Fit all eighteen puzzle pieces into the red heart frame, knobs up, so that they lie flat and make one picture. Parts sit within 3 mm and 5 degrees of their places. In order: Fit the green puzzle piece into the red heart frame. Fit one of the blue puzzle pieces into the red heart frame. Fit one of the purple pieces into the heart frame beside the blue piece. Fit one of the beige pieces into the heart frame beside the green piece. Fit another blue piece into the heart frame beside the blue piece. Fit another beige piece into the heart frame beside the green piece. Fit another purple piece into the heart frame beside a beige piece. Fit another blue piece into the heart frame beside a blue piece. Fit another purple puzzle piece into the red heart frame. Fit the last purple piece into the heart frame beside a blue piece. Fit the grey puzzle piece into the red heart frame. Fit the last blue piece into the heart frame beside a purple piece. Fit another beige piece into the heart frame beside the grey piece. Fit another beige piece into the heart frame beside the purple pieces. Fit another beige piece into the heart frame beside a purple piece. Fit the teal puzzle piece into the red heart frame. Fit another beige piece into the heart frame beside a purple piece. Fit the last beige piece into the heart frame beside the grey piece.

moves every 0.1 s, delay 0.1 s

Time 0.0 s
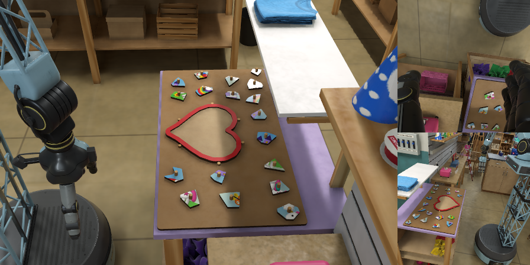C543 R431690397500600500486500599152t500408676i530590678m500590678r470590678e394513418

hold
Ri500503499r500503499
Ri500513494r500513494
Ri500520490r500520490
Ri500528482r500528482
Ri500522485r500522485
Ri500515489r500515489
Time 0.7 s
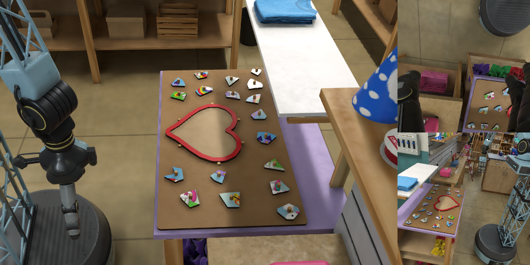C543 R431690397500600500486500599152t500407676i530614666m500590678r470614666e394513418

Ri500507494r500507494
hold
Ri500501499r500501499
hold
Ri500503497r500503497
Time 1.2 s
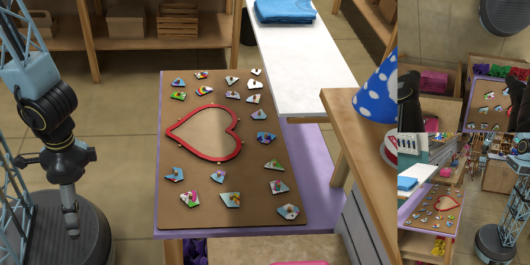C543 R431690397500600500486500599152t500407676i530621661m500590678r470621661e394513418

R500499500i500504496r500504496e497501501
Re496501502
Ri500503497r500503497e495502503
Re494502504
Re493503504
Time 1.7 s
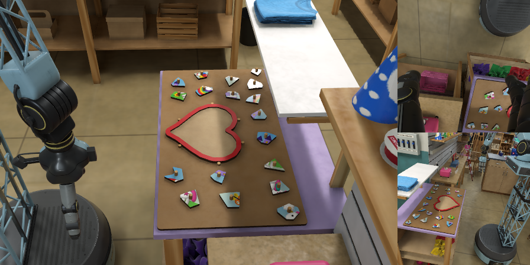C543 R431690397500600500486500599152t500407676i530621661m500590678r470621661e393513419

Ri500503497r500503497e492503504
Re491504505
Ri500503497r500503497e491504506
Ri500503497r500503497e490505506
R500499500i500503497r500503497e489506507
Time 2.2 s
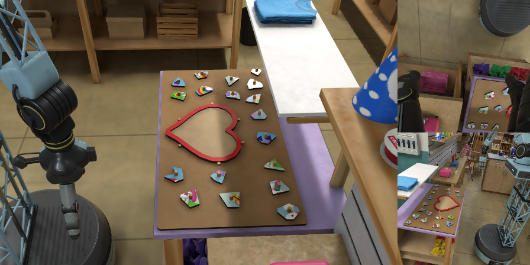C543 R431690397500600500486500599152t500407676i530619662m500590678r470619662e389515421

Ri500503497r500503497e488507507
Ri500503497r500503497e488507507
Re488507508
Ri500505496r500505496e488508508
Re488508509
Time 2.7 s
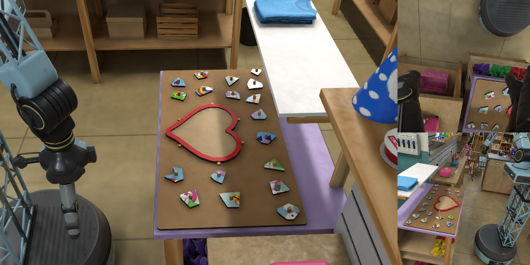C543 R431689397500600500486500599152t500407676i530616665m500590678r470616665e383519425

Re488509509
Ri500505496r500505496e488510509
Ri500504496r500504496e489510509
Re489510510
Ri500504496r500504496e489511510
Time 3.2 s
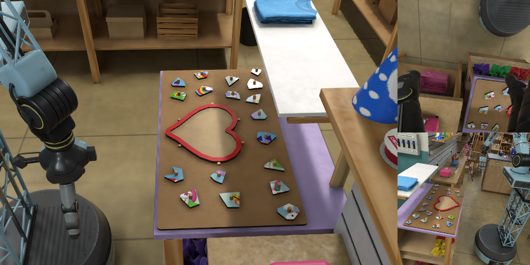C543 R431689397500600500486500599152t500407676i530621660m500590678r470621660e377523430

Ri500503497r500503497e489511511
Re490511511
Re490511510
Ri500503497r500503497e491512510
Re491512511
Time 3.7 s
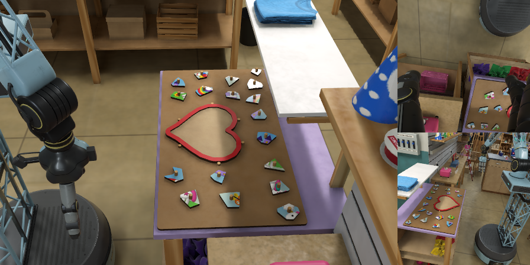C543 R431689397500600500486500599152t500407676i530620661m500590678r470620661e371529436

Ri500503497r500503497e491513511
Ri500503497r500503497e491513511
R500501500i500503497r500503497e492513511
Ri500507494r500507494e493512510
Re494510508
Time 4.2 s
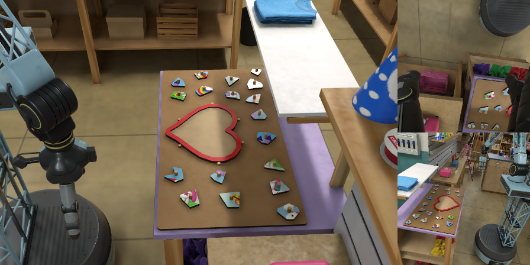C543 R431690397500600500486500599152t500407676i530617663m500590678r470617663e366536442

Ri500507494r500507494e495509507
Re496508506
hold
Re498505503
hold
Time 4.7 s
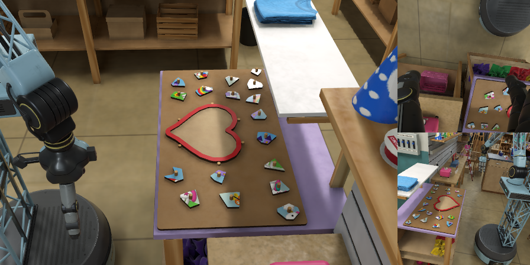C543 R431689397500600500486500599152t500407676i530625657m500590678r470625657e364540446

R500501500e498504502
Re499502501
hold
hold
R500500501
R501501504
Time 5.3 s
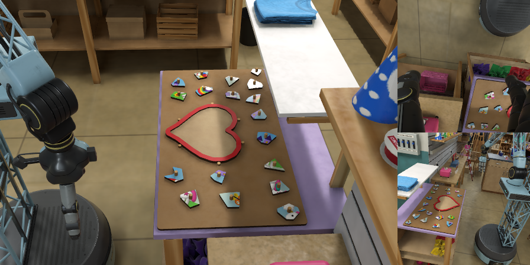C543 R431690397500600500486500599152t500407676i530625657m500590678r470625657e363541447

R504501510500499500500
R511502524500496500500
R517503538500494500500
R522505550500492500500
R524506557500491500500
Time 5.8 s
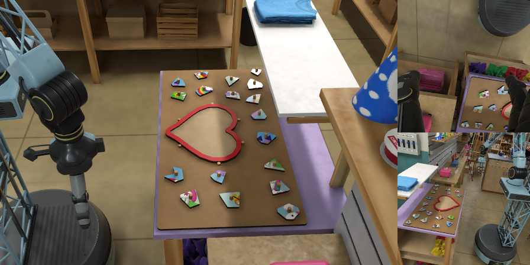C543 R435690406500600500481500598152t500407676i530625657m500590678r470625657e365540450

R526506560500490500500
R526505561500490500500
R526505560501491500500
R526505560501491500500
R526506560501490500500
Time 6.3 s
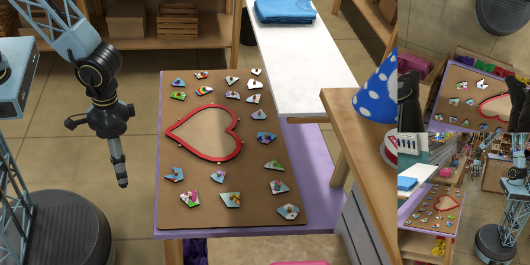C543 R448693438500600499464501593152t500407676i530625657m500590678r470625657e373539459

R526506560501490500500
R526505560501490500500
R526505560501491499500
R526506560500491499500
R527506560500490500500
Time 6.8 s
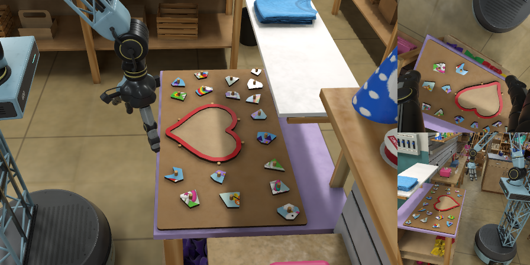C543 R461696470500600500448500586152t500407676i530625657m500590678r470625657e385541466

R527505560501490500500
R526505560501490500500
R525505560501491499500
R526506560500490499500
R526506560500490500500
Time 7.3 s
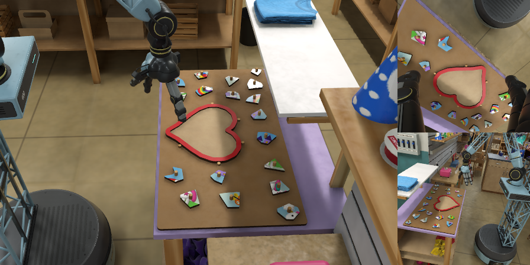C543 R475699502500600500434500575152t500407676i530625657m500590678r470625657e401546474

R526505560501491500500
R526505560501491499500
R526506560500490499500
R526506560500490499500
R526506560501490499500
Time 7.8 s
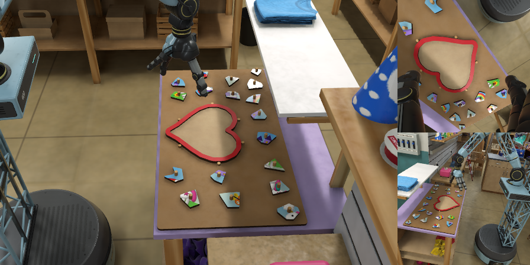C543 R489702534499600499422500562152t500407676i530625657m500590678r470625657e418556486

R525505559501491499500
R525505560500491499500
R526506561500490499500
R526506559500490499500
R523505552501492499500
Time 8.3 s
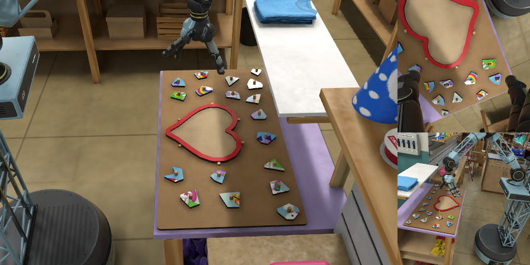C543 R502705567499600499412500547152t500407676i530625657m500590678r470625657e433570502

R519504544501493499500
R513502529500495499500
R507501515
R502500505
R500500501
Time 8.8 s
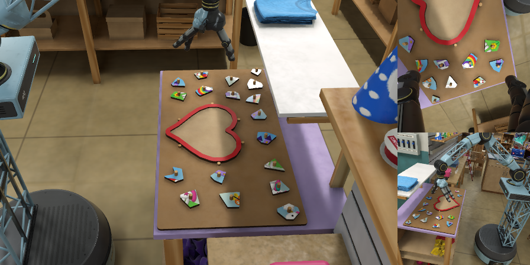C543 R511707587500600499407500537152t500407676i530625657m500590678r470625657e441581514

hold
hold
R499501500t500502500m500499500
R498503500501501500500t500505500m500495500
R495508501501504500500t500508500m500492500
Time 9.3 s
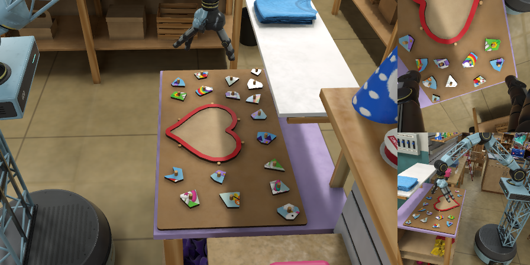C543 R511707587500600500407500538152t500409676i530625657m500589678r470625657e441581514

R492512501500506500500t500510500m500490500
R490516501500508500500t500511500m500490500
R489519502500509500500t500509499m500489499
R488520501500510500500t500507499m500490499
R488520502500509500500t500506499m500490499
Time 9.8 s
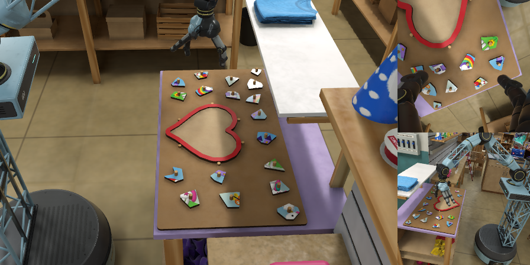C543 R506715588500600500413500550127t500423676i530625657m500573678r470625657e441582516

R488520502500509500500t500506500m500490500e502504505
R488520502500510500500t500507500m500489500
R488520501500510500500t500508500m500488500
R488519502500509500500t500509500m500488500
R488519502500509500500t500509500m500488500
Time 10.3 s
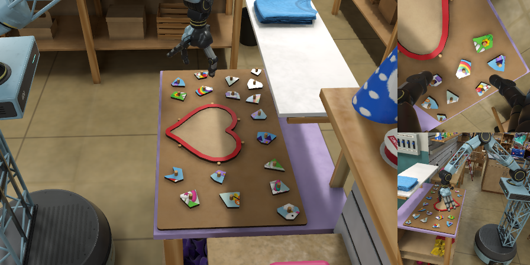C543 R500726589500600500424500565102t500432676i530625657m500557678r470625657e441583520

R489520502500510500500t500509500m500489500
R488520502500510500500t500509500m500488500
R487520502500509500500t500509500m500488500
R488520502500509500500t500509500m500488500
R488520502500509500500t500509500m500488500
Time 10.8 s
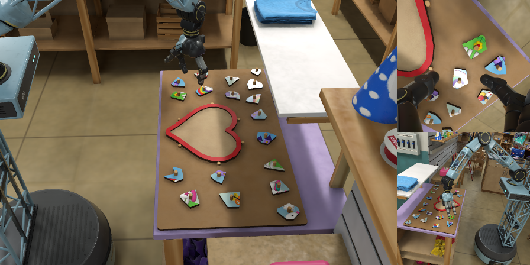C543 R493737590500600500437500577073t500444676i530625657m500540678r470625657e442586526

R488519502500509500500t500510500m500488500
R488519501500509500500t500511500m500489500
R490517502501508500500t500512500m500495500
R492514501500507500500t500512500m500496500
R494509501500505500500t500512500m500496500
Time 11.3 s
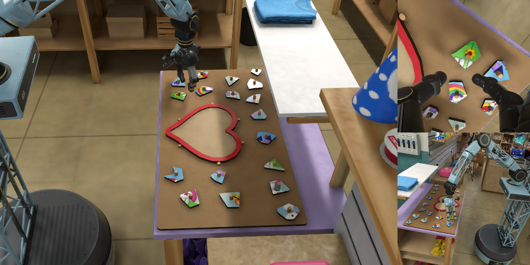C543 R488747591500600500450500587044t500458676i530625657m500526678r470625657e442589532

R497504501t500512500
Rt500513500
R500500499t500504499i500499500m500495499r500499500
Rt500511496i500497503m500481493r500497503
Rt500502500i500500499m500500501r500500499
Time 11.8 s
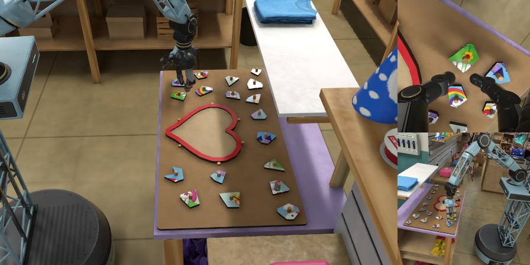C543 R486749591500600500453500588025t500472676i530624658m500520677r470624658e442590534

Rt500503500i500501499m500499500r500501499
R499501499t500500502m500510504
R497503499i500505496r500505496
R496505498m500505501
R496505498i500504496r500504496
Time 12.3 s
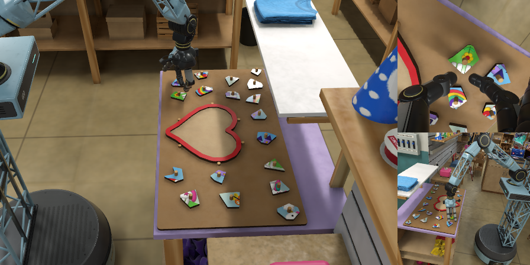C543 R486750591500600500453500588021t500476676i530623659m500520678r470623659e442590534

R497504499i500501499r500501499
R497504499
R496504499
R496504498
R496504498
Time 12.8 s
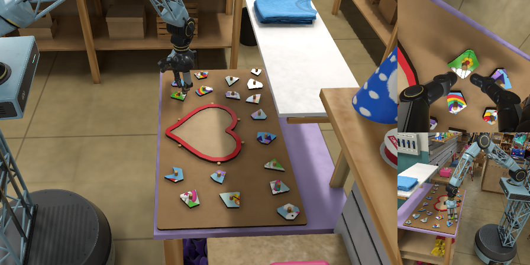C543 R484752590500600500453500588023t500476676i530625656m500522678r470625656e442590535

R496504498
R497504499
R497504499
R496505498
R496505498
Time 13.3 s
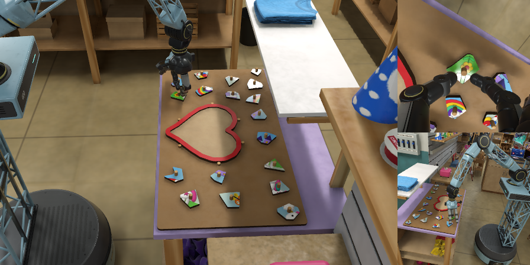C543 R482754589500600500453500588023t500476676i530625656m500522678r470625656e442591535

R497505498
R498505499
R499505500
R500506500
R500500500
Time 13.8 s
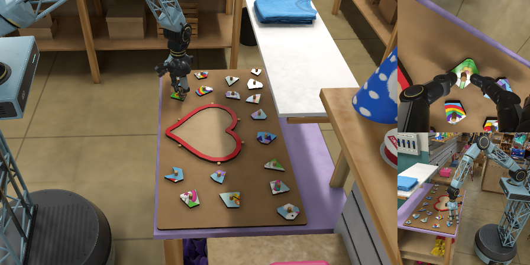C543 R481757589500600500453500588023t500476676i530625656m500522678r470625656e442592536

hold
hold
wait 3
Rt500501500m500499500
R499499499t500505500m500496500
Rm500495500
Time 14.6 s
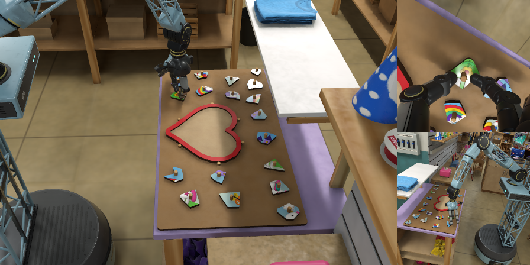C543 R481757589500600500453500588022t500476676i530625656m500522678r470625656e442592536

Rt500505500m500495500
Rt500505500m500495500
Rt500505500m500495500
R500499500t500505500m500495500
R500498500t500501499i500499501m500498499r500499501
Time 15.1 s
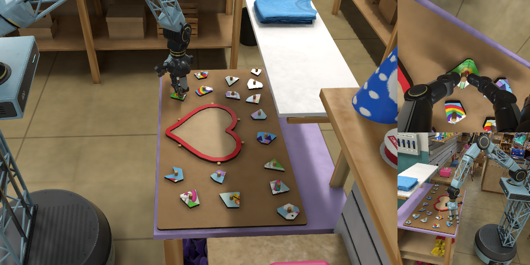C543 R481757588500600500453500588010t500482676i530625656m500515678r470625656e442592536

R500496500t500502499i500495504m500495498r500495504
R500492500t500502498i500494505r500494505
R500483499t500505499i500493506m500494498r500493506
R500475496500501500500i500492506r500492506
R500475486500502500500
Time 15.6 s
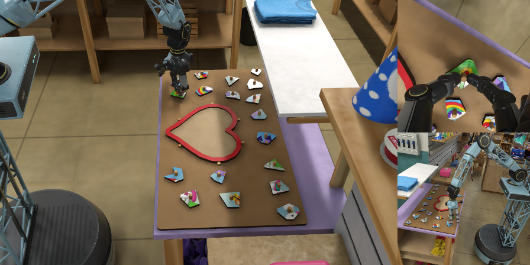C543 R481753588500600500453500588008t500483676i530620661m500515678r470620661e441589535

R501482474500504500500
R502489460500506500500i500496503r500496503
R502493450500507500500
R502496443500507500500
R503498442500508500500
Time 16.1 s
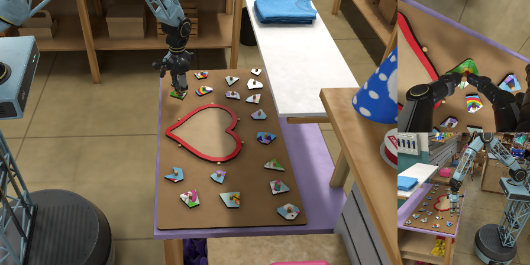C543 R481744572500600500460500592008t500484676i530612667m500515678r470612667e438579524

R503500442500508501500
R503502443499508501500
R502505445499507501500
R502509450500507500500
R501514462500505500500
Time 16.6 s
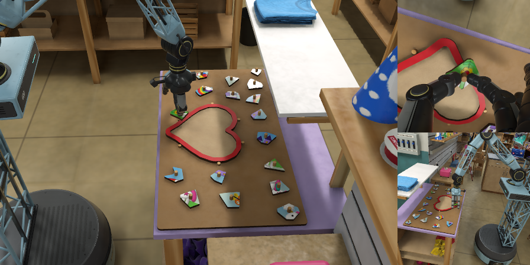C543 R483745542500600500473500596008t500484676i530611668m500515678r470611668e437575507

R501517476499503500500
R501514489499502500500
R500509497
hold
hold
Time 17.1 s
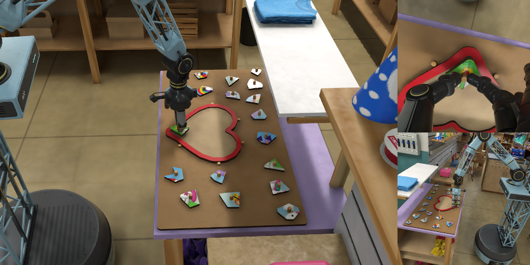C543 R484751530500600500479500598008t500484676i530611668m500515678r470611668e440579502

hold
R500500500500499500500
R501501500500497500500
R501502500500497500500
R500504500
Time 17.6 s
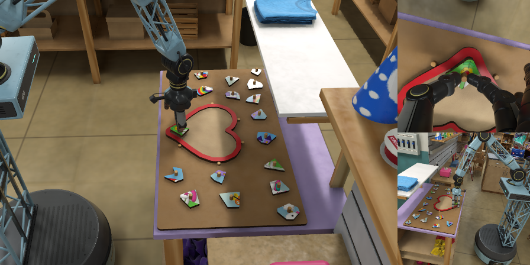C543 R484752530500600500477500597008t500484676i530611668m500515678r470611668e441580502

R500505500
R499505500
R498504500
hold
R498502500
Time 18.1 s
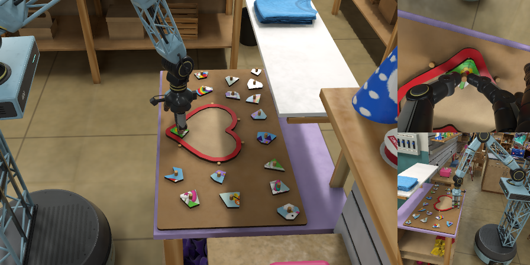C543 R484754531500600500476500597008t500484676i530611668m500515678r470611668e442581503

R499503500
R500504500
hold
R500499500
hold
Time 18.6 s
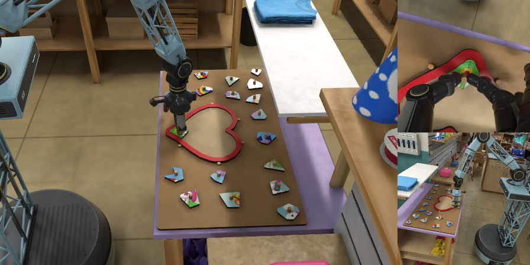C543 R483755530500600500476500597008t500484676i530611668m500515678r470611668e442582503

hold
hold
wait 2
R499501500t500502499m500497499
Rt500501500m500499500
R500501500t500499500m500501500
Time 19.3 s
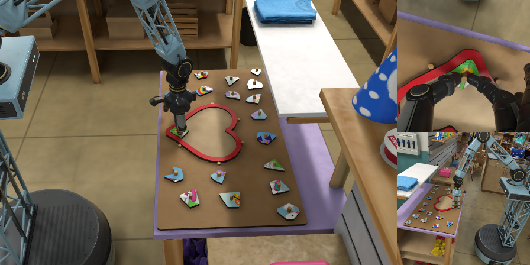C543 R483755530500600500476500597008t500484676i530611668m500515678r470611668e442582503

hold
R500498500t500498500m500501500
R500493501m500501500
R500486502t500495500m500505500
R500481507t500493499i500507495m500506499r500507495
R500481521500501500500t500494499i500510492r500510492
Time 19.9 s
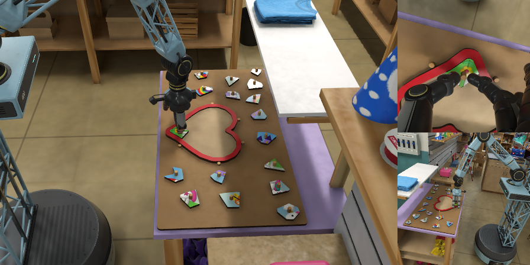C543 R483753531500600500476500597013t500481677i530611668m500517679r470611668e441580502

R501485537500502500500i500511491m500502500r500511491
R502490553500503500500t500499500i500508493r500508493
R501493563500504500500i500505496r500505496
R500495568500505500500i500503498r500503498
R501497570500505500500
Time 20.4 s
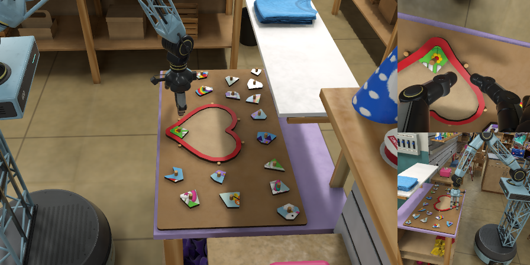C543 R484745552500600500480500598023t500476676i530623658m500522678r470623658e438577515

R501499569500505500500
R501501569500505500500
R501503569501504500500
R501505568501504499500
R501507560500504499500
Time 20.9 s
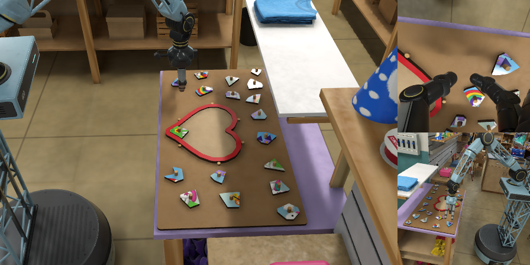C543 R484745589499600500490500599023t500476676i530625657m500522678r470625657e437584538

R500507550500503500500
R501505531501502500500
R501502514
R500500504501500499500
R500500501
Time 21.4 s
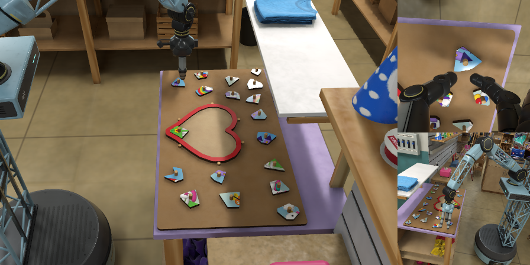C543 R484748611499600500495500600023t500476676i530625657m500522678r470625657e436592552

hold
hold
hold
hold
R498503500
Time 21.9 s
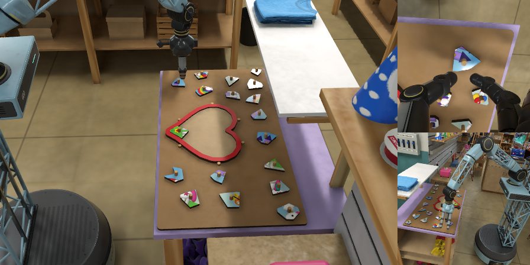C543 R484748612500600500494500600023t500476676i530625657m500522678r470625657e436592552

R496506499
R491513499
R488518499
R490517500
R494512501
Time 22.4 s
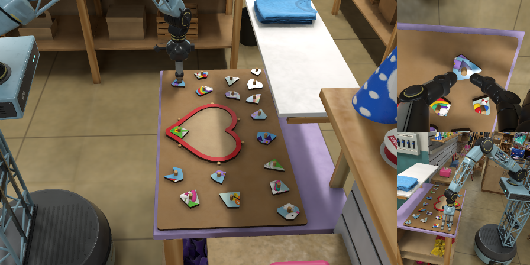C543 R480754611500600500494500600023t500476676i530625657m500522678r470625657e436594554

R497506500
hold
hold
R500500499t500502500m500498500
R501501500t500505500m500494500
Rt500505500
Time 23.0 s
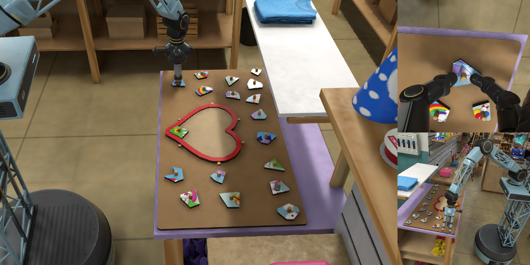C543 R479756611500600500494500600022t500476676i530625657m500521678r470624657e436596555

Rt500505500m500494500
Rt500505500m500494500
Rt500505500m500494500
R500499499t500502500m500499500
Rt500503499i500499501m500495498r500499501
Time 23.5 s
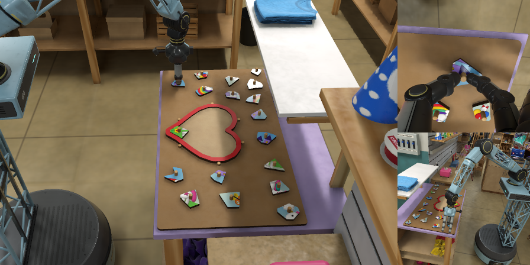C543 R479757612500600500494500600009t500482676i530625657m500514679r470624657e436596555

R500496500i500496503m500494497r500496503
R500492500t500504498i500495505m500492497r500495505
R500482499i500495504r500495504
R501475495500502500500i500493505r500493505
R507476485500506500500
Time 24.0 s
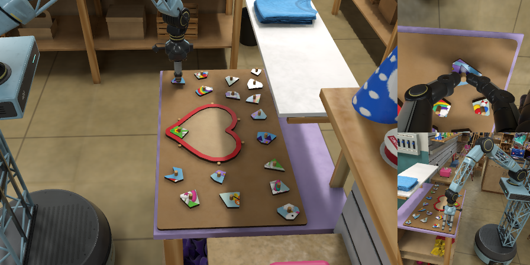C543 R479751611500600500495500600008t500483676i530619662m500514679r470619662e435593554

R513483472500510500500i500494504r500494504
R520489456500516501500t500504499i500495503r500495503
R524493443500520501500
R527495437500522500500
R527496437500523500500
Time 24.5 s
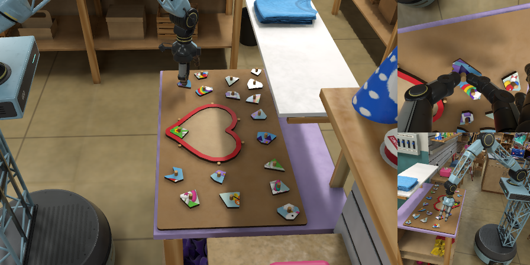C543 R489744590500600500521500598008t500483676i530611667m500514679r470611667e435585543

R528496437500523500500
R528498436499523501500
R528500436499523501500
R527500437500522500500
R528501437500522499500
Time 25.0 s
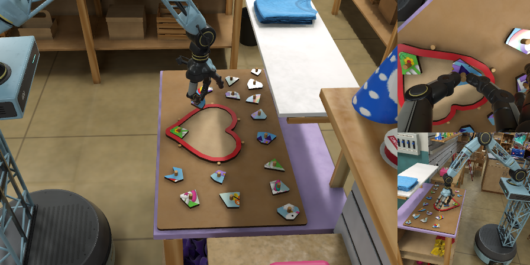C543 R504743557499600500560500580008t500483676i530611667m500514679r470611667e440583526

R528502437500523499500
R527504437499523500500
R527504437499522500500
R526505439500521500500
R524508445500520499500
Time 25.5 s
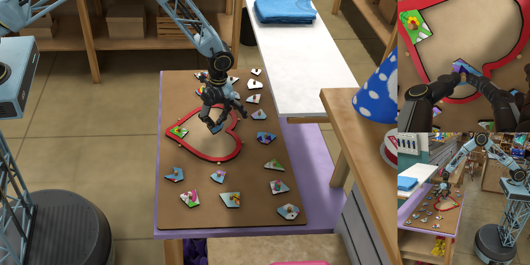C543 R517744527500600500585500552008t500483676i530611667m500514679r470611667e445587511

R518513458500515499500
R511517474500509500500
R506514488499504500500
R502509496
R500503500500500499500
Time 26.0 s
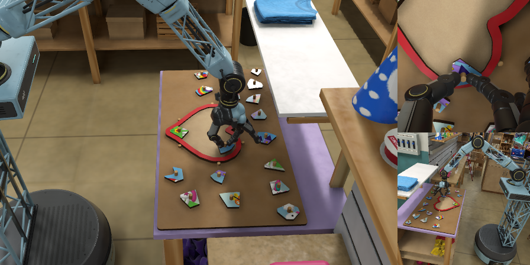C543 R526752507499600500595501531008t500483676i530611667m500514679r470611667e450595503

hold
hold
hold
hold
hold
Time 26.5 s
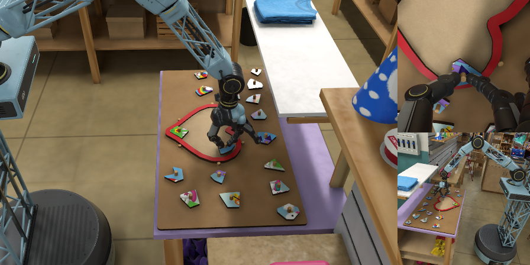C543 R526752507500600500595500531008t500483676i530611667m500514679r470611667e450596502

R500500500500501500500
R501500501500502500500
R501501501
hold
R500502500
R500504500
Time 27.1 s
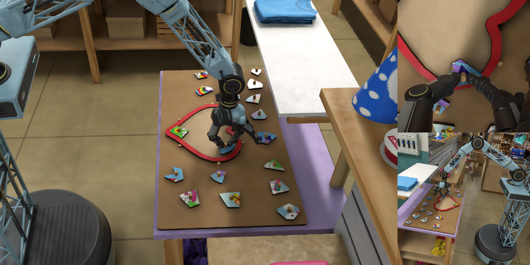C543 R526752507500600500596500529008t500483676i530611667m500514679r470611667e451596503

R500505500
R500505499
R501503498
R501502498
R501502499
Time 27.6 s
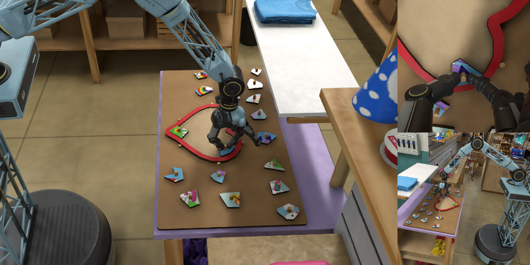C543 R526755507500600500596500529008t500483676i530611667m500514679r470611667e451598503

R500503500
R500503500
R500500500
hold
hold
hold
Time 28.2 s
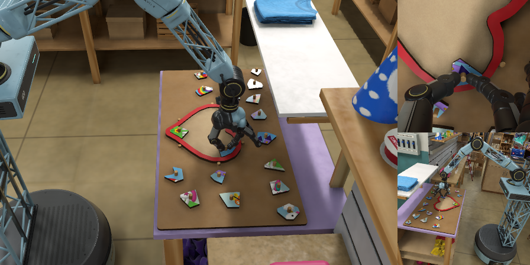C543 R527755507500600500596500529008t500483676i530611667m500514678r470611667e452598502

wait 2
Rm500495498
R500501500t500502499m500498499
Rt500499500m500501500
hold
R500498500t500499500
R499493499t500498500m500501500
R499486498t500497500m500502500
R499480494500501500500t500494500i500503498m500507500r500503498
R497481481i500508495r500508495
R494486465500502500500t500497500i500509493r500509493
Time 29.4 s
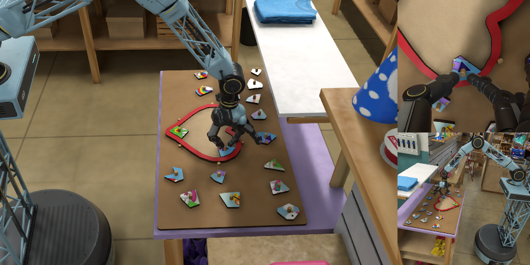C543 R526750506500600500596500528015t500479676i530611667m500517679r470611667e450595502

R490492449500503500500i500509493r500509493
R489498440500503500500i500507495r500507495
R489502442500503501500m500500499
R491505452i500503498r500503498
R494504470500502500500
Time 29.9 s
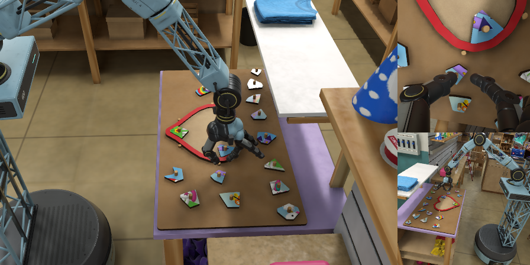C543 R522747480500600500597500524023t500476676i530624658m500522679r470624658e447590487

R497502485
R499501495
hold
hold
hold
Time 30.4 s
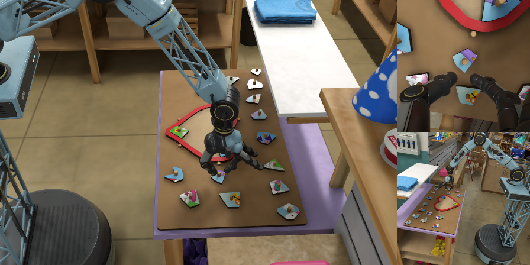C543 R520748472500600500597500522022t500476676i530625657m500522678r470625657e446591481

R500502502
R500506504
R499513509
R498518512
R497517510
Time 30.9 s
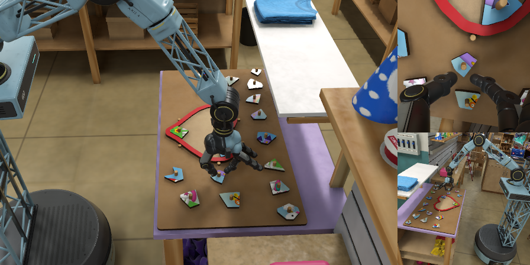C543 R520752474500600500597500522022t500476676i530625657m500522678r470625657e447592483

R499512506
R500506503
hold
hold
hold
R499500500t500505499m500497500
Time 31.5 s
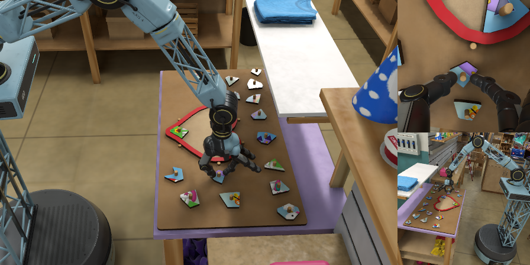C543 R520756476500600500597500522022t500476676i530625657m500522678r470625657e449596484

R499501501t500506499m500496500
Rm500496500
Rt500505500m500496500
Rt500504500m500496500
Rt500504500m500496500
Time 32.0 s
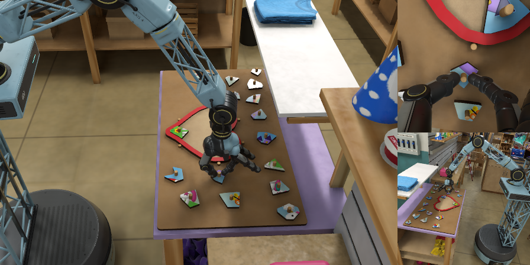C543 R520757477500600500597500522012t500482676i530625657m500517678r470625657e449596484

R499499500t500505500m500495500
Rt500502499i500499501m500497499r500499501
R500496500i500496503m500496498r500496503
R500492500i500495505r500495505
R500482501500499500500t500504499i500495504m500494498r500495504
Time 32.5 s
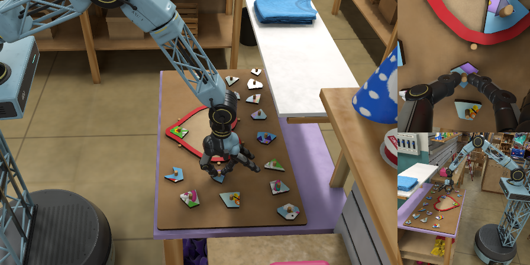C543 R520756477500600500597500522009t500484676i530622659m500515678r470622659e449595484

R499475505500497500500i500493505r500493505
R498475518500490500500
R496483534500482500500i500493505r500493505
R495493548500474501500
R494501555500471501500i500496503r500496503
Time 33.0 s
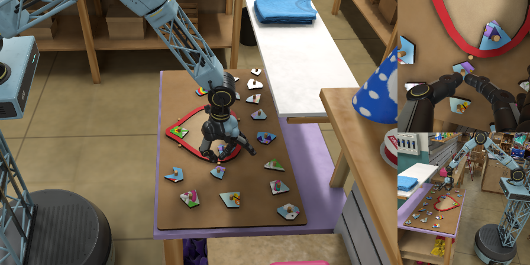C543 R518746487501600500591499541001t500487675i530613666m500511677r470613666e445587487

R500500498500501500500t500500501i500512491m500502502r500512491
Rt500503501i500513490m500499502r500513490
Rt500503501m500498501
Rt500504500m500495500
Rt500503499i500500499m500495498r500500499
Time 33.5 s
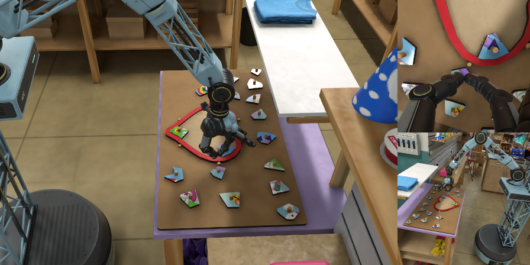C543 R518746489500600500589500545000t500489676i530623659m500510678r470623659e445587489

Rt500503499i500499501m500494498r500499501
R501499494500501500500t500501499i500501499m500497498r500501499
R503498492500502500500t500494499i500504496m500505499r500504496
R505498483500503500500t500488500m500511500
R508499472500504500500t500488500i500505496m500512500r500505496
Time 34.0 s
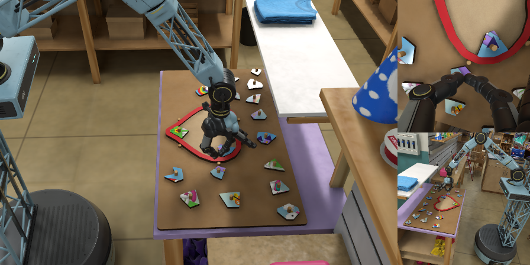C543 R519745487500600500590500544000t500487676i530621661m500511678r470621661e445587488

R507500472500504500500i500503497r500503497
R506501480500503500500t500495500i500505496r500505496
R502501490i500502498r500502498
hold
hold
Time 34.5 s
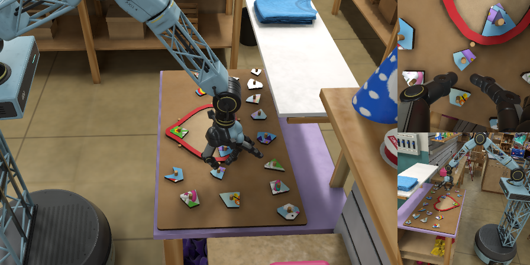C543 R522745477500600500592500539022t500476676i530624657m500522678r470624657e445589482

hold
R500501500
R500503499
R500506498
R500507498
R500506498
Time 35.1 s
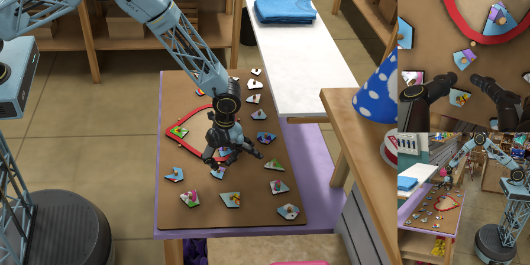C543 R521746477500600500592500539022t500476676i530625657m500522678r470625657e446590482

R500503499
hold
hold
R499502502
R498506504
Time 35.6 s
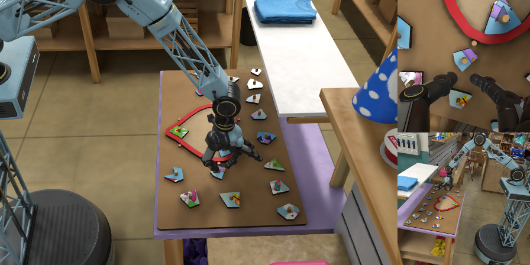C543 R521748476500600500592500539022t500476676i530625657m500522678r470625657e446591482

R496513509
R495518513
R496518511
R498513507
R499506503
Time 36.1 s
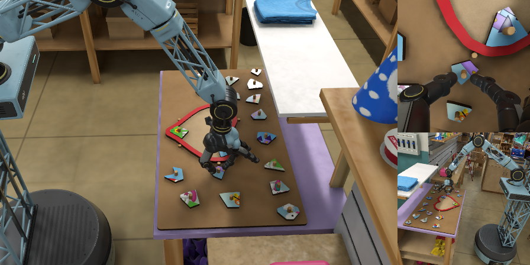C543 R520756481500600500592500539022t500476676i530625657m500522678r470625657e449595484

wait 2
Rt500502500m500499500
R500501500t500505500m500495500
hold
Rt500505500m500495500
Rt500505500m500495500
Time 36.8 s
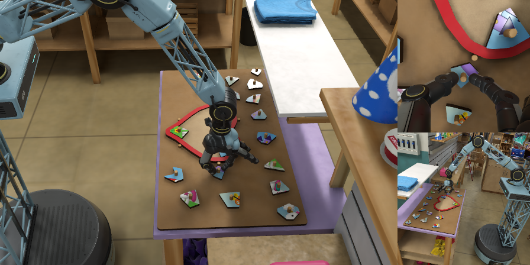C543 R519757481500600500592500539018t500479676i530625657m500520678r470625657e449596485

Rt500505500m500495500
R499499500t500505500m500495500
Rt500502499i500499501m500497499r500499501
R500496499t500502499i500494505m500495498r500494505
R500492500i500493506r500493506
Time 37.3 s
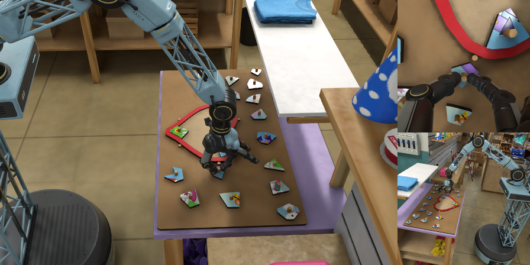C543 R519757481500600500592500539009t500483676i530625657m500515679r470625657e449596485

R500482501t500504499i500493506m500494498r500493506
R499475505500498500500i500493506r500493506
R498475515500490500500
R496483528500482500500i500498502r500498502
R495493540500474500500i500501499r500501499
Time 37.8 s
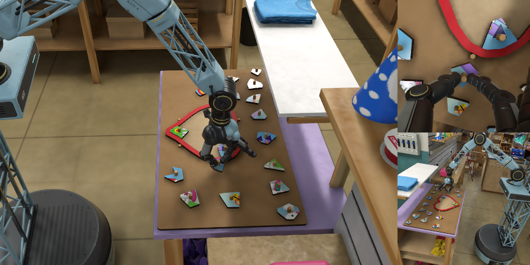C543 R519747484501600500589500545008t500483676i530615665m500515678r470615665e446589486

R494502546500471500500
R495510538500475500500
R497516526500483501500
R499515513500492501500
R499510504500497500500
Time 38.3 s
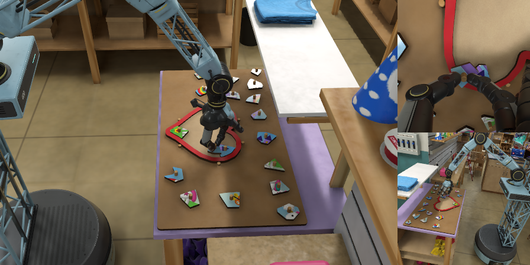C543 R516749503500600500562500578008t500483676i530613667m500515678r470613667e446589491

hold
hold
hold
hold
R500500500
R499501500500502500500
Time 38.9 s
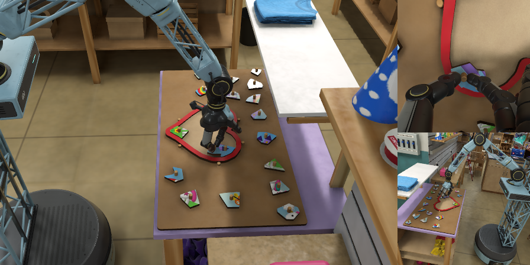C543 R516752504500600500560500580008t500483676i530613667m500515678r470613667e447590492

hold
R500501501
R500502500
R500504500
R500505500
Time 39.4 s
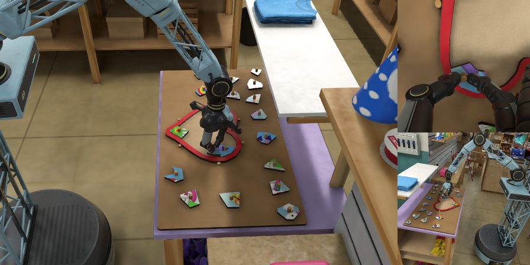C543 R516753504500600500561500579008t500483676i530613667m500515678r470613667e448591492

R501505499
R501504498
R501503498
R501502499
R500503500
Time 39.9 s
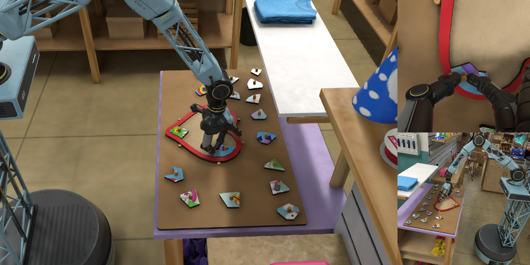C543 R516755504500600500561500579008t500483676i530613667m500515678r470613667e449593492

R500503500
R500500500
hold
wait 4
Rt500503499i500503498m500495499r500503498
R500501500t500501500i500501499m500498500r500501499
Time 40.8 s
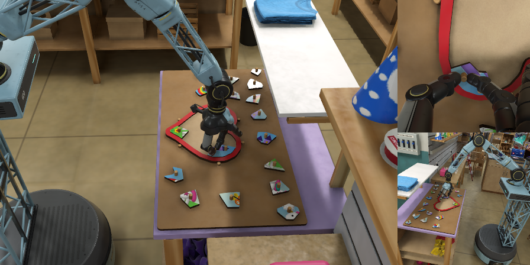C543 R516755504500600500561500579008t500484676i530613667m500515678r470613667e449593492

Rt500499500i500500501m500501500r500500501
Ri500499501r500499501
R500498500t500499500m500501500
R500493500t500498500m500501500
R499486498t500496500m500503500
R497481494500498500500t500493499i500504497m500506499r500504497
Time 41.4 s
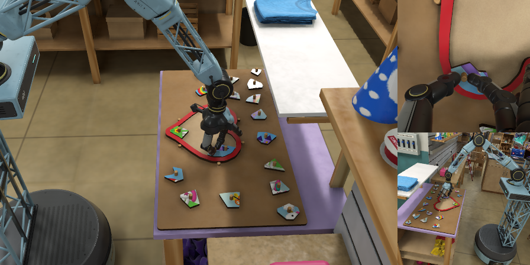C543 R516754504500600500561500579011t500482676i530613667m500516679r470613667e448592492

R494481480500494500500i500508494r500508494
R489485463500489500500t500496500i500508494r500508494
R484490447501484500500i500506495m500501500r500506495
R480494436501481501500i500505495r500505495
R479499431500480501500i500504496r500504496
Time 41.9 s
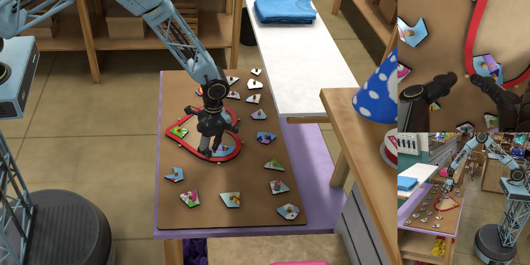C543 R512746489501600500549500587023t500476676i530620661m500522678r470620661e442585480

R479503432500480500500i500503497r500503497
R481505440500482500500
R484506450500485500500
R491505469500491500500i500501499r500501499
R495503485500496500500
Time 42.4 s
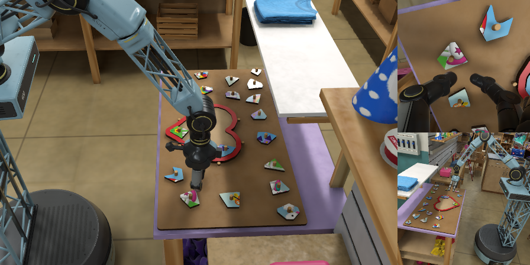C543 R502747456500600500516499599023t500475676i530624657m500522678r470624657e434585454

R499501496
R500501499
hold
hold
R498502500
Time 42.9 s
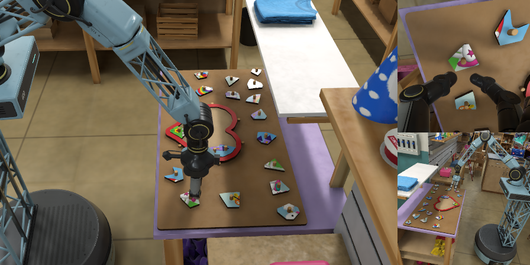C543 R501748452500600501512499599023t500475676i530625657m500522678r470625657e433586451

R495506500
R490513501
R487518501
R489517501
R493512501
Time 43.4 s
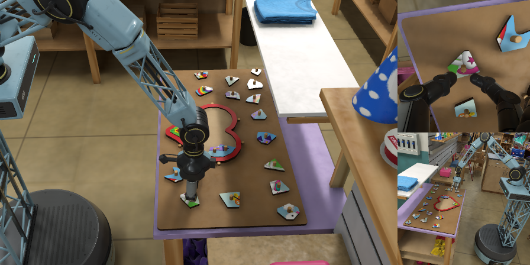C543 R498753453500600501512499599023t500475676i530625657m500522678r470625657e434587451

R497506501
hold
hold
hold
R501500500t500504500m500497500
R501501500t500506500m500495500
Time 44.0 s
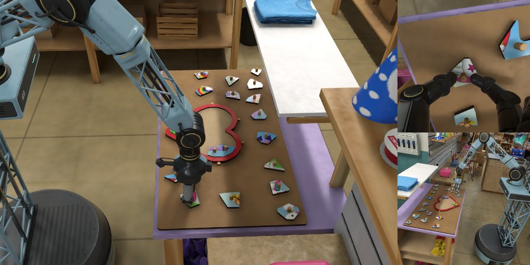C543 R496757453500600500513500599023t500476676i530625657m500522678r470625657e435589451

Rm500495500
Rt500506500m500495500
Rt500506500m500495500
Rt500506500m500495500
R500499500t500501500m500499500
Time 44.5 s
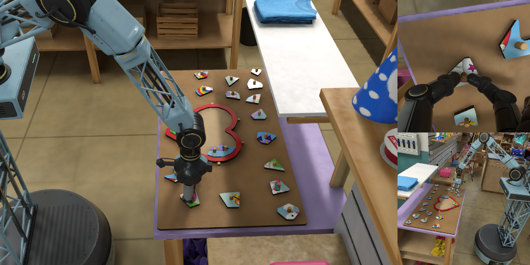C543 R496757453500600500513500599009t500483676i530625657m500515678r470625657e435589451

Rt500503498i500497503m500495497r500497503
R500496500i500494505m500495497r500494505
R500492500t500505498i500493506m500493498r500493506
R500482501i500492506r500492506
R500475505500502500500i500493506r500493506
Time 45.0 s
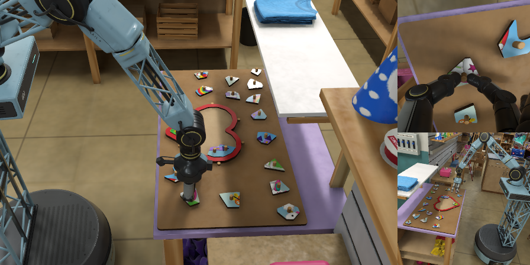C543 R496755453500600500513500599008t500483676i530620661m500515678r470620661e434588451

R500475517500508500500i500493505r500493505
R499482531500516501500
R500488548500524501500i500499501r500499501
R500492559500529500500i500499500r500499500
R500495563499530500500
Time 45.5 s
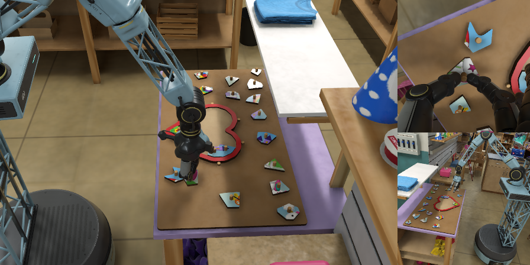C543 R496744469500600501539499592008t500484676i530613667m500515679r470613667e433579462

R500497562499530501500i500499500r500499500
R500499561500530501500i500500501r500500501
R500501560500530500500
R500503560500530500500
R500506561500529500500i500504497r500504497
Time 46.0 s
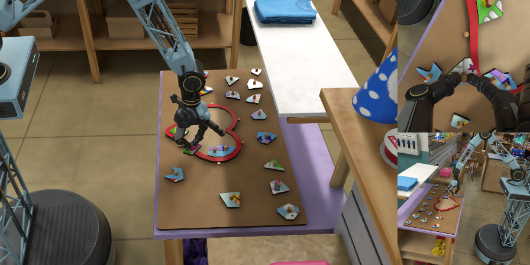C543 R496744501500600500583500556008t500484676i530612668m500515679r470612668e437575493

R500510555500527500500
R500515541500520500500
R500517526500512500500
R500514511501506499500
R499508503
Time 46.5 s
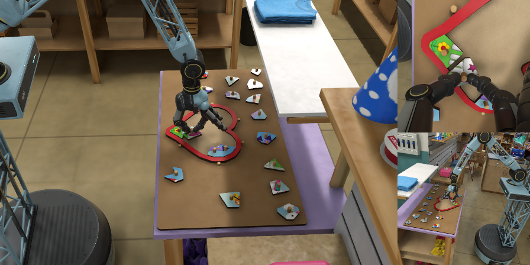C543 R495751523500600500598501522008t500484676i530614666m500515679r470614666e440580516

R499503500
hold
hold
hold
hold
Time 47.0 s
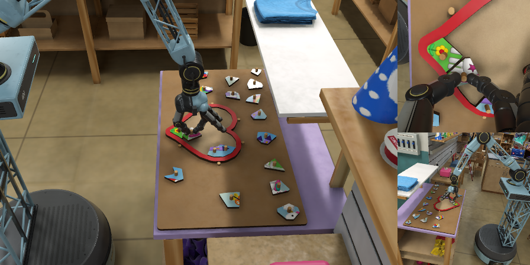C543 R495752524500600500598499521008t500484676i530614666m500515679r470614666e441581516

R500500499500499500500
R500501499500498500500
R500503499
R500505500
R499505500
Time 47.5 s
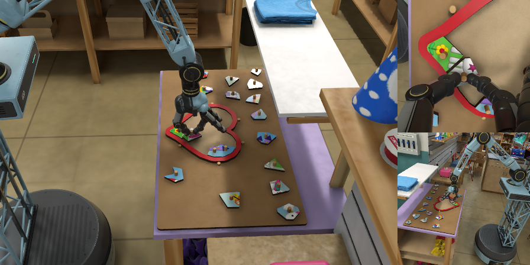C543 R495753523500600500597499523008t500484676i530614666m500515679r470614666e441582516

R498505500
R498503499
R498502500
R499503500
R499504500
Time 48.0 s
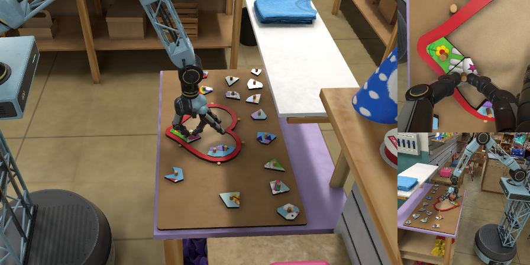C543 R495755523501600500597499523008t500484676i530614666m500515679r470614666e442583516

hold
R500500500
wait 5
R500501500t500503499m500495498
Rt500501500i500501500m500499500r500501500
R500502500t500499500m500501500
R500501500
R500498500t500498500m500501500r500500501
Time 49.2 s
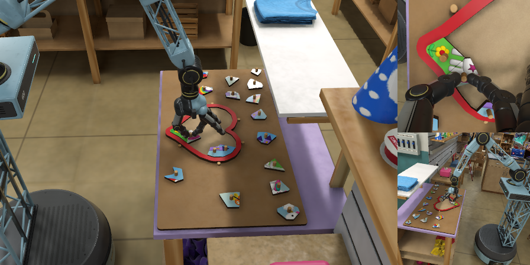C543 R494755524500600500597499523009t500484676i530614666m500516679r470614666e442583516

R500494500t500498500i500499501m500501500r500500501
R501486499500501500500t500496500m500504500
R504480499500504500500t500493500i500503497m500506500r500503497
R514481500503512501500t500494500i500507494r500508494
R526486500506521501500t500496500i500509493r500509493
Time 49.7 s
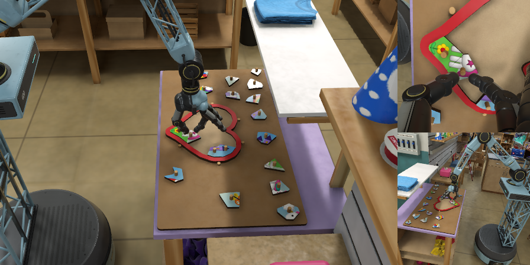C543 R495750523501600500598499521016t500480676i530614666m500519679r470614666e440580516

R538492499509532500500t500499500i500508494r500507494
R545495499510539499500m500500499
R548496499511542497500i500502498r500502498
R549498500511543495500r500505496
R549499500510543493500i500503497r500505496
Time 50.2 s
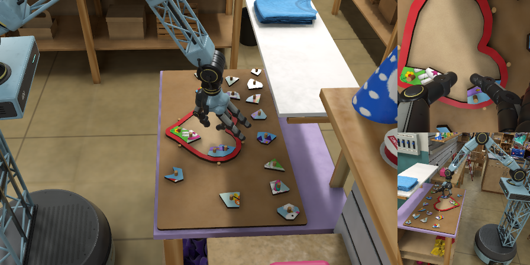C543 R517745524507599515590500455023t500476676i530622659m500522678r470621661e443584509

R549501501508543491500
R549503502507543489500
R548504501505543488500
R542505501503538489500
R535505503502531490500
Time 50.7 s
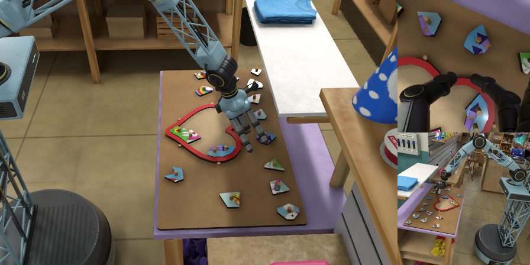C543 R541746524532594514538500408023t500476676i530622659m500522678r470624658e447591515

R523504502500521493500
R512501500499511496500
R504500500499504497500
hold
hold
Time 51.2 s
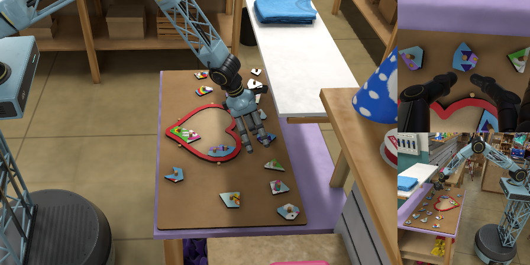C543 R553748525544590502505500400023t500476676i530622659m500522678r470623658e448598529

R500500501500500500500
hold
hold
R504503500
R509507500
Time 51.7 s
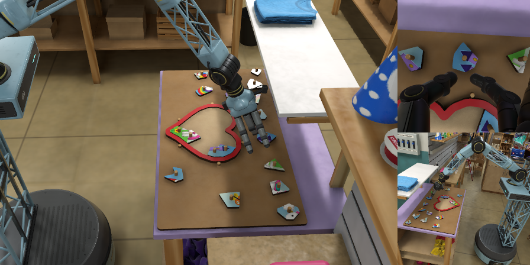C543 R553748525544590502505500400023t500476676i530622659m500522678r470623658e448598529

R519514500
R527519500
R524517500
R515512501
R506505499
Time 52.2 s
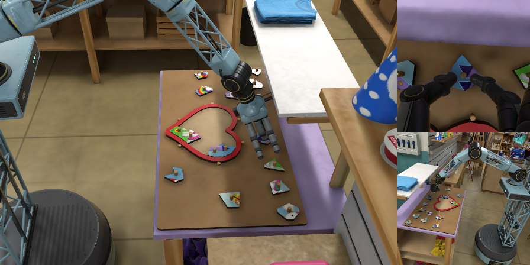C543 R563755525543590502505500400023t500476676i530622659m500522678r470623658e452610532

hold
R500500500
hold
Rt500503499i500503497m500499500
R500500500t500506499m500495500
R500501501t500506500
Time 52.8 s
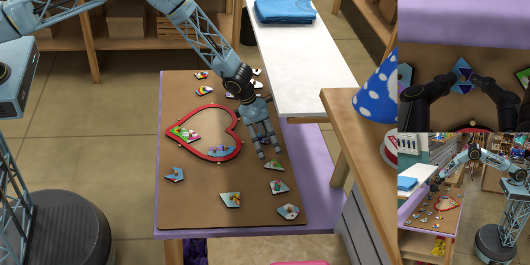C543 R564756525544590502505500400022t500476676i530622659m500522678r470623658e453612532

Ri500503497m500495500
Rt500504500m500495500
Rt500505500m500495500
R500499499t500505500m500495500
Rt500502499i500503497m500497499r500501499
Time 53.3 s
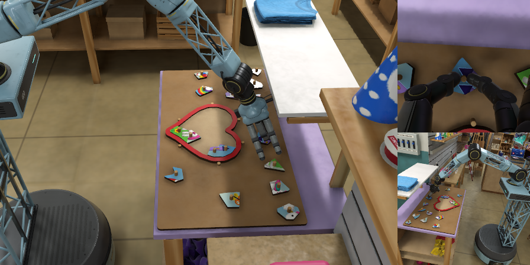C543 R564757525544590502505500400010t500483676i530621660m500515678r470623658e453612532

R500499500i500500499m500496498r500498502
R500496500t500502498i500499501m500495497r500496503
R500491500t500504499i500499501m500494498r500496504
R499483500500501500500i500499500r500497503
R496476500500503500500
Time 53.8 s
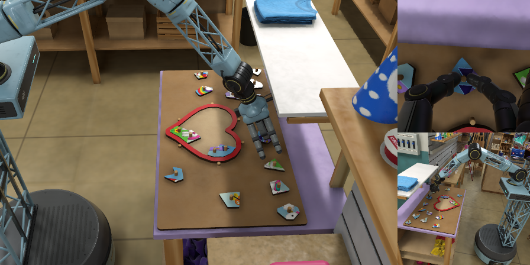C543 R564755525544590502505500400009t500483676i530618663m500515678r470618663e452611532

R489477499500509500500
R481483498500517501500i500495504r500499500
R474491499499523501500
R472495498499526500500
R471497497499527500500
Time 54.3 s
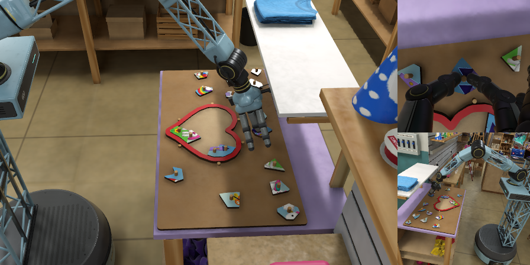C543 R557745524543590493483501401008t500483676i530614666m500515678r470613667e445604546

R470499496499528500500i500500499
R469500497499529500500
R468501497499530500500
R466504496498532501500i500499501
R467508496498531501500
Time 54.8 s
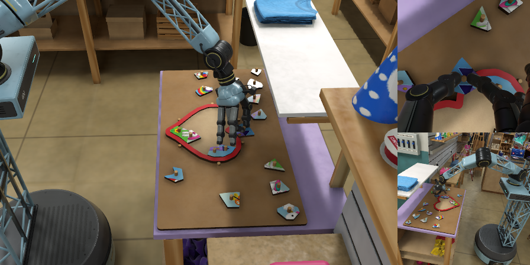C543 R540745522535590474437502423008t500484676i530612667m500515678r470611668e431614575

R475513498498524500500
R484516497499516500500
R492514498
R498508499
hold
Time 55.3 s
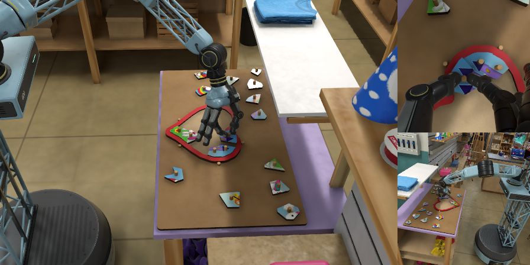C543 R529751520522590462413501451008t500484676i530610668m500515678r470611668e424629589

R499501499
hold
R500500500
R500500500500501500500
R500500500500502500500
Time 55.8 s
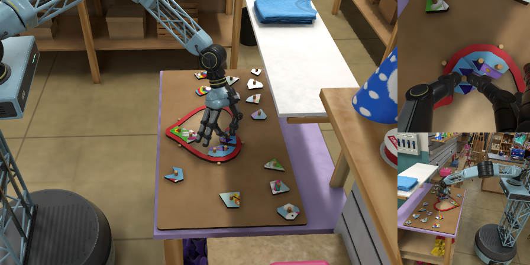C543 R529752520522590462413500450008t500484676i530610668m500515678r470611668e424630589

R499501500500502500500
R500502500
R500503500
R500504500
R500505500
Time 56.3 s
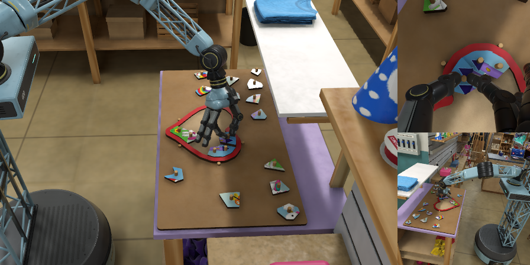C543 R529753520521590461412500453008t500484676i530610668m500515678r470611668e424631589

R501505499
R501504499
R501503499
R501502499
R501503499
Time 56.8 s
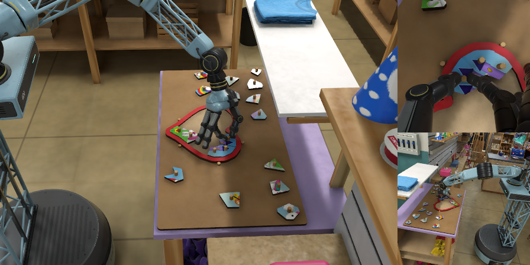C543 R529755520521590461412500453008t500484676i530610668m500515678r470611668e425633589

R500503500
R500500500
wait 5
Rr500505496
R500501500t500501499m500498499r500503498
Rt500499500m500501500r500501500
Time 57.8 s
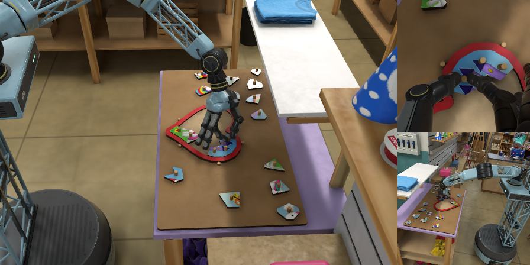C543 R529755520521590461412500453008t500484676i530610668m500515678r470611668e425633588

hold
R500498500t500499500m500501500
R500493499t500498500m500501500r500498501
R501485498500499500500t500497500m500502500r500497502
R504480495500496500500t500494500i500503498m500505500r500501500
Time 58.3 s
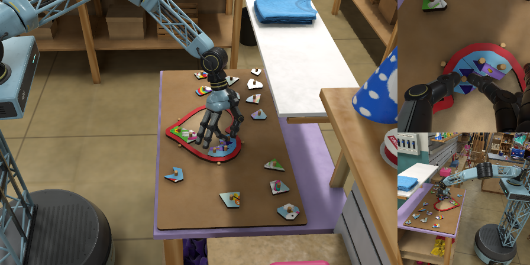C543 R529754520521590461412500452012t500482676i530610668m500517679r470610669e425633588

R514482484499487500500t500494500i500508494r500509494
R523486473498478499500i500511492r500512491
R525493471498476498500i500510492r500510492
R522497475499478498500i500507494r500507494
R520499478499480498500i500503497r500504496
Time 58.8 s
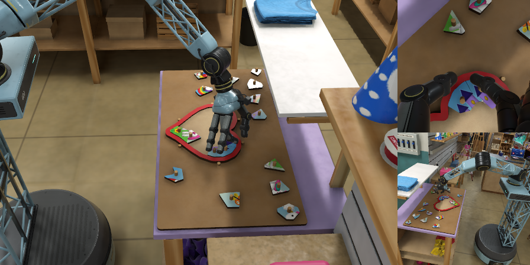C543 R538747511532589466428500431022t500476676i530621660m500522679r470620661e432619577

R520499478499480498500i500505496r500504496e524470444
R519500478500481498500r500505496e522474442
R517501482500484498500e520478443
R514502484500486499500i500501499e517480443
R513502486500487499500r500501499e515482440
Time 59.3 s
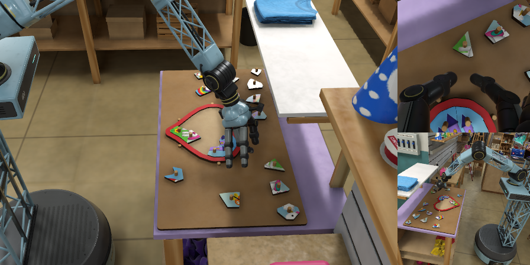C543 R549747500545587478458499409023t500476676i530625657m500522679r470624657e443605550

R513502485501487499500e514485436
R513502485501488498500e512488437
R510502488501490498500e509492445
R507501493501493499500e505494458
R504500497e503497474
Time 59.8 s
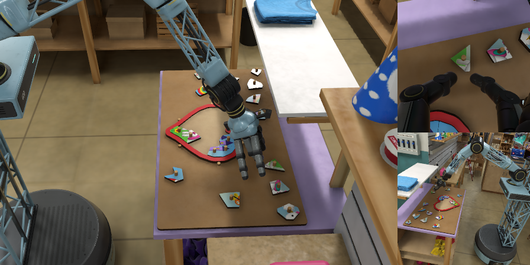C543 R555748493550586488477499403023t500476676i530625657m500522679r470625657e450599522

Re501498488
hold
hold
R504503499
R509506498500499500500
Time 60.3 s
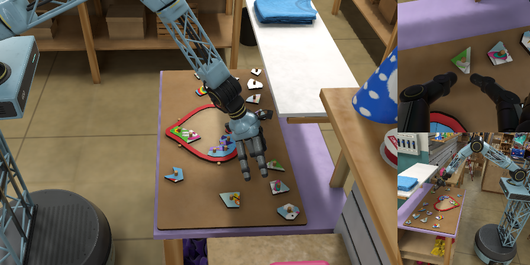C543 R556748492550586489479500402023t500476676i530625657m500522679r470625657e451599516

R519513496
R526518494
R523518496
R514513497
R506505499
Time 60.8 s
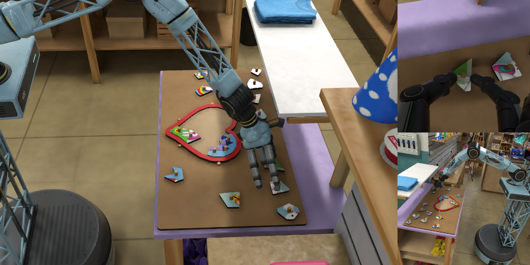C543 R566756490550586490480500402023t500476676i530625657m500522679r470625657e455611520

hold
hold
hold
R500501499t500503500m500497500
Rt500506500m500494500
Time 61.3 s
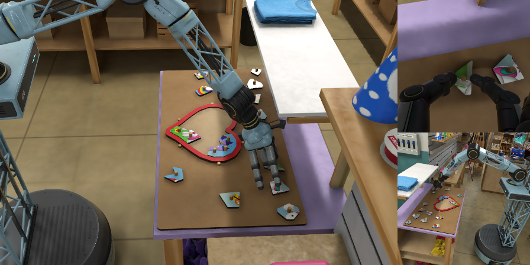C543 R567756490550586490480500402023t500476676i530625657m500522679r470625657e456613520

R500501499
Rt500506500m500493500
Rt500506500m500493500
Rt500506500m500493500
R500499500t500502499m500496498
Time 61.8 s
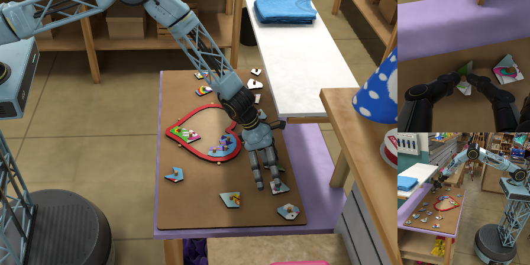C543 R567757490550586489480500402009t500483676i530625657m500514679r470625657e456614520

R500499500t500503498i500496503m500494496r500496503
R500496500i500494505r500494505
R500492500i500493506r500493506
R499483500i500492506m500495498r500492506
R496476502500498500500
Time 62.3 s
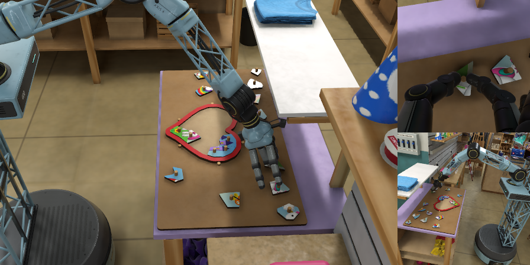C543 R567754490551586489480500402008t500483676i530619662m500514678r470619662e456612520

R488478506500492500500
R481484510500486500500i500496502r500496503e491466459
R478490512500483501500
R477494515501483501500
R476497516501483500500
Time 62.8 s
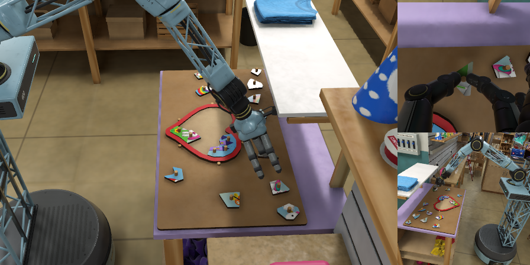C543 R559745495552586499500499400008t500483676i530610667m500514678r470611667e451598507

R477497513501482500500
R476497514501481501500
R472498518501478501500
R468498521502476501500e488496455
R465497521502473500500e488496462
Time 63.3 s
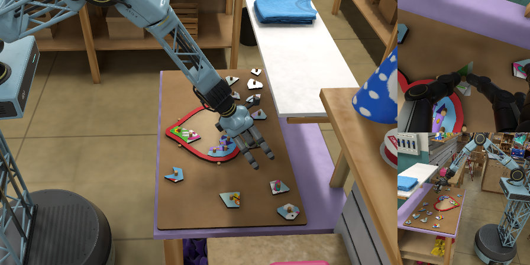C543 R545744504549586516534498406008t500483676i530610667m500514678r470611668e446591479

R459498527502468500500e489496469
R451499533501461501500e490496476
R447501533501459501500e493497486
R447503533501459501500
R447505535501459502500
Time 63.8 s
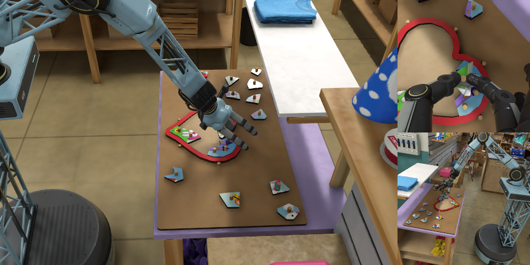C543 R521743519530586542583498445008t500483676i530610667m500514678r470611668e441589465

R448505534501460502500
R450507534501461502500
R454510531500464502500
R465514524500473502500
R477517516500482501500
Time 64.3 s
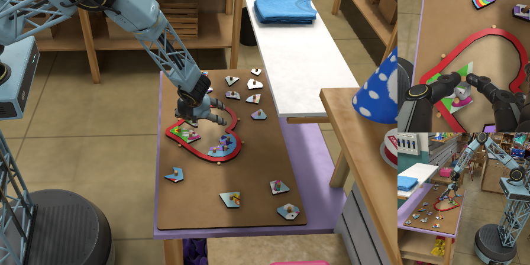C543 R495747536496586551600499510008t500483676i530610667m500514678r470611668e443589470

R489515507500491501500
R496510502500497501500
hold
hold
hold
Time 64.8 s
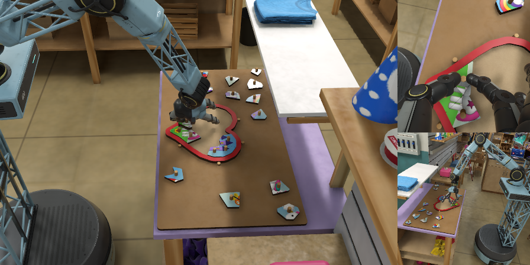C543 R491752539489586550598500521008t500483676i530610667m500514678r470611668e446594473

hold
R500500500500499500500
R500501500500497500500
R500501501500496500500
R500501501
R500502500500499500500
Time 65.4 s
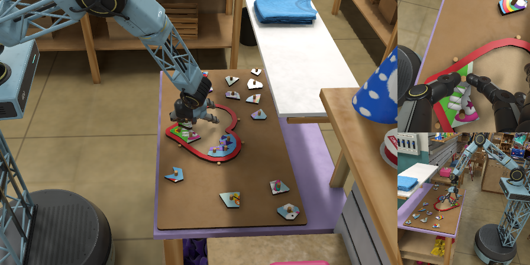C543 R491752539487586550597500525008t500483676i530610667m500514678r470611668e447595473

R500504500
R500505500
R499505500
R498504500
R498503499
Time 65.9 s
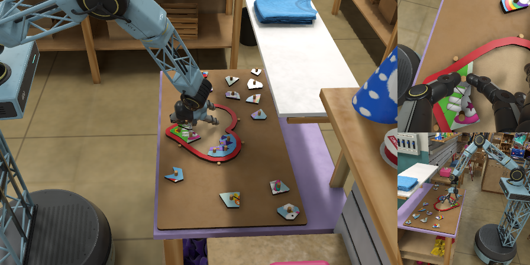C543 R490754539487586550597500525008t500483676i530610667m500514678r470611668e447596473

R498502499
R499502499
R499503500
hold
R500500500
hold
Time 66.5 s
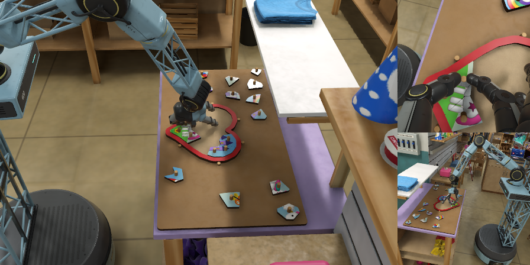C543 R490755539487586550597500525008t500483676i530610667m500514678r470611668e448597473

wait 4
Rt500502499m500498499
R500501500t500501500m500499500
Rt500499500m500501500
hold
R500498500t500498500m500501500
R500493501t500498500m500501500
R500486503t500494500i500501499m500506500r500501499
R501481506499500500500i500507495r500507495
R504482518497500499500i500511493r500510492
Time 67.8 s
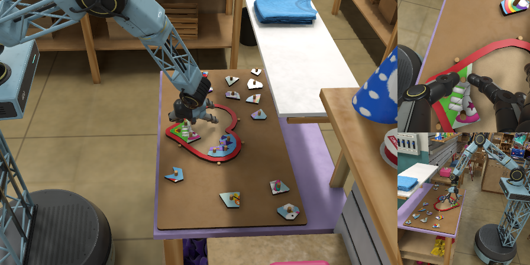C543 R490751540487586550597500525016t500479676i530611667m500518678r470611668e447595473

R507486533494499498500i500511492r500511492
R509490548491499498500i500507495r500508494e502489549
R511492558490499498500i500503497r500505496e503495550
R512494561489498497500i500505496e503500551
R512496562489498496500i500504497e503504553
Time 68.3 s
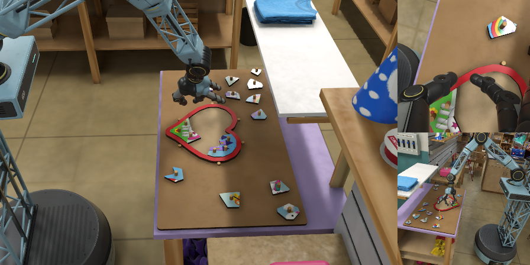C543 R494745561489592538596501527022t500476676i530622660m500522678r470624658e446588492

R512498563489499496500r500501499e502507554
R512499562489499496500e503512553
R512500559489499497500e503517548
R511501556490499496500e503520546
R511503554490499496500e498520553
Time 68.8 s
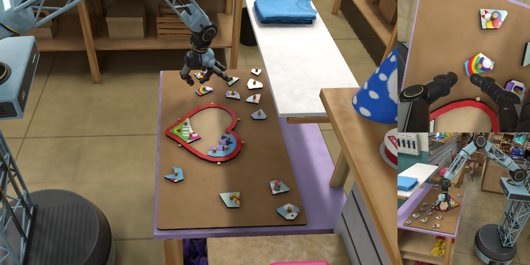C543 R500745593493598519596501529022t500476676i530624658m500522678r470625657e448594519

R510504555490498496500e494521561
R510505554490498496500
R509506548491499496500
R507506535494500497500
R504504520497499498500
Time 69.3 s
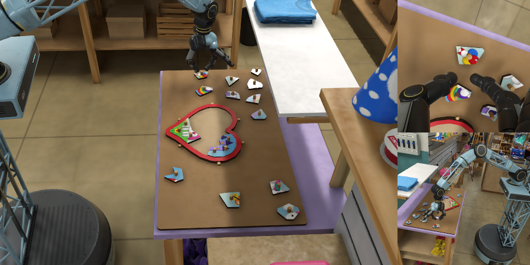C543 R505747620499600502595501530022t500476676i530624658m500522678r470625657e445606548

R502501508
hold
hold
hold
R500503500
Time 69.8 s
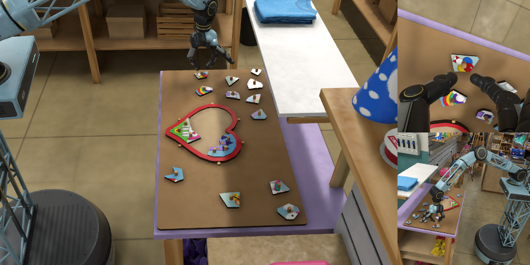C543 R506748623500600500595500531022t500476676i530624658m500522678r470625657e444610554

R500507502
R498513505499500500500
R497518507
R497517506
R499513503
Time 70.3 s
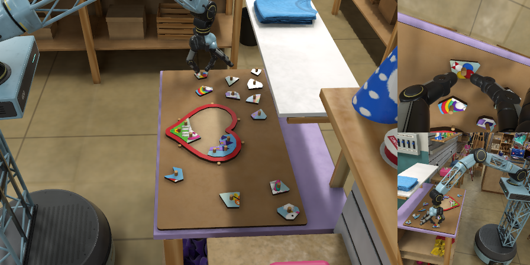C543 R505754626500600499595500531022t500476676i530624658m500522678r470625657e444614556

R500506501
hold
hold
R500499500
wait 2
R500501500t500503500m500496500
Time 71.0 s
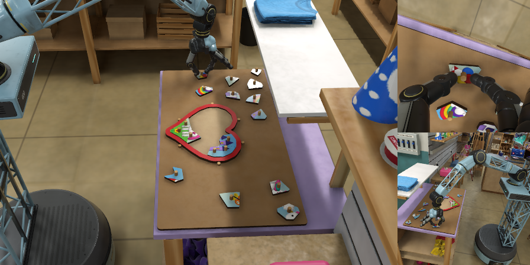C543 R505756626500600500595500531022t500476676i530624658m500522678r470625657e444617558

Rt500505500m500494500
hold
R500500500t500504500m500494499
Rt500504500m500494499
Rt500504500m500494500
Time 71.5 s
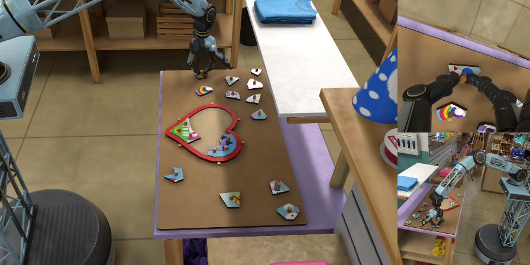C543 R505757626500600500595500531011t500481676i530624658m500515678r470625657e444617558

R500499500t500501500m500499500
R500498500t500502499i500498501m500496498r500497503
R500496500i500496503r500495505
R500492500t500504499i500495504m500494498r500494505
R500483498i500498501r500495504
R500475495i500501499r500498502
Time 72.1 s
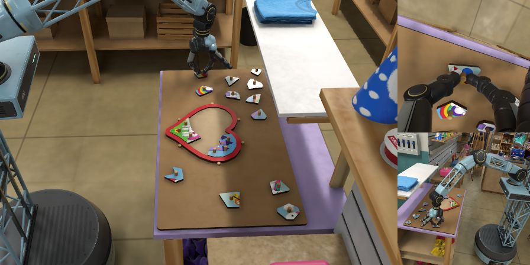C543 R505755626500600500595500531009t500482676i530616664m500514678r470620662e444616558

R500475484500499500500
R499482470500498500500
R498489453500497500500e504473465
R498492440500496501500e505472457
R497494433500495501500e504473456
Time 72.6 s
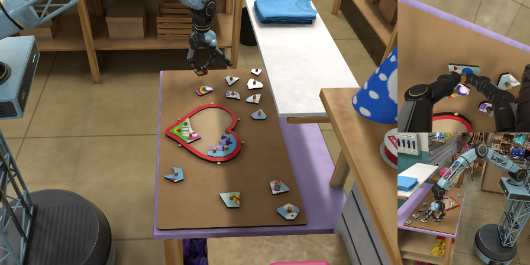C543 R505745614501600500594499534008t500483676i530613667m500514678r470617664e443603548

R497495433500495501500
R497497433500495501500
R497498432500495501500
R497499432500495501500
R497500433499496500500
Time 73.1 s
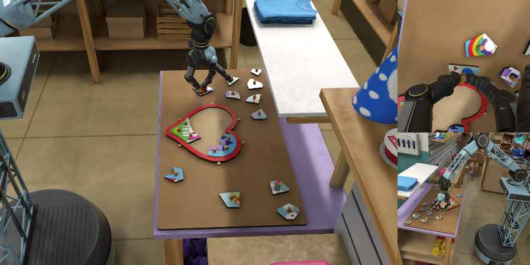C543 R504743579500600500590499543008t500483676i530613667m500514678r470617663e444590525

R498501433499496500500e499489456
R497502433500495501500e499492453
R498503432500495501500e498494454
R497504433500495501500
R497505436499495500500
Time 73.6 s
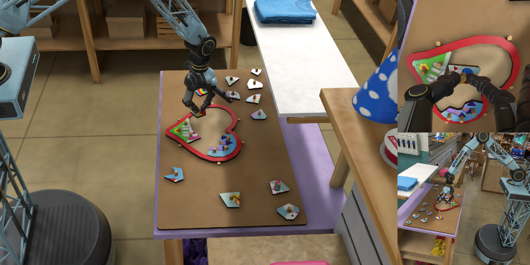C543 R503744546500600501587499550008t500483676i530613667m500514678r470617663e444584501

R497508440499496500500
R498512456
R499517472500499501500
R500514487
R500509496
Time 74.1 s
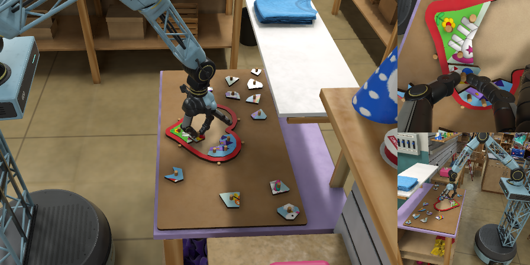C543 R502749516500600500583500556008t500483676i530613667m500514678r470617663e443585485

hold
R500501501
R500500500
hold
R500500500500499499500
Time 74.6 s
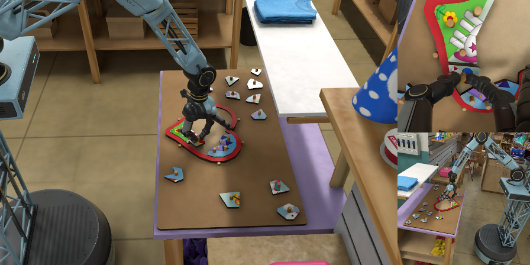C543 R502752515500600500583500556008t500483676i530613667m500514678r470617663e444587485

R500500501500498500500
R500501501500497500500
R500503500
R500505500
R499505500
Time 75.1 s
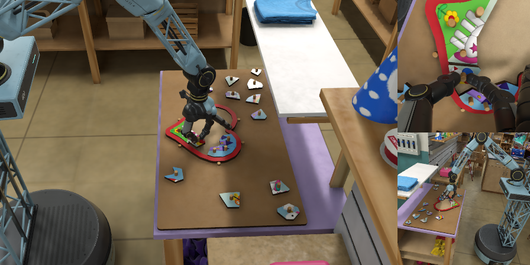C543 R502753515500600500581500559008t500483676i530613667m500514678r470617663e445587485

R498505500
R498504500
R498503500
R498502500
R499503500
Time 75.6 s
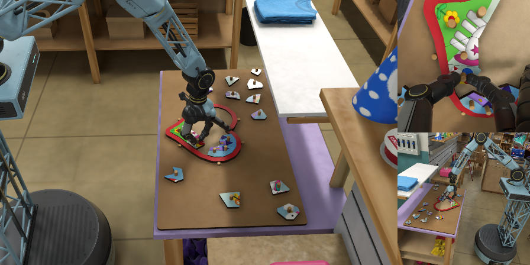C543 R501755515500600500581500558008t500483676i530613667m500514678r470617663e445589485

R500503500
hold
R500500500
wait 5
R500501499t500502499i500502498m500497499
Rt500501500i500501500m500499500
R500502500t500499500m500501500
R500501500
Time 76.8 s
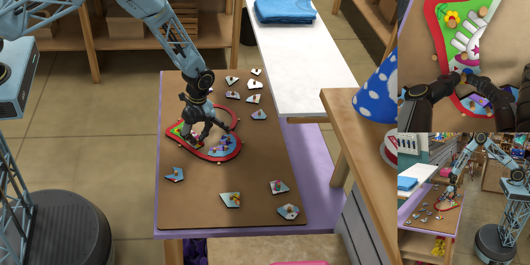C543 R501755515500600500581500559009t500483676i530612668m500514679r470617663e446589485

R500498500t500498500i500501500m500501500
R500494500500499500500t500498500m500502500
R499486498500498500500t500494500m500505500
R497481495500496500500t500494500i500505496m500507500r500503497
R494481485500489500500t500496500i500507494m500505500r500505495
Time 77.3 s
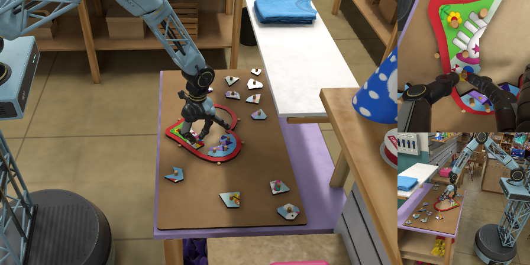C543 R501752515500600500580500560016t500479676i530612667m500518679r470617663e444587485

R490486474500480500500i500506495r500506495
R485491461500472500500i500505496r500505496
R483495454500466500500i500506495
R480499450500463501500i500505496r500501499
R480502450500462501500i500505496
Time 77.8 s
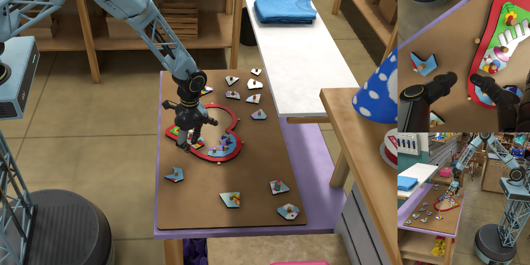C543 R494746497501600500544500590023t500476676i530618663m500522679r470624657e437581469

R483504456500466501500i500505496e482506451
R486505464500473500500i500505496r500502498
R491505477500483500500
R495503489500492500500i500502498
R499501497500497500500i500502498
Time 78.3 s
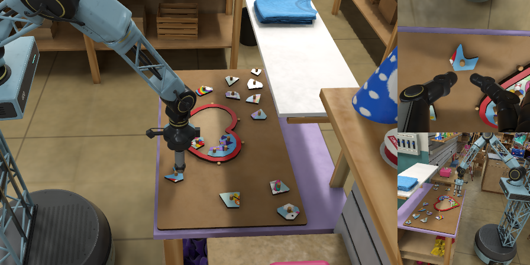C543 R487748478500600500496500600023t500476676i530623659m500522679r470623659e429583447

R500500499
Ri500503497
hold
hold
R499502500
R497506500
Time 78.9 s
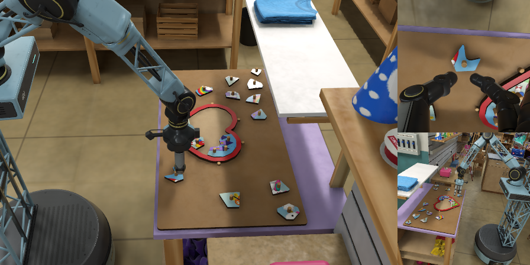C543 R486748477501600500495500600023t500476676i530622659m500522679r470623659e428584446

R493513501
R491518501
R493517500
R495512500
R498506500
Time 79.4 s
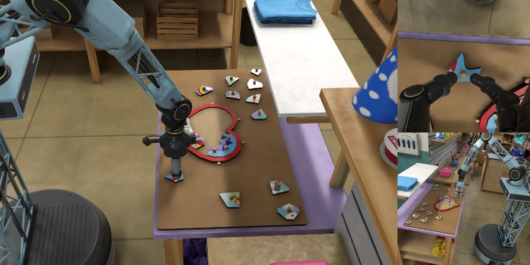C543 R483755478500600500495500600023t500476676i530622659m500522679r470623659e431587447

R499502500
hold
hold
R500500500t500504500i500502498m500495500r500502498
R500501501t500506500m500494500
Rm500494500
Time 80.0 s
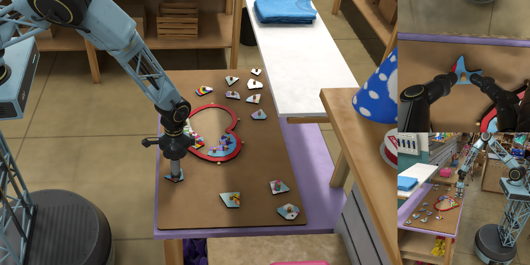C543 R483757478501600500495500600019t500477676i530622660m500520679r470623659e432587448

Rt500506500i500503497m500493500
Rt500506500m500493500
Rt500503499m500497499
Rt500503498i500503498m500494497r500501499
R500499500i500500499r500499501
R500496500i500498502r500497502
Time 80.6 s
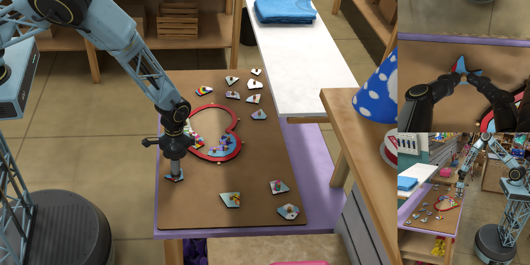C543 R483757478500600500495500600009t500483676i530621660m500515679r470622660e432588448

R500491500i500494505m500495498r500497502
R500483500500501500500i500492506r500497502
R502476502500503500500i500497503r500494504
R506477508500511501500r500493505
R512482515500520501500
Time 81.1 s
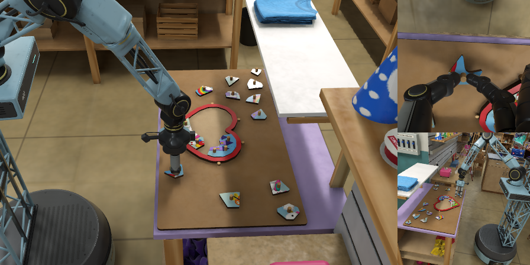C543 R483750478501600500496500600008t500482676i530612668m500514678r470617663e429583448

R518489524500531500500e509494526
R522494530500539500500
R525496533500543500500
R525496534500544500500
R525496534500545500500
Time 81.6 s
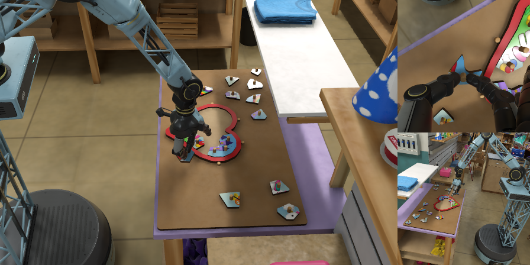C543 R493744491500600500553500585008t500482676i530615665m500514678r470611667e434580463

R525497534500545500500
R525499534499545500500e514505543
R525500534499545500500
R526501534500545499500
R525502534500544499500
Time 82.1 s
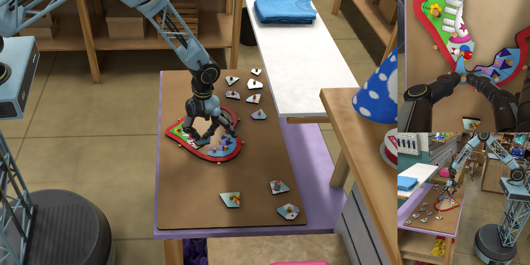C543 R505743507499600500597501525008t500482676i530615665m500514678r470611667e441582486

R525503534500544499500
R525504534500544499500
R524505532500543499500
R522508529499539499500
R517512522499529499500
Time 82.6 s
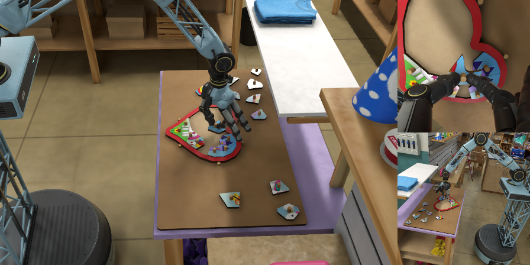C543 R519745527500600500579501439008t500482676i530615665m500514678r470611667e446588509

R510517515500519499500
R505514506500509499500
R502509501
hold
hold
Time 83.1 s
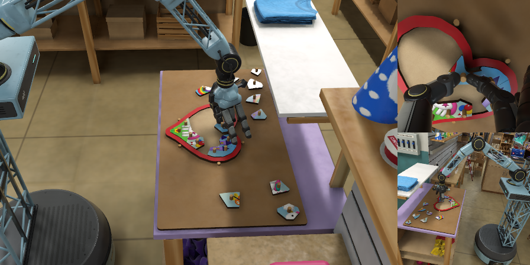C543 R524752534500600499556500417008t500482676i530615665m500514678r470611667e449596519

R499500500501500500500
hold
R500500499
hold
hold
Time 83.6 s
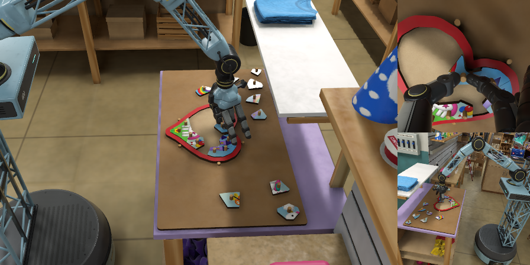C543 R524752534500600500556500417008t500482676i530615665m500514678r470611667e449596519

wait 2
R500502500
R500504500
R500505500
R501505500e502504498
R502504500e502504498
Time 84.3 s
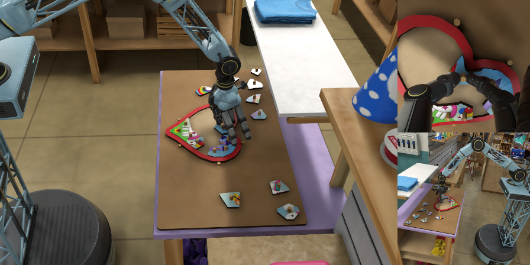C543 R524754534500600500556500417008t500482676i530615665m500514678r470611667e450597519

R502503499e502504499
R501502499e501502500
R501503500e501503500
R501504500e502504501
Re501502500
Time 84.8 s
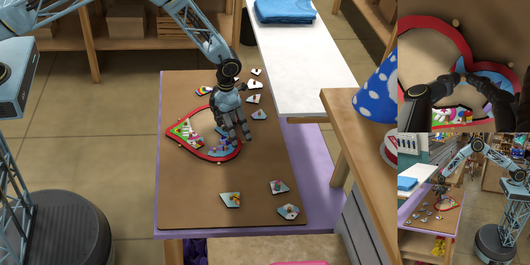C543 R525755534500600500556500417008t500482676i530615665m500514678r470611667e451599518

R500499500
hold
R500500500
hold
hold
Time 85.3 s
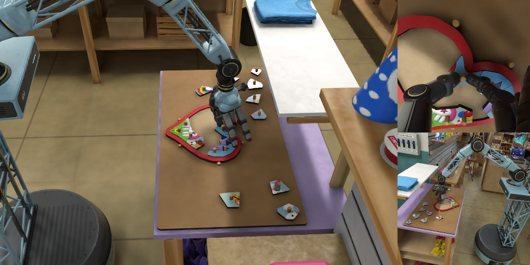C543 R525755534500600500556500417008t500482676i530615665m500514678r470611667e451599518

hold
R501501500t500502500i500501499m500498499
Rt500499500i500501500m500499500
Rm500501500
Rt500499500i500501499m500501500
R500498500t500499500m500502500
R500493500t500498500m500502500
R499485501499499500500t500494500i500499501m500505500r500501499
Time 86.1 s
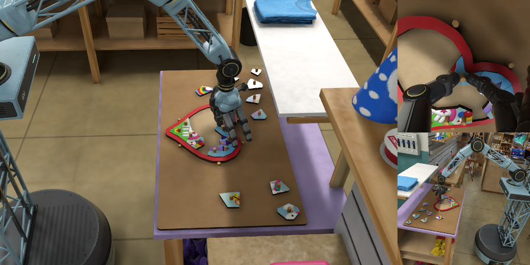C543 R525755534500600500556500417011t500481676i530615665m500515678r470611667e451599518

R498480503499496501500t500495500i500505496m500506500r500507495
R496482510498487502500t500497500i500507494r500510493
R494487518497477504500i500508493r500510492
R493491528495467505500i500506495r500507494
R492493535492460506500
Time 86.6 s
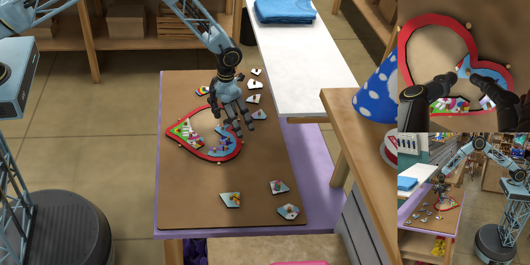C543 R523747538498600497571500429022t500476676i530621660m500521678r470621660e448594520

R495495538490456505500r500503497
R499497541490455503500r500503497
R505498543490455501500
R510499545490455500500r500503497e495512533
R518500548490455498500i500500499r500503497e496515532
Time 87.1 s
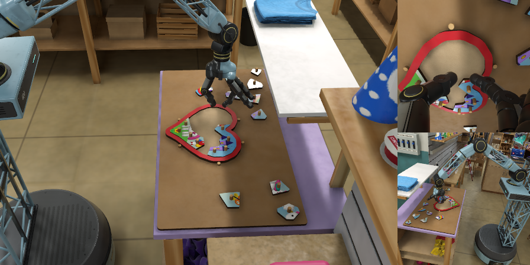C543 R522745558501598479600500501022t500476676i530624657m500521678r470618663e446598536

R526501549491455496500r500503497
R533502551491455494500i500501499
R540503553492455493500i500505496
R546505554494455492500i500505496
R550506553496456491500i500503497r500506495
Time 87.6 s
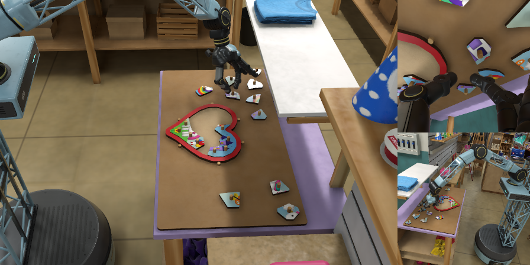C543 R537745584528593474566501575022t500476676i530622659m500521678r470616665e444608551

R548506548498460490500
R542506541499466491500
R529504527501478494500i500503497r500505496
R516501513502489496500r500505496
R507499504502495497500r500505496
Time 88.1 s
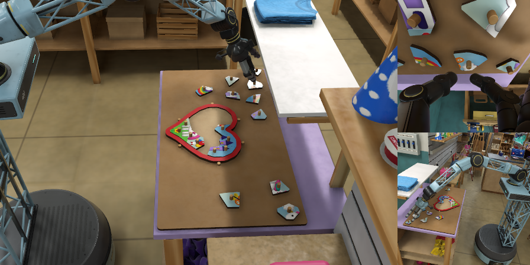C543 R559748608549587495507502600022t500476676i530622659m500522678r470619662e448624554

Rr500504496
hold
R500500499
hold
hold
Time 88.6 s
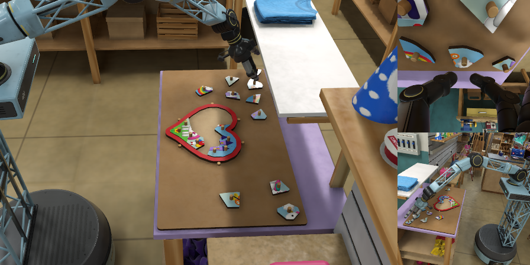C543 R561748609552586498503500600022t500476676i530623659m500521678r470624657e448624553

R500502500
R500506500
R500513500
R500519500
R500518500
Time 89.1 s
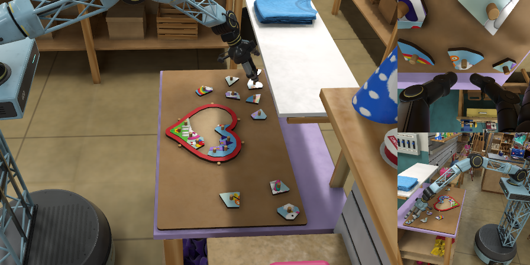C543 R561751609552586498503500600022t500476676i530623659m500521678r470624657e449626554

R500512501
R500506500
hold
hold
hold
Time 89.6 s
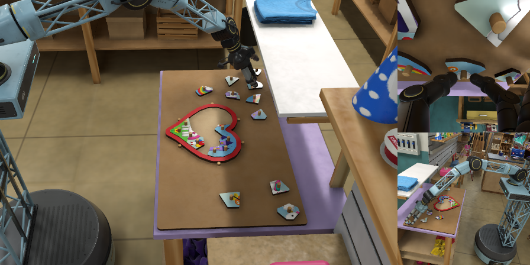C543 R561757609552586499503500600022t500476676i530623659m500521678r470624657e449631555

hold
R500500500t500502500i500502498m500497500
Rt500505500m500494500
R500500500
Rt500505500m500494500
Rt500505500m500494500
Rt500505500m500494500
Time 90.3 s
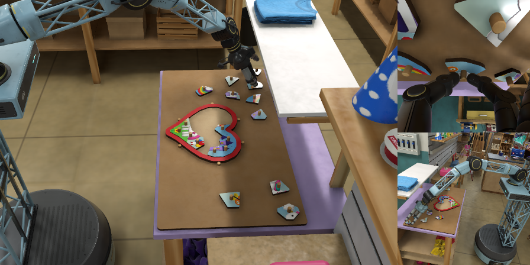C543 R561757610552586498503500600011t500481676i530622660m500515679r470624657e449631555

Rt500501500m500498499
R500499500t500502499i500501499m500495497r500497503
R500496500i500499501r500494505
R500492500t500504499i500497502m500493498r500493506
R499483499500501500500i500497502r500492506e500488495
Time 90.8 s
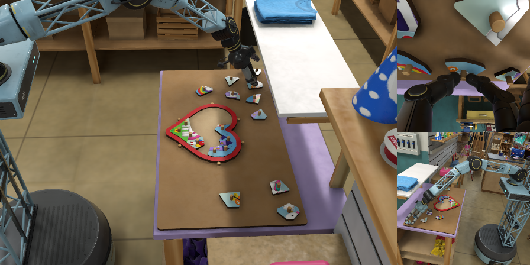C543 R561756610552586498503500600008t500482676i530620661m500513678r470621660e449630555

R497476497500503500500r500492506
R489475489500508500500i500495504
R479481480500515500500i500494505r500496503
R467487469500523501500
R459492461499529501500t500504498i500498501r500498501
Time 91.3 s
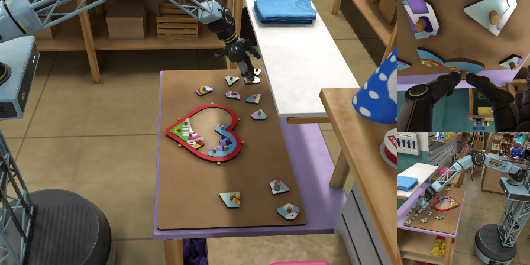C543 R555745603551585491519499598008t500482676i530614666m500513679r470612667e446618555

R455495456499533501500i500502498
R453497455499534500500
R453500454499535501500i500499501
R454503454499535501500e493488502
R456506456499533501500
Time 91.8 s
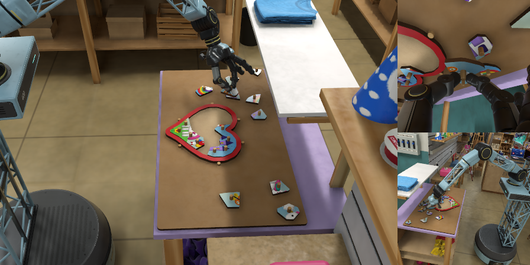C543 R531744579537586465571498571008t500482676i530614666m500513679r470610668e436603562

R460509459499530501500i500500499
R469513470499523502500
R480518480499515502500i500501499
R490516490499508501500i500499501
R496509496
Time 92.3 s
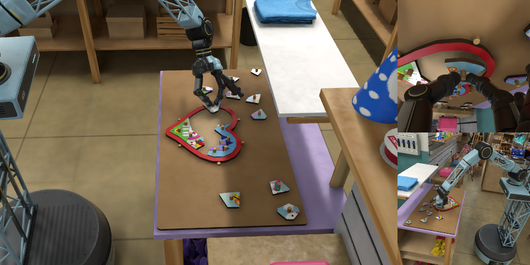C543 R515750562519586452593499536008t500482676i530613666m500513679r470610668e435602562

R499503500
hold
hold
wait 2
R500501500
R500501501
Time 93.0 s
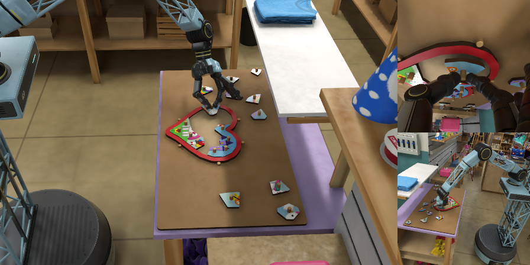C543 R514752562518586452594500535008t500482676i530611668m500513679r470610668e436604562

R500503501
R500505500
R500505500
R500504501
R500503502
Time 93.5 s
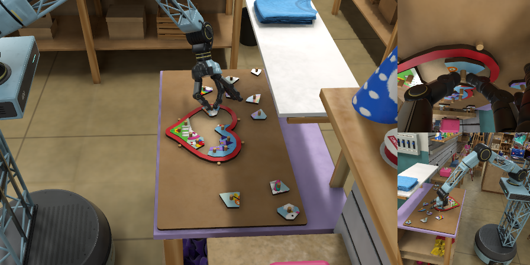C543 R515754562518586452594500535008t500482676i530611668m500513679r470610668e436605563

R500503502
R500503501
R499503500
R500503501
R500500500
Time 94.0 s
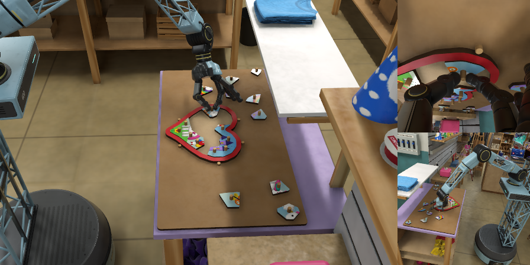C543 R515755563518586452594500535008t500482676i530611668m500513679r470610668e437607563

hold
hold
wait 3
R500500501t500504499m500495498
R500501501t500502499m500498499
Rt500499500m500501500
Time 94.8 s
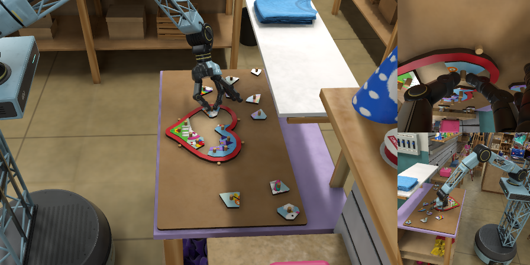C543 R515755563518586452594500535008t500482676i530611668m500513679r470610668e437607563

hold
R500497501t500499500m500501500
R499493500t500499500m500501500
R499486499501502500500t500498500m500502500
R499481498502505501500t500494500i500503498m500506500r500503498
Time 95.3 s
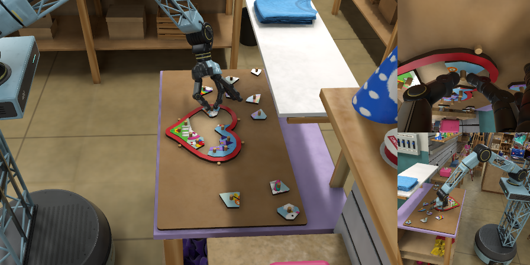C543 R515755563518586452594500535011t500481676i530611668m500515679r470610668e436606563

R497482494506513502500i500508494m500507500r500508494
R493487490510523502500t500496500i500511492m500506499r500511492
R492492486516534501500t500499500i500510492m500503499r500510493
R493495486520541500500i500507494r500507494
R497497485521544498500
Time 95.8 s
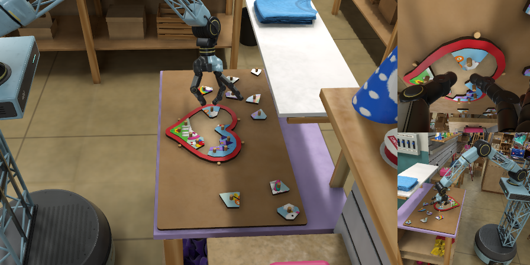C543 R511747560503592461600498504023t500475676i530621660m500522678r470621660e439598552

R504497487521544494500i500504496r500501499
R512498491520545490500r500505496
R520499494518545488500r500505496
R530501497515545485500i500503497
R539501500513544483500
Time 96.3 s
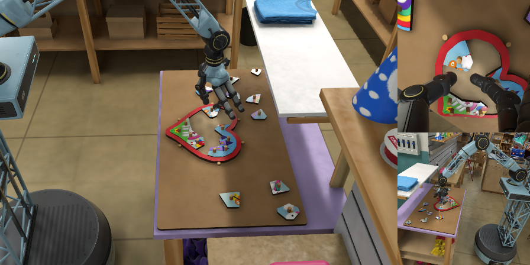C543 R515746556499600498572499430023t500476676i530621660m500522678r470624658e443591532

R544502505509541482500
R548503506506539481500i500503497
R547503508503535482500r500502498
R542503507500530484500
R537502506499525487500i500503497
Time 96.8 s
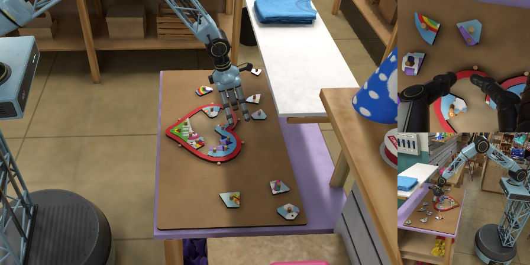C543 R538747558531595502506500400023t500476676i530619662m500522678r470623658e441595545

R525501506499516490500
R513500503498509494500i500503497
R505499500i500503497
Ri500503497
hold
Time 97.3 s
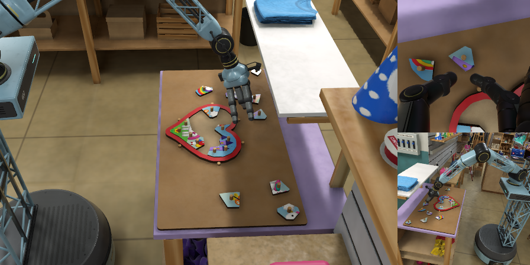C543 R550748560542590491479500402023t500476676i530617663m500522678r470623659e437606563

Ri500505496
R501501500i500506495
R505504499
R511508497i500505496e508509493
R521514495i500505496
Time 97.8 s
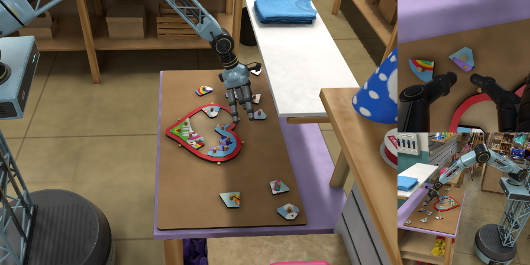C543 R551748560543590491479500402023t500476676i530619662m500522678r470623659e437608564

R526518494i500505496
R521517495i500503497
R512511497
R505504498
hold
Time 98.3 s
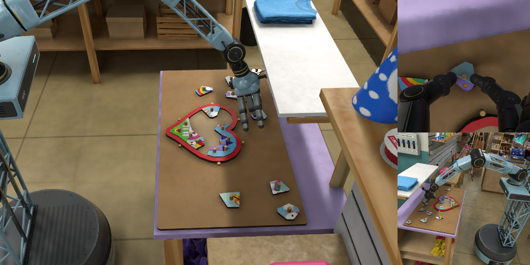C543 R561756558542590490479499402023t500476676i530624658m500522678r470623659e444619559

hold
hold
hold
R500500500t500501500r500502498
R500501500t500505500m500496500
Rt500506500m500495500
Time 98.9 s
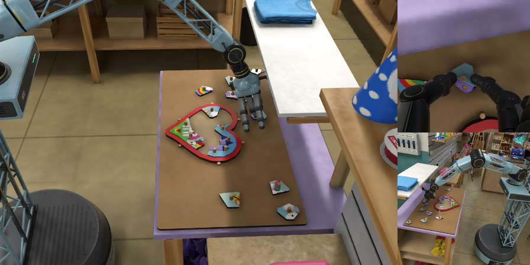C543 R561756558543590491479500402023t500476676i530624657m500522678r470623659e444619559

Rt500506500
R500499500t500506500m500495500
Rt500506500m500495500
R500499500t500506500m500495500
R500499500t500502499m500498499
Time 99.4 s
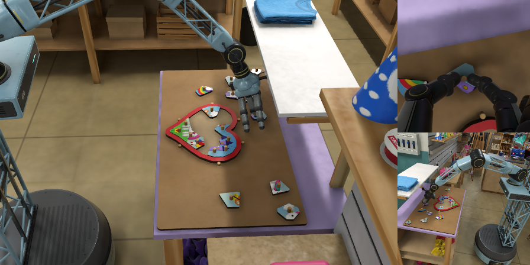C543 R561756558543590491479500402010t500483676i530624657m500516678r470622659e444619559

R500496500t500503498i500495504m500495497r500499500
R500492500t500502498i500493506r500498502
R500483499500499499500t500505499i500493506m500493498r500497502
R498476498500497500500i500493506r500499501
R492477493500489500500i500493505
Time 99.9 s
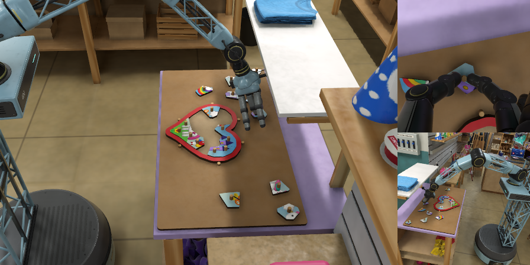C543 R561753558543590491480500402008t500484676i530619662m500516678r470618663e443616559

R486483489500481501500
R483491486501477501500
R483495487501476501500t500504498i500498501r500499500
R483498487501476500500e510479439
R483498487501476500500e508483438
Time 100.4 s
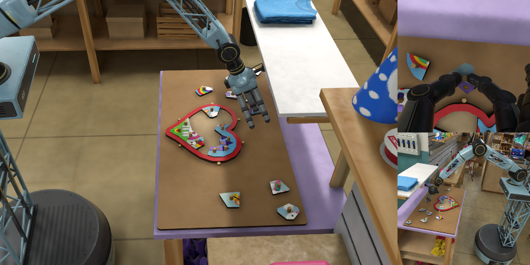C543 R555745553544590504512499401008t500485677i530611667m500516679r470617664e446599538

R483498487501476501500r500495503e508489436
R484498486501476501500e507493435
R483499487501476501500e505497437
R482499487501474501500e504500439
R481499485501472501500e502503440
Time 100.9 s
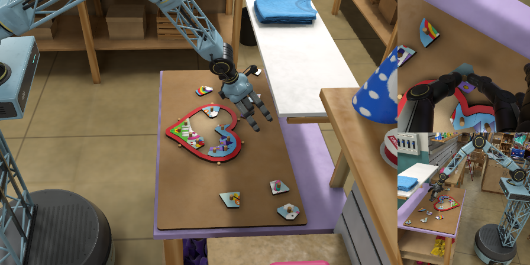C543 R546744547538590522552498415008t500485676i530610668m500516679r470611667e449593509

R480499483502470501500e501507441
R478500482502467501500e500512440
R475501481501462501500e500517440
R473502478501459502500
R471503477501456502500
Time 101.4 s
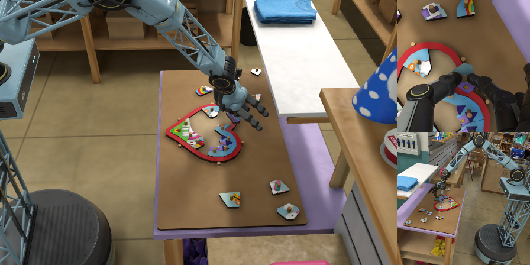C543 R534744539520590539591498458008t500485676i530610668m500516679r470611667e449596480

R471504478501455501500
R471507479501457501500
R475510481500462502500
R482514486500472502500
R489516493500483502500
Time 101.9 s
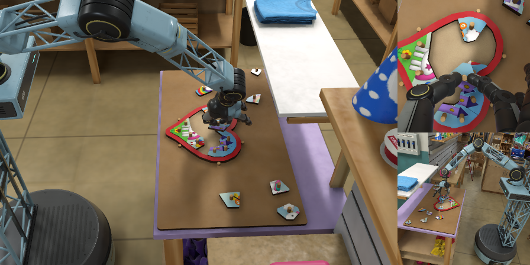C543 R519746527487590541595499533008t500485676i530610668m500516679r470611667e449607463

R495513497500493501500
R498508499
hold
hold
hold
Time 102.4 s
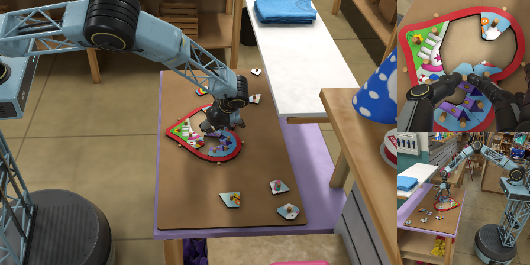C543 R516752525480590539589500547008t500485676i530610668m500516679r470611667e451612463

R499500500500503500500
R499501499500511500500
R499502499500515500500
R499503499500510500500
R499504499
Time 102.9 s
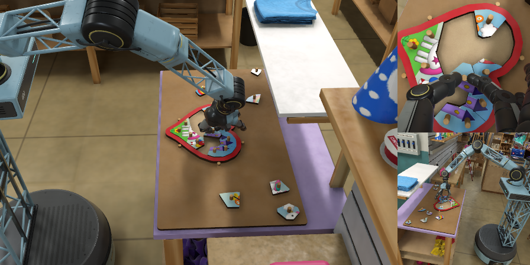C543 R516752525485590541594500535008t500485676i530610668m500516679r470611667e450610462

R501505500
R502504500
R502503500
R501502500
R501503500
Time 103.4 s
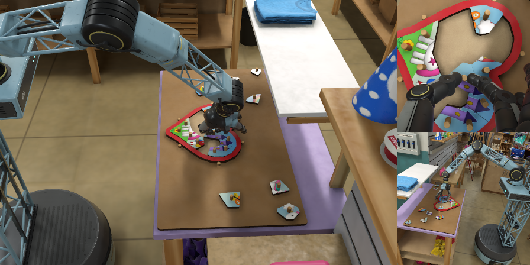C543 R516754525486590541595500532008t500485676i530610668m500516679r470611667e451612462

R500504500
R500500500
hold
hold
hold
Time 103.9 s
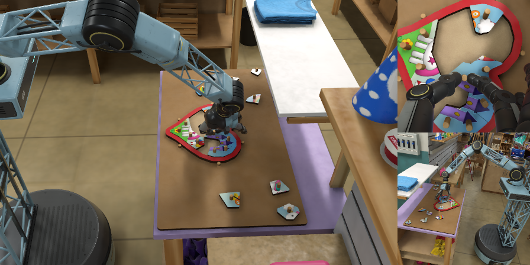C543 R516755525486590541595500532008t500485676i530610668m500515678r470611667e451612462

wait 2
Rt500503499
R500501500t500502500m500497499
Rt500499500m500501500
hold
Rm500501500
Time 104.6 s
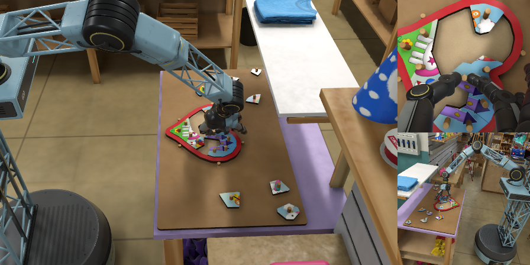C543 R516755525486590541595500532009t500484677i530610668m500516679r470611667e451612462

R500497500t500499500m500501500
R500493500t500498500m500502500
R500486499499499500500t500494500i500502499m500505500r500502499
R499482495498497499500t500493500i500508495m500505500r500507495
R498482487494492497500t500494499i500510492r500510493
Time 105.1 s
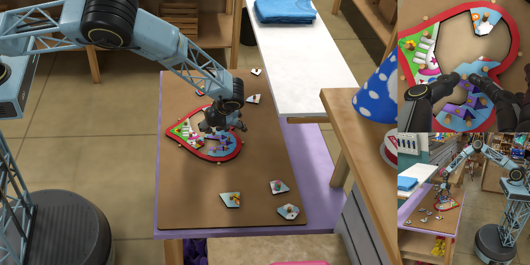C543 R517751525486590540594500533016t500480677i530612667m500520679r470612667e450610462

R496486477489487496500i500509493r500510492
R497489470485482493500i500505495m500500499r500507494
R499493464483479491500i500503497r500504496
R505494460483477489500i500505496r500503498
R512496459483477487500
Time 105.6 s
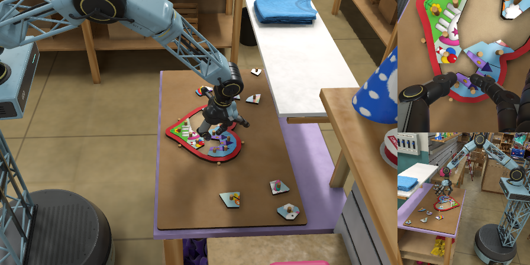C543 R516745510490598516581499559023t500476676i530618663m500522678r470623658e447597469

R522497458484477486500i500505496
R531499458485477485500i500505496
R542501457487477483500
R551503457488476482500
R560504457490477480500
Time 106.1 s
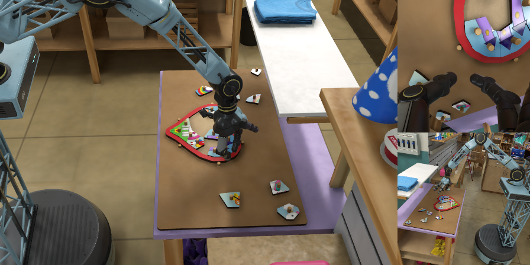C543 R532745487516598492549499587023t500476676i530623659m500522678r470625657e445591476

R566506458492477480500
R563507461493479481500
R555507466495483484500
R537504478498489488500t500501500
R520502487499494493500
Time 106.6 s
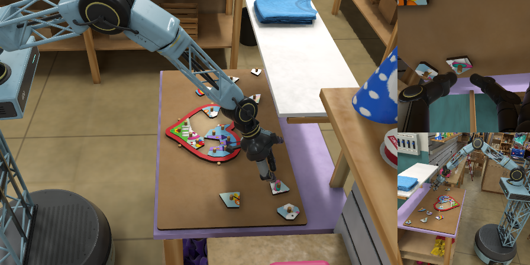C543 R564747468547588492515500599023t500476676i530623659m500522678r470625657e450603469

R508500496
hold
hold
R500500500500500499500
hold
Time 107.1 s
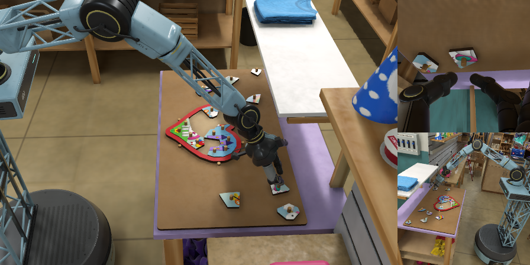C543 R567748466551586494512500599022t500476675i530623659m500522678r470625657e450607467

hold
R500503499
R500506500
R500513500
R500518500
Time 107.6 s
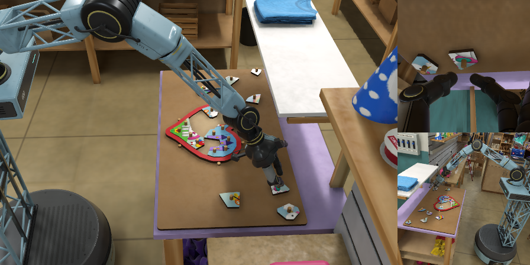C543 R567749466551586494512500599022t500476675i530623659m500522678r470625657e451607467

R500518500
R500513500
hold
hold
hold
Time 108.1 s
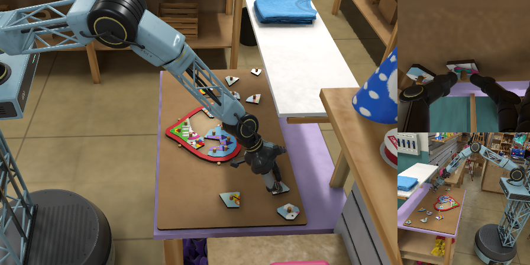C543 R567756465551586494512500599022t500476675i530623659m500522678r470625657e453612469

R500500501
hold
R500500500
Rt500503500m500497500
R499501500t500504500m500496500
R499501500m500496500
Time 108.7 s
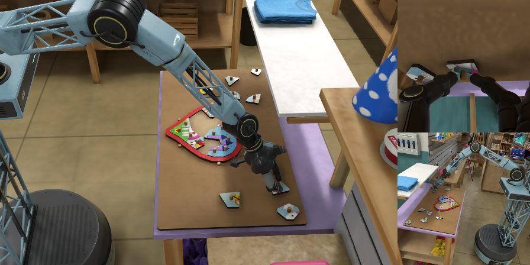C543 R567756466551586494512500599021t500477675i530623659m500521678r470625657e453612469

Rt500504500m500496500
Rt500504500m500496500
Rt500504500m500496500
R500499500t500504500m500496500
Rt500499500m500499500
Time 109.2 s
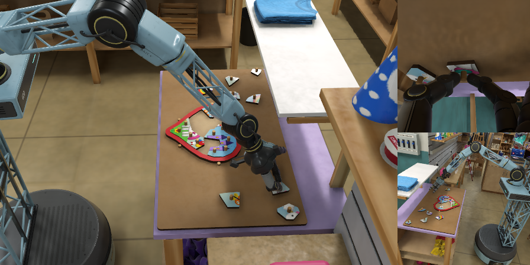C543 R567757466551586494512500599010t500482676i530623659m500515678r470625657e453612469

R500497500t500502499i500500499m500496498r500498501
R500495500i500498502r500496504
R499488501t500504499i500497503m500495498r500494505
R498479501500501500500i500498502m500496499r500492506
R494475507500503500500t500503499
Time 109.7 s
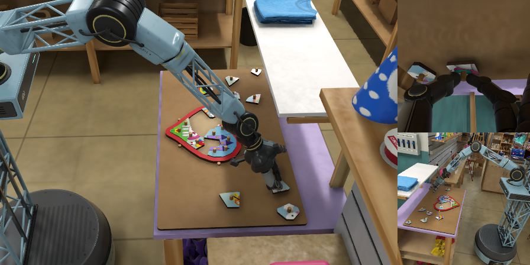C543 R567755466551586494512500599009t500483676i530619662m500514677r470622659e453610469

R486479517500507500500i500498501r500494504e496472531
R479487525500510500500r500495503e498473549
R477492527500512500500e499477559
R477495526499512501500e498482561
R477496526499512501500e497486558
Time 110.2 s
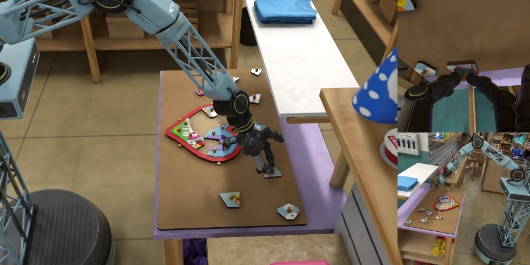C543 R559745474551585488525499597008t500483675i530612667m500515678r470611667e450597487

R474498530499514501500e494489556
R471497532499515500500e491489553
R469497535499516500500e489490549
R466498539499518500500
R462500545499520501500
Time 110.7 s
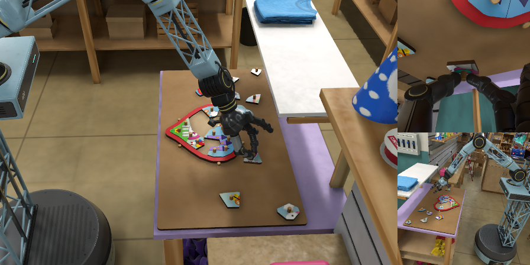C543 R545743490546586476548499588008t500483675i530611668m500515678r470611667e446590516

R458501549499521501500
R456502548499522501500
R456504549500522501500
R457505550500522501500e489500529
R458507547499521501500e491503526
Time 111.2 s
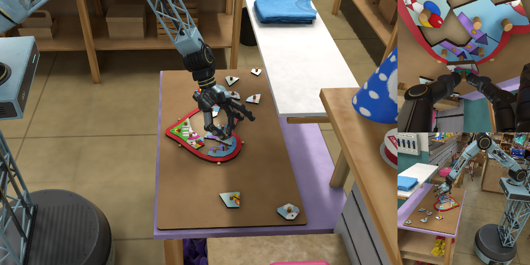C543 R523743514534586461577499563008t500483675i530611668m500515678r470611667e437587540

R461509544499520501500e493506525
R470513534500516501500e497511520
R481517523500510501500
R490516510500505501500
R497510504
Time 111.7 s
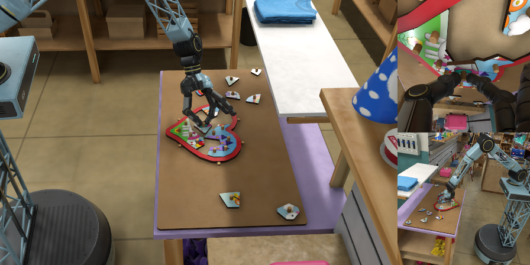C543 R505749533520585452593499537008t500483675i530611668m500515678r470611667e434590553

R499504501
hold
hold
hold
R500500500500499501500
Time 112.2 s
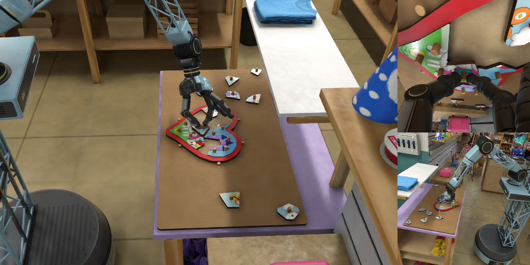C543 R504752534519586452593500536008t500483675i530611668m500515678r470611667e434592554

R500501501500497501500
R499502502500497500500
R499502502
R500503501
R501504499
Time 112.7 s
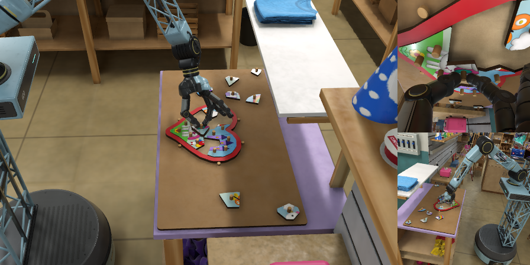C543 R504752535520586452592500539008t500483675i530611668m500515678r470611667e434593555

R500504499
R499504499
R500503498
R500503498
R500502498
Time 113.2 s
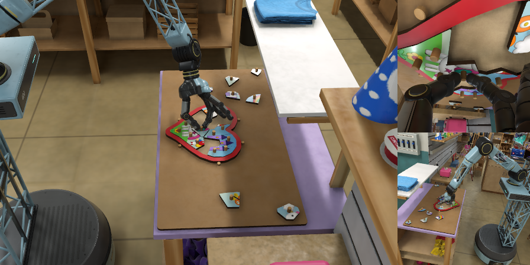C543 R504755534520586452592500539008t500483675i530611668m500515678r470611667e435594555

R500503499
R500503500
hold
R500500500
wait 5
R500501500t500501500i500504497m500497499
Ri500501499m500499500
Rt500499500i500501500m500501500
hold
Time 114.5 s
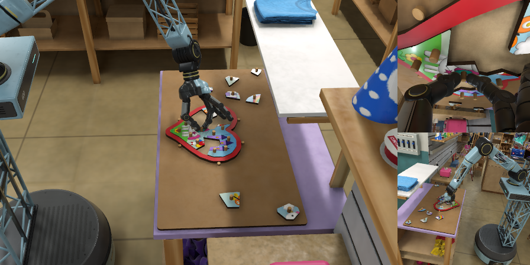C543 R504756534520586452592500539008t500483675i530611668m500514678r470611667e435595556

R500498500t500498500m500501500
R500493500i500501500m500501500
R501486500501501500500t500496500i500498502m500504500
R504481503502503501500t500495500i500505497m500506500r500505497
R512481509507510503500i500509493m500505500r500509494
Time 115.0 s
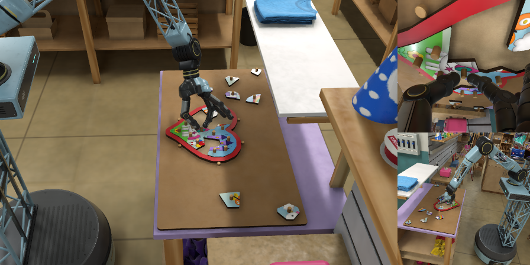C543 R504753534520586453592500538012t500481676i530612668m500517678r470611667e434593554

R521485517513517504500t500497500i500508494r500510493
R529490522518523504500i500506495r500508493
R533494526521527503500i500505495r500506495
R536496530524530501500i500505495
R538497532527532498500
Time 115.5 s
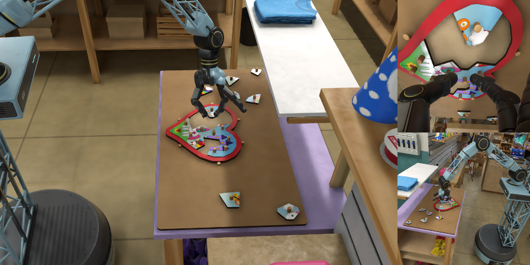C543 R515746544503596471600499507022t500477676i530619662m500521678r470622659e443592535

R539498533528534494500i500508493
R540500534527534491500
R539503536526534487500i500505496
R538505536524534484500i500502498
R533506533521532483500
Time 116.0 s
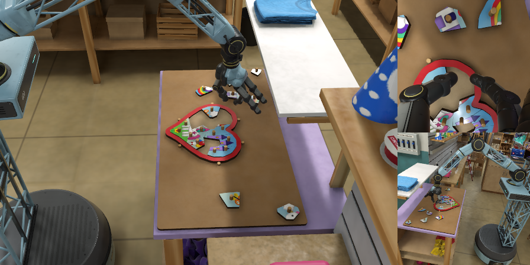C543 R535745563510598514586499448022t500477676i530625657m500522678r470624657e450599519

R528507530517528483500
R521506522512521486500
R512503512507512491500
R505501505503505495500
R501501501501502498500
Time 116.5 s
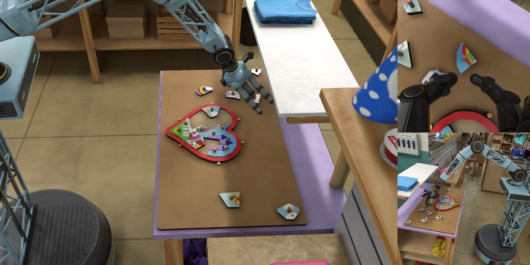C543 R549748577541587528556500417022t500477676i530625657m500522678r470624657e451602523

hold
hold
hold
R503502502
R508506505
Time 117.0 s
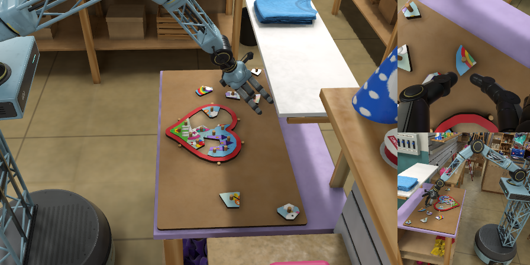C543 R549748577543586528554500416022t500477676i530625657m500522678r470624657e451602523

R517514510
R523519514
R519518513
R512512508
R505505503
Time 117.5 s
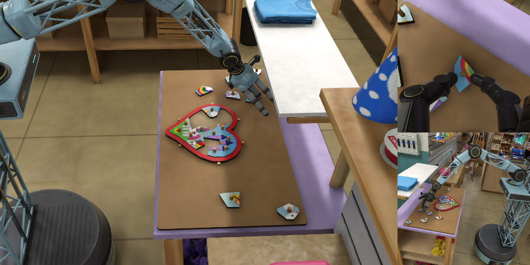C543 R558755582542586528555500416022t500477676i530625657m500522678r470624657e454613528

hold
hold
R500499500
hold
hold
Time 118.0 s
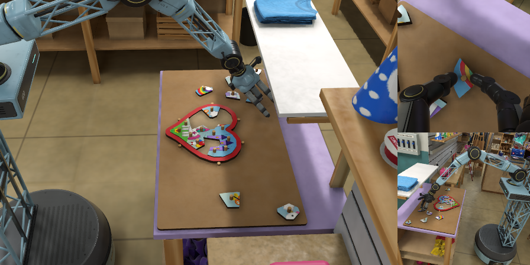C543 R559757583543586528554500416022t500477676i530625657m500522678r470624657e455616529

R501500500t500503500m500496500
Rt500504500m500495500
Rt500504500m500495500
Rt500504500m500495500
R500500499t500504500m500495500
Rt500504500m500495500
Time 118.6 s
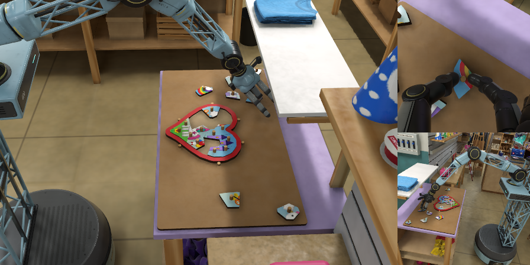C543 R559757583543586528554500416013t500480676i530625657m500516678r470624657e455616529

Rt500499500m500498500
R500499500t500502499i500497502m500495498r500498502
R500496500i500494505r500493506
R500492500t500504499i500493506m500495498
R499483500500501500500i500494505r500493506
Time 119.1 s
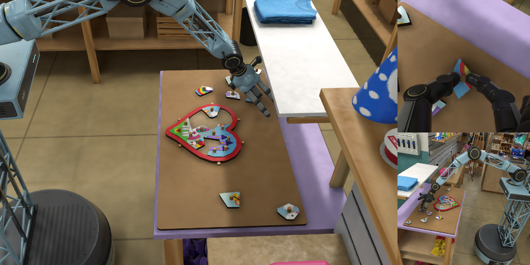C543 R559756583543586528554500416009t500481676i530621660m500514678r470621660e455615529

R497476499500503500500i500493506r500494504
R491477495500510500500i500494505
R485483491500518500500
R483490490500523500500i500499500m500495498r500497502
R484495490499524500500i500502498
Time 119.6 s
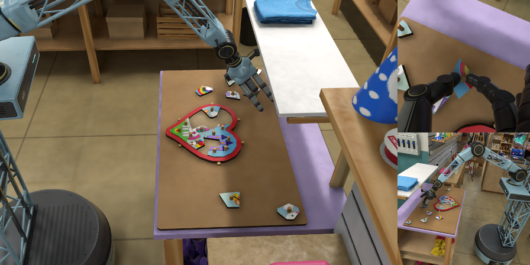C543 R555746580548586520538501408008t500482676i530613667m500514678r470613666e449604536

R484498489499523500500i500502498
R484498489499523500500i500497502e470500557
R484498488499523500500e468506558
R484499489498523500500e466512560
R484499490498523500500
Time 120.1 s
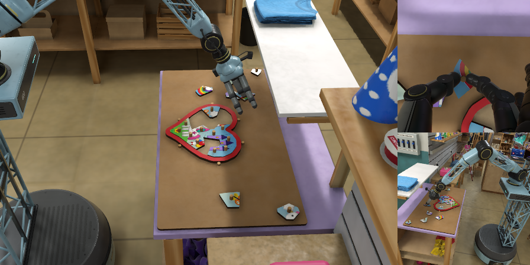C543 R547745573551586500497502400008t500482676i530611667m500514678r470611667e434601563

R484499489498524500500
R481501487498527500500
R480501487498530500500
R479501486499532499500
R477503483499535499500
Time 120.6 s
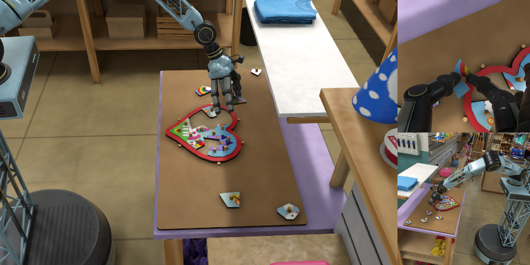C543 R537745566545586476451501413008t500482676i530610668m500514678r470611668e417612589

R475507482498537500500
R480513487498529500500
R488517491498519500500
R495514494499510500500
R498509498
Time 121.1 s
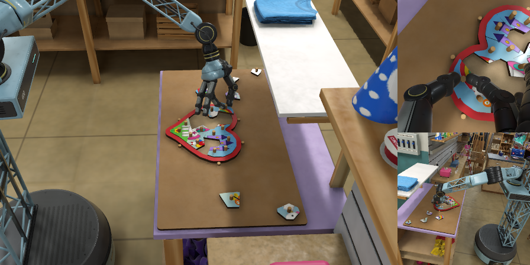C543 R527750559528586457416501446008t500482676i530610668m500514678r470611668e408633602

R499503500
hold
hold
hold
R500500499500499501500
R500501498500497501500
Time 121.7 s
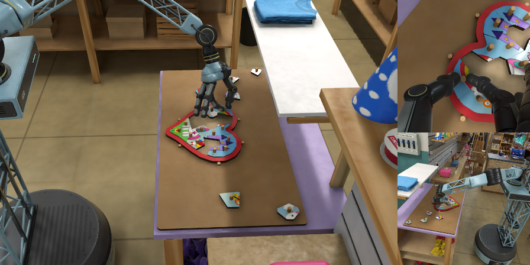C543 R527752559527586456415500447008t500482676i530610668m500514678r470611668e408636603

hold
R499502500
R499504500
R500505500
R500505500
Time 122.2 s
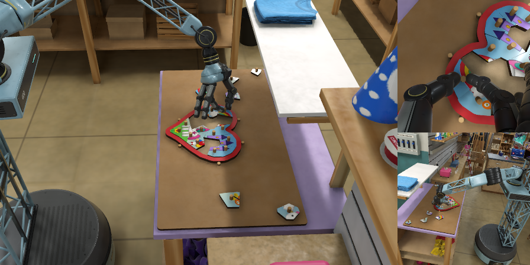C543 R527753558528586457416500445008t500482676i530610668m500514678r470611668e409635602

R500504501
R500504502
hold
R500503501
R500503500
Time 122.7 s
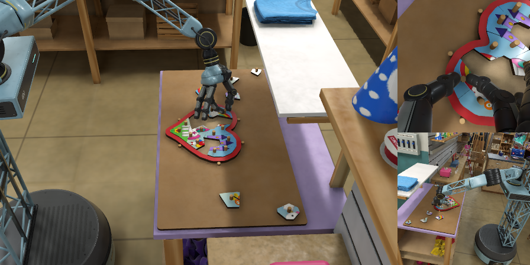C543 R527755559528586457416500445008t500482676i530610668m500514678r470611668e409637602

R500503500
R500502500
R500500500
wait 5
R500501500m500496499
Rt500501500m500498500
Rt500499500m500501500
hold
R500498500t500499500
R500493500t500499500m500501500
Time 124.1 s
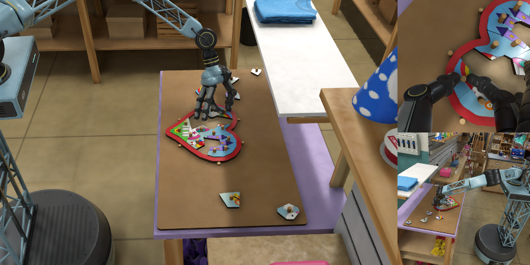C543 R527756559528586457416500445010t500482676i530610668m500515678r470611668e409637602

R500485501500499500500t500497500m500502500
R500480505501497500500t500494500i500503498m500507500r500502498
R501481517503492502500t500495500i500508494m500506500r500508494
R502485530505486504500t500497500i500511492r500511492
R504489543506479506500i500510492
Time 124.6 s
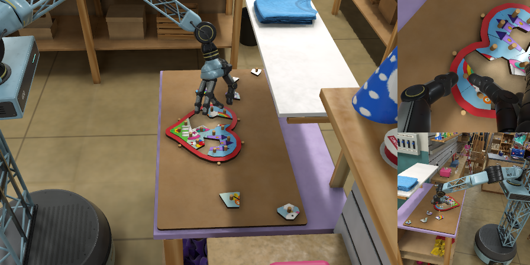C543 R527749563529587460420500440020t500477676i530613666m500520678r470613666e408630602

R505493552508474508500i500507494r500507495
R506496557508472510500
R506498559507471511500i500503498
R506501560506471511500r500501499
R507503559506472511500
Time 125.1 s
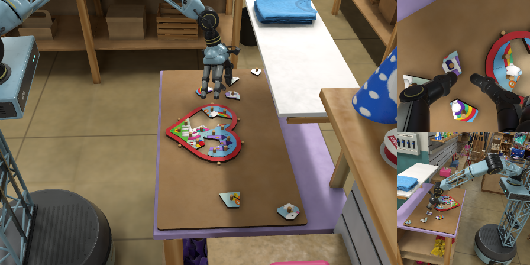C543 R529746590528595484455498411023t500476676i530624658m500522679r470624658e414616593

R506505552505475511500
R505506543503479510500
R503505528502486506500
R502503514502493503500
R500501505
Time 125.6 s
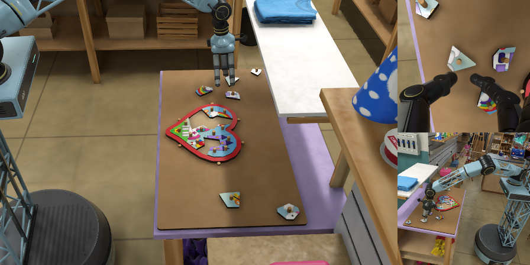C543 R531748616515599498494498400023t500476676i530624657m500522679r470624657e425622586

hold
hold
hold
R502502499
R505506500500499500500
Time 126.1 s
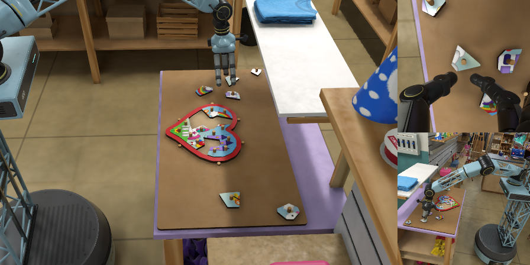C543 R531748617514599499496500400023t500476676i530624657m500522679r470624657e426623585

R511514500
R515519499
R512518499
R507512500
R503506500
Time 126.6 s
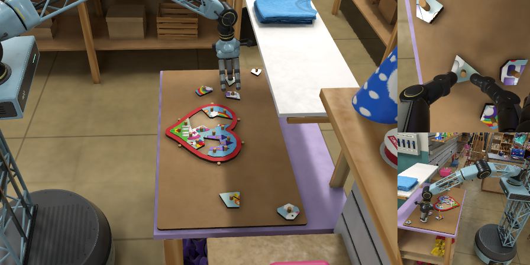C543 R536755617514599499497499400023t500476676i530624657m500522679r470625657e431632583

R501502500
hold
hold
hold
R500500500t500502500m500497500
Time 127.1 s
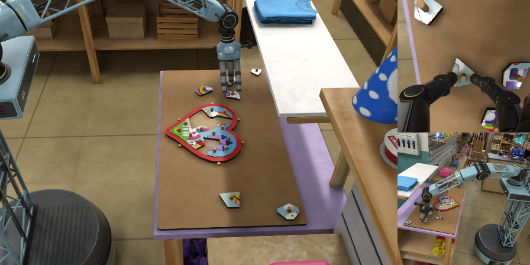C543 R537757617514599499497500400022t500476676i530624657m500522679r470625657e431634582

Rt500505500m500494500
R500501500
Rt500505500m500494500
Rt500505500m500494500
Rt500505500m500494499
R499499500t500505500m500499499
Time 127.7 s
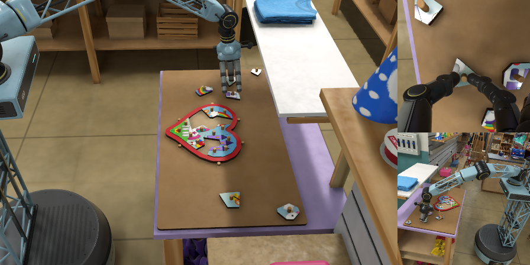C543 R537757617514599499497500400012t500481676i530624657m500516679r470625657e432634582

Rt500502499i500499501m500495498r500499501
R500496500t500502498i500496504m500493497r500495504
R500491499t500502498i500494505m500491497r500493506
R500482499t500503499r500493506
R499476498500497500500i500497503m500494498r500493506
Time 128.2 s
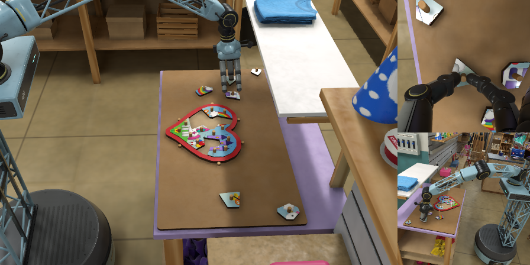C543 R537755617514599499497500400008t500483676i530621660m500514678r470621660e431633582

R496477492500488500500
R493483485500478501500i500501499r500498501
R490490479500471501500r500501499
R489494477500466501500
R488496477500464500500i500498502r500498501
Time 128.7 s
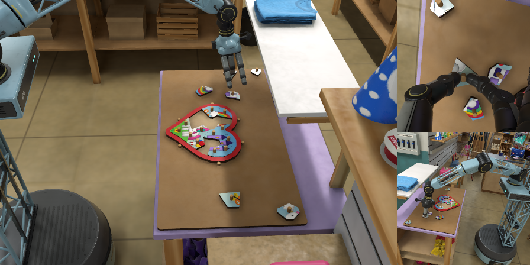C543 R534746612514599503526500403008t500483676i530616664m500514678r470614666e431618578

R488497476500464500500e509473472
R487497476500463501500e511477470
R487497475500462501500i500500499r500497502
R487497474500461501500
R487498473500460501500i500501499
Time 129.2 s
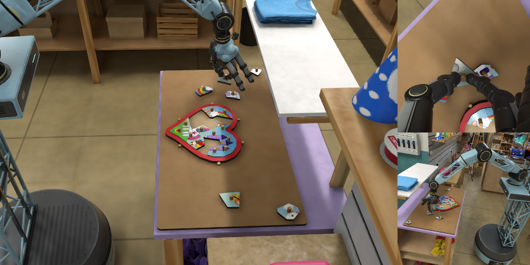C543 R528744599509599511581499442008t500483676i530614666m500514678r470612667e436604562

R486499473500458501500i500496503
R486498472500457501500
R486498471500456502500
R486499471500455502500
R486500471500454501500
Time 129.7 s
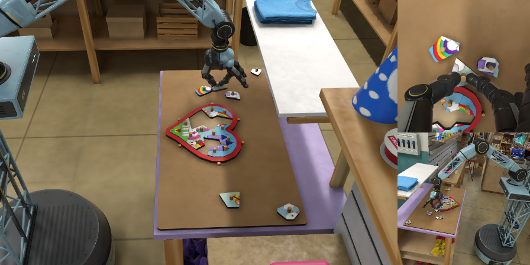C543 R520743585498599514599499516008t500483676i530611668m500514678r470610668e443597542

R484501470500453501500
R484501470500452501500
R484501469500451501500
R484502469500450501500
R483502469500450501500
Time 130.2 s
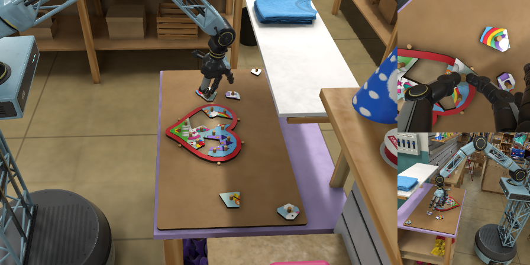C543 R512744569488599507550499587008t500483676i530610668m500514678r470610668e447594525

R484503469500450500500
R483503469499450500500
R483504470499451500500
R484505472500453501500
R486509476500461501500
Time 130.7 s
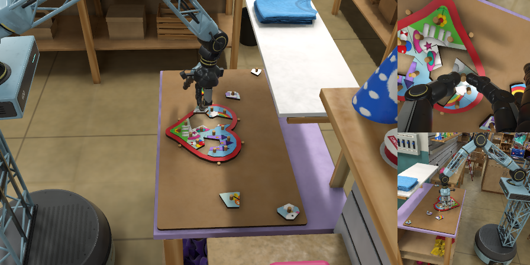C543 R503745552488599495460500592008t500483676i530610668m500514678r470610668e447591512

R490514483499473500500
R494515491499485500500
R498511496
R499506498500499500500
hold
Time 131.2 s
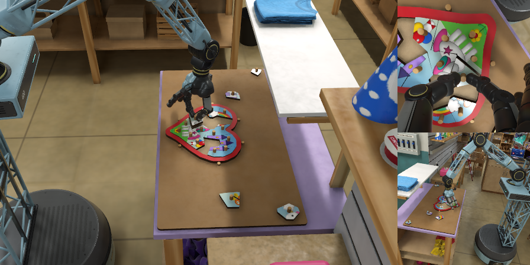C543 R499751544491599489424500566008t500483676i530610668m500514678r470610668e448592508

hold
R500500501
hold
hold
R500500500500501500500
R501502500
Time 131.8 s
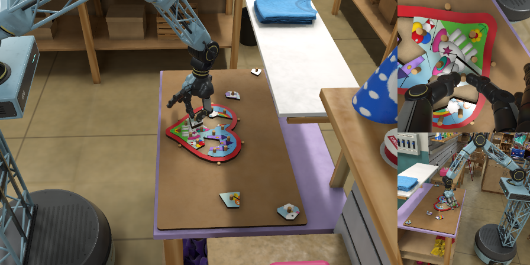C543 R499752544491599489424500565008t500483676i530610668m500514678r470610668e449592508

R500504500500501500500
R500505500
R499505500
R499504499
R499503498
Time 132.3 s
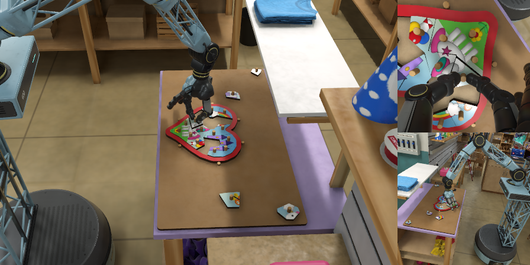C543 R499754544491599490425500567008t500483676i530610668m500514678r470610668e449594508

R499502498
R499503499
R500504500
R500500500
hold
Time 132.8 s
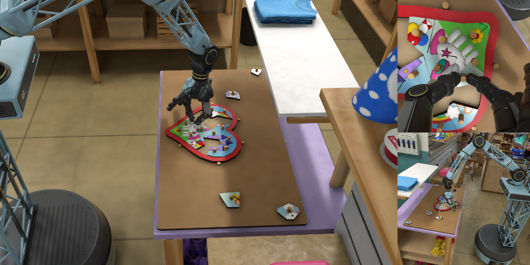C543 R499755543491599489425500567008t500483676i530610668m500514678r470610668e450595508

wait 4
R500501500m500495499
Rt500502499m500498499
Rt500499500m500500499
Rm500501500
R500498500t500498500
R500493501m500501500
R501486502t500497500m500502500
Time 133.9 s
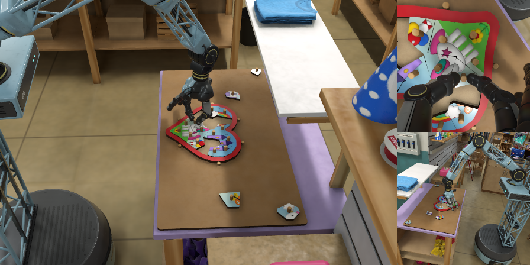C543 R499755543491599489425500567011t500481676i530610668m500515679r470610668e450594508

R504481505501501499500t500495500i500503498m500506500r500503498
R513481514502504498500t500495500i500508494m500506500r500508494
R523485525503507497500i500511492r500511492
R533490537504510496500i500510492r500510492
R539494545505512495500i500507494r500507494
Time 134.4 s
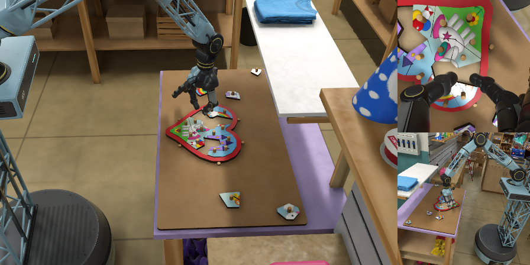C543 R506746552493600494430500572022t500476676i530619662m500521679r470619662e448591509

R542497548505513493500
R543499549505513492500i500504496
R543502549505513492500
R543505548505513492500r500501499
R538507543504512492500i500505496
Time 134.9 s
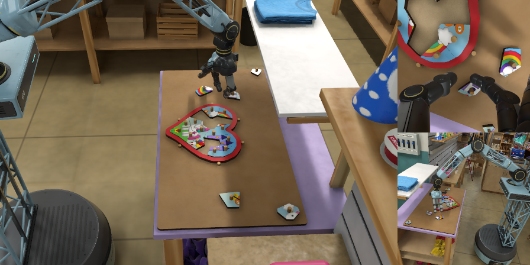C543 R528745578504600502450500586023t500476676i530621660m500522679r470624657e451602522

R531506536503509493500
R520504524502506495500
R511503511i500501499
R504501503501501498500
hold
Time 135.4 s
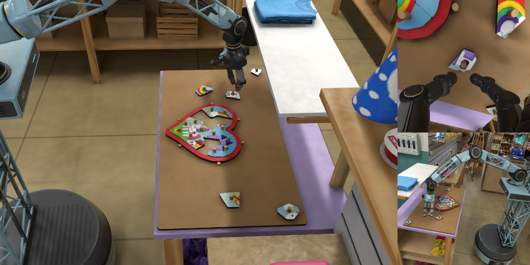C543 R540748591511599505461500592023t500476676i530625656m500522679r470625657e453614533

hold
hold
R500503499
R498506499
R496513498
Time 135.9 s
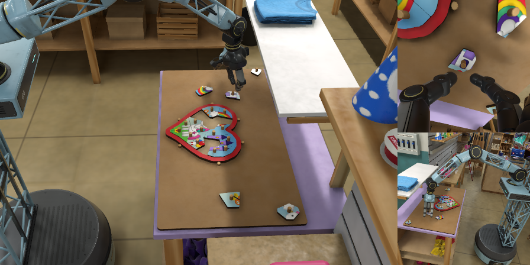C543 R540749591512599506461500592023t500476676i530625657m500522679r470625657e453614533

R495518498
R496518498
R497512499
R499506499
hold
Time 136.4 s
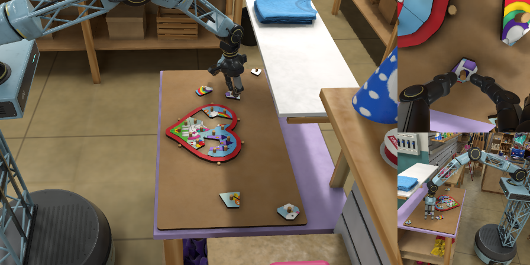C543 R538756591512599506461500592023t500476676i530625657m500522679r470625657e454617534

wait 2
R499500500t500502500m500497500
Rt500505500m500494500
R500501500
Rt500505500m500494500
Rt500505500m500494500
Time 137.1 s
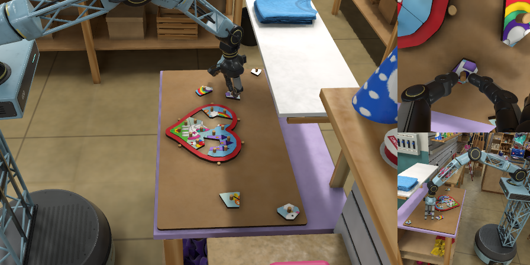C543 R538757590512599506461500592017t500478676i530625657m500518679r470625657e454617534

Rt500505500m500494500
R500499500t500506500m500498499
Rt500503499i500498501m500495498r500499501
R500497500t500503498i500495504m500493497r500495504
R499492499i500493506m500492497r500494505
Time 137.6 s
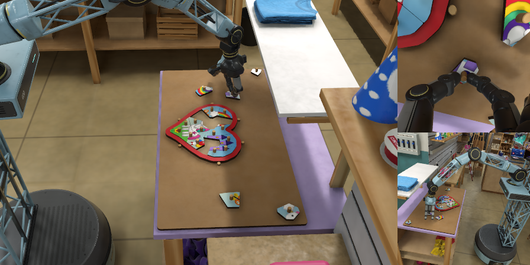C543 R538756590512599506461500592009t500483677i530624657m500515679r470624657e454617534

R499482499500501499500i500494505m500493497r500493505
R499475497500503499500i500493505r500494504
R498475491500511500500i500493505r500495504
R494483482500521501500
R491489474500532501500i500496503m500495498r500498502
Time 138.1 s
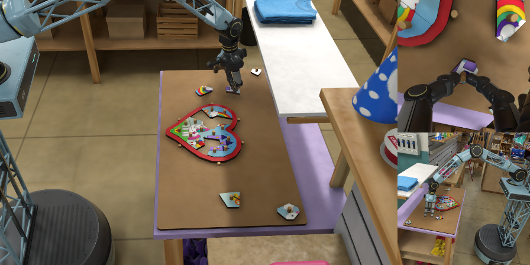C543 R537748589514599505468500595008t500482676i530615665m500513678r470616663e452609533

R488493467500541500500r500496503
R487495462499546500500
R487496461499547500500
R488496461500547501500
R487497461500547501500
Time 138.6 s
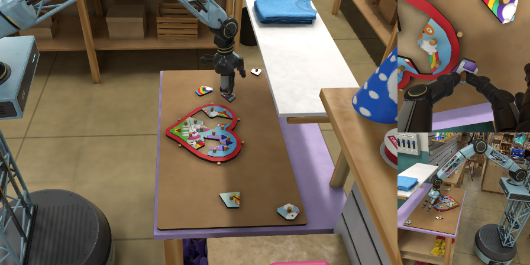C543 R531744571513599495540499592008t500482676i530611668m500513678r470612667e445598538

R487498460499547501500
R487499462499547500500
R488500461499547500500
R488500461499547501500
R487502460500547501500
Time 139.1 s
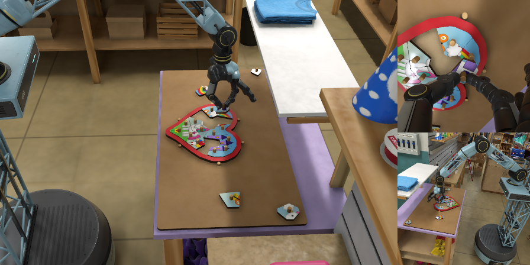C543 R525743550505599487596499528008t500482676i530611668m500513678r470611667e441593542

R488503461500547500500
R488503460499547500500
R488504460500546501500
R488505462500544501500
R489507464500541500500
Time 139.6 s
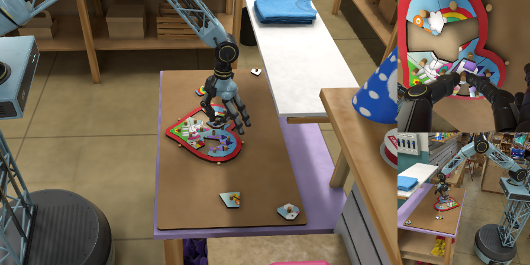C543 R518745529492599489583500444008t500482676i530611668m500513678r470611667e442594540

R491512474500531500500
R494516483499519500500
R497514492499509500500
R499509498
R500503499500500500500
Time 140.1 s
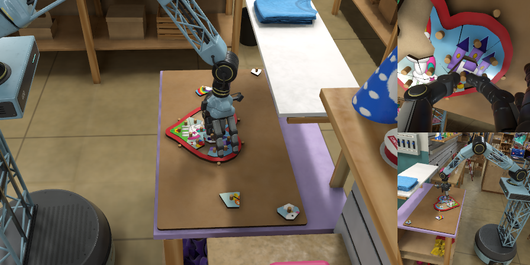C543 R514751517488599493546500411008t500482676i530611668m500513678r470611667e445598537

hold
R500500500
hold
hold
hold
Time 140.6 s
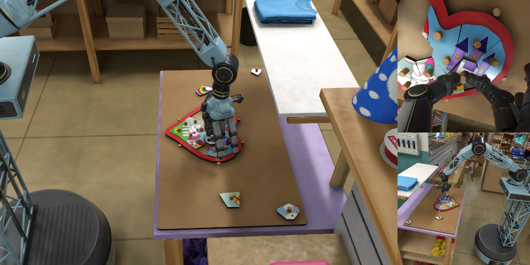C543 R514752517488599493546500411008t500482676i530611668m500513678r470611667e446598536

R500500500
R500501500500501500500
hold
R500502500500501500500
R500503500
R500504500
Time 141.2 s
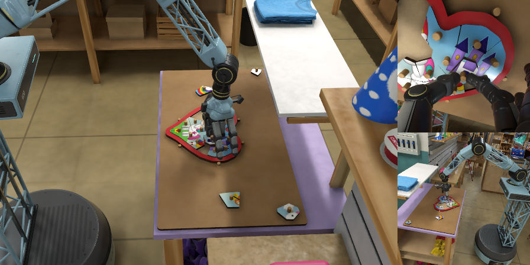C543 R514753517487599494544500410008t500482676i530611668m500513678r470611667e446599536

R501504500
R500504500
R500504500
R500503500
R500502500
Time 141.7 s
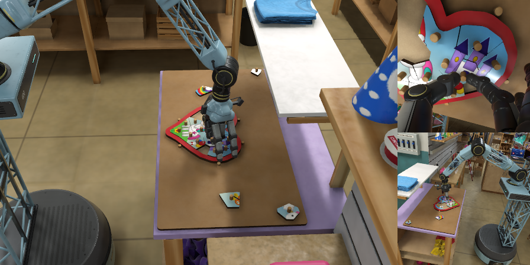C543 R514755516487599494544500410008t500482676i530611668m500513678r470611667e447601536

R500503500
R500503500
R500500500
hold
hold
hold
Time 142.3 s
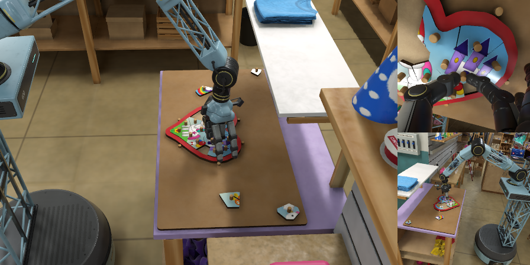C543 R514755516488599494544500410008t500482676i530611668m500514678r470611667e447601536

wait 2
R500501500m500495498r500499501
Rt500501499m500498499
Rt500499500m500501500r500500499
Rr500500499
R500498500t500499500m500501500r500501499
R500493500t500498500m500501500
R500486498t500497500m500502500
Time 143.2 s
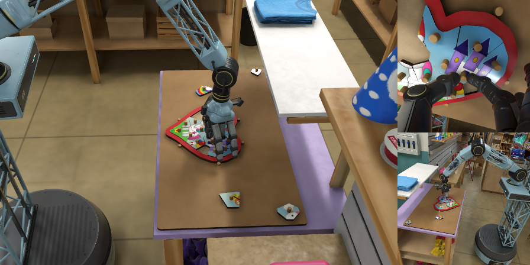C543 R514755517487599494544500410011t500481676i530611668m500515679r470611667e447601536

R501480494500499500500t500494500i500502498m500506500r500502499
R503481482501496499500i500508494m500507500r500507495
R504486469501493499500t500497500i500511492r500509493
R506490454502490498500r500509493
R508493446502488498500i500507495r500507495
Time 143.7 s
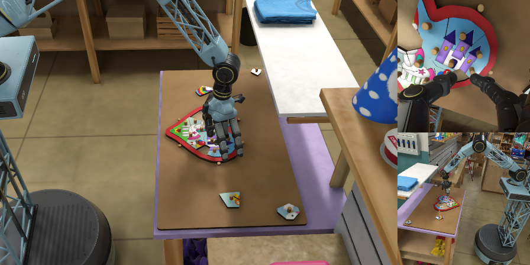C543 R516747509489599494549500413022t500476676i530617663m500521679r470617663e446595531

R509495441502487497500m500500499r500505497
R509497441502486497500i500503498
R508499441502486497500
R508501440502487497500r500501499
R509504440503487498500i500501499
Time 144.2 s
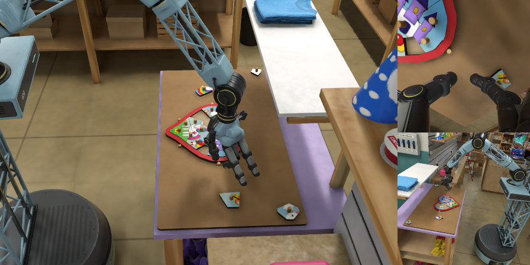C543 R521745476496600496571500430023t500476676i530624658m500522678r470623658e448592508

R509505441503487498500
R508506448502489498500
R506506458502491498500
R503505474501494498500
R502502486501497499500
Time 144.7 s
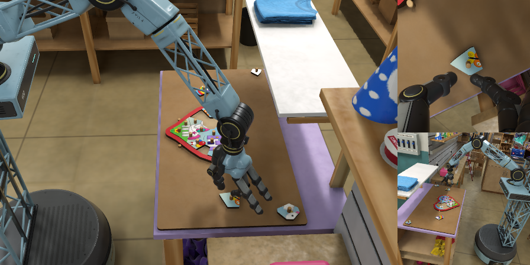C543 R525747451499600499583501445023t500476676i530623659m500522678r470623658e450597483

hold
R500500499
hold
hold
R501502502
R503506504
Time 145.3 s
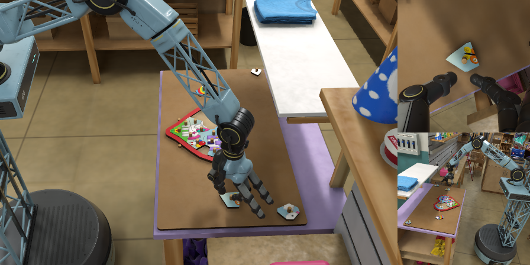C543 R526748447500600500585501447023t500476676i530623659m500522678r470623658e450598480

R506513508
R508518511
R507517510
R504513507
R502506503500500499500
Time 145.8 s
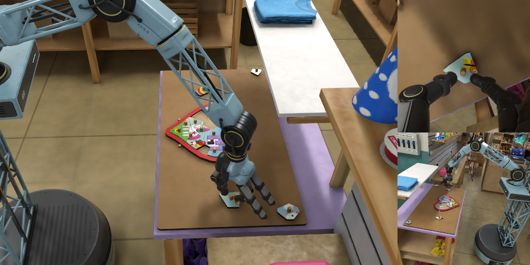C543 R529755451499600500585501447023t500476676i530623659m500522678r470623658e453604481

hold
hold
hold
R500501500t500503500m500498500
Rt500505500m500496500
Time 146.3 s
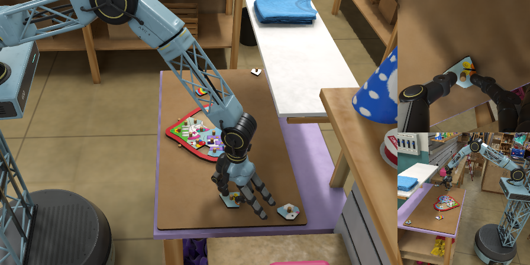C543 R529756452500600500585500447023t500476676i530623659m500522678r470623658e453605482

hold
R500500501t500505500m500496500
Rt500505500m500496500
Rm500496500
R499499500t500505500m500496500
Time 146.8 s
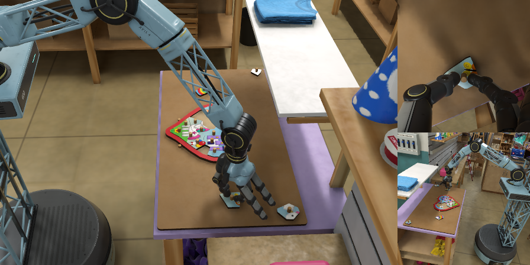C543 R529757452500600500585500447011t500482676i530623659m500516678r470623658e453606482

R499498500t500501500m500499500r500501499
R500496500t500502499i500499500m500496498r500499501
R500492500i500497502r500497503
R500483501t500504499i500496503m500494498r500496503
R499475504500499500500i500499501m500495499r500496503
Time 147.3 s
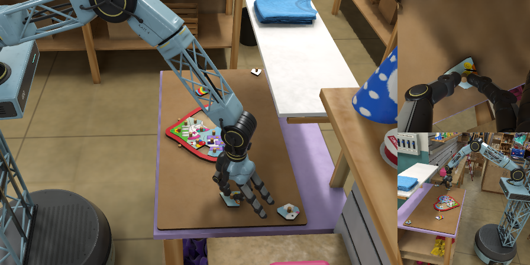C543 R529755452500600500585500447009t500483676i530619662m500515678r470622659e453604482

R496476515500497500500i500501499r500497503
R493482527500494500500r500494504
R490489543500492500500
R487493554499490500500i500498501
R485495561499488501500i500496503r500497502
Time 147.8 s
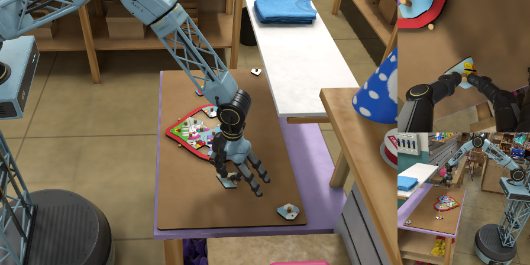C543 R525745467501600500589500455008t500484676i530617664m500516678r470613666e449593488

R485496562500488501500
R486497561500488501500t500503499i500496503
R485498562500488501500
R485498563500488500500
R485500562501488500500
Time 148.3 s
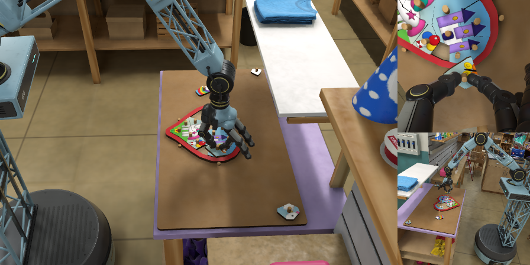C543 R517743499500600499597500476008t500484676i530611668m500516678r470611667e445585506

R485501561501489501500
R486502561500489501500
R485503562500488500500
R485504562500488500500
R485505559501489500500
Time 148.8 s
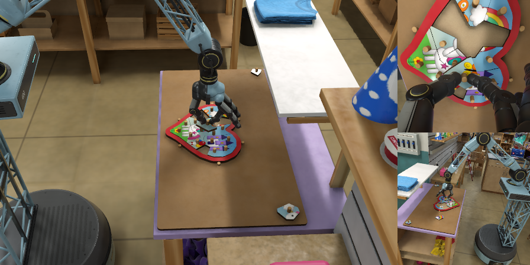C543 R509744532500600500600500498008t500484676i530611668m500516678r470611667e440583522

R487508554501490500500
R490513540500492500500
R494516526500495500500
R497514513
R499509503501499500500
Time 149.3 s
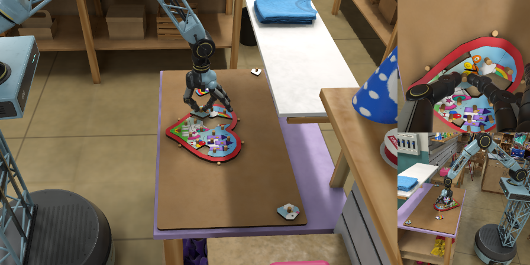C543 R503750554500600500599500512008t500484676i530611668m500516678r470611667e439586536

R500503500
hold
R500500500500500500500
hold
hold
R500500500500499500500
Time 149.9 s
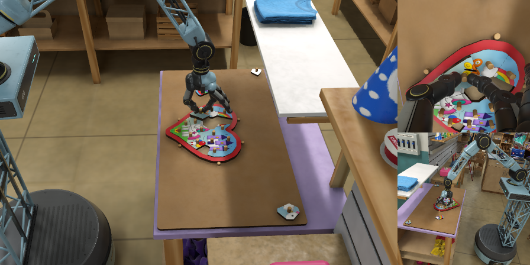C543 R503752554500600500599500513008t500484676i530611668m500516678r470611667e440588536

R499501500500497500500
hold
R499502499
R500503499
R500505500
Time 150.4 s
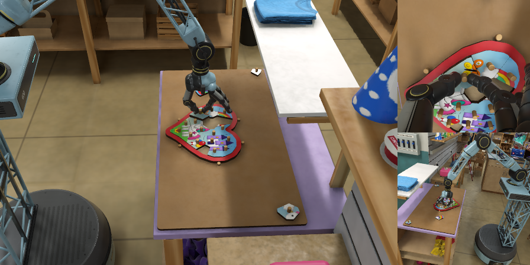C543 R503753554500600500599500516008t500484676i530611668m500516678r470611667e440588536

R500505500
R499504500
R499502500
R500502500
R500503500
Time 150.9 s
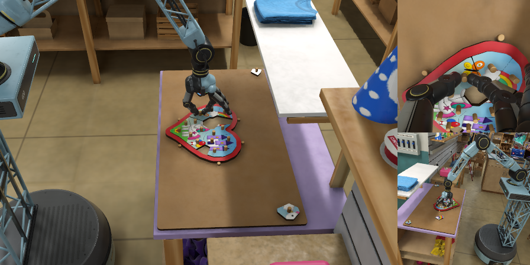C543 R503755554500600500599500515008t500484676i530611668m500516678r470611667e441590536

R500504500
hold
R500500500
hold
hold
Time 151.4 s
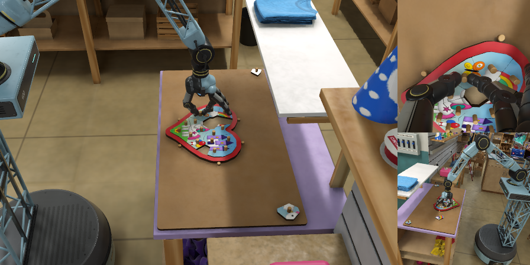C543 R503755554500600500599500515008t500484676i530611668m500516678r470611667e441590536

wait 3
Rt500502499m500497499
R500501500t500501500m500499500
Rt500499500m500501500
hold
R500498500t500498500m500501500
R500493500t500498500m500501500
R500485502500501500500t500495500m500504500
R500480506500503500500t500493500i500506496m500506500r500506496
R501482520500508500500i500509493m500504500r500509493
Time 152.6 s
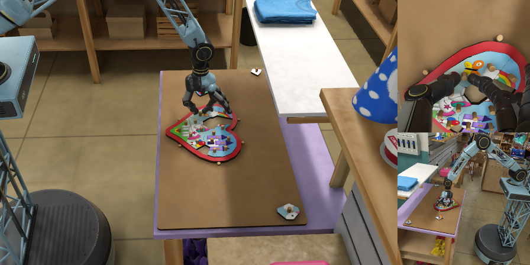C543 R503752555500600500599500515013t500482676i530611668m500518679r470611667e440588536

R502486536500515500500i500510492r500511492
R502492553499522500500r500508493
R502498561499526500500r500505496
R503503560500524500500i500505496
R503505550500520500500i500505496r500505496
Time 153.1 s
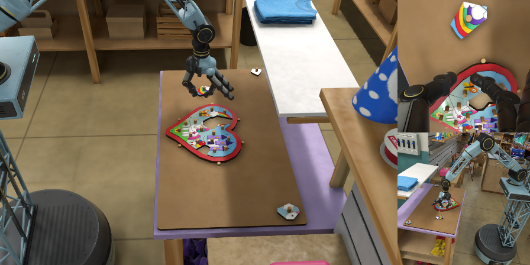C543 R504746575500600500599500484023t500476676i530618662m500522679r470621660e433589552

R502504532500513499500i500505496
R500502516500507499500i500504496r500503497
R500500505
Ri500503497
hold
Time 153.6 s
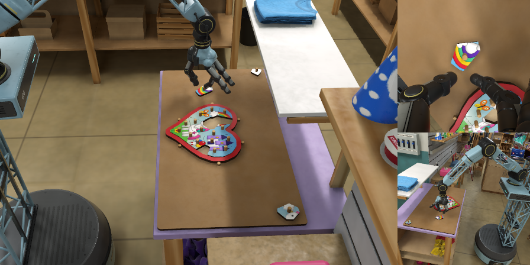C543 R504748591500600500593500462023t500476676i530622660m500522679r470625657e430595564

R500500500
hold
R501503502
R502506505
R505513512
R507519516
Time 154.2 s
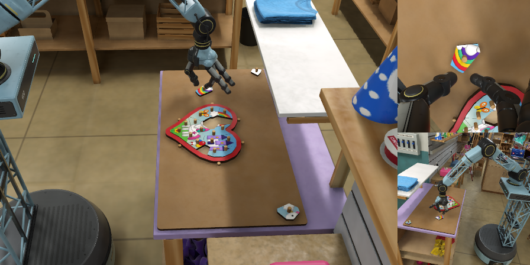C543 R505749592500600500593500463023t500476676i530622659m500522679r470625657e430596564

R506518514
R504513509
hold
R500502501
hold
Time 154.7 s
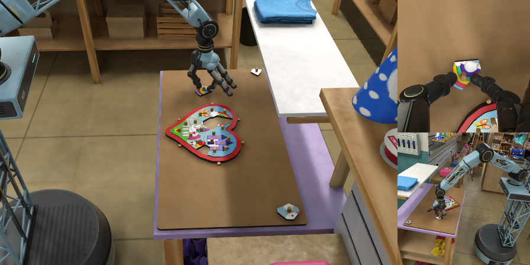C543 R507756598500600500593500463023t500476676i530622659m500522679r470625657e433604568

hold
Rt500502500i500502498m500497500
R500500499t500506500m500494500
hold
Rt500506500m500494500
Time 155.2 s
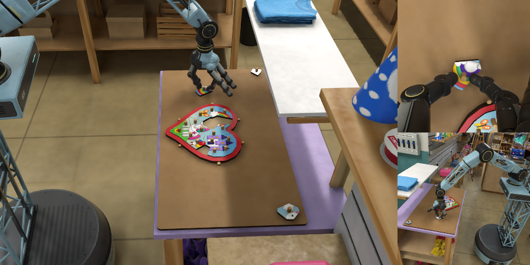C543 R507757598500600500593500463019t500477676i530622660m500520679r470625657e433604568

Rt500506500m500494500
Rt500506500m500494500
Rt500501500m500497499
R500499500t500503498i500501499m500494497r500496504
R500496500i500499501r500493506
R500492500t500506498i500498502m500492497r500493506
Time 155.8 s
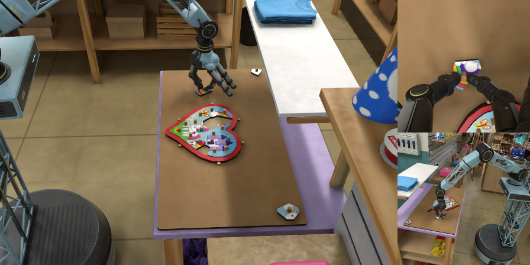C543 R507756598500600500593500463009t500483677i530621660m500514679r470625657e433604568

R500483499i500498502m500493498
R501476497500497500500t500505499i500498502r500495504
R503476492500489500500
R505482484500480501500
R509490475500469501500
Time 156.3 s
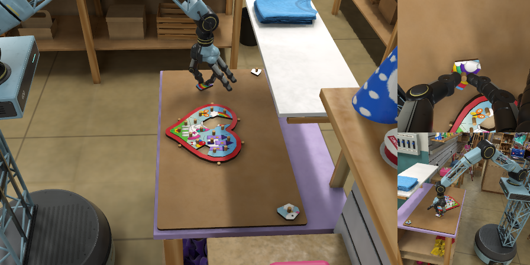C543 R508747596501600500595499470008t500484676i530617663m500514679r470616665e431598565

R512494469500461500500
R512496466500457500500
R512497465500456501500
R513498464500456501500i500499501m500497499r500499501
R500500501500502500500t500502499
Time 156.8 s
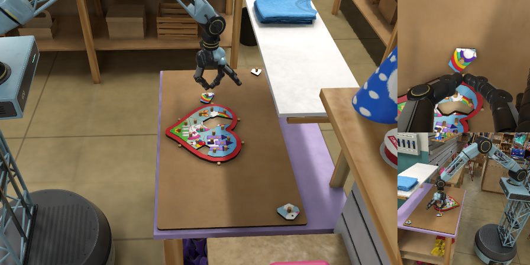C543 R514744581500600500592500538000t500487675i530617663m500508677r470614666e439593547

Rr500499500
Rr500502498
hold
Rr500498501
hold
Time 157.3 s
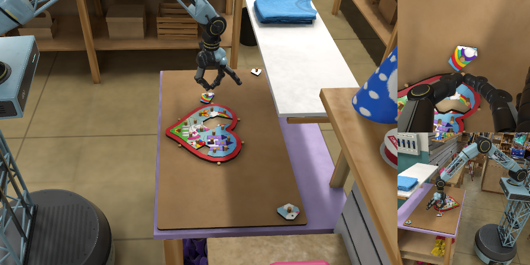C543 R514744581500600500593500537000t500487675i530616664m500508677r470615665e439593547

R498501503500502500500t500499500i500501499m500500499r500498501
R498501498500504500500t500495501i500505496m500506501r500506496
R497501495500510500500t500490501m500512501r500512491
R495501495500515500500t500490500m500513501r500511491
R495501495500515500500i500505495
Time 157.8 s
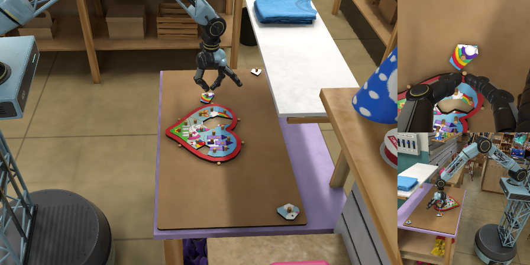C543 R513744580500600500595500530006t500484676i530619662m500513677r470618662e438593548

R497501496500510500500t500496500i500504496
R498501498500505500500i500504496
hold
hold
R500500499
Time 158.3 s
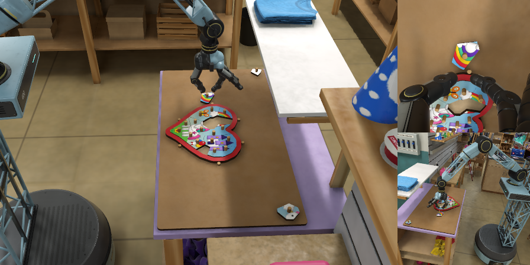C543 R511745579500600500599500514022t500476676i530620661m500522678r470624657e437592549

R501502500
R501505500
R500507500
R500506499
R500504500
hold
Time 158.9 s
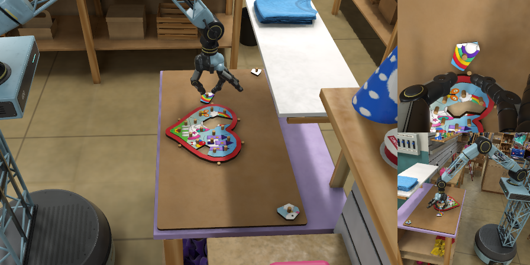C543 R511748578500600500599500514023t500476676i530621661m500522678r470624657e438594550

hold
hold
R500502502
R499506505
R498513512
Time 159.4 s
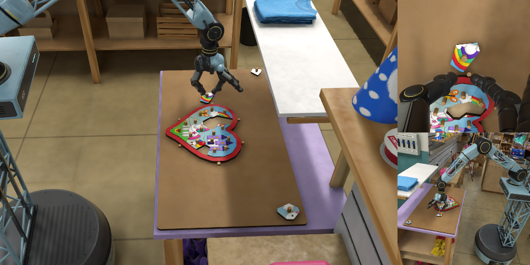C543 R512749579500600500599500514023t500476676i530621661m500522678r470624657e438595550

R498518517
R498518516
R499513510
R499506503
hold
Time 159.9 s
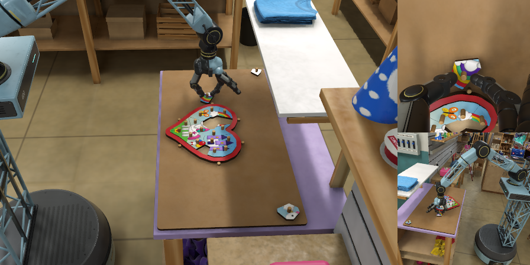C543 R511756586500600499599500514023t500476676i530621661m500522678r470624657e439601555

hold
hold
R501500501t500502500i500504496m500499500
R501501501t500505500m500496500
hold
Rt500505500m500496500
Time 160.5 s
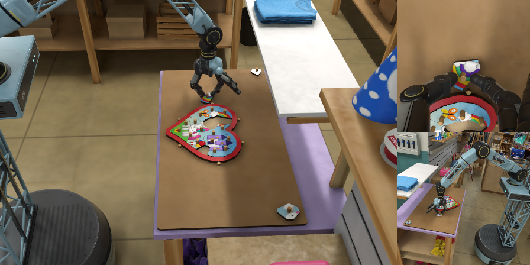C543 R511757586500600500599500514020t500478676i530620661m500521678r470624657e439602555

Rt500505500m500496500
R500499500t500505500m500496500
Rt500505500m500496500
R500498500t500501500m500499500
R500496500t500502499i500503497m500495498r500497503
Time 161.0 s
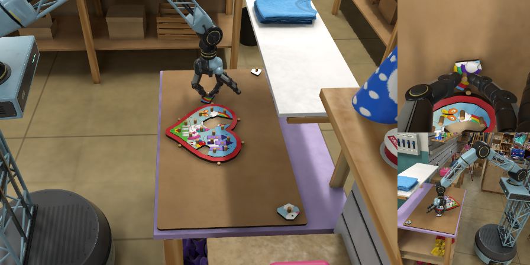C543 R511757586500600500599500514009t500484676i530620661m500516678r470624657e439602555

R500492500i500501499r500495505
R500483499t500504499i500499500m500494498r500493506
R500475497500497500500i500499500r500493506
R503476490500488500500r500496503
R506483482500478500500i500502498r500496503
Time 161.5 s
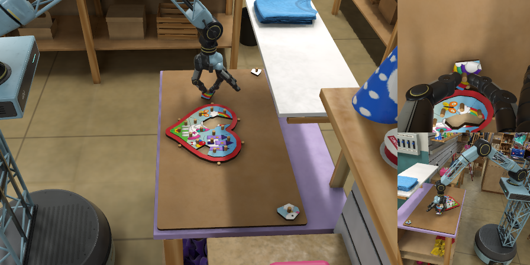C543 R511750586501600500599499516008t500484676i530615665m500516678r470618663e438597554

R510491473500467501500
R513494467500459501500r500497502
R515496464500455500500
R514498463500454500500r500497502
R513500465500455501500
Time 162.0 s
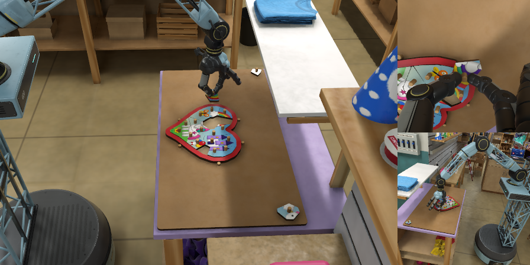C543 R516744573500600500576500565008t500485676i530611668m500516678r470614666e443593536

R513502465500456501500
R514503465500457500500
R513505466500457500500
R510510473500465500500
R507516481500477500500
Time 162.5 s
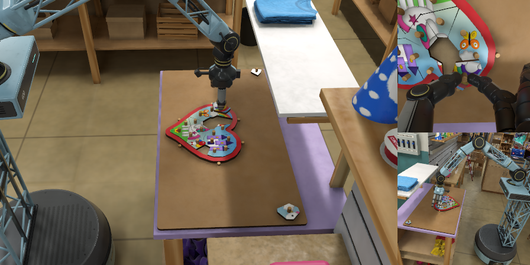C543 R524745553500600500496500600008t500485676i530611668m500516678r470612667e450596514

R504515491500488500500
R501511497
R500505500
R500502500500500499500
R500500500
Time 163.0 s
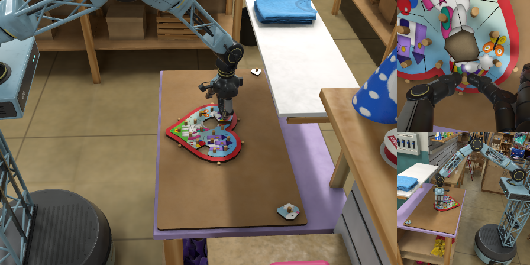C543 R526752548500600500473500596008t500485676i530611668m500516678r470612667e453602508

hold
hold
hold
hold
R500500499500498500500
R500501499
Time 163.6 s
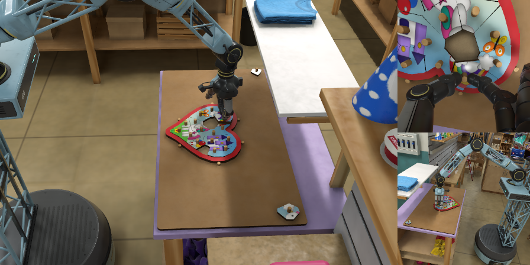C543 R526752548501600500473500596008t500485676i530611668m500516678r470612667e453601508

R500502499
R500502500
R500503500
R500504500
R500505499
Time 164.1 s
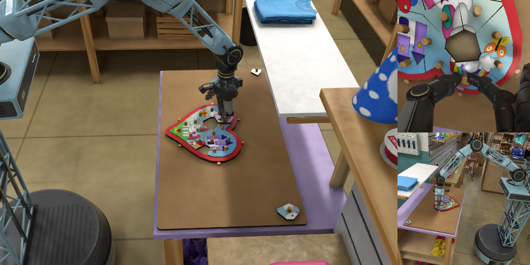C543 R526753547501600500471500596008t500485676i530611668m500516678r470612667e453602508

R500504500
R500504500
R500502500
R500503500
R500500500
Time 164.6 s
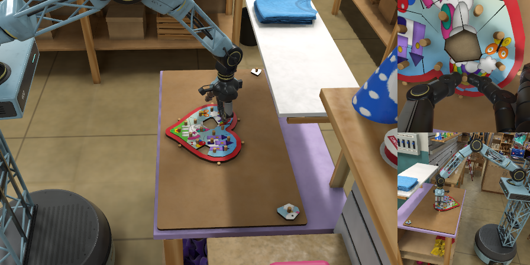C543 R526755547501600500471500596008t500485676i530611668m500516678r470612667e454603508

hold
hold
hold
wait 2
R500499500
R500499500500499500500
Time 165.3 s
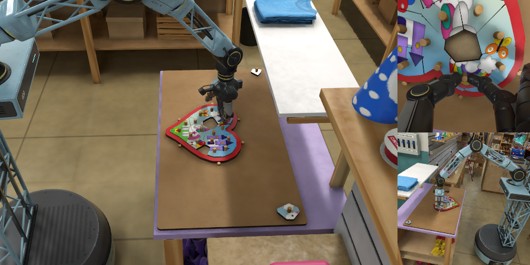C543 R526755547501600500471500596008t500485676i530611668m500516678r470612667e454603508

hold
R500501500
hold
R500501500
R501501500
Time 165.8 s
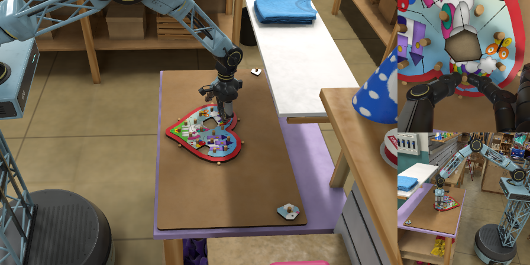C543 R526755547501600500470500596008t500485676i530611668m500516678r470612667e454604508

hold
R501501499
R501500500
hold
hold
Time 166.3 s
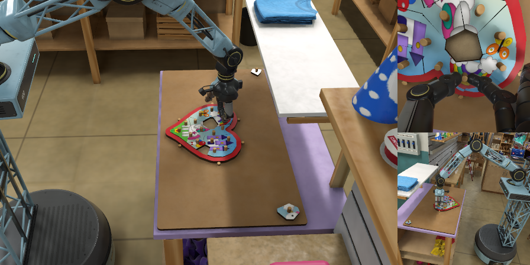C543 R526755547501600500470500596008t500485676i530611668m500516678r470612667e454604508

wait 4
R500500499
hold
R500501500
hold
R501501500
R502502500
R500500500
hold
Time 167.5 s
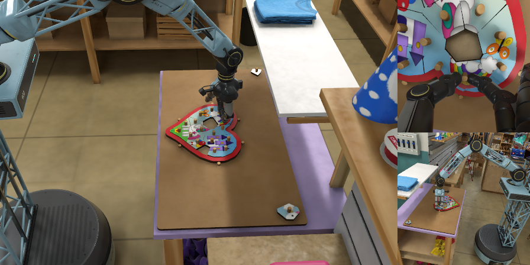C543 R526755547501600500470500596008t500485676i530611668m500516678r470612667e454604508

hold
hold
hold
R500500500
hold
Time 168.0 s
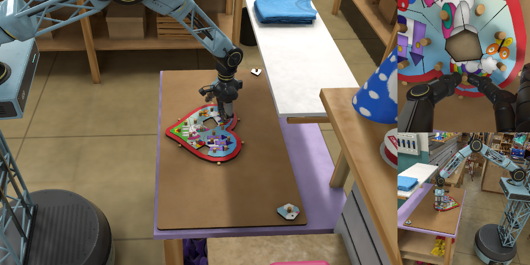C543 R526755547501600500470500596008t500485676i530611668m500516678r470612667e454604508

R499500499500501500500
R498500499
R498500499500501500500
hold
R500501500
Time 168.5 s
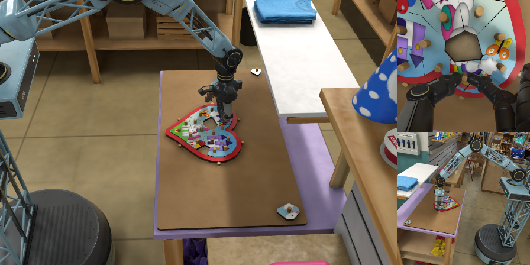C543 R526755547501600500472500596008t500485676i530611668m500516678r470612667e454603508

R501501500
R502500501
hold
R501501501
R500502500
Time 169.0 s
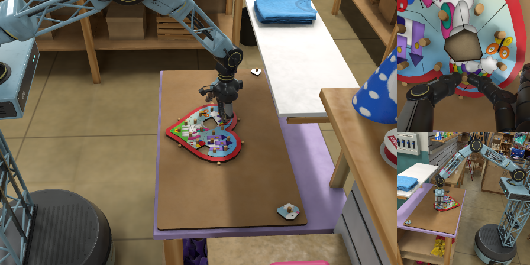C543 R526755547501600500472500596008t500485676i530611668m500516678r470612667e454604508

R500503500
R500500500
hold
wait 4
R500501500t500502499i500503498m500498499
Rt500501500i500501500m500499500
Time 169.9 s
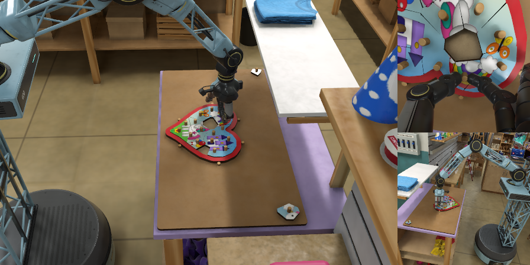C543 R526755547501600500472500596008t500485676i530611668m500516678r470612667e454604508

Rt500499500m500501500
hold
R500498500t500498500i500498501m500501500
R500493500t500498500i500497502m500501500
R501486502t500494500i500498502m500505500r500501499
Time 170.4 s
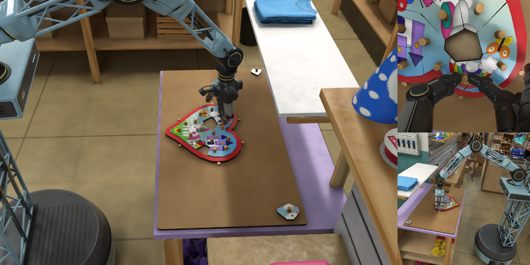C543 R526755547501600500472500596011t500484676i530611668m500518678r470612667e454604508

R502481506500500499500t500492500i500507495m500506500r500507495
R508482518501501497500i500512491m500504500r500510493
R515485532502502494500t500496500m500501500r500510492
R521490547502502491500i500509492r500506495
R525494557503503489500r500504496
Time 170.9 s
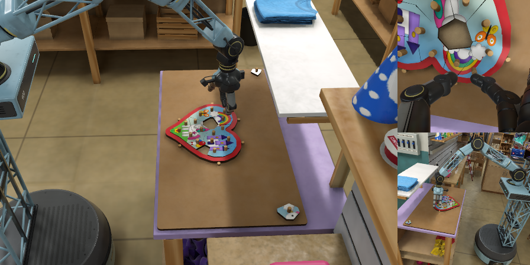C543 R530747555505600501473500596023t500476676i530619662m500523679r470621660e452600512

R527496562503503487500i500504497
R528496561503503487500i500505496
R528498562503502487500r500504496
R528500562503502486500i500502498
R529502563502503486500
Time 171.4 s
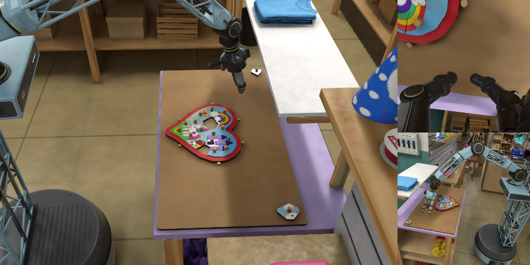C543 R542744583523597505478500598023t500476676i530624658m500522678r470621660e450606534

R528502563502503486500
R528505563502503486500i500503497
R528506561502502486500i500503497
R525506555502502487500
R521506546502502489500
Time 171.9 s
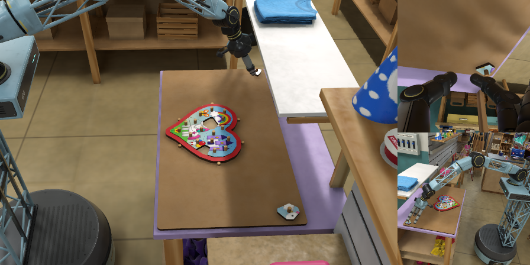C543 R559746619546588507484500599023t500476676i530623659m500522678r470621660e445624560

R513504530501501492500
R507503515501500495500
R503500505
hold
R501500499500500499500
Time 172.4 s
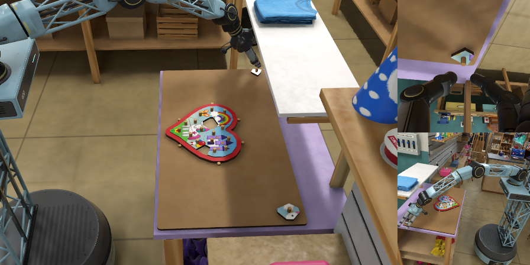C543 R565748634556583508486500599023t500476676i530622659m500522678r470621660e442638570

R500500499
hold
hold
R501502499
R501506499
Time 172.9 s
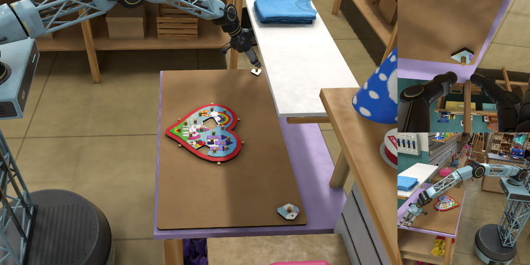C543 R565748634556582508486500599023t500476676i530622659m500522678r470621660e441638570

R501514499
R501518499
R501518498
R501512499
R500506499
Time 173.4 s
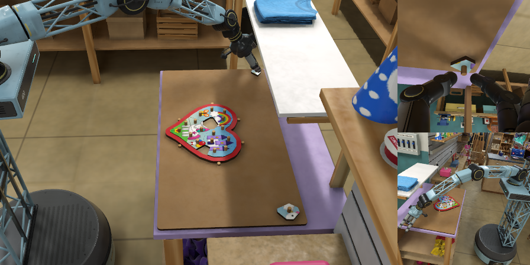C543 R566755633556582508486500599023t500476676i530622659m500522678r470621660e442644570

hold
hold
hold
hold
R500501501t500503500i500503497m500497500r500504497
Rt500506500m500494500
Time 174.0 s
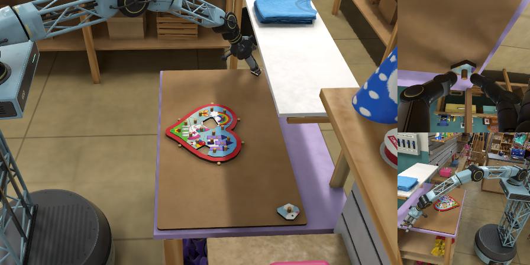C543 R566756633556582508486500599023t500476676i530622659m500522678r470621660e442646570

R499501501
Rt500506500i500503497m500494500
R500499500t500506500m500494500
Rt500506499m500499499
R500499500t500502499m500497499
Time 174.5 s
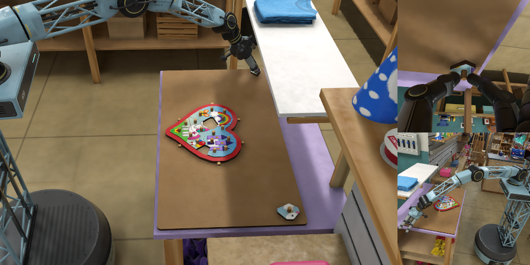C543 R566757634556582508486500599010t500482676i530621660m500515679r470625657e442646570

R499498500t500503498i500501499m500494497r500496503
R500496500i500499501m500492498r500493506
R500492499i500498502r500493506
R499483499500501500500i500498501m500494498r500493506
R497475497500503500500i500498501r500494505
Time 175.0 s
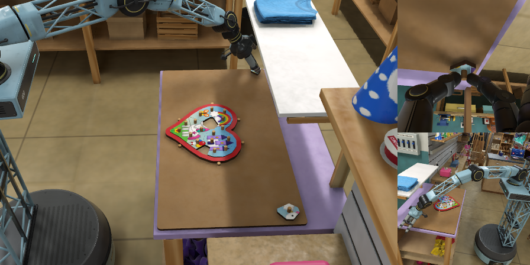C543 R566755634556582508486500599008t500483676i530619662m500514678r470619662e442645570

R488476492500509500500
R478483485500516501500i500495504m500495498r500498501
R468488477500525501500i500494504r500501499
R462491470499532500500i500494504r500501499
R457494466499536500500i500497502r500498501
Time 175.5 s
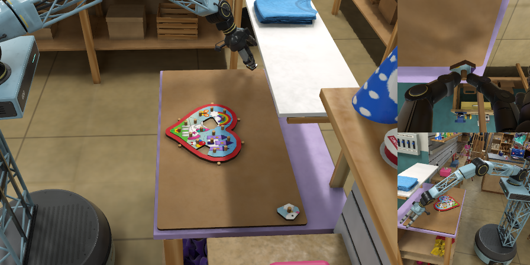C543 R560746629557582499503499600008t500483676i530615665m500514678r470613666e435628577

R455496465499538500500
R455498463498539501500
R455500463498538501500
R455503463499538501500
R455504463499539501500
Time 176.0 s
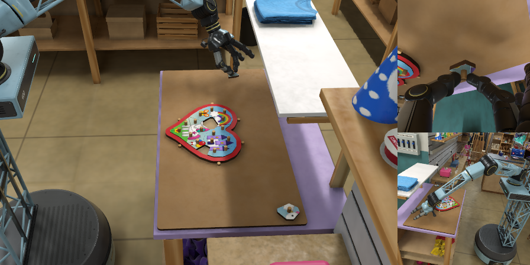C543 R534743607542583462568498573008t500483676i530611668m500514678r470611667e421621589

R457506464499538501500
R460510467499535501500
R469516473499526501500
R480521482499518502500
R490519490499510502500
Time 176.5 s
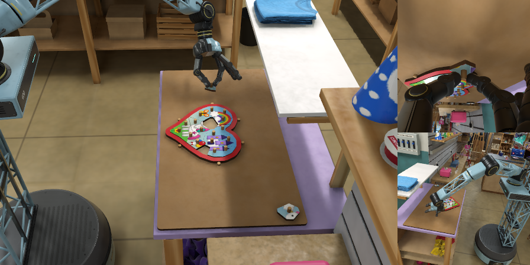C543 R513747590513583445598498521008t500483676i530611668m500514678r470611667e420621590

R497513496
R499505500
R499502500
hold
hold
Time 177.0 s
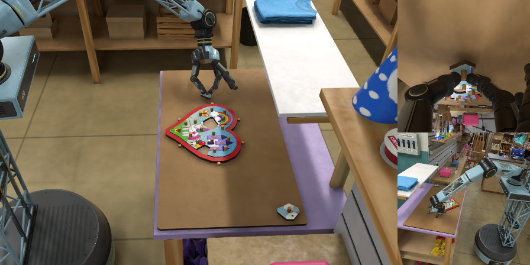C543 R510753587507582444599500512008t500483676i530611668m500514678r470611667e422625590

hold
R500500500500501500500
R500501500
R500503499500501500500
R499504499
R500505500
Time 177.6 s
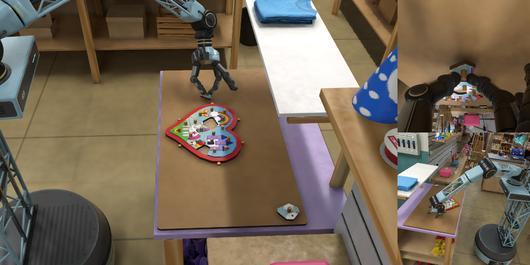C543 R510754587506582444599500511008t500483676i530611668m500514678r470611667e422626590

R500505500
R500504500
R500503499
R500502500
R500503500
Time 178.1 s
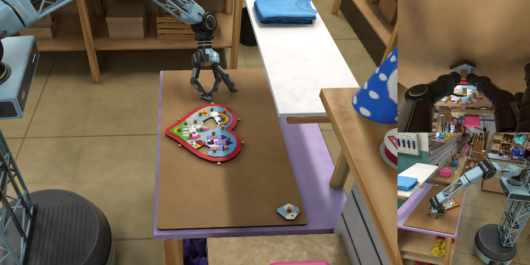C543 R510757587506582444599500511008t500483676i530611668m500514678r470611667e423628590

R500503500
hold
R500500500
hold
hold
R500500499
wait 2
Rt500502500m500497499r500499500
R500501499t500501500m500499500r500499500
Rt500499500m500501500r500501500
Rr500501500
R500497500t500498500m500501500
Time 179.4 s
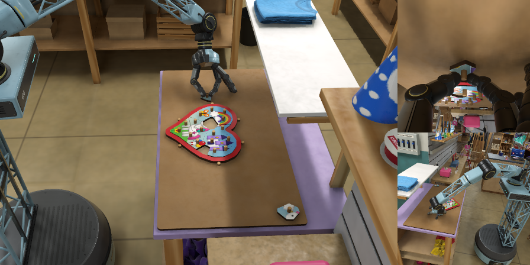C543 R510757587506582444599500511009t500483676i530611668m500515679r470611667e423629590

R500492500t500498500m500501500
R500483500t500495500m500504500
R500478499502499500500t500494500i500506496m500506500r500506496
R501479497506496501500t500495500i500510493r500509493
R501486495511492502500i500510492r500510492
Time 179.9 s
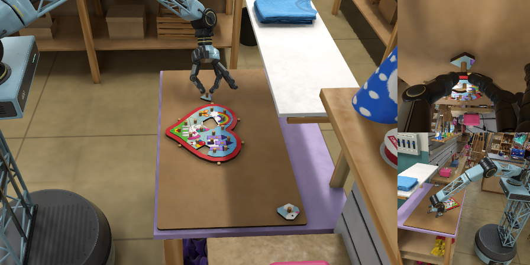C543 R510751587507583444599500511017t500479676i530612667m500519679r470613667e422623589

R502492493516487504500t500499500i500508494r500507494
R503496492521483505500i500505496r500505496
R504498491522483507500i500503497r500503497e519460454
R504499491521483508500e520471455
R504501493519485508500i500501499r500501499e523480453
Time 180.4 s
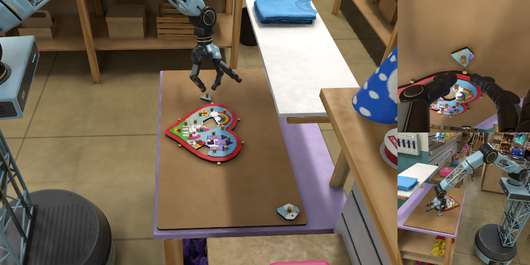C543 R512747584510596473594501535023t500476676i530623658m500522679r470624658e427602573

R504501493517487508500e526488451
R504501494513490507500e522495459
R502500497508494504500
R500500500504498502500
hold
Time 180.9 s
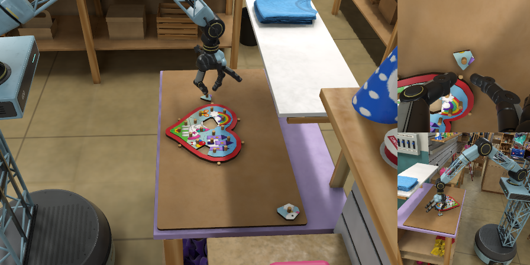C543 R513748582501600498584500555023t500476676i530625657m500522679r470625657e437596554

hold
hold
hold
R499503501
R498507503
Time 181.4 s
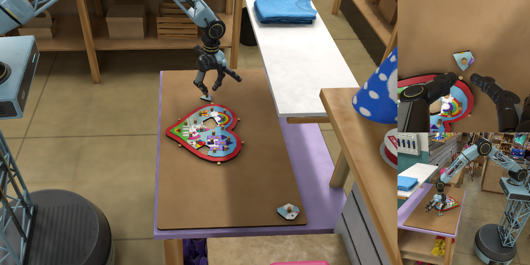C543 R513748582500600500584500555023t500476676i530625657m500522679r470625657e438596553

R496513507
R495518510
R495517509
R496513505
R498506502
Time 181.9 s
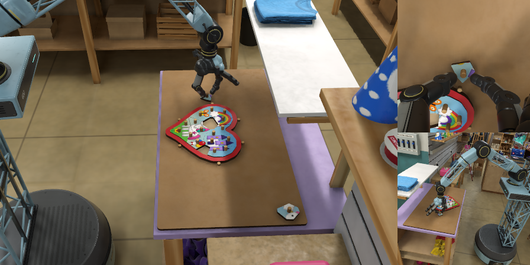C543 R511756586500600499584500555023t500476676i530625657m500522679r470625657e439601556

hold
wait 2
R500500500t500504500m500495500
Rt500505500m500494500
R500501501t500505500m500494500
Rt500505500m500494499
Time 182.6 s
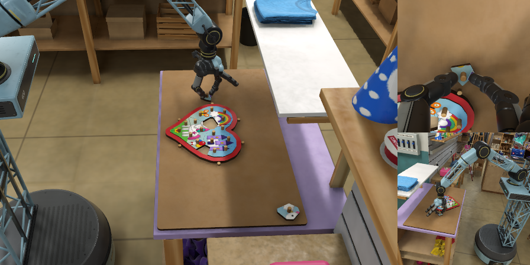C543 R511757586500600500584500555017t500478676i530625657m500519679r470625657e439602556

R500500500t500505500m500494499
Rt500505500m500494500
R500499499t500502499m500497499r500499501
R500498500t500502498i500495504m500495497r500494505
R500496500i500493506m500495497r500493506
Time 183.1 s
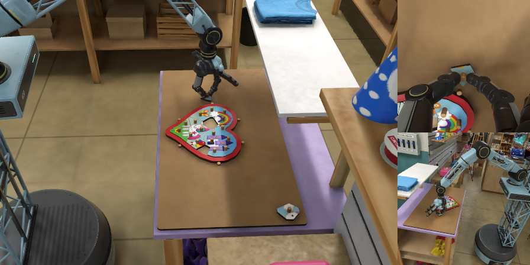C543 R511757586500600500584500555009t500482677i530625657m500514679r470625657e439602556

R500492500i500493506r500493506
R500483498t500503499i500492506m500496499r500493506
R500475495
R499475484500501500500r500497502
R498481471500502501500i500496502r500501499
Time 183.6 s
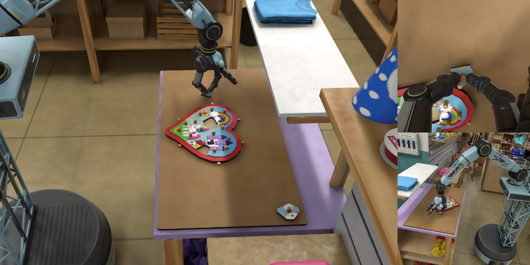C543 R511750585501600500584500555009t500482676i530614665m500514678r470616665e437597555

R497488455500503501500
R497492443500503500500r500499500
R496495437500504500500
R496496435500504501500m500496498r500497502
R496498435500504501500r500497502
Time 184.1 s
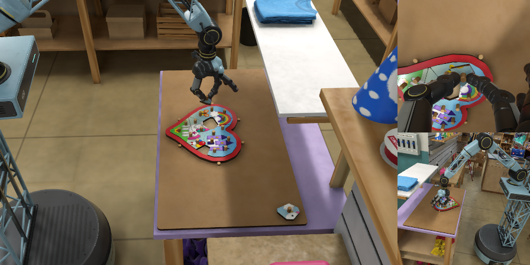C543 R509744561501600500586499550008t500482676i530610667m500514678r470613666e437586541

R496500436500504501500
R496502436500504500500
R496504436499504500500e504496467
R496506438499504500500e505499468
R497508444500503501500e506502469
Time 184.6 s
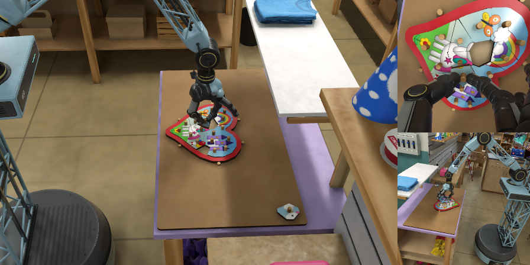C543 R508744527501600500590500544008t500482676i530610667m500514678r470611668e440581521

R497513458500502501500
R499518473500502500500
R499515488
R500509496
hold
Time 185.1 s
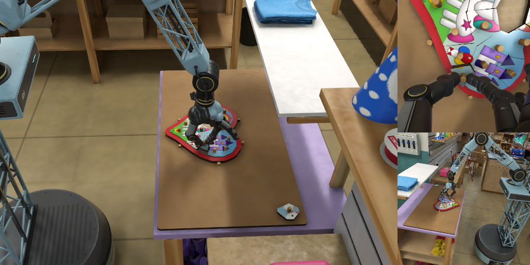C543 R507751507500600500592500540008t500482676i530610667m500514678r470611668e444585510

R500501500
hold
hold
hold
R500501501500501500500
R500501501500502500500
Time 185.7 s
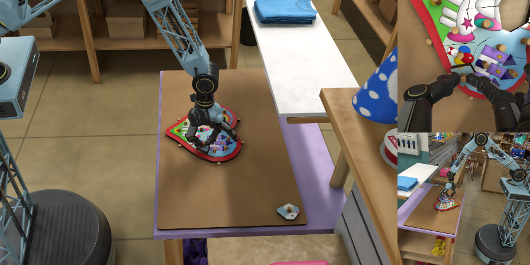C543 R507752507500600500592500540008t500482676i530610667m500514678r470611668e444586510

R500502500500502500500
R500502500
R500503500
R500504500
R500505500
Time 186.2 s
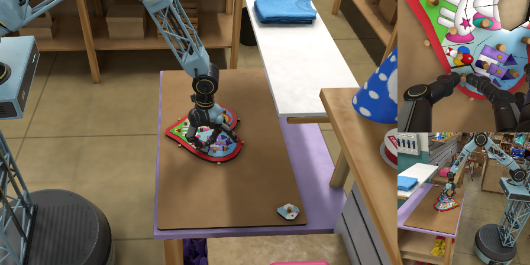C543 R507753507500600500592500538008t500482676i530610667m500514678r470611668e445586510

R500504500
R500503500
R500502500
R499503500
R499504500
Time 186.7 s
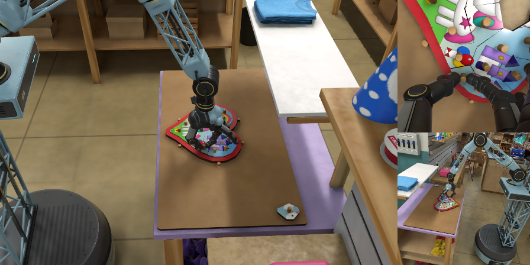C543 R507755507500600500592500538008t500482676i530610667m500514678r470611668e446588510

hold
R500500500
hold
hold
hold
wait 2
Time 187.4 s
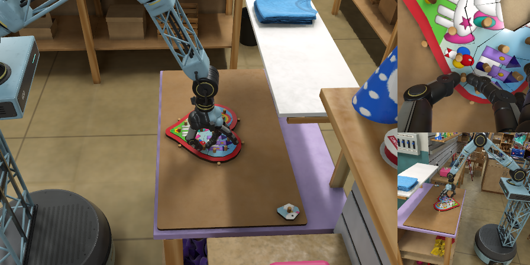C543 R507756507500600500592500538010t500482675i530610667m500515678r470611668e446588510

R500501500t500502499m500497499
Rt500501500m500499500
Rt500499500m500501500
hold
R500498500t500498500m500501500
R500493500m500501500
R500485499t500497500m500503500
R500480496500498499500t500495500i500504497m500506500r500504497
R501481489499491499500t500496500i500509494r500509494
R502486482498485499500i500511492r500511492
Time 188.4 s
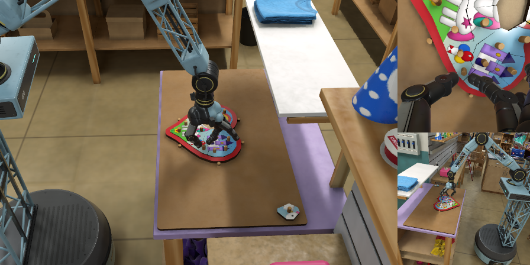C543 R507749506501600500591499541018t500478676i530612666m500519678r470612666e444584509

R505491473497478499500i500510493r500509493
R507494466496473498500i500506495
R511495462497471497500i500503497r500504496
R516496462497470497500i500501499
R524497460497470497500r500504496
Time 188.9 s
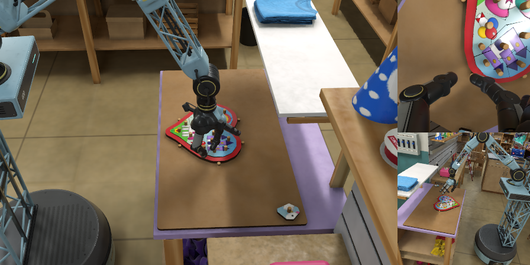C543 R511745490506600496564500577022t500476676i530623658m500521678r470621660e442581498

R531498460498470496500i500501499r500503497
R538500458499471495500
R546501457499471495500
R555502457499470495500r500503497
R560503457500471495500
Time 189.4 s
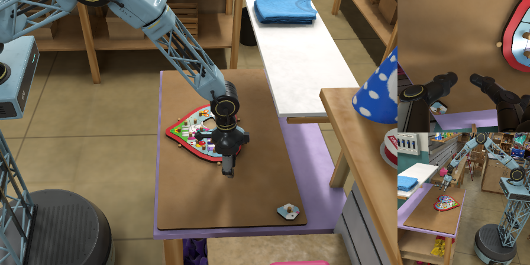C543 R532745468515599498513500599022t500476676i530624657m500521678r470620661e443589474

R556504461500475495500
R550504467501479496500r500503497
R548503473501481496500
R542504476501484496500r500503497
R536504479501487496500r500506494
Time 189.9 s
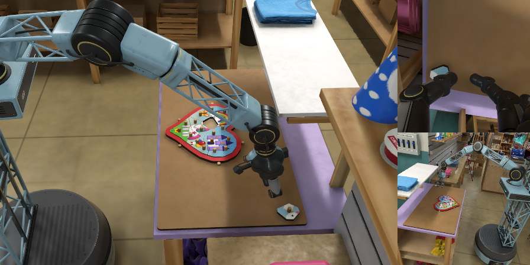C543 R560746450519598506470500596022t500476676i530624657m500521678r470618663e448615451

R532503483500489497500
R529503484500490497500
R522503489500492498500
R513502494500496498500
R506500499
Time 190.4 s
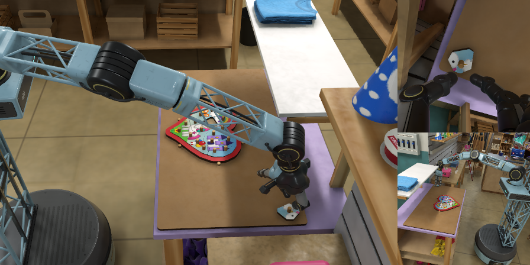C543 R574748442521597511453500588022t500476676i530624657m500521678r470619662e452639449

R501500500500500499500
hold
R500500500500500500500
hold
hold
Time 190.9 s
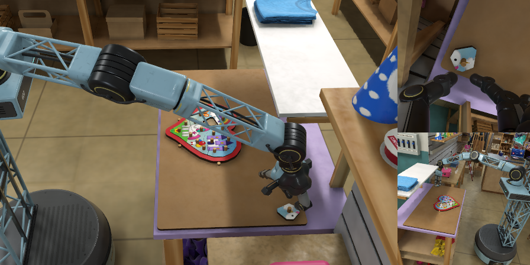C543 R575748442522597511453500588022t500476676i530624657m500521678r470619662e453641450

R499502500
R498506499
R496513498
R495518497
R496517497
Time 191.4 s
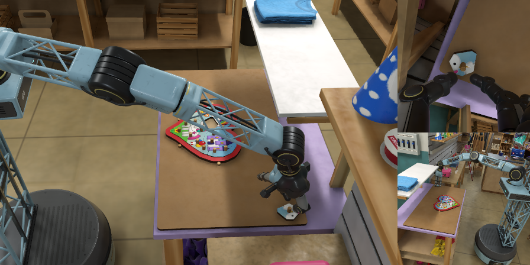C543 R574752441521597511453500588022t500476676i530624657m500521678r470619662e453642449

R497513498
hold
hold
hold
R500500500
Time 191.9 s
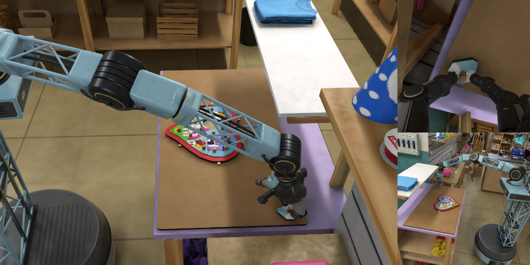C543 R573756440522597511453500588022t500476676i530624657m500521678r470619662e452644449

Rt500501500m500498500
R500501499t500504500m500495500
hold
Rt500504500m500495500
R501500500t500504500m500495500
Rt500504500m500495500
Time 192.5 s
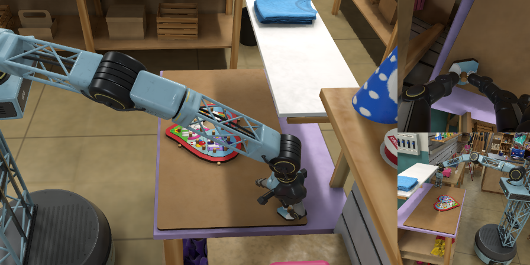C543 R573757440522597511453500588014t500480676i530624657m500517678r470619662e452645449

R500500500t500504500m500495500
R500499500t500501500i500500501m500497499r500505495
R500498500t500502499i500497503m500495498r500503498
R500496500t500504499i500494505m500493497r500501499
R499492500i500493506m500494498r500499500
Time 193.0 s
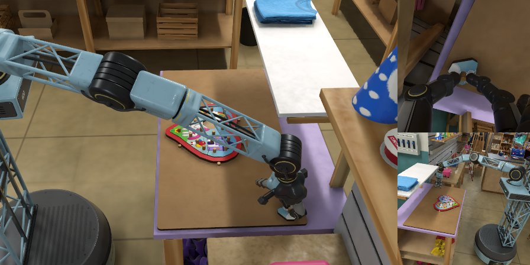C543 R573756440522597511453500588009t500482676i530624657m500514679r470619662e453645449

R498483501i500492506r500498502
R496476504500501500500i500493505r500494504
R488477511500505500500i500493505r500493505
R479484518500508500500r500495503
R472489524500510501500r500496502
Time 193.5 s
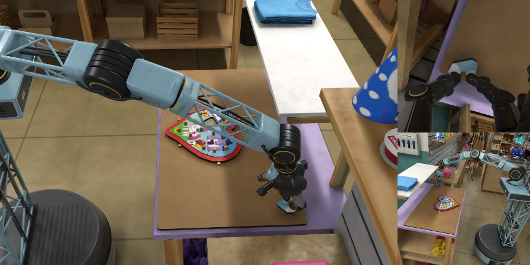C543 R571748442522597511456500590008t500482676i530613666m500514679r470614665e451634447

R467493529500512501500
R464496533500514500500
R461497535501515500500
R457496541501517501500
R453496547500519501500
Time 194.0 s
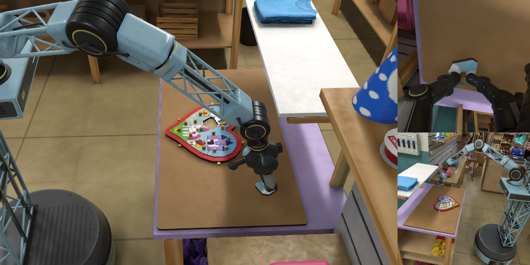C543 R556745456525597506475501597008t500483676i530611667m500514679r470610667e445606454

R455496548500520501500
R460497545500519501500
R465498542500518502500
R469499543500518502500e497480558
R471499545500519501500e496484554
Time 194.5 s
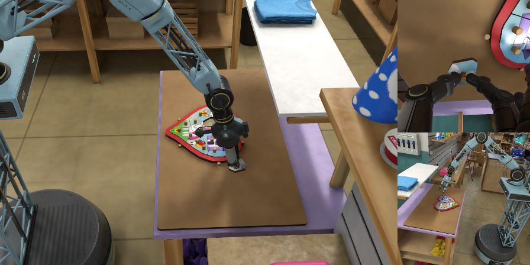C543 R531743481525597497513499599008t500483676i530611667m500514679r470610667e443585482

R474500546499520501500e495488550
R477501546499520501500e496492548
R481501548500520501500e496496546
R484502551500522501500e496500545
R488503552499523501500e496504547
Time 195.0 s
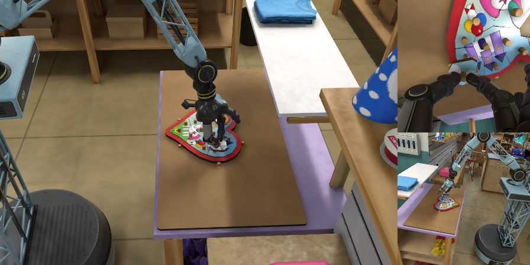C543 R517743505522597489548499588008t500483676i530611667m500514679r470610667e440579508

R492503554499524500500e496508551
R495504555500524500500e496511552
R498505553500523500500e497515548
R500507547500521500500e499518542
R500513535500515500500
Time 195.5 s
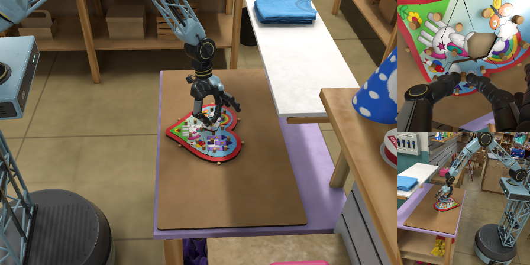C543 R513745533515597481581499559008t500483676i530611667m500514679r470610667e438583534

R501516522500509500500
R501514510500504500500
R501508502
R500503500
hold
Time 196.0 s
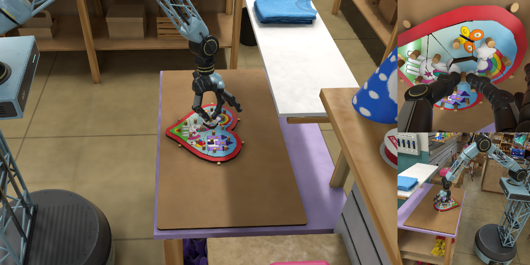C543 R513752543511597478589500545008t500483676i530611667m500514679r470610667e439591544

hold
hold
R500499500500501500500
R500500500500503500500
R500501500500504500500
R500502500500503500500
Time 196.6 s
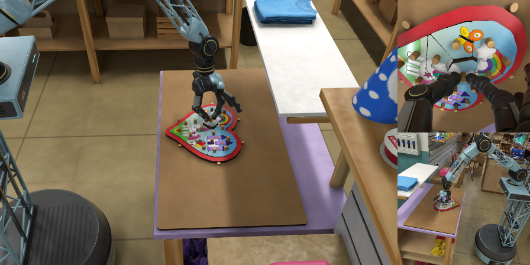C543 R513752544511597478590500544008t500483676i530611667m500514679r470610667e439591544

R500502500
R500503500
R500504500
R500505500
R500504500
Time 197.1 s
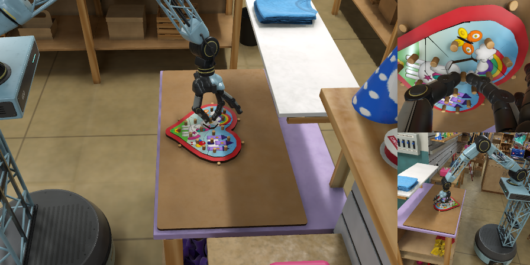C543 R513753544510597478591500541008t500483676i530611667m500514679r470610667e440593545

R500503500
R500502499
R500503499
R500503500
R500500500
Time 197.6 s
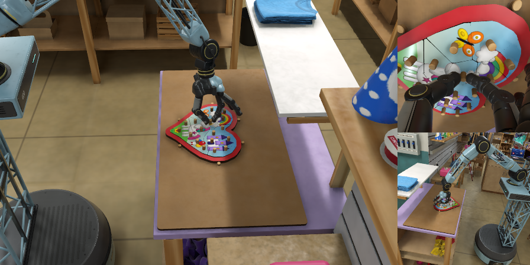C543 R513755544510597478591500541008t500483676i530611667m500514679r470610667e440594545

hold
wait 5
R500500501
R500499502
R500500501
R500502500
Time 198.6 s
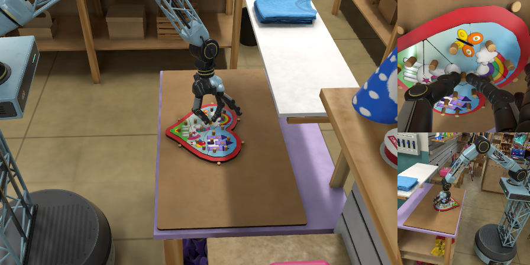C543 R513755544510597478591500541008t500483676i530611667m500514679r470610667e440594545

R500503500
R500500500
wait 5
R500501500t500502499m500496499
Rt500501500m500499500
Rt500499500m500501500
hold
R500499500t500498500m500501500
R500494500t500498500m500501500
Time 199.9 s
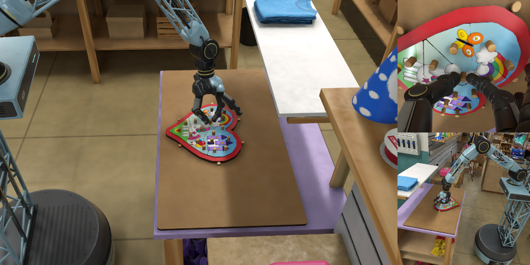C543 R513755544510597478591500541010t500482676i530611667m500515679r470610667e440594545

R500485500t500496500m500504500
R499475500501499501500t500499500i500502498m500502500r500503498
R495469498502500502500t500496500i500508494m500504500r500508495
R492465497504500502500t500494500i500510492m500506499r500511492
R488463497507500503500t500491500i500509493m500509499r500510493
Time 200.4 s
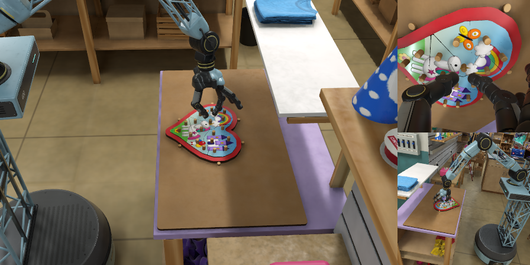C543 R512746544509597479591500542016t500479676i530613666m500518679r470613666e437587542

R486462495508500504500t500489500i500507495m500511500r500507495
R485463494509500504500t500488500m500512500r500504497
R484464495509500505500t500488500i500502498m500512500
R485467495508500505500t500487500m500512500r500501499
R488472496507500504500t500490500i500501499m500510500
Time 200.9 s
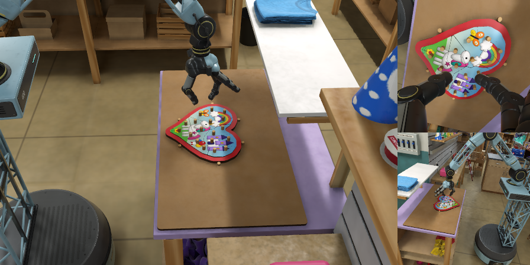C543 R505726542504600493591499542045t500465676i530624657m500533678r470623658e430570524

R492482498505500503500i500505496
R496490499i500505496
hold
hold
hold
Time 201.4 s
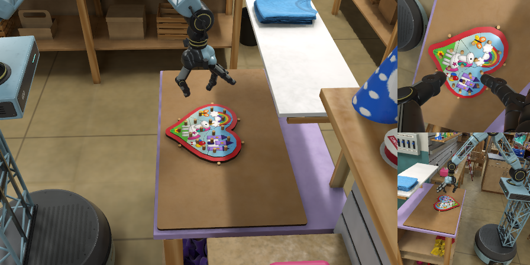C543 R501718541501600500591500542063t500455676i530625657m500542678r470623658e426564516

hold
hold
hold
hold
hold
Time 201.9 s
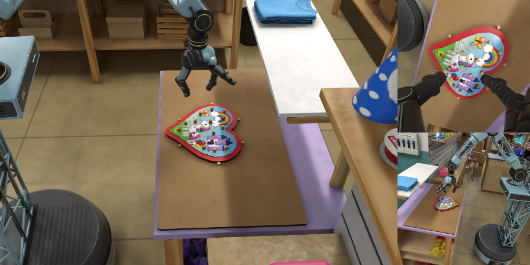C543 R501718541500600500591500542064t500455676i530623658m500542678r470623658e426564516

hold
hold
hold
hold
hold
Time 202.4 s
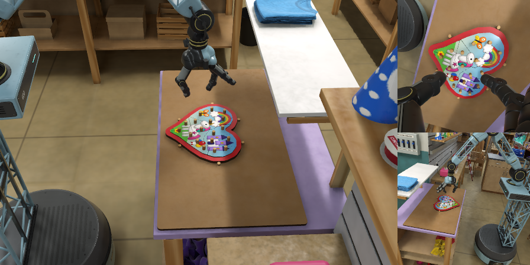C543 R501718541500600500591500542064t500455676i530623658m500542678r470623658e426564516

done
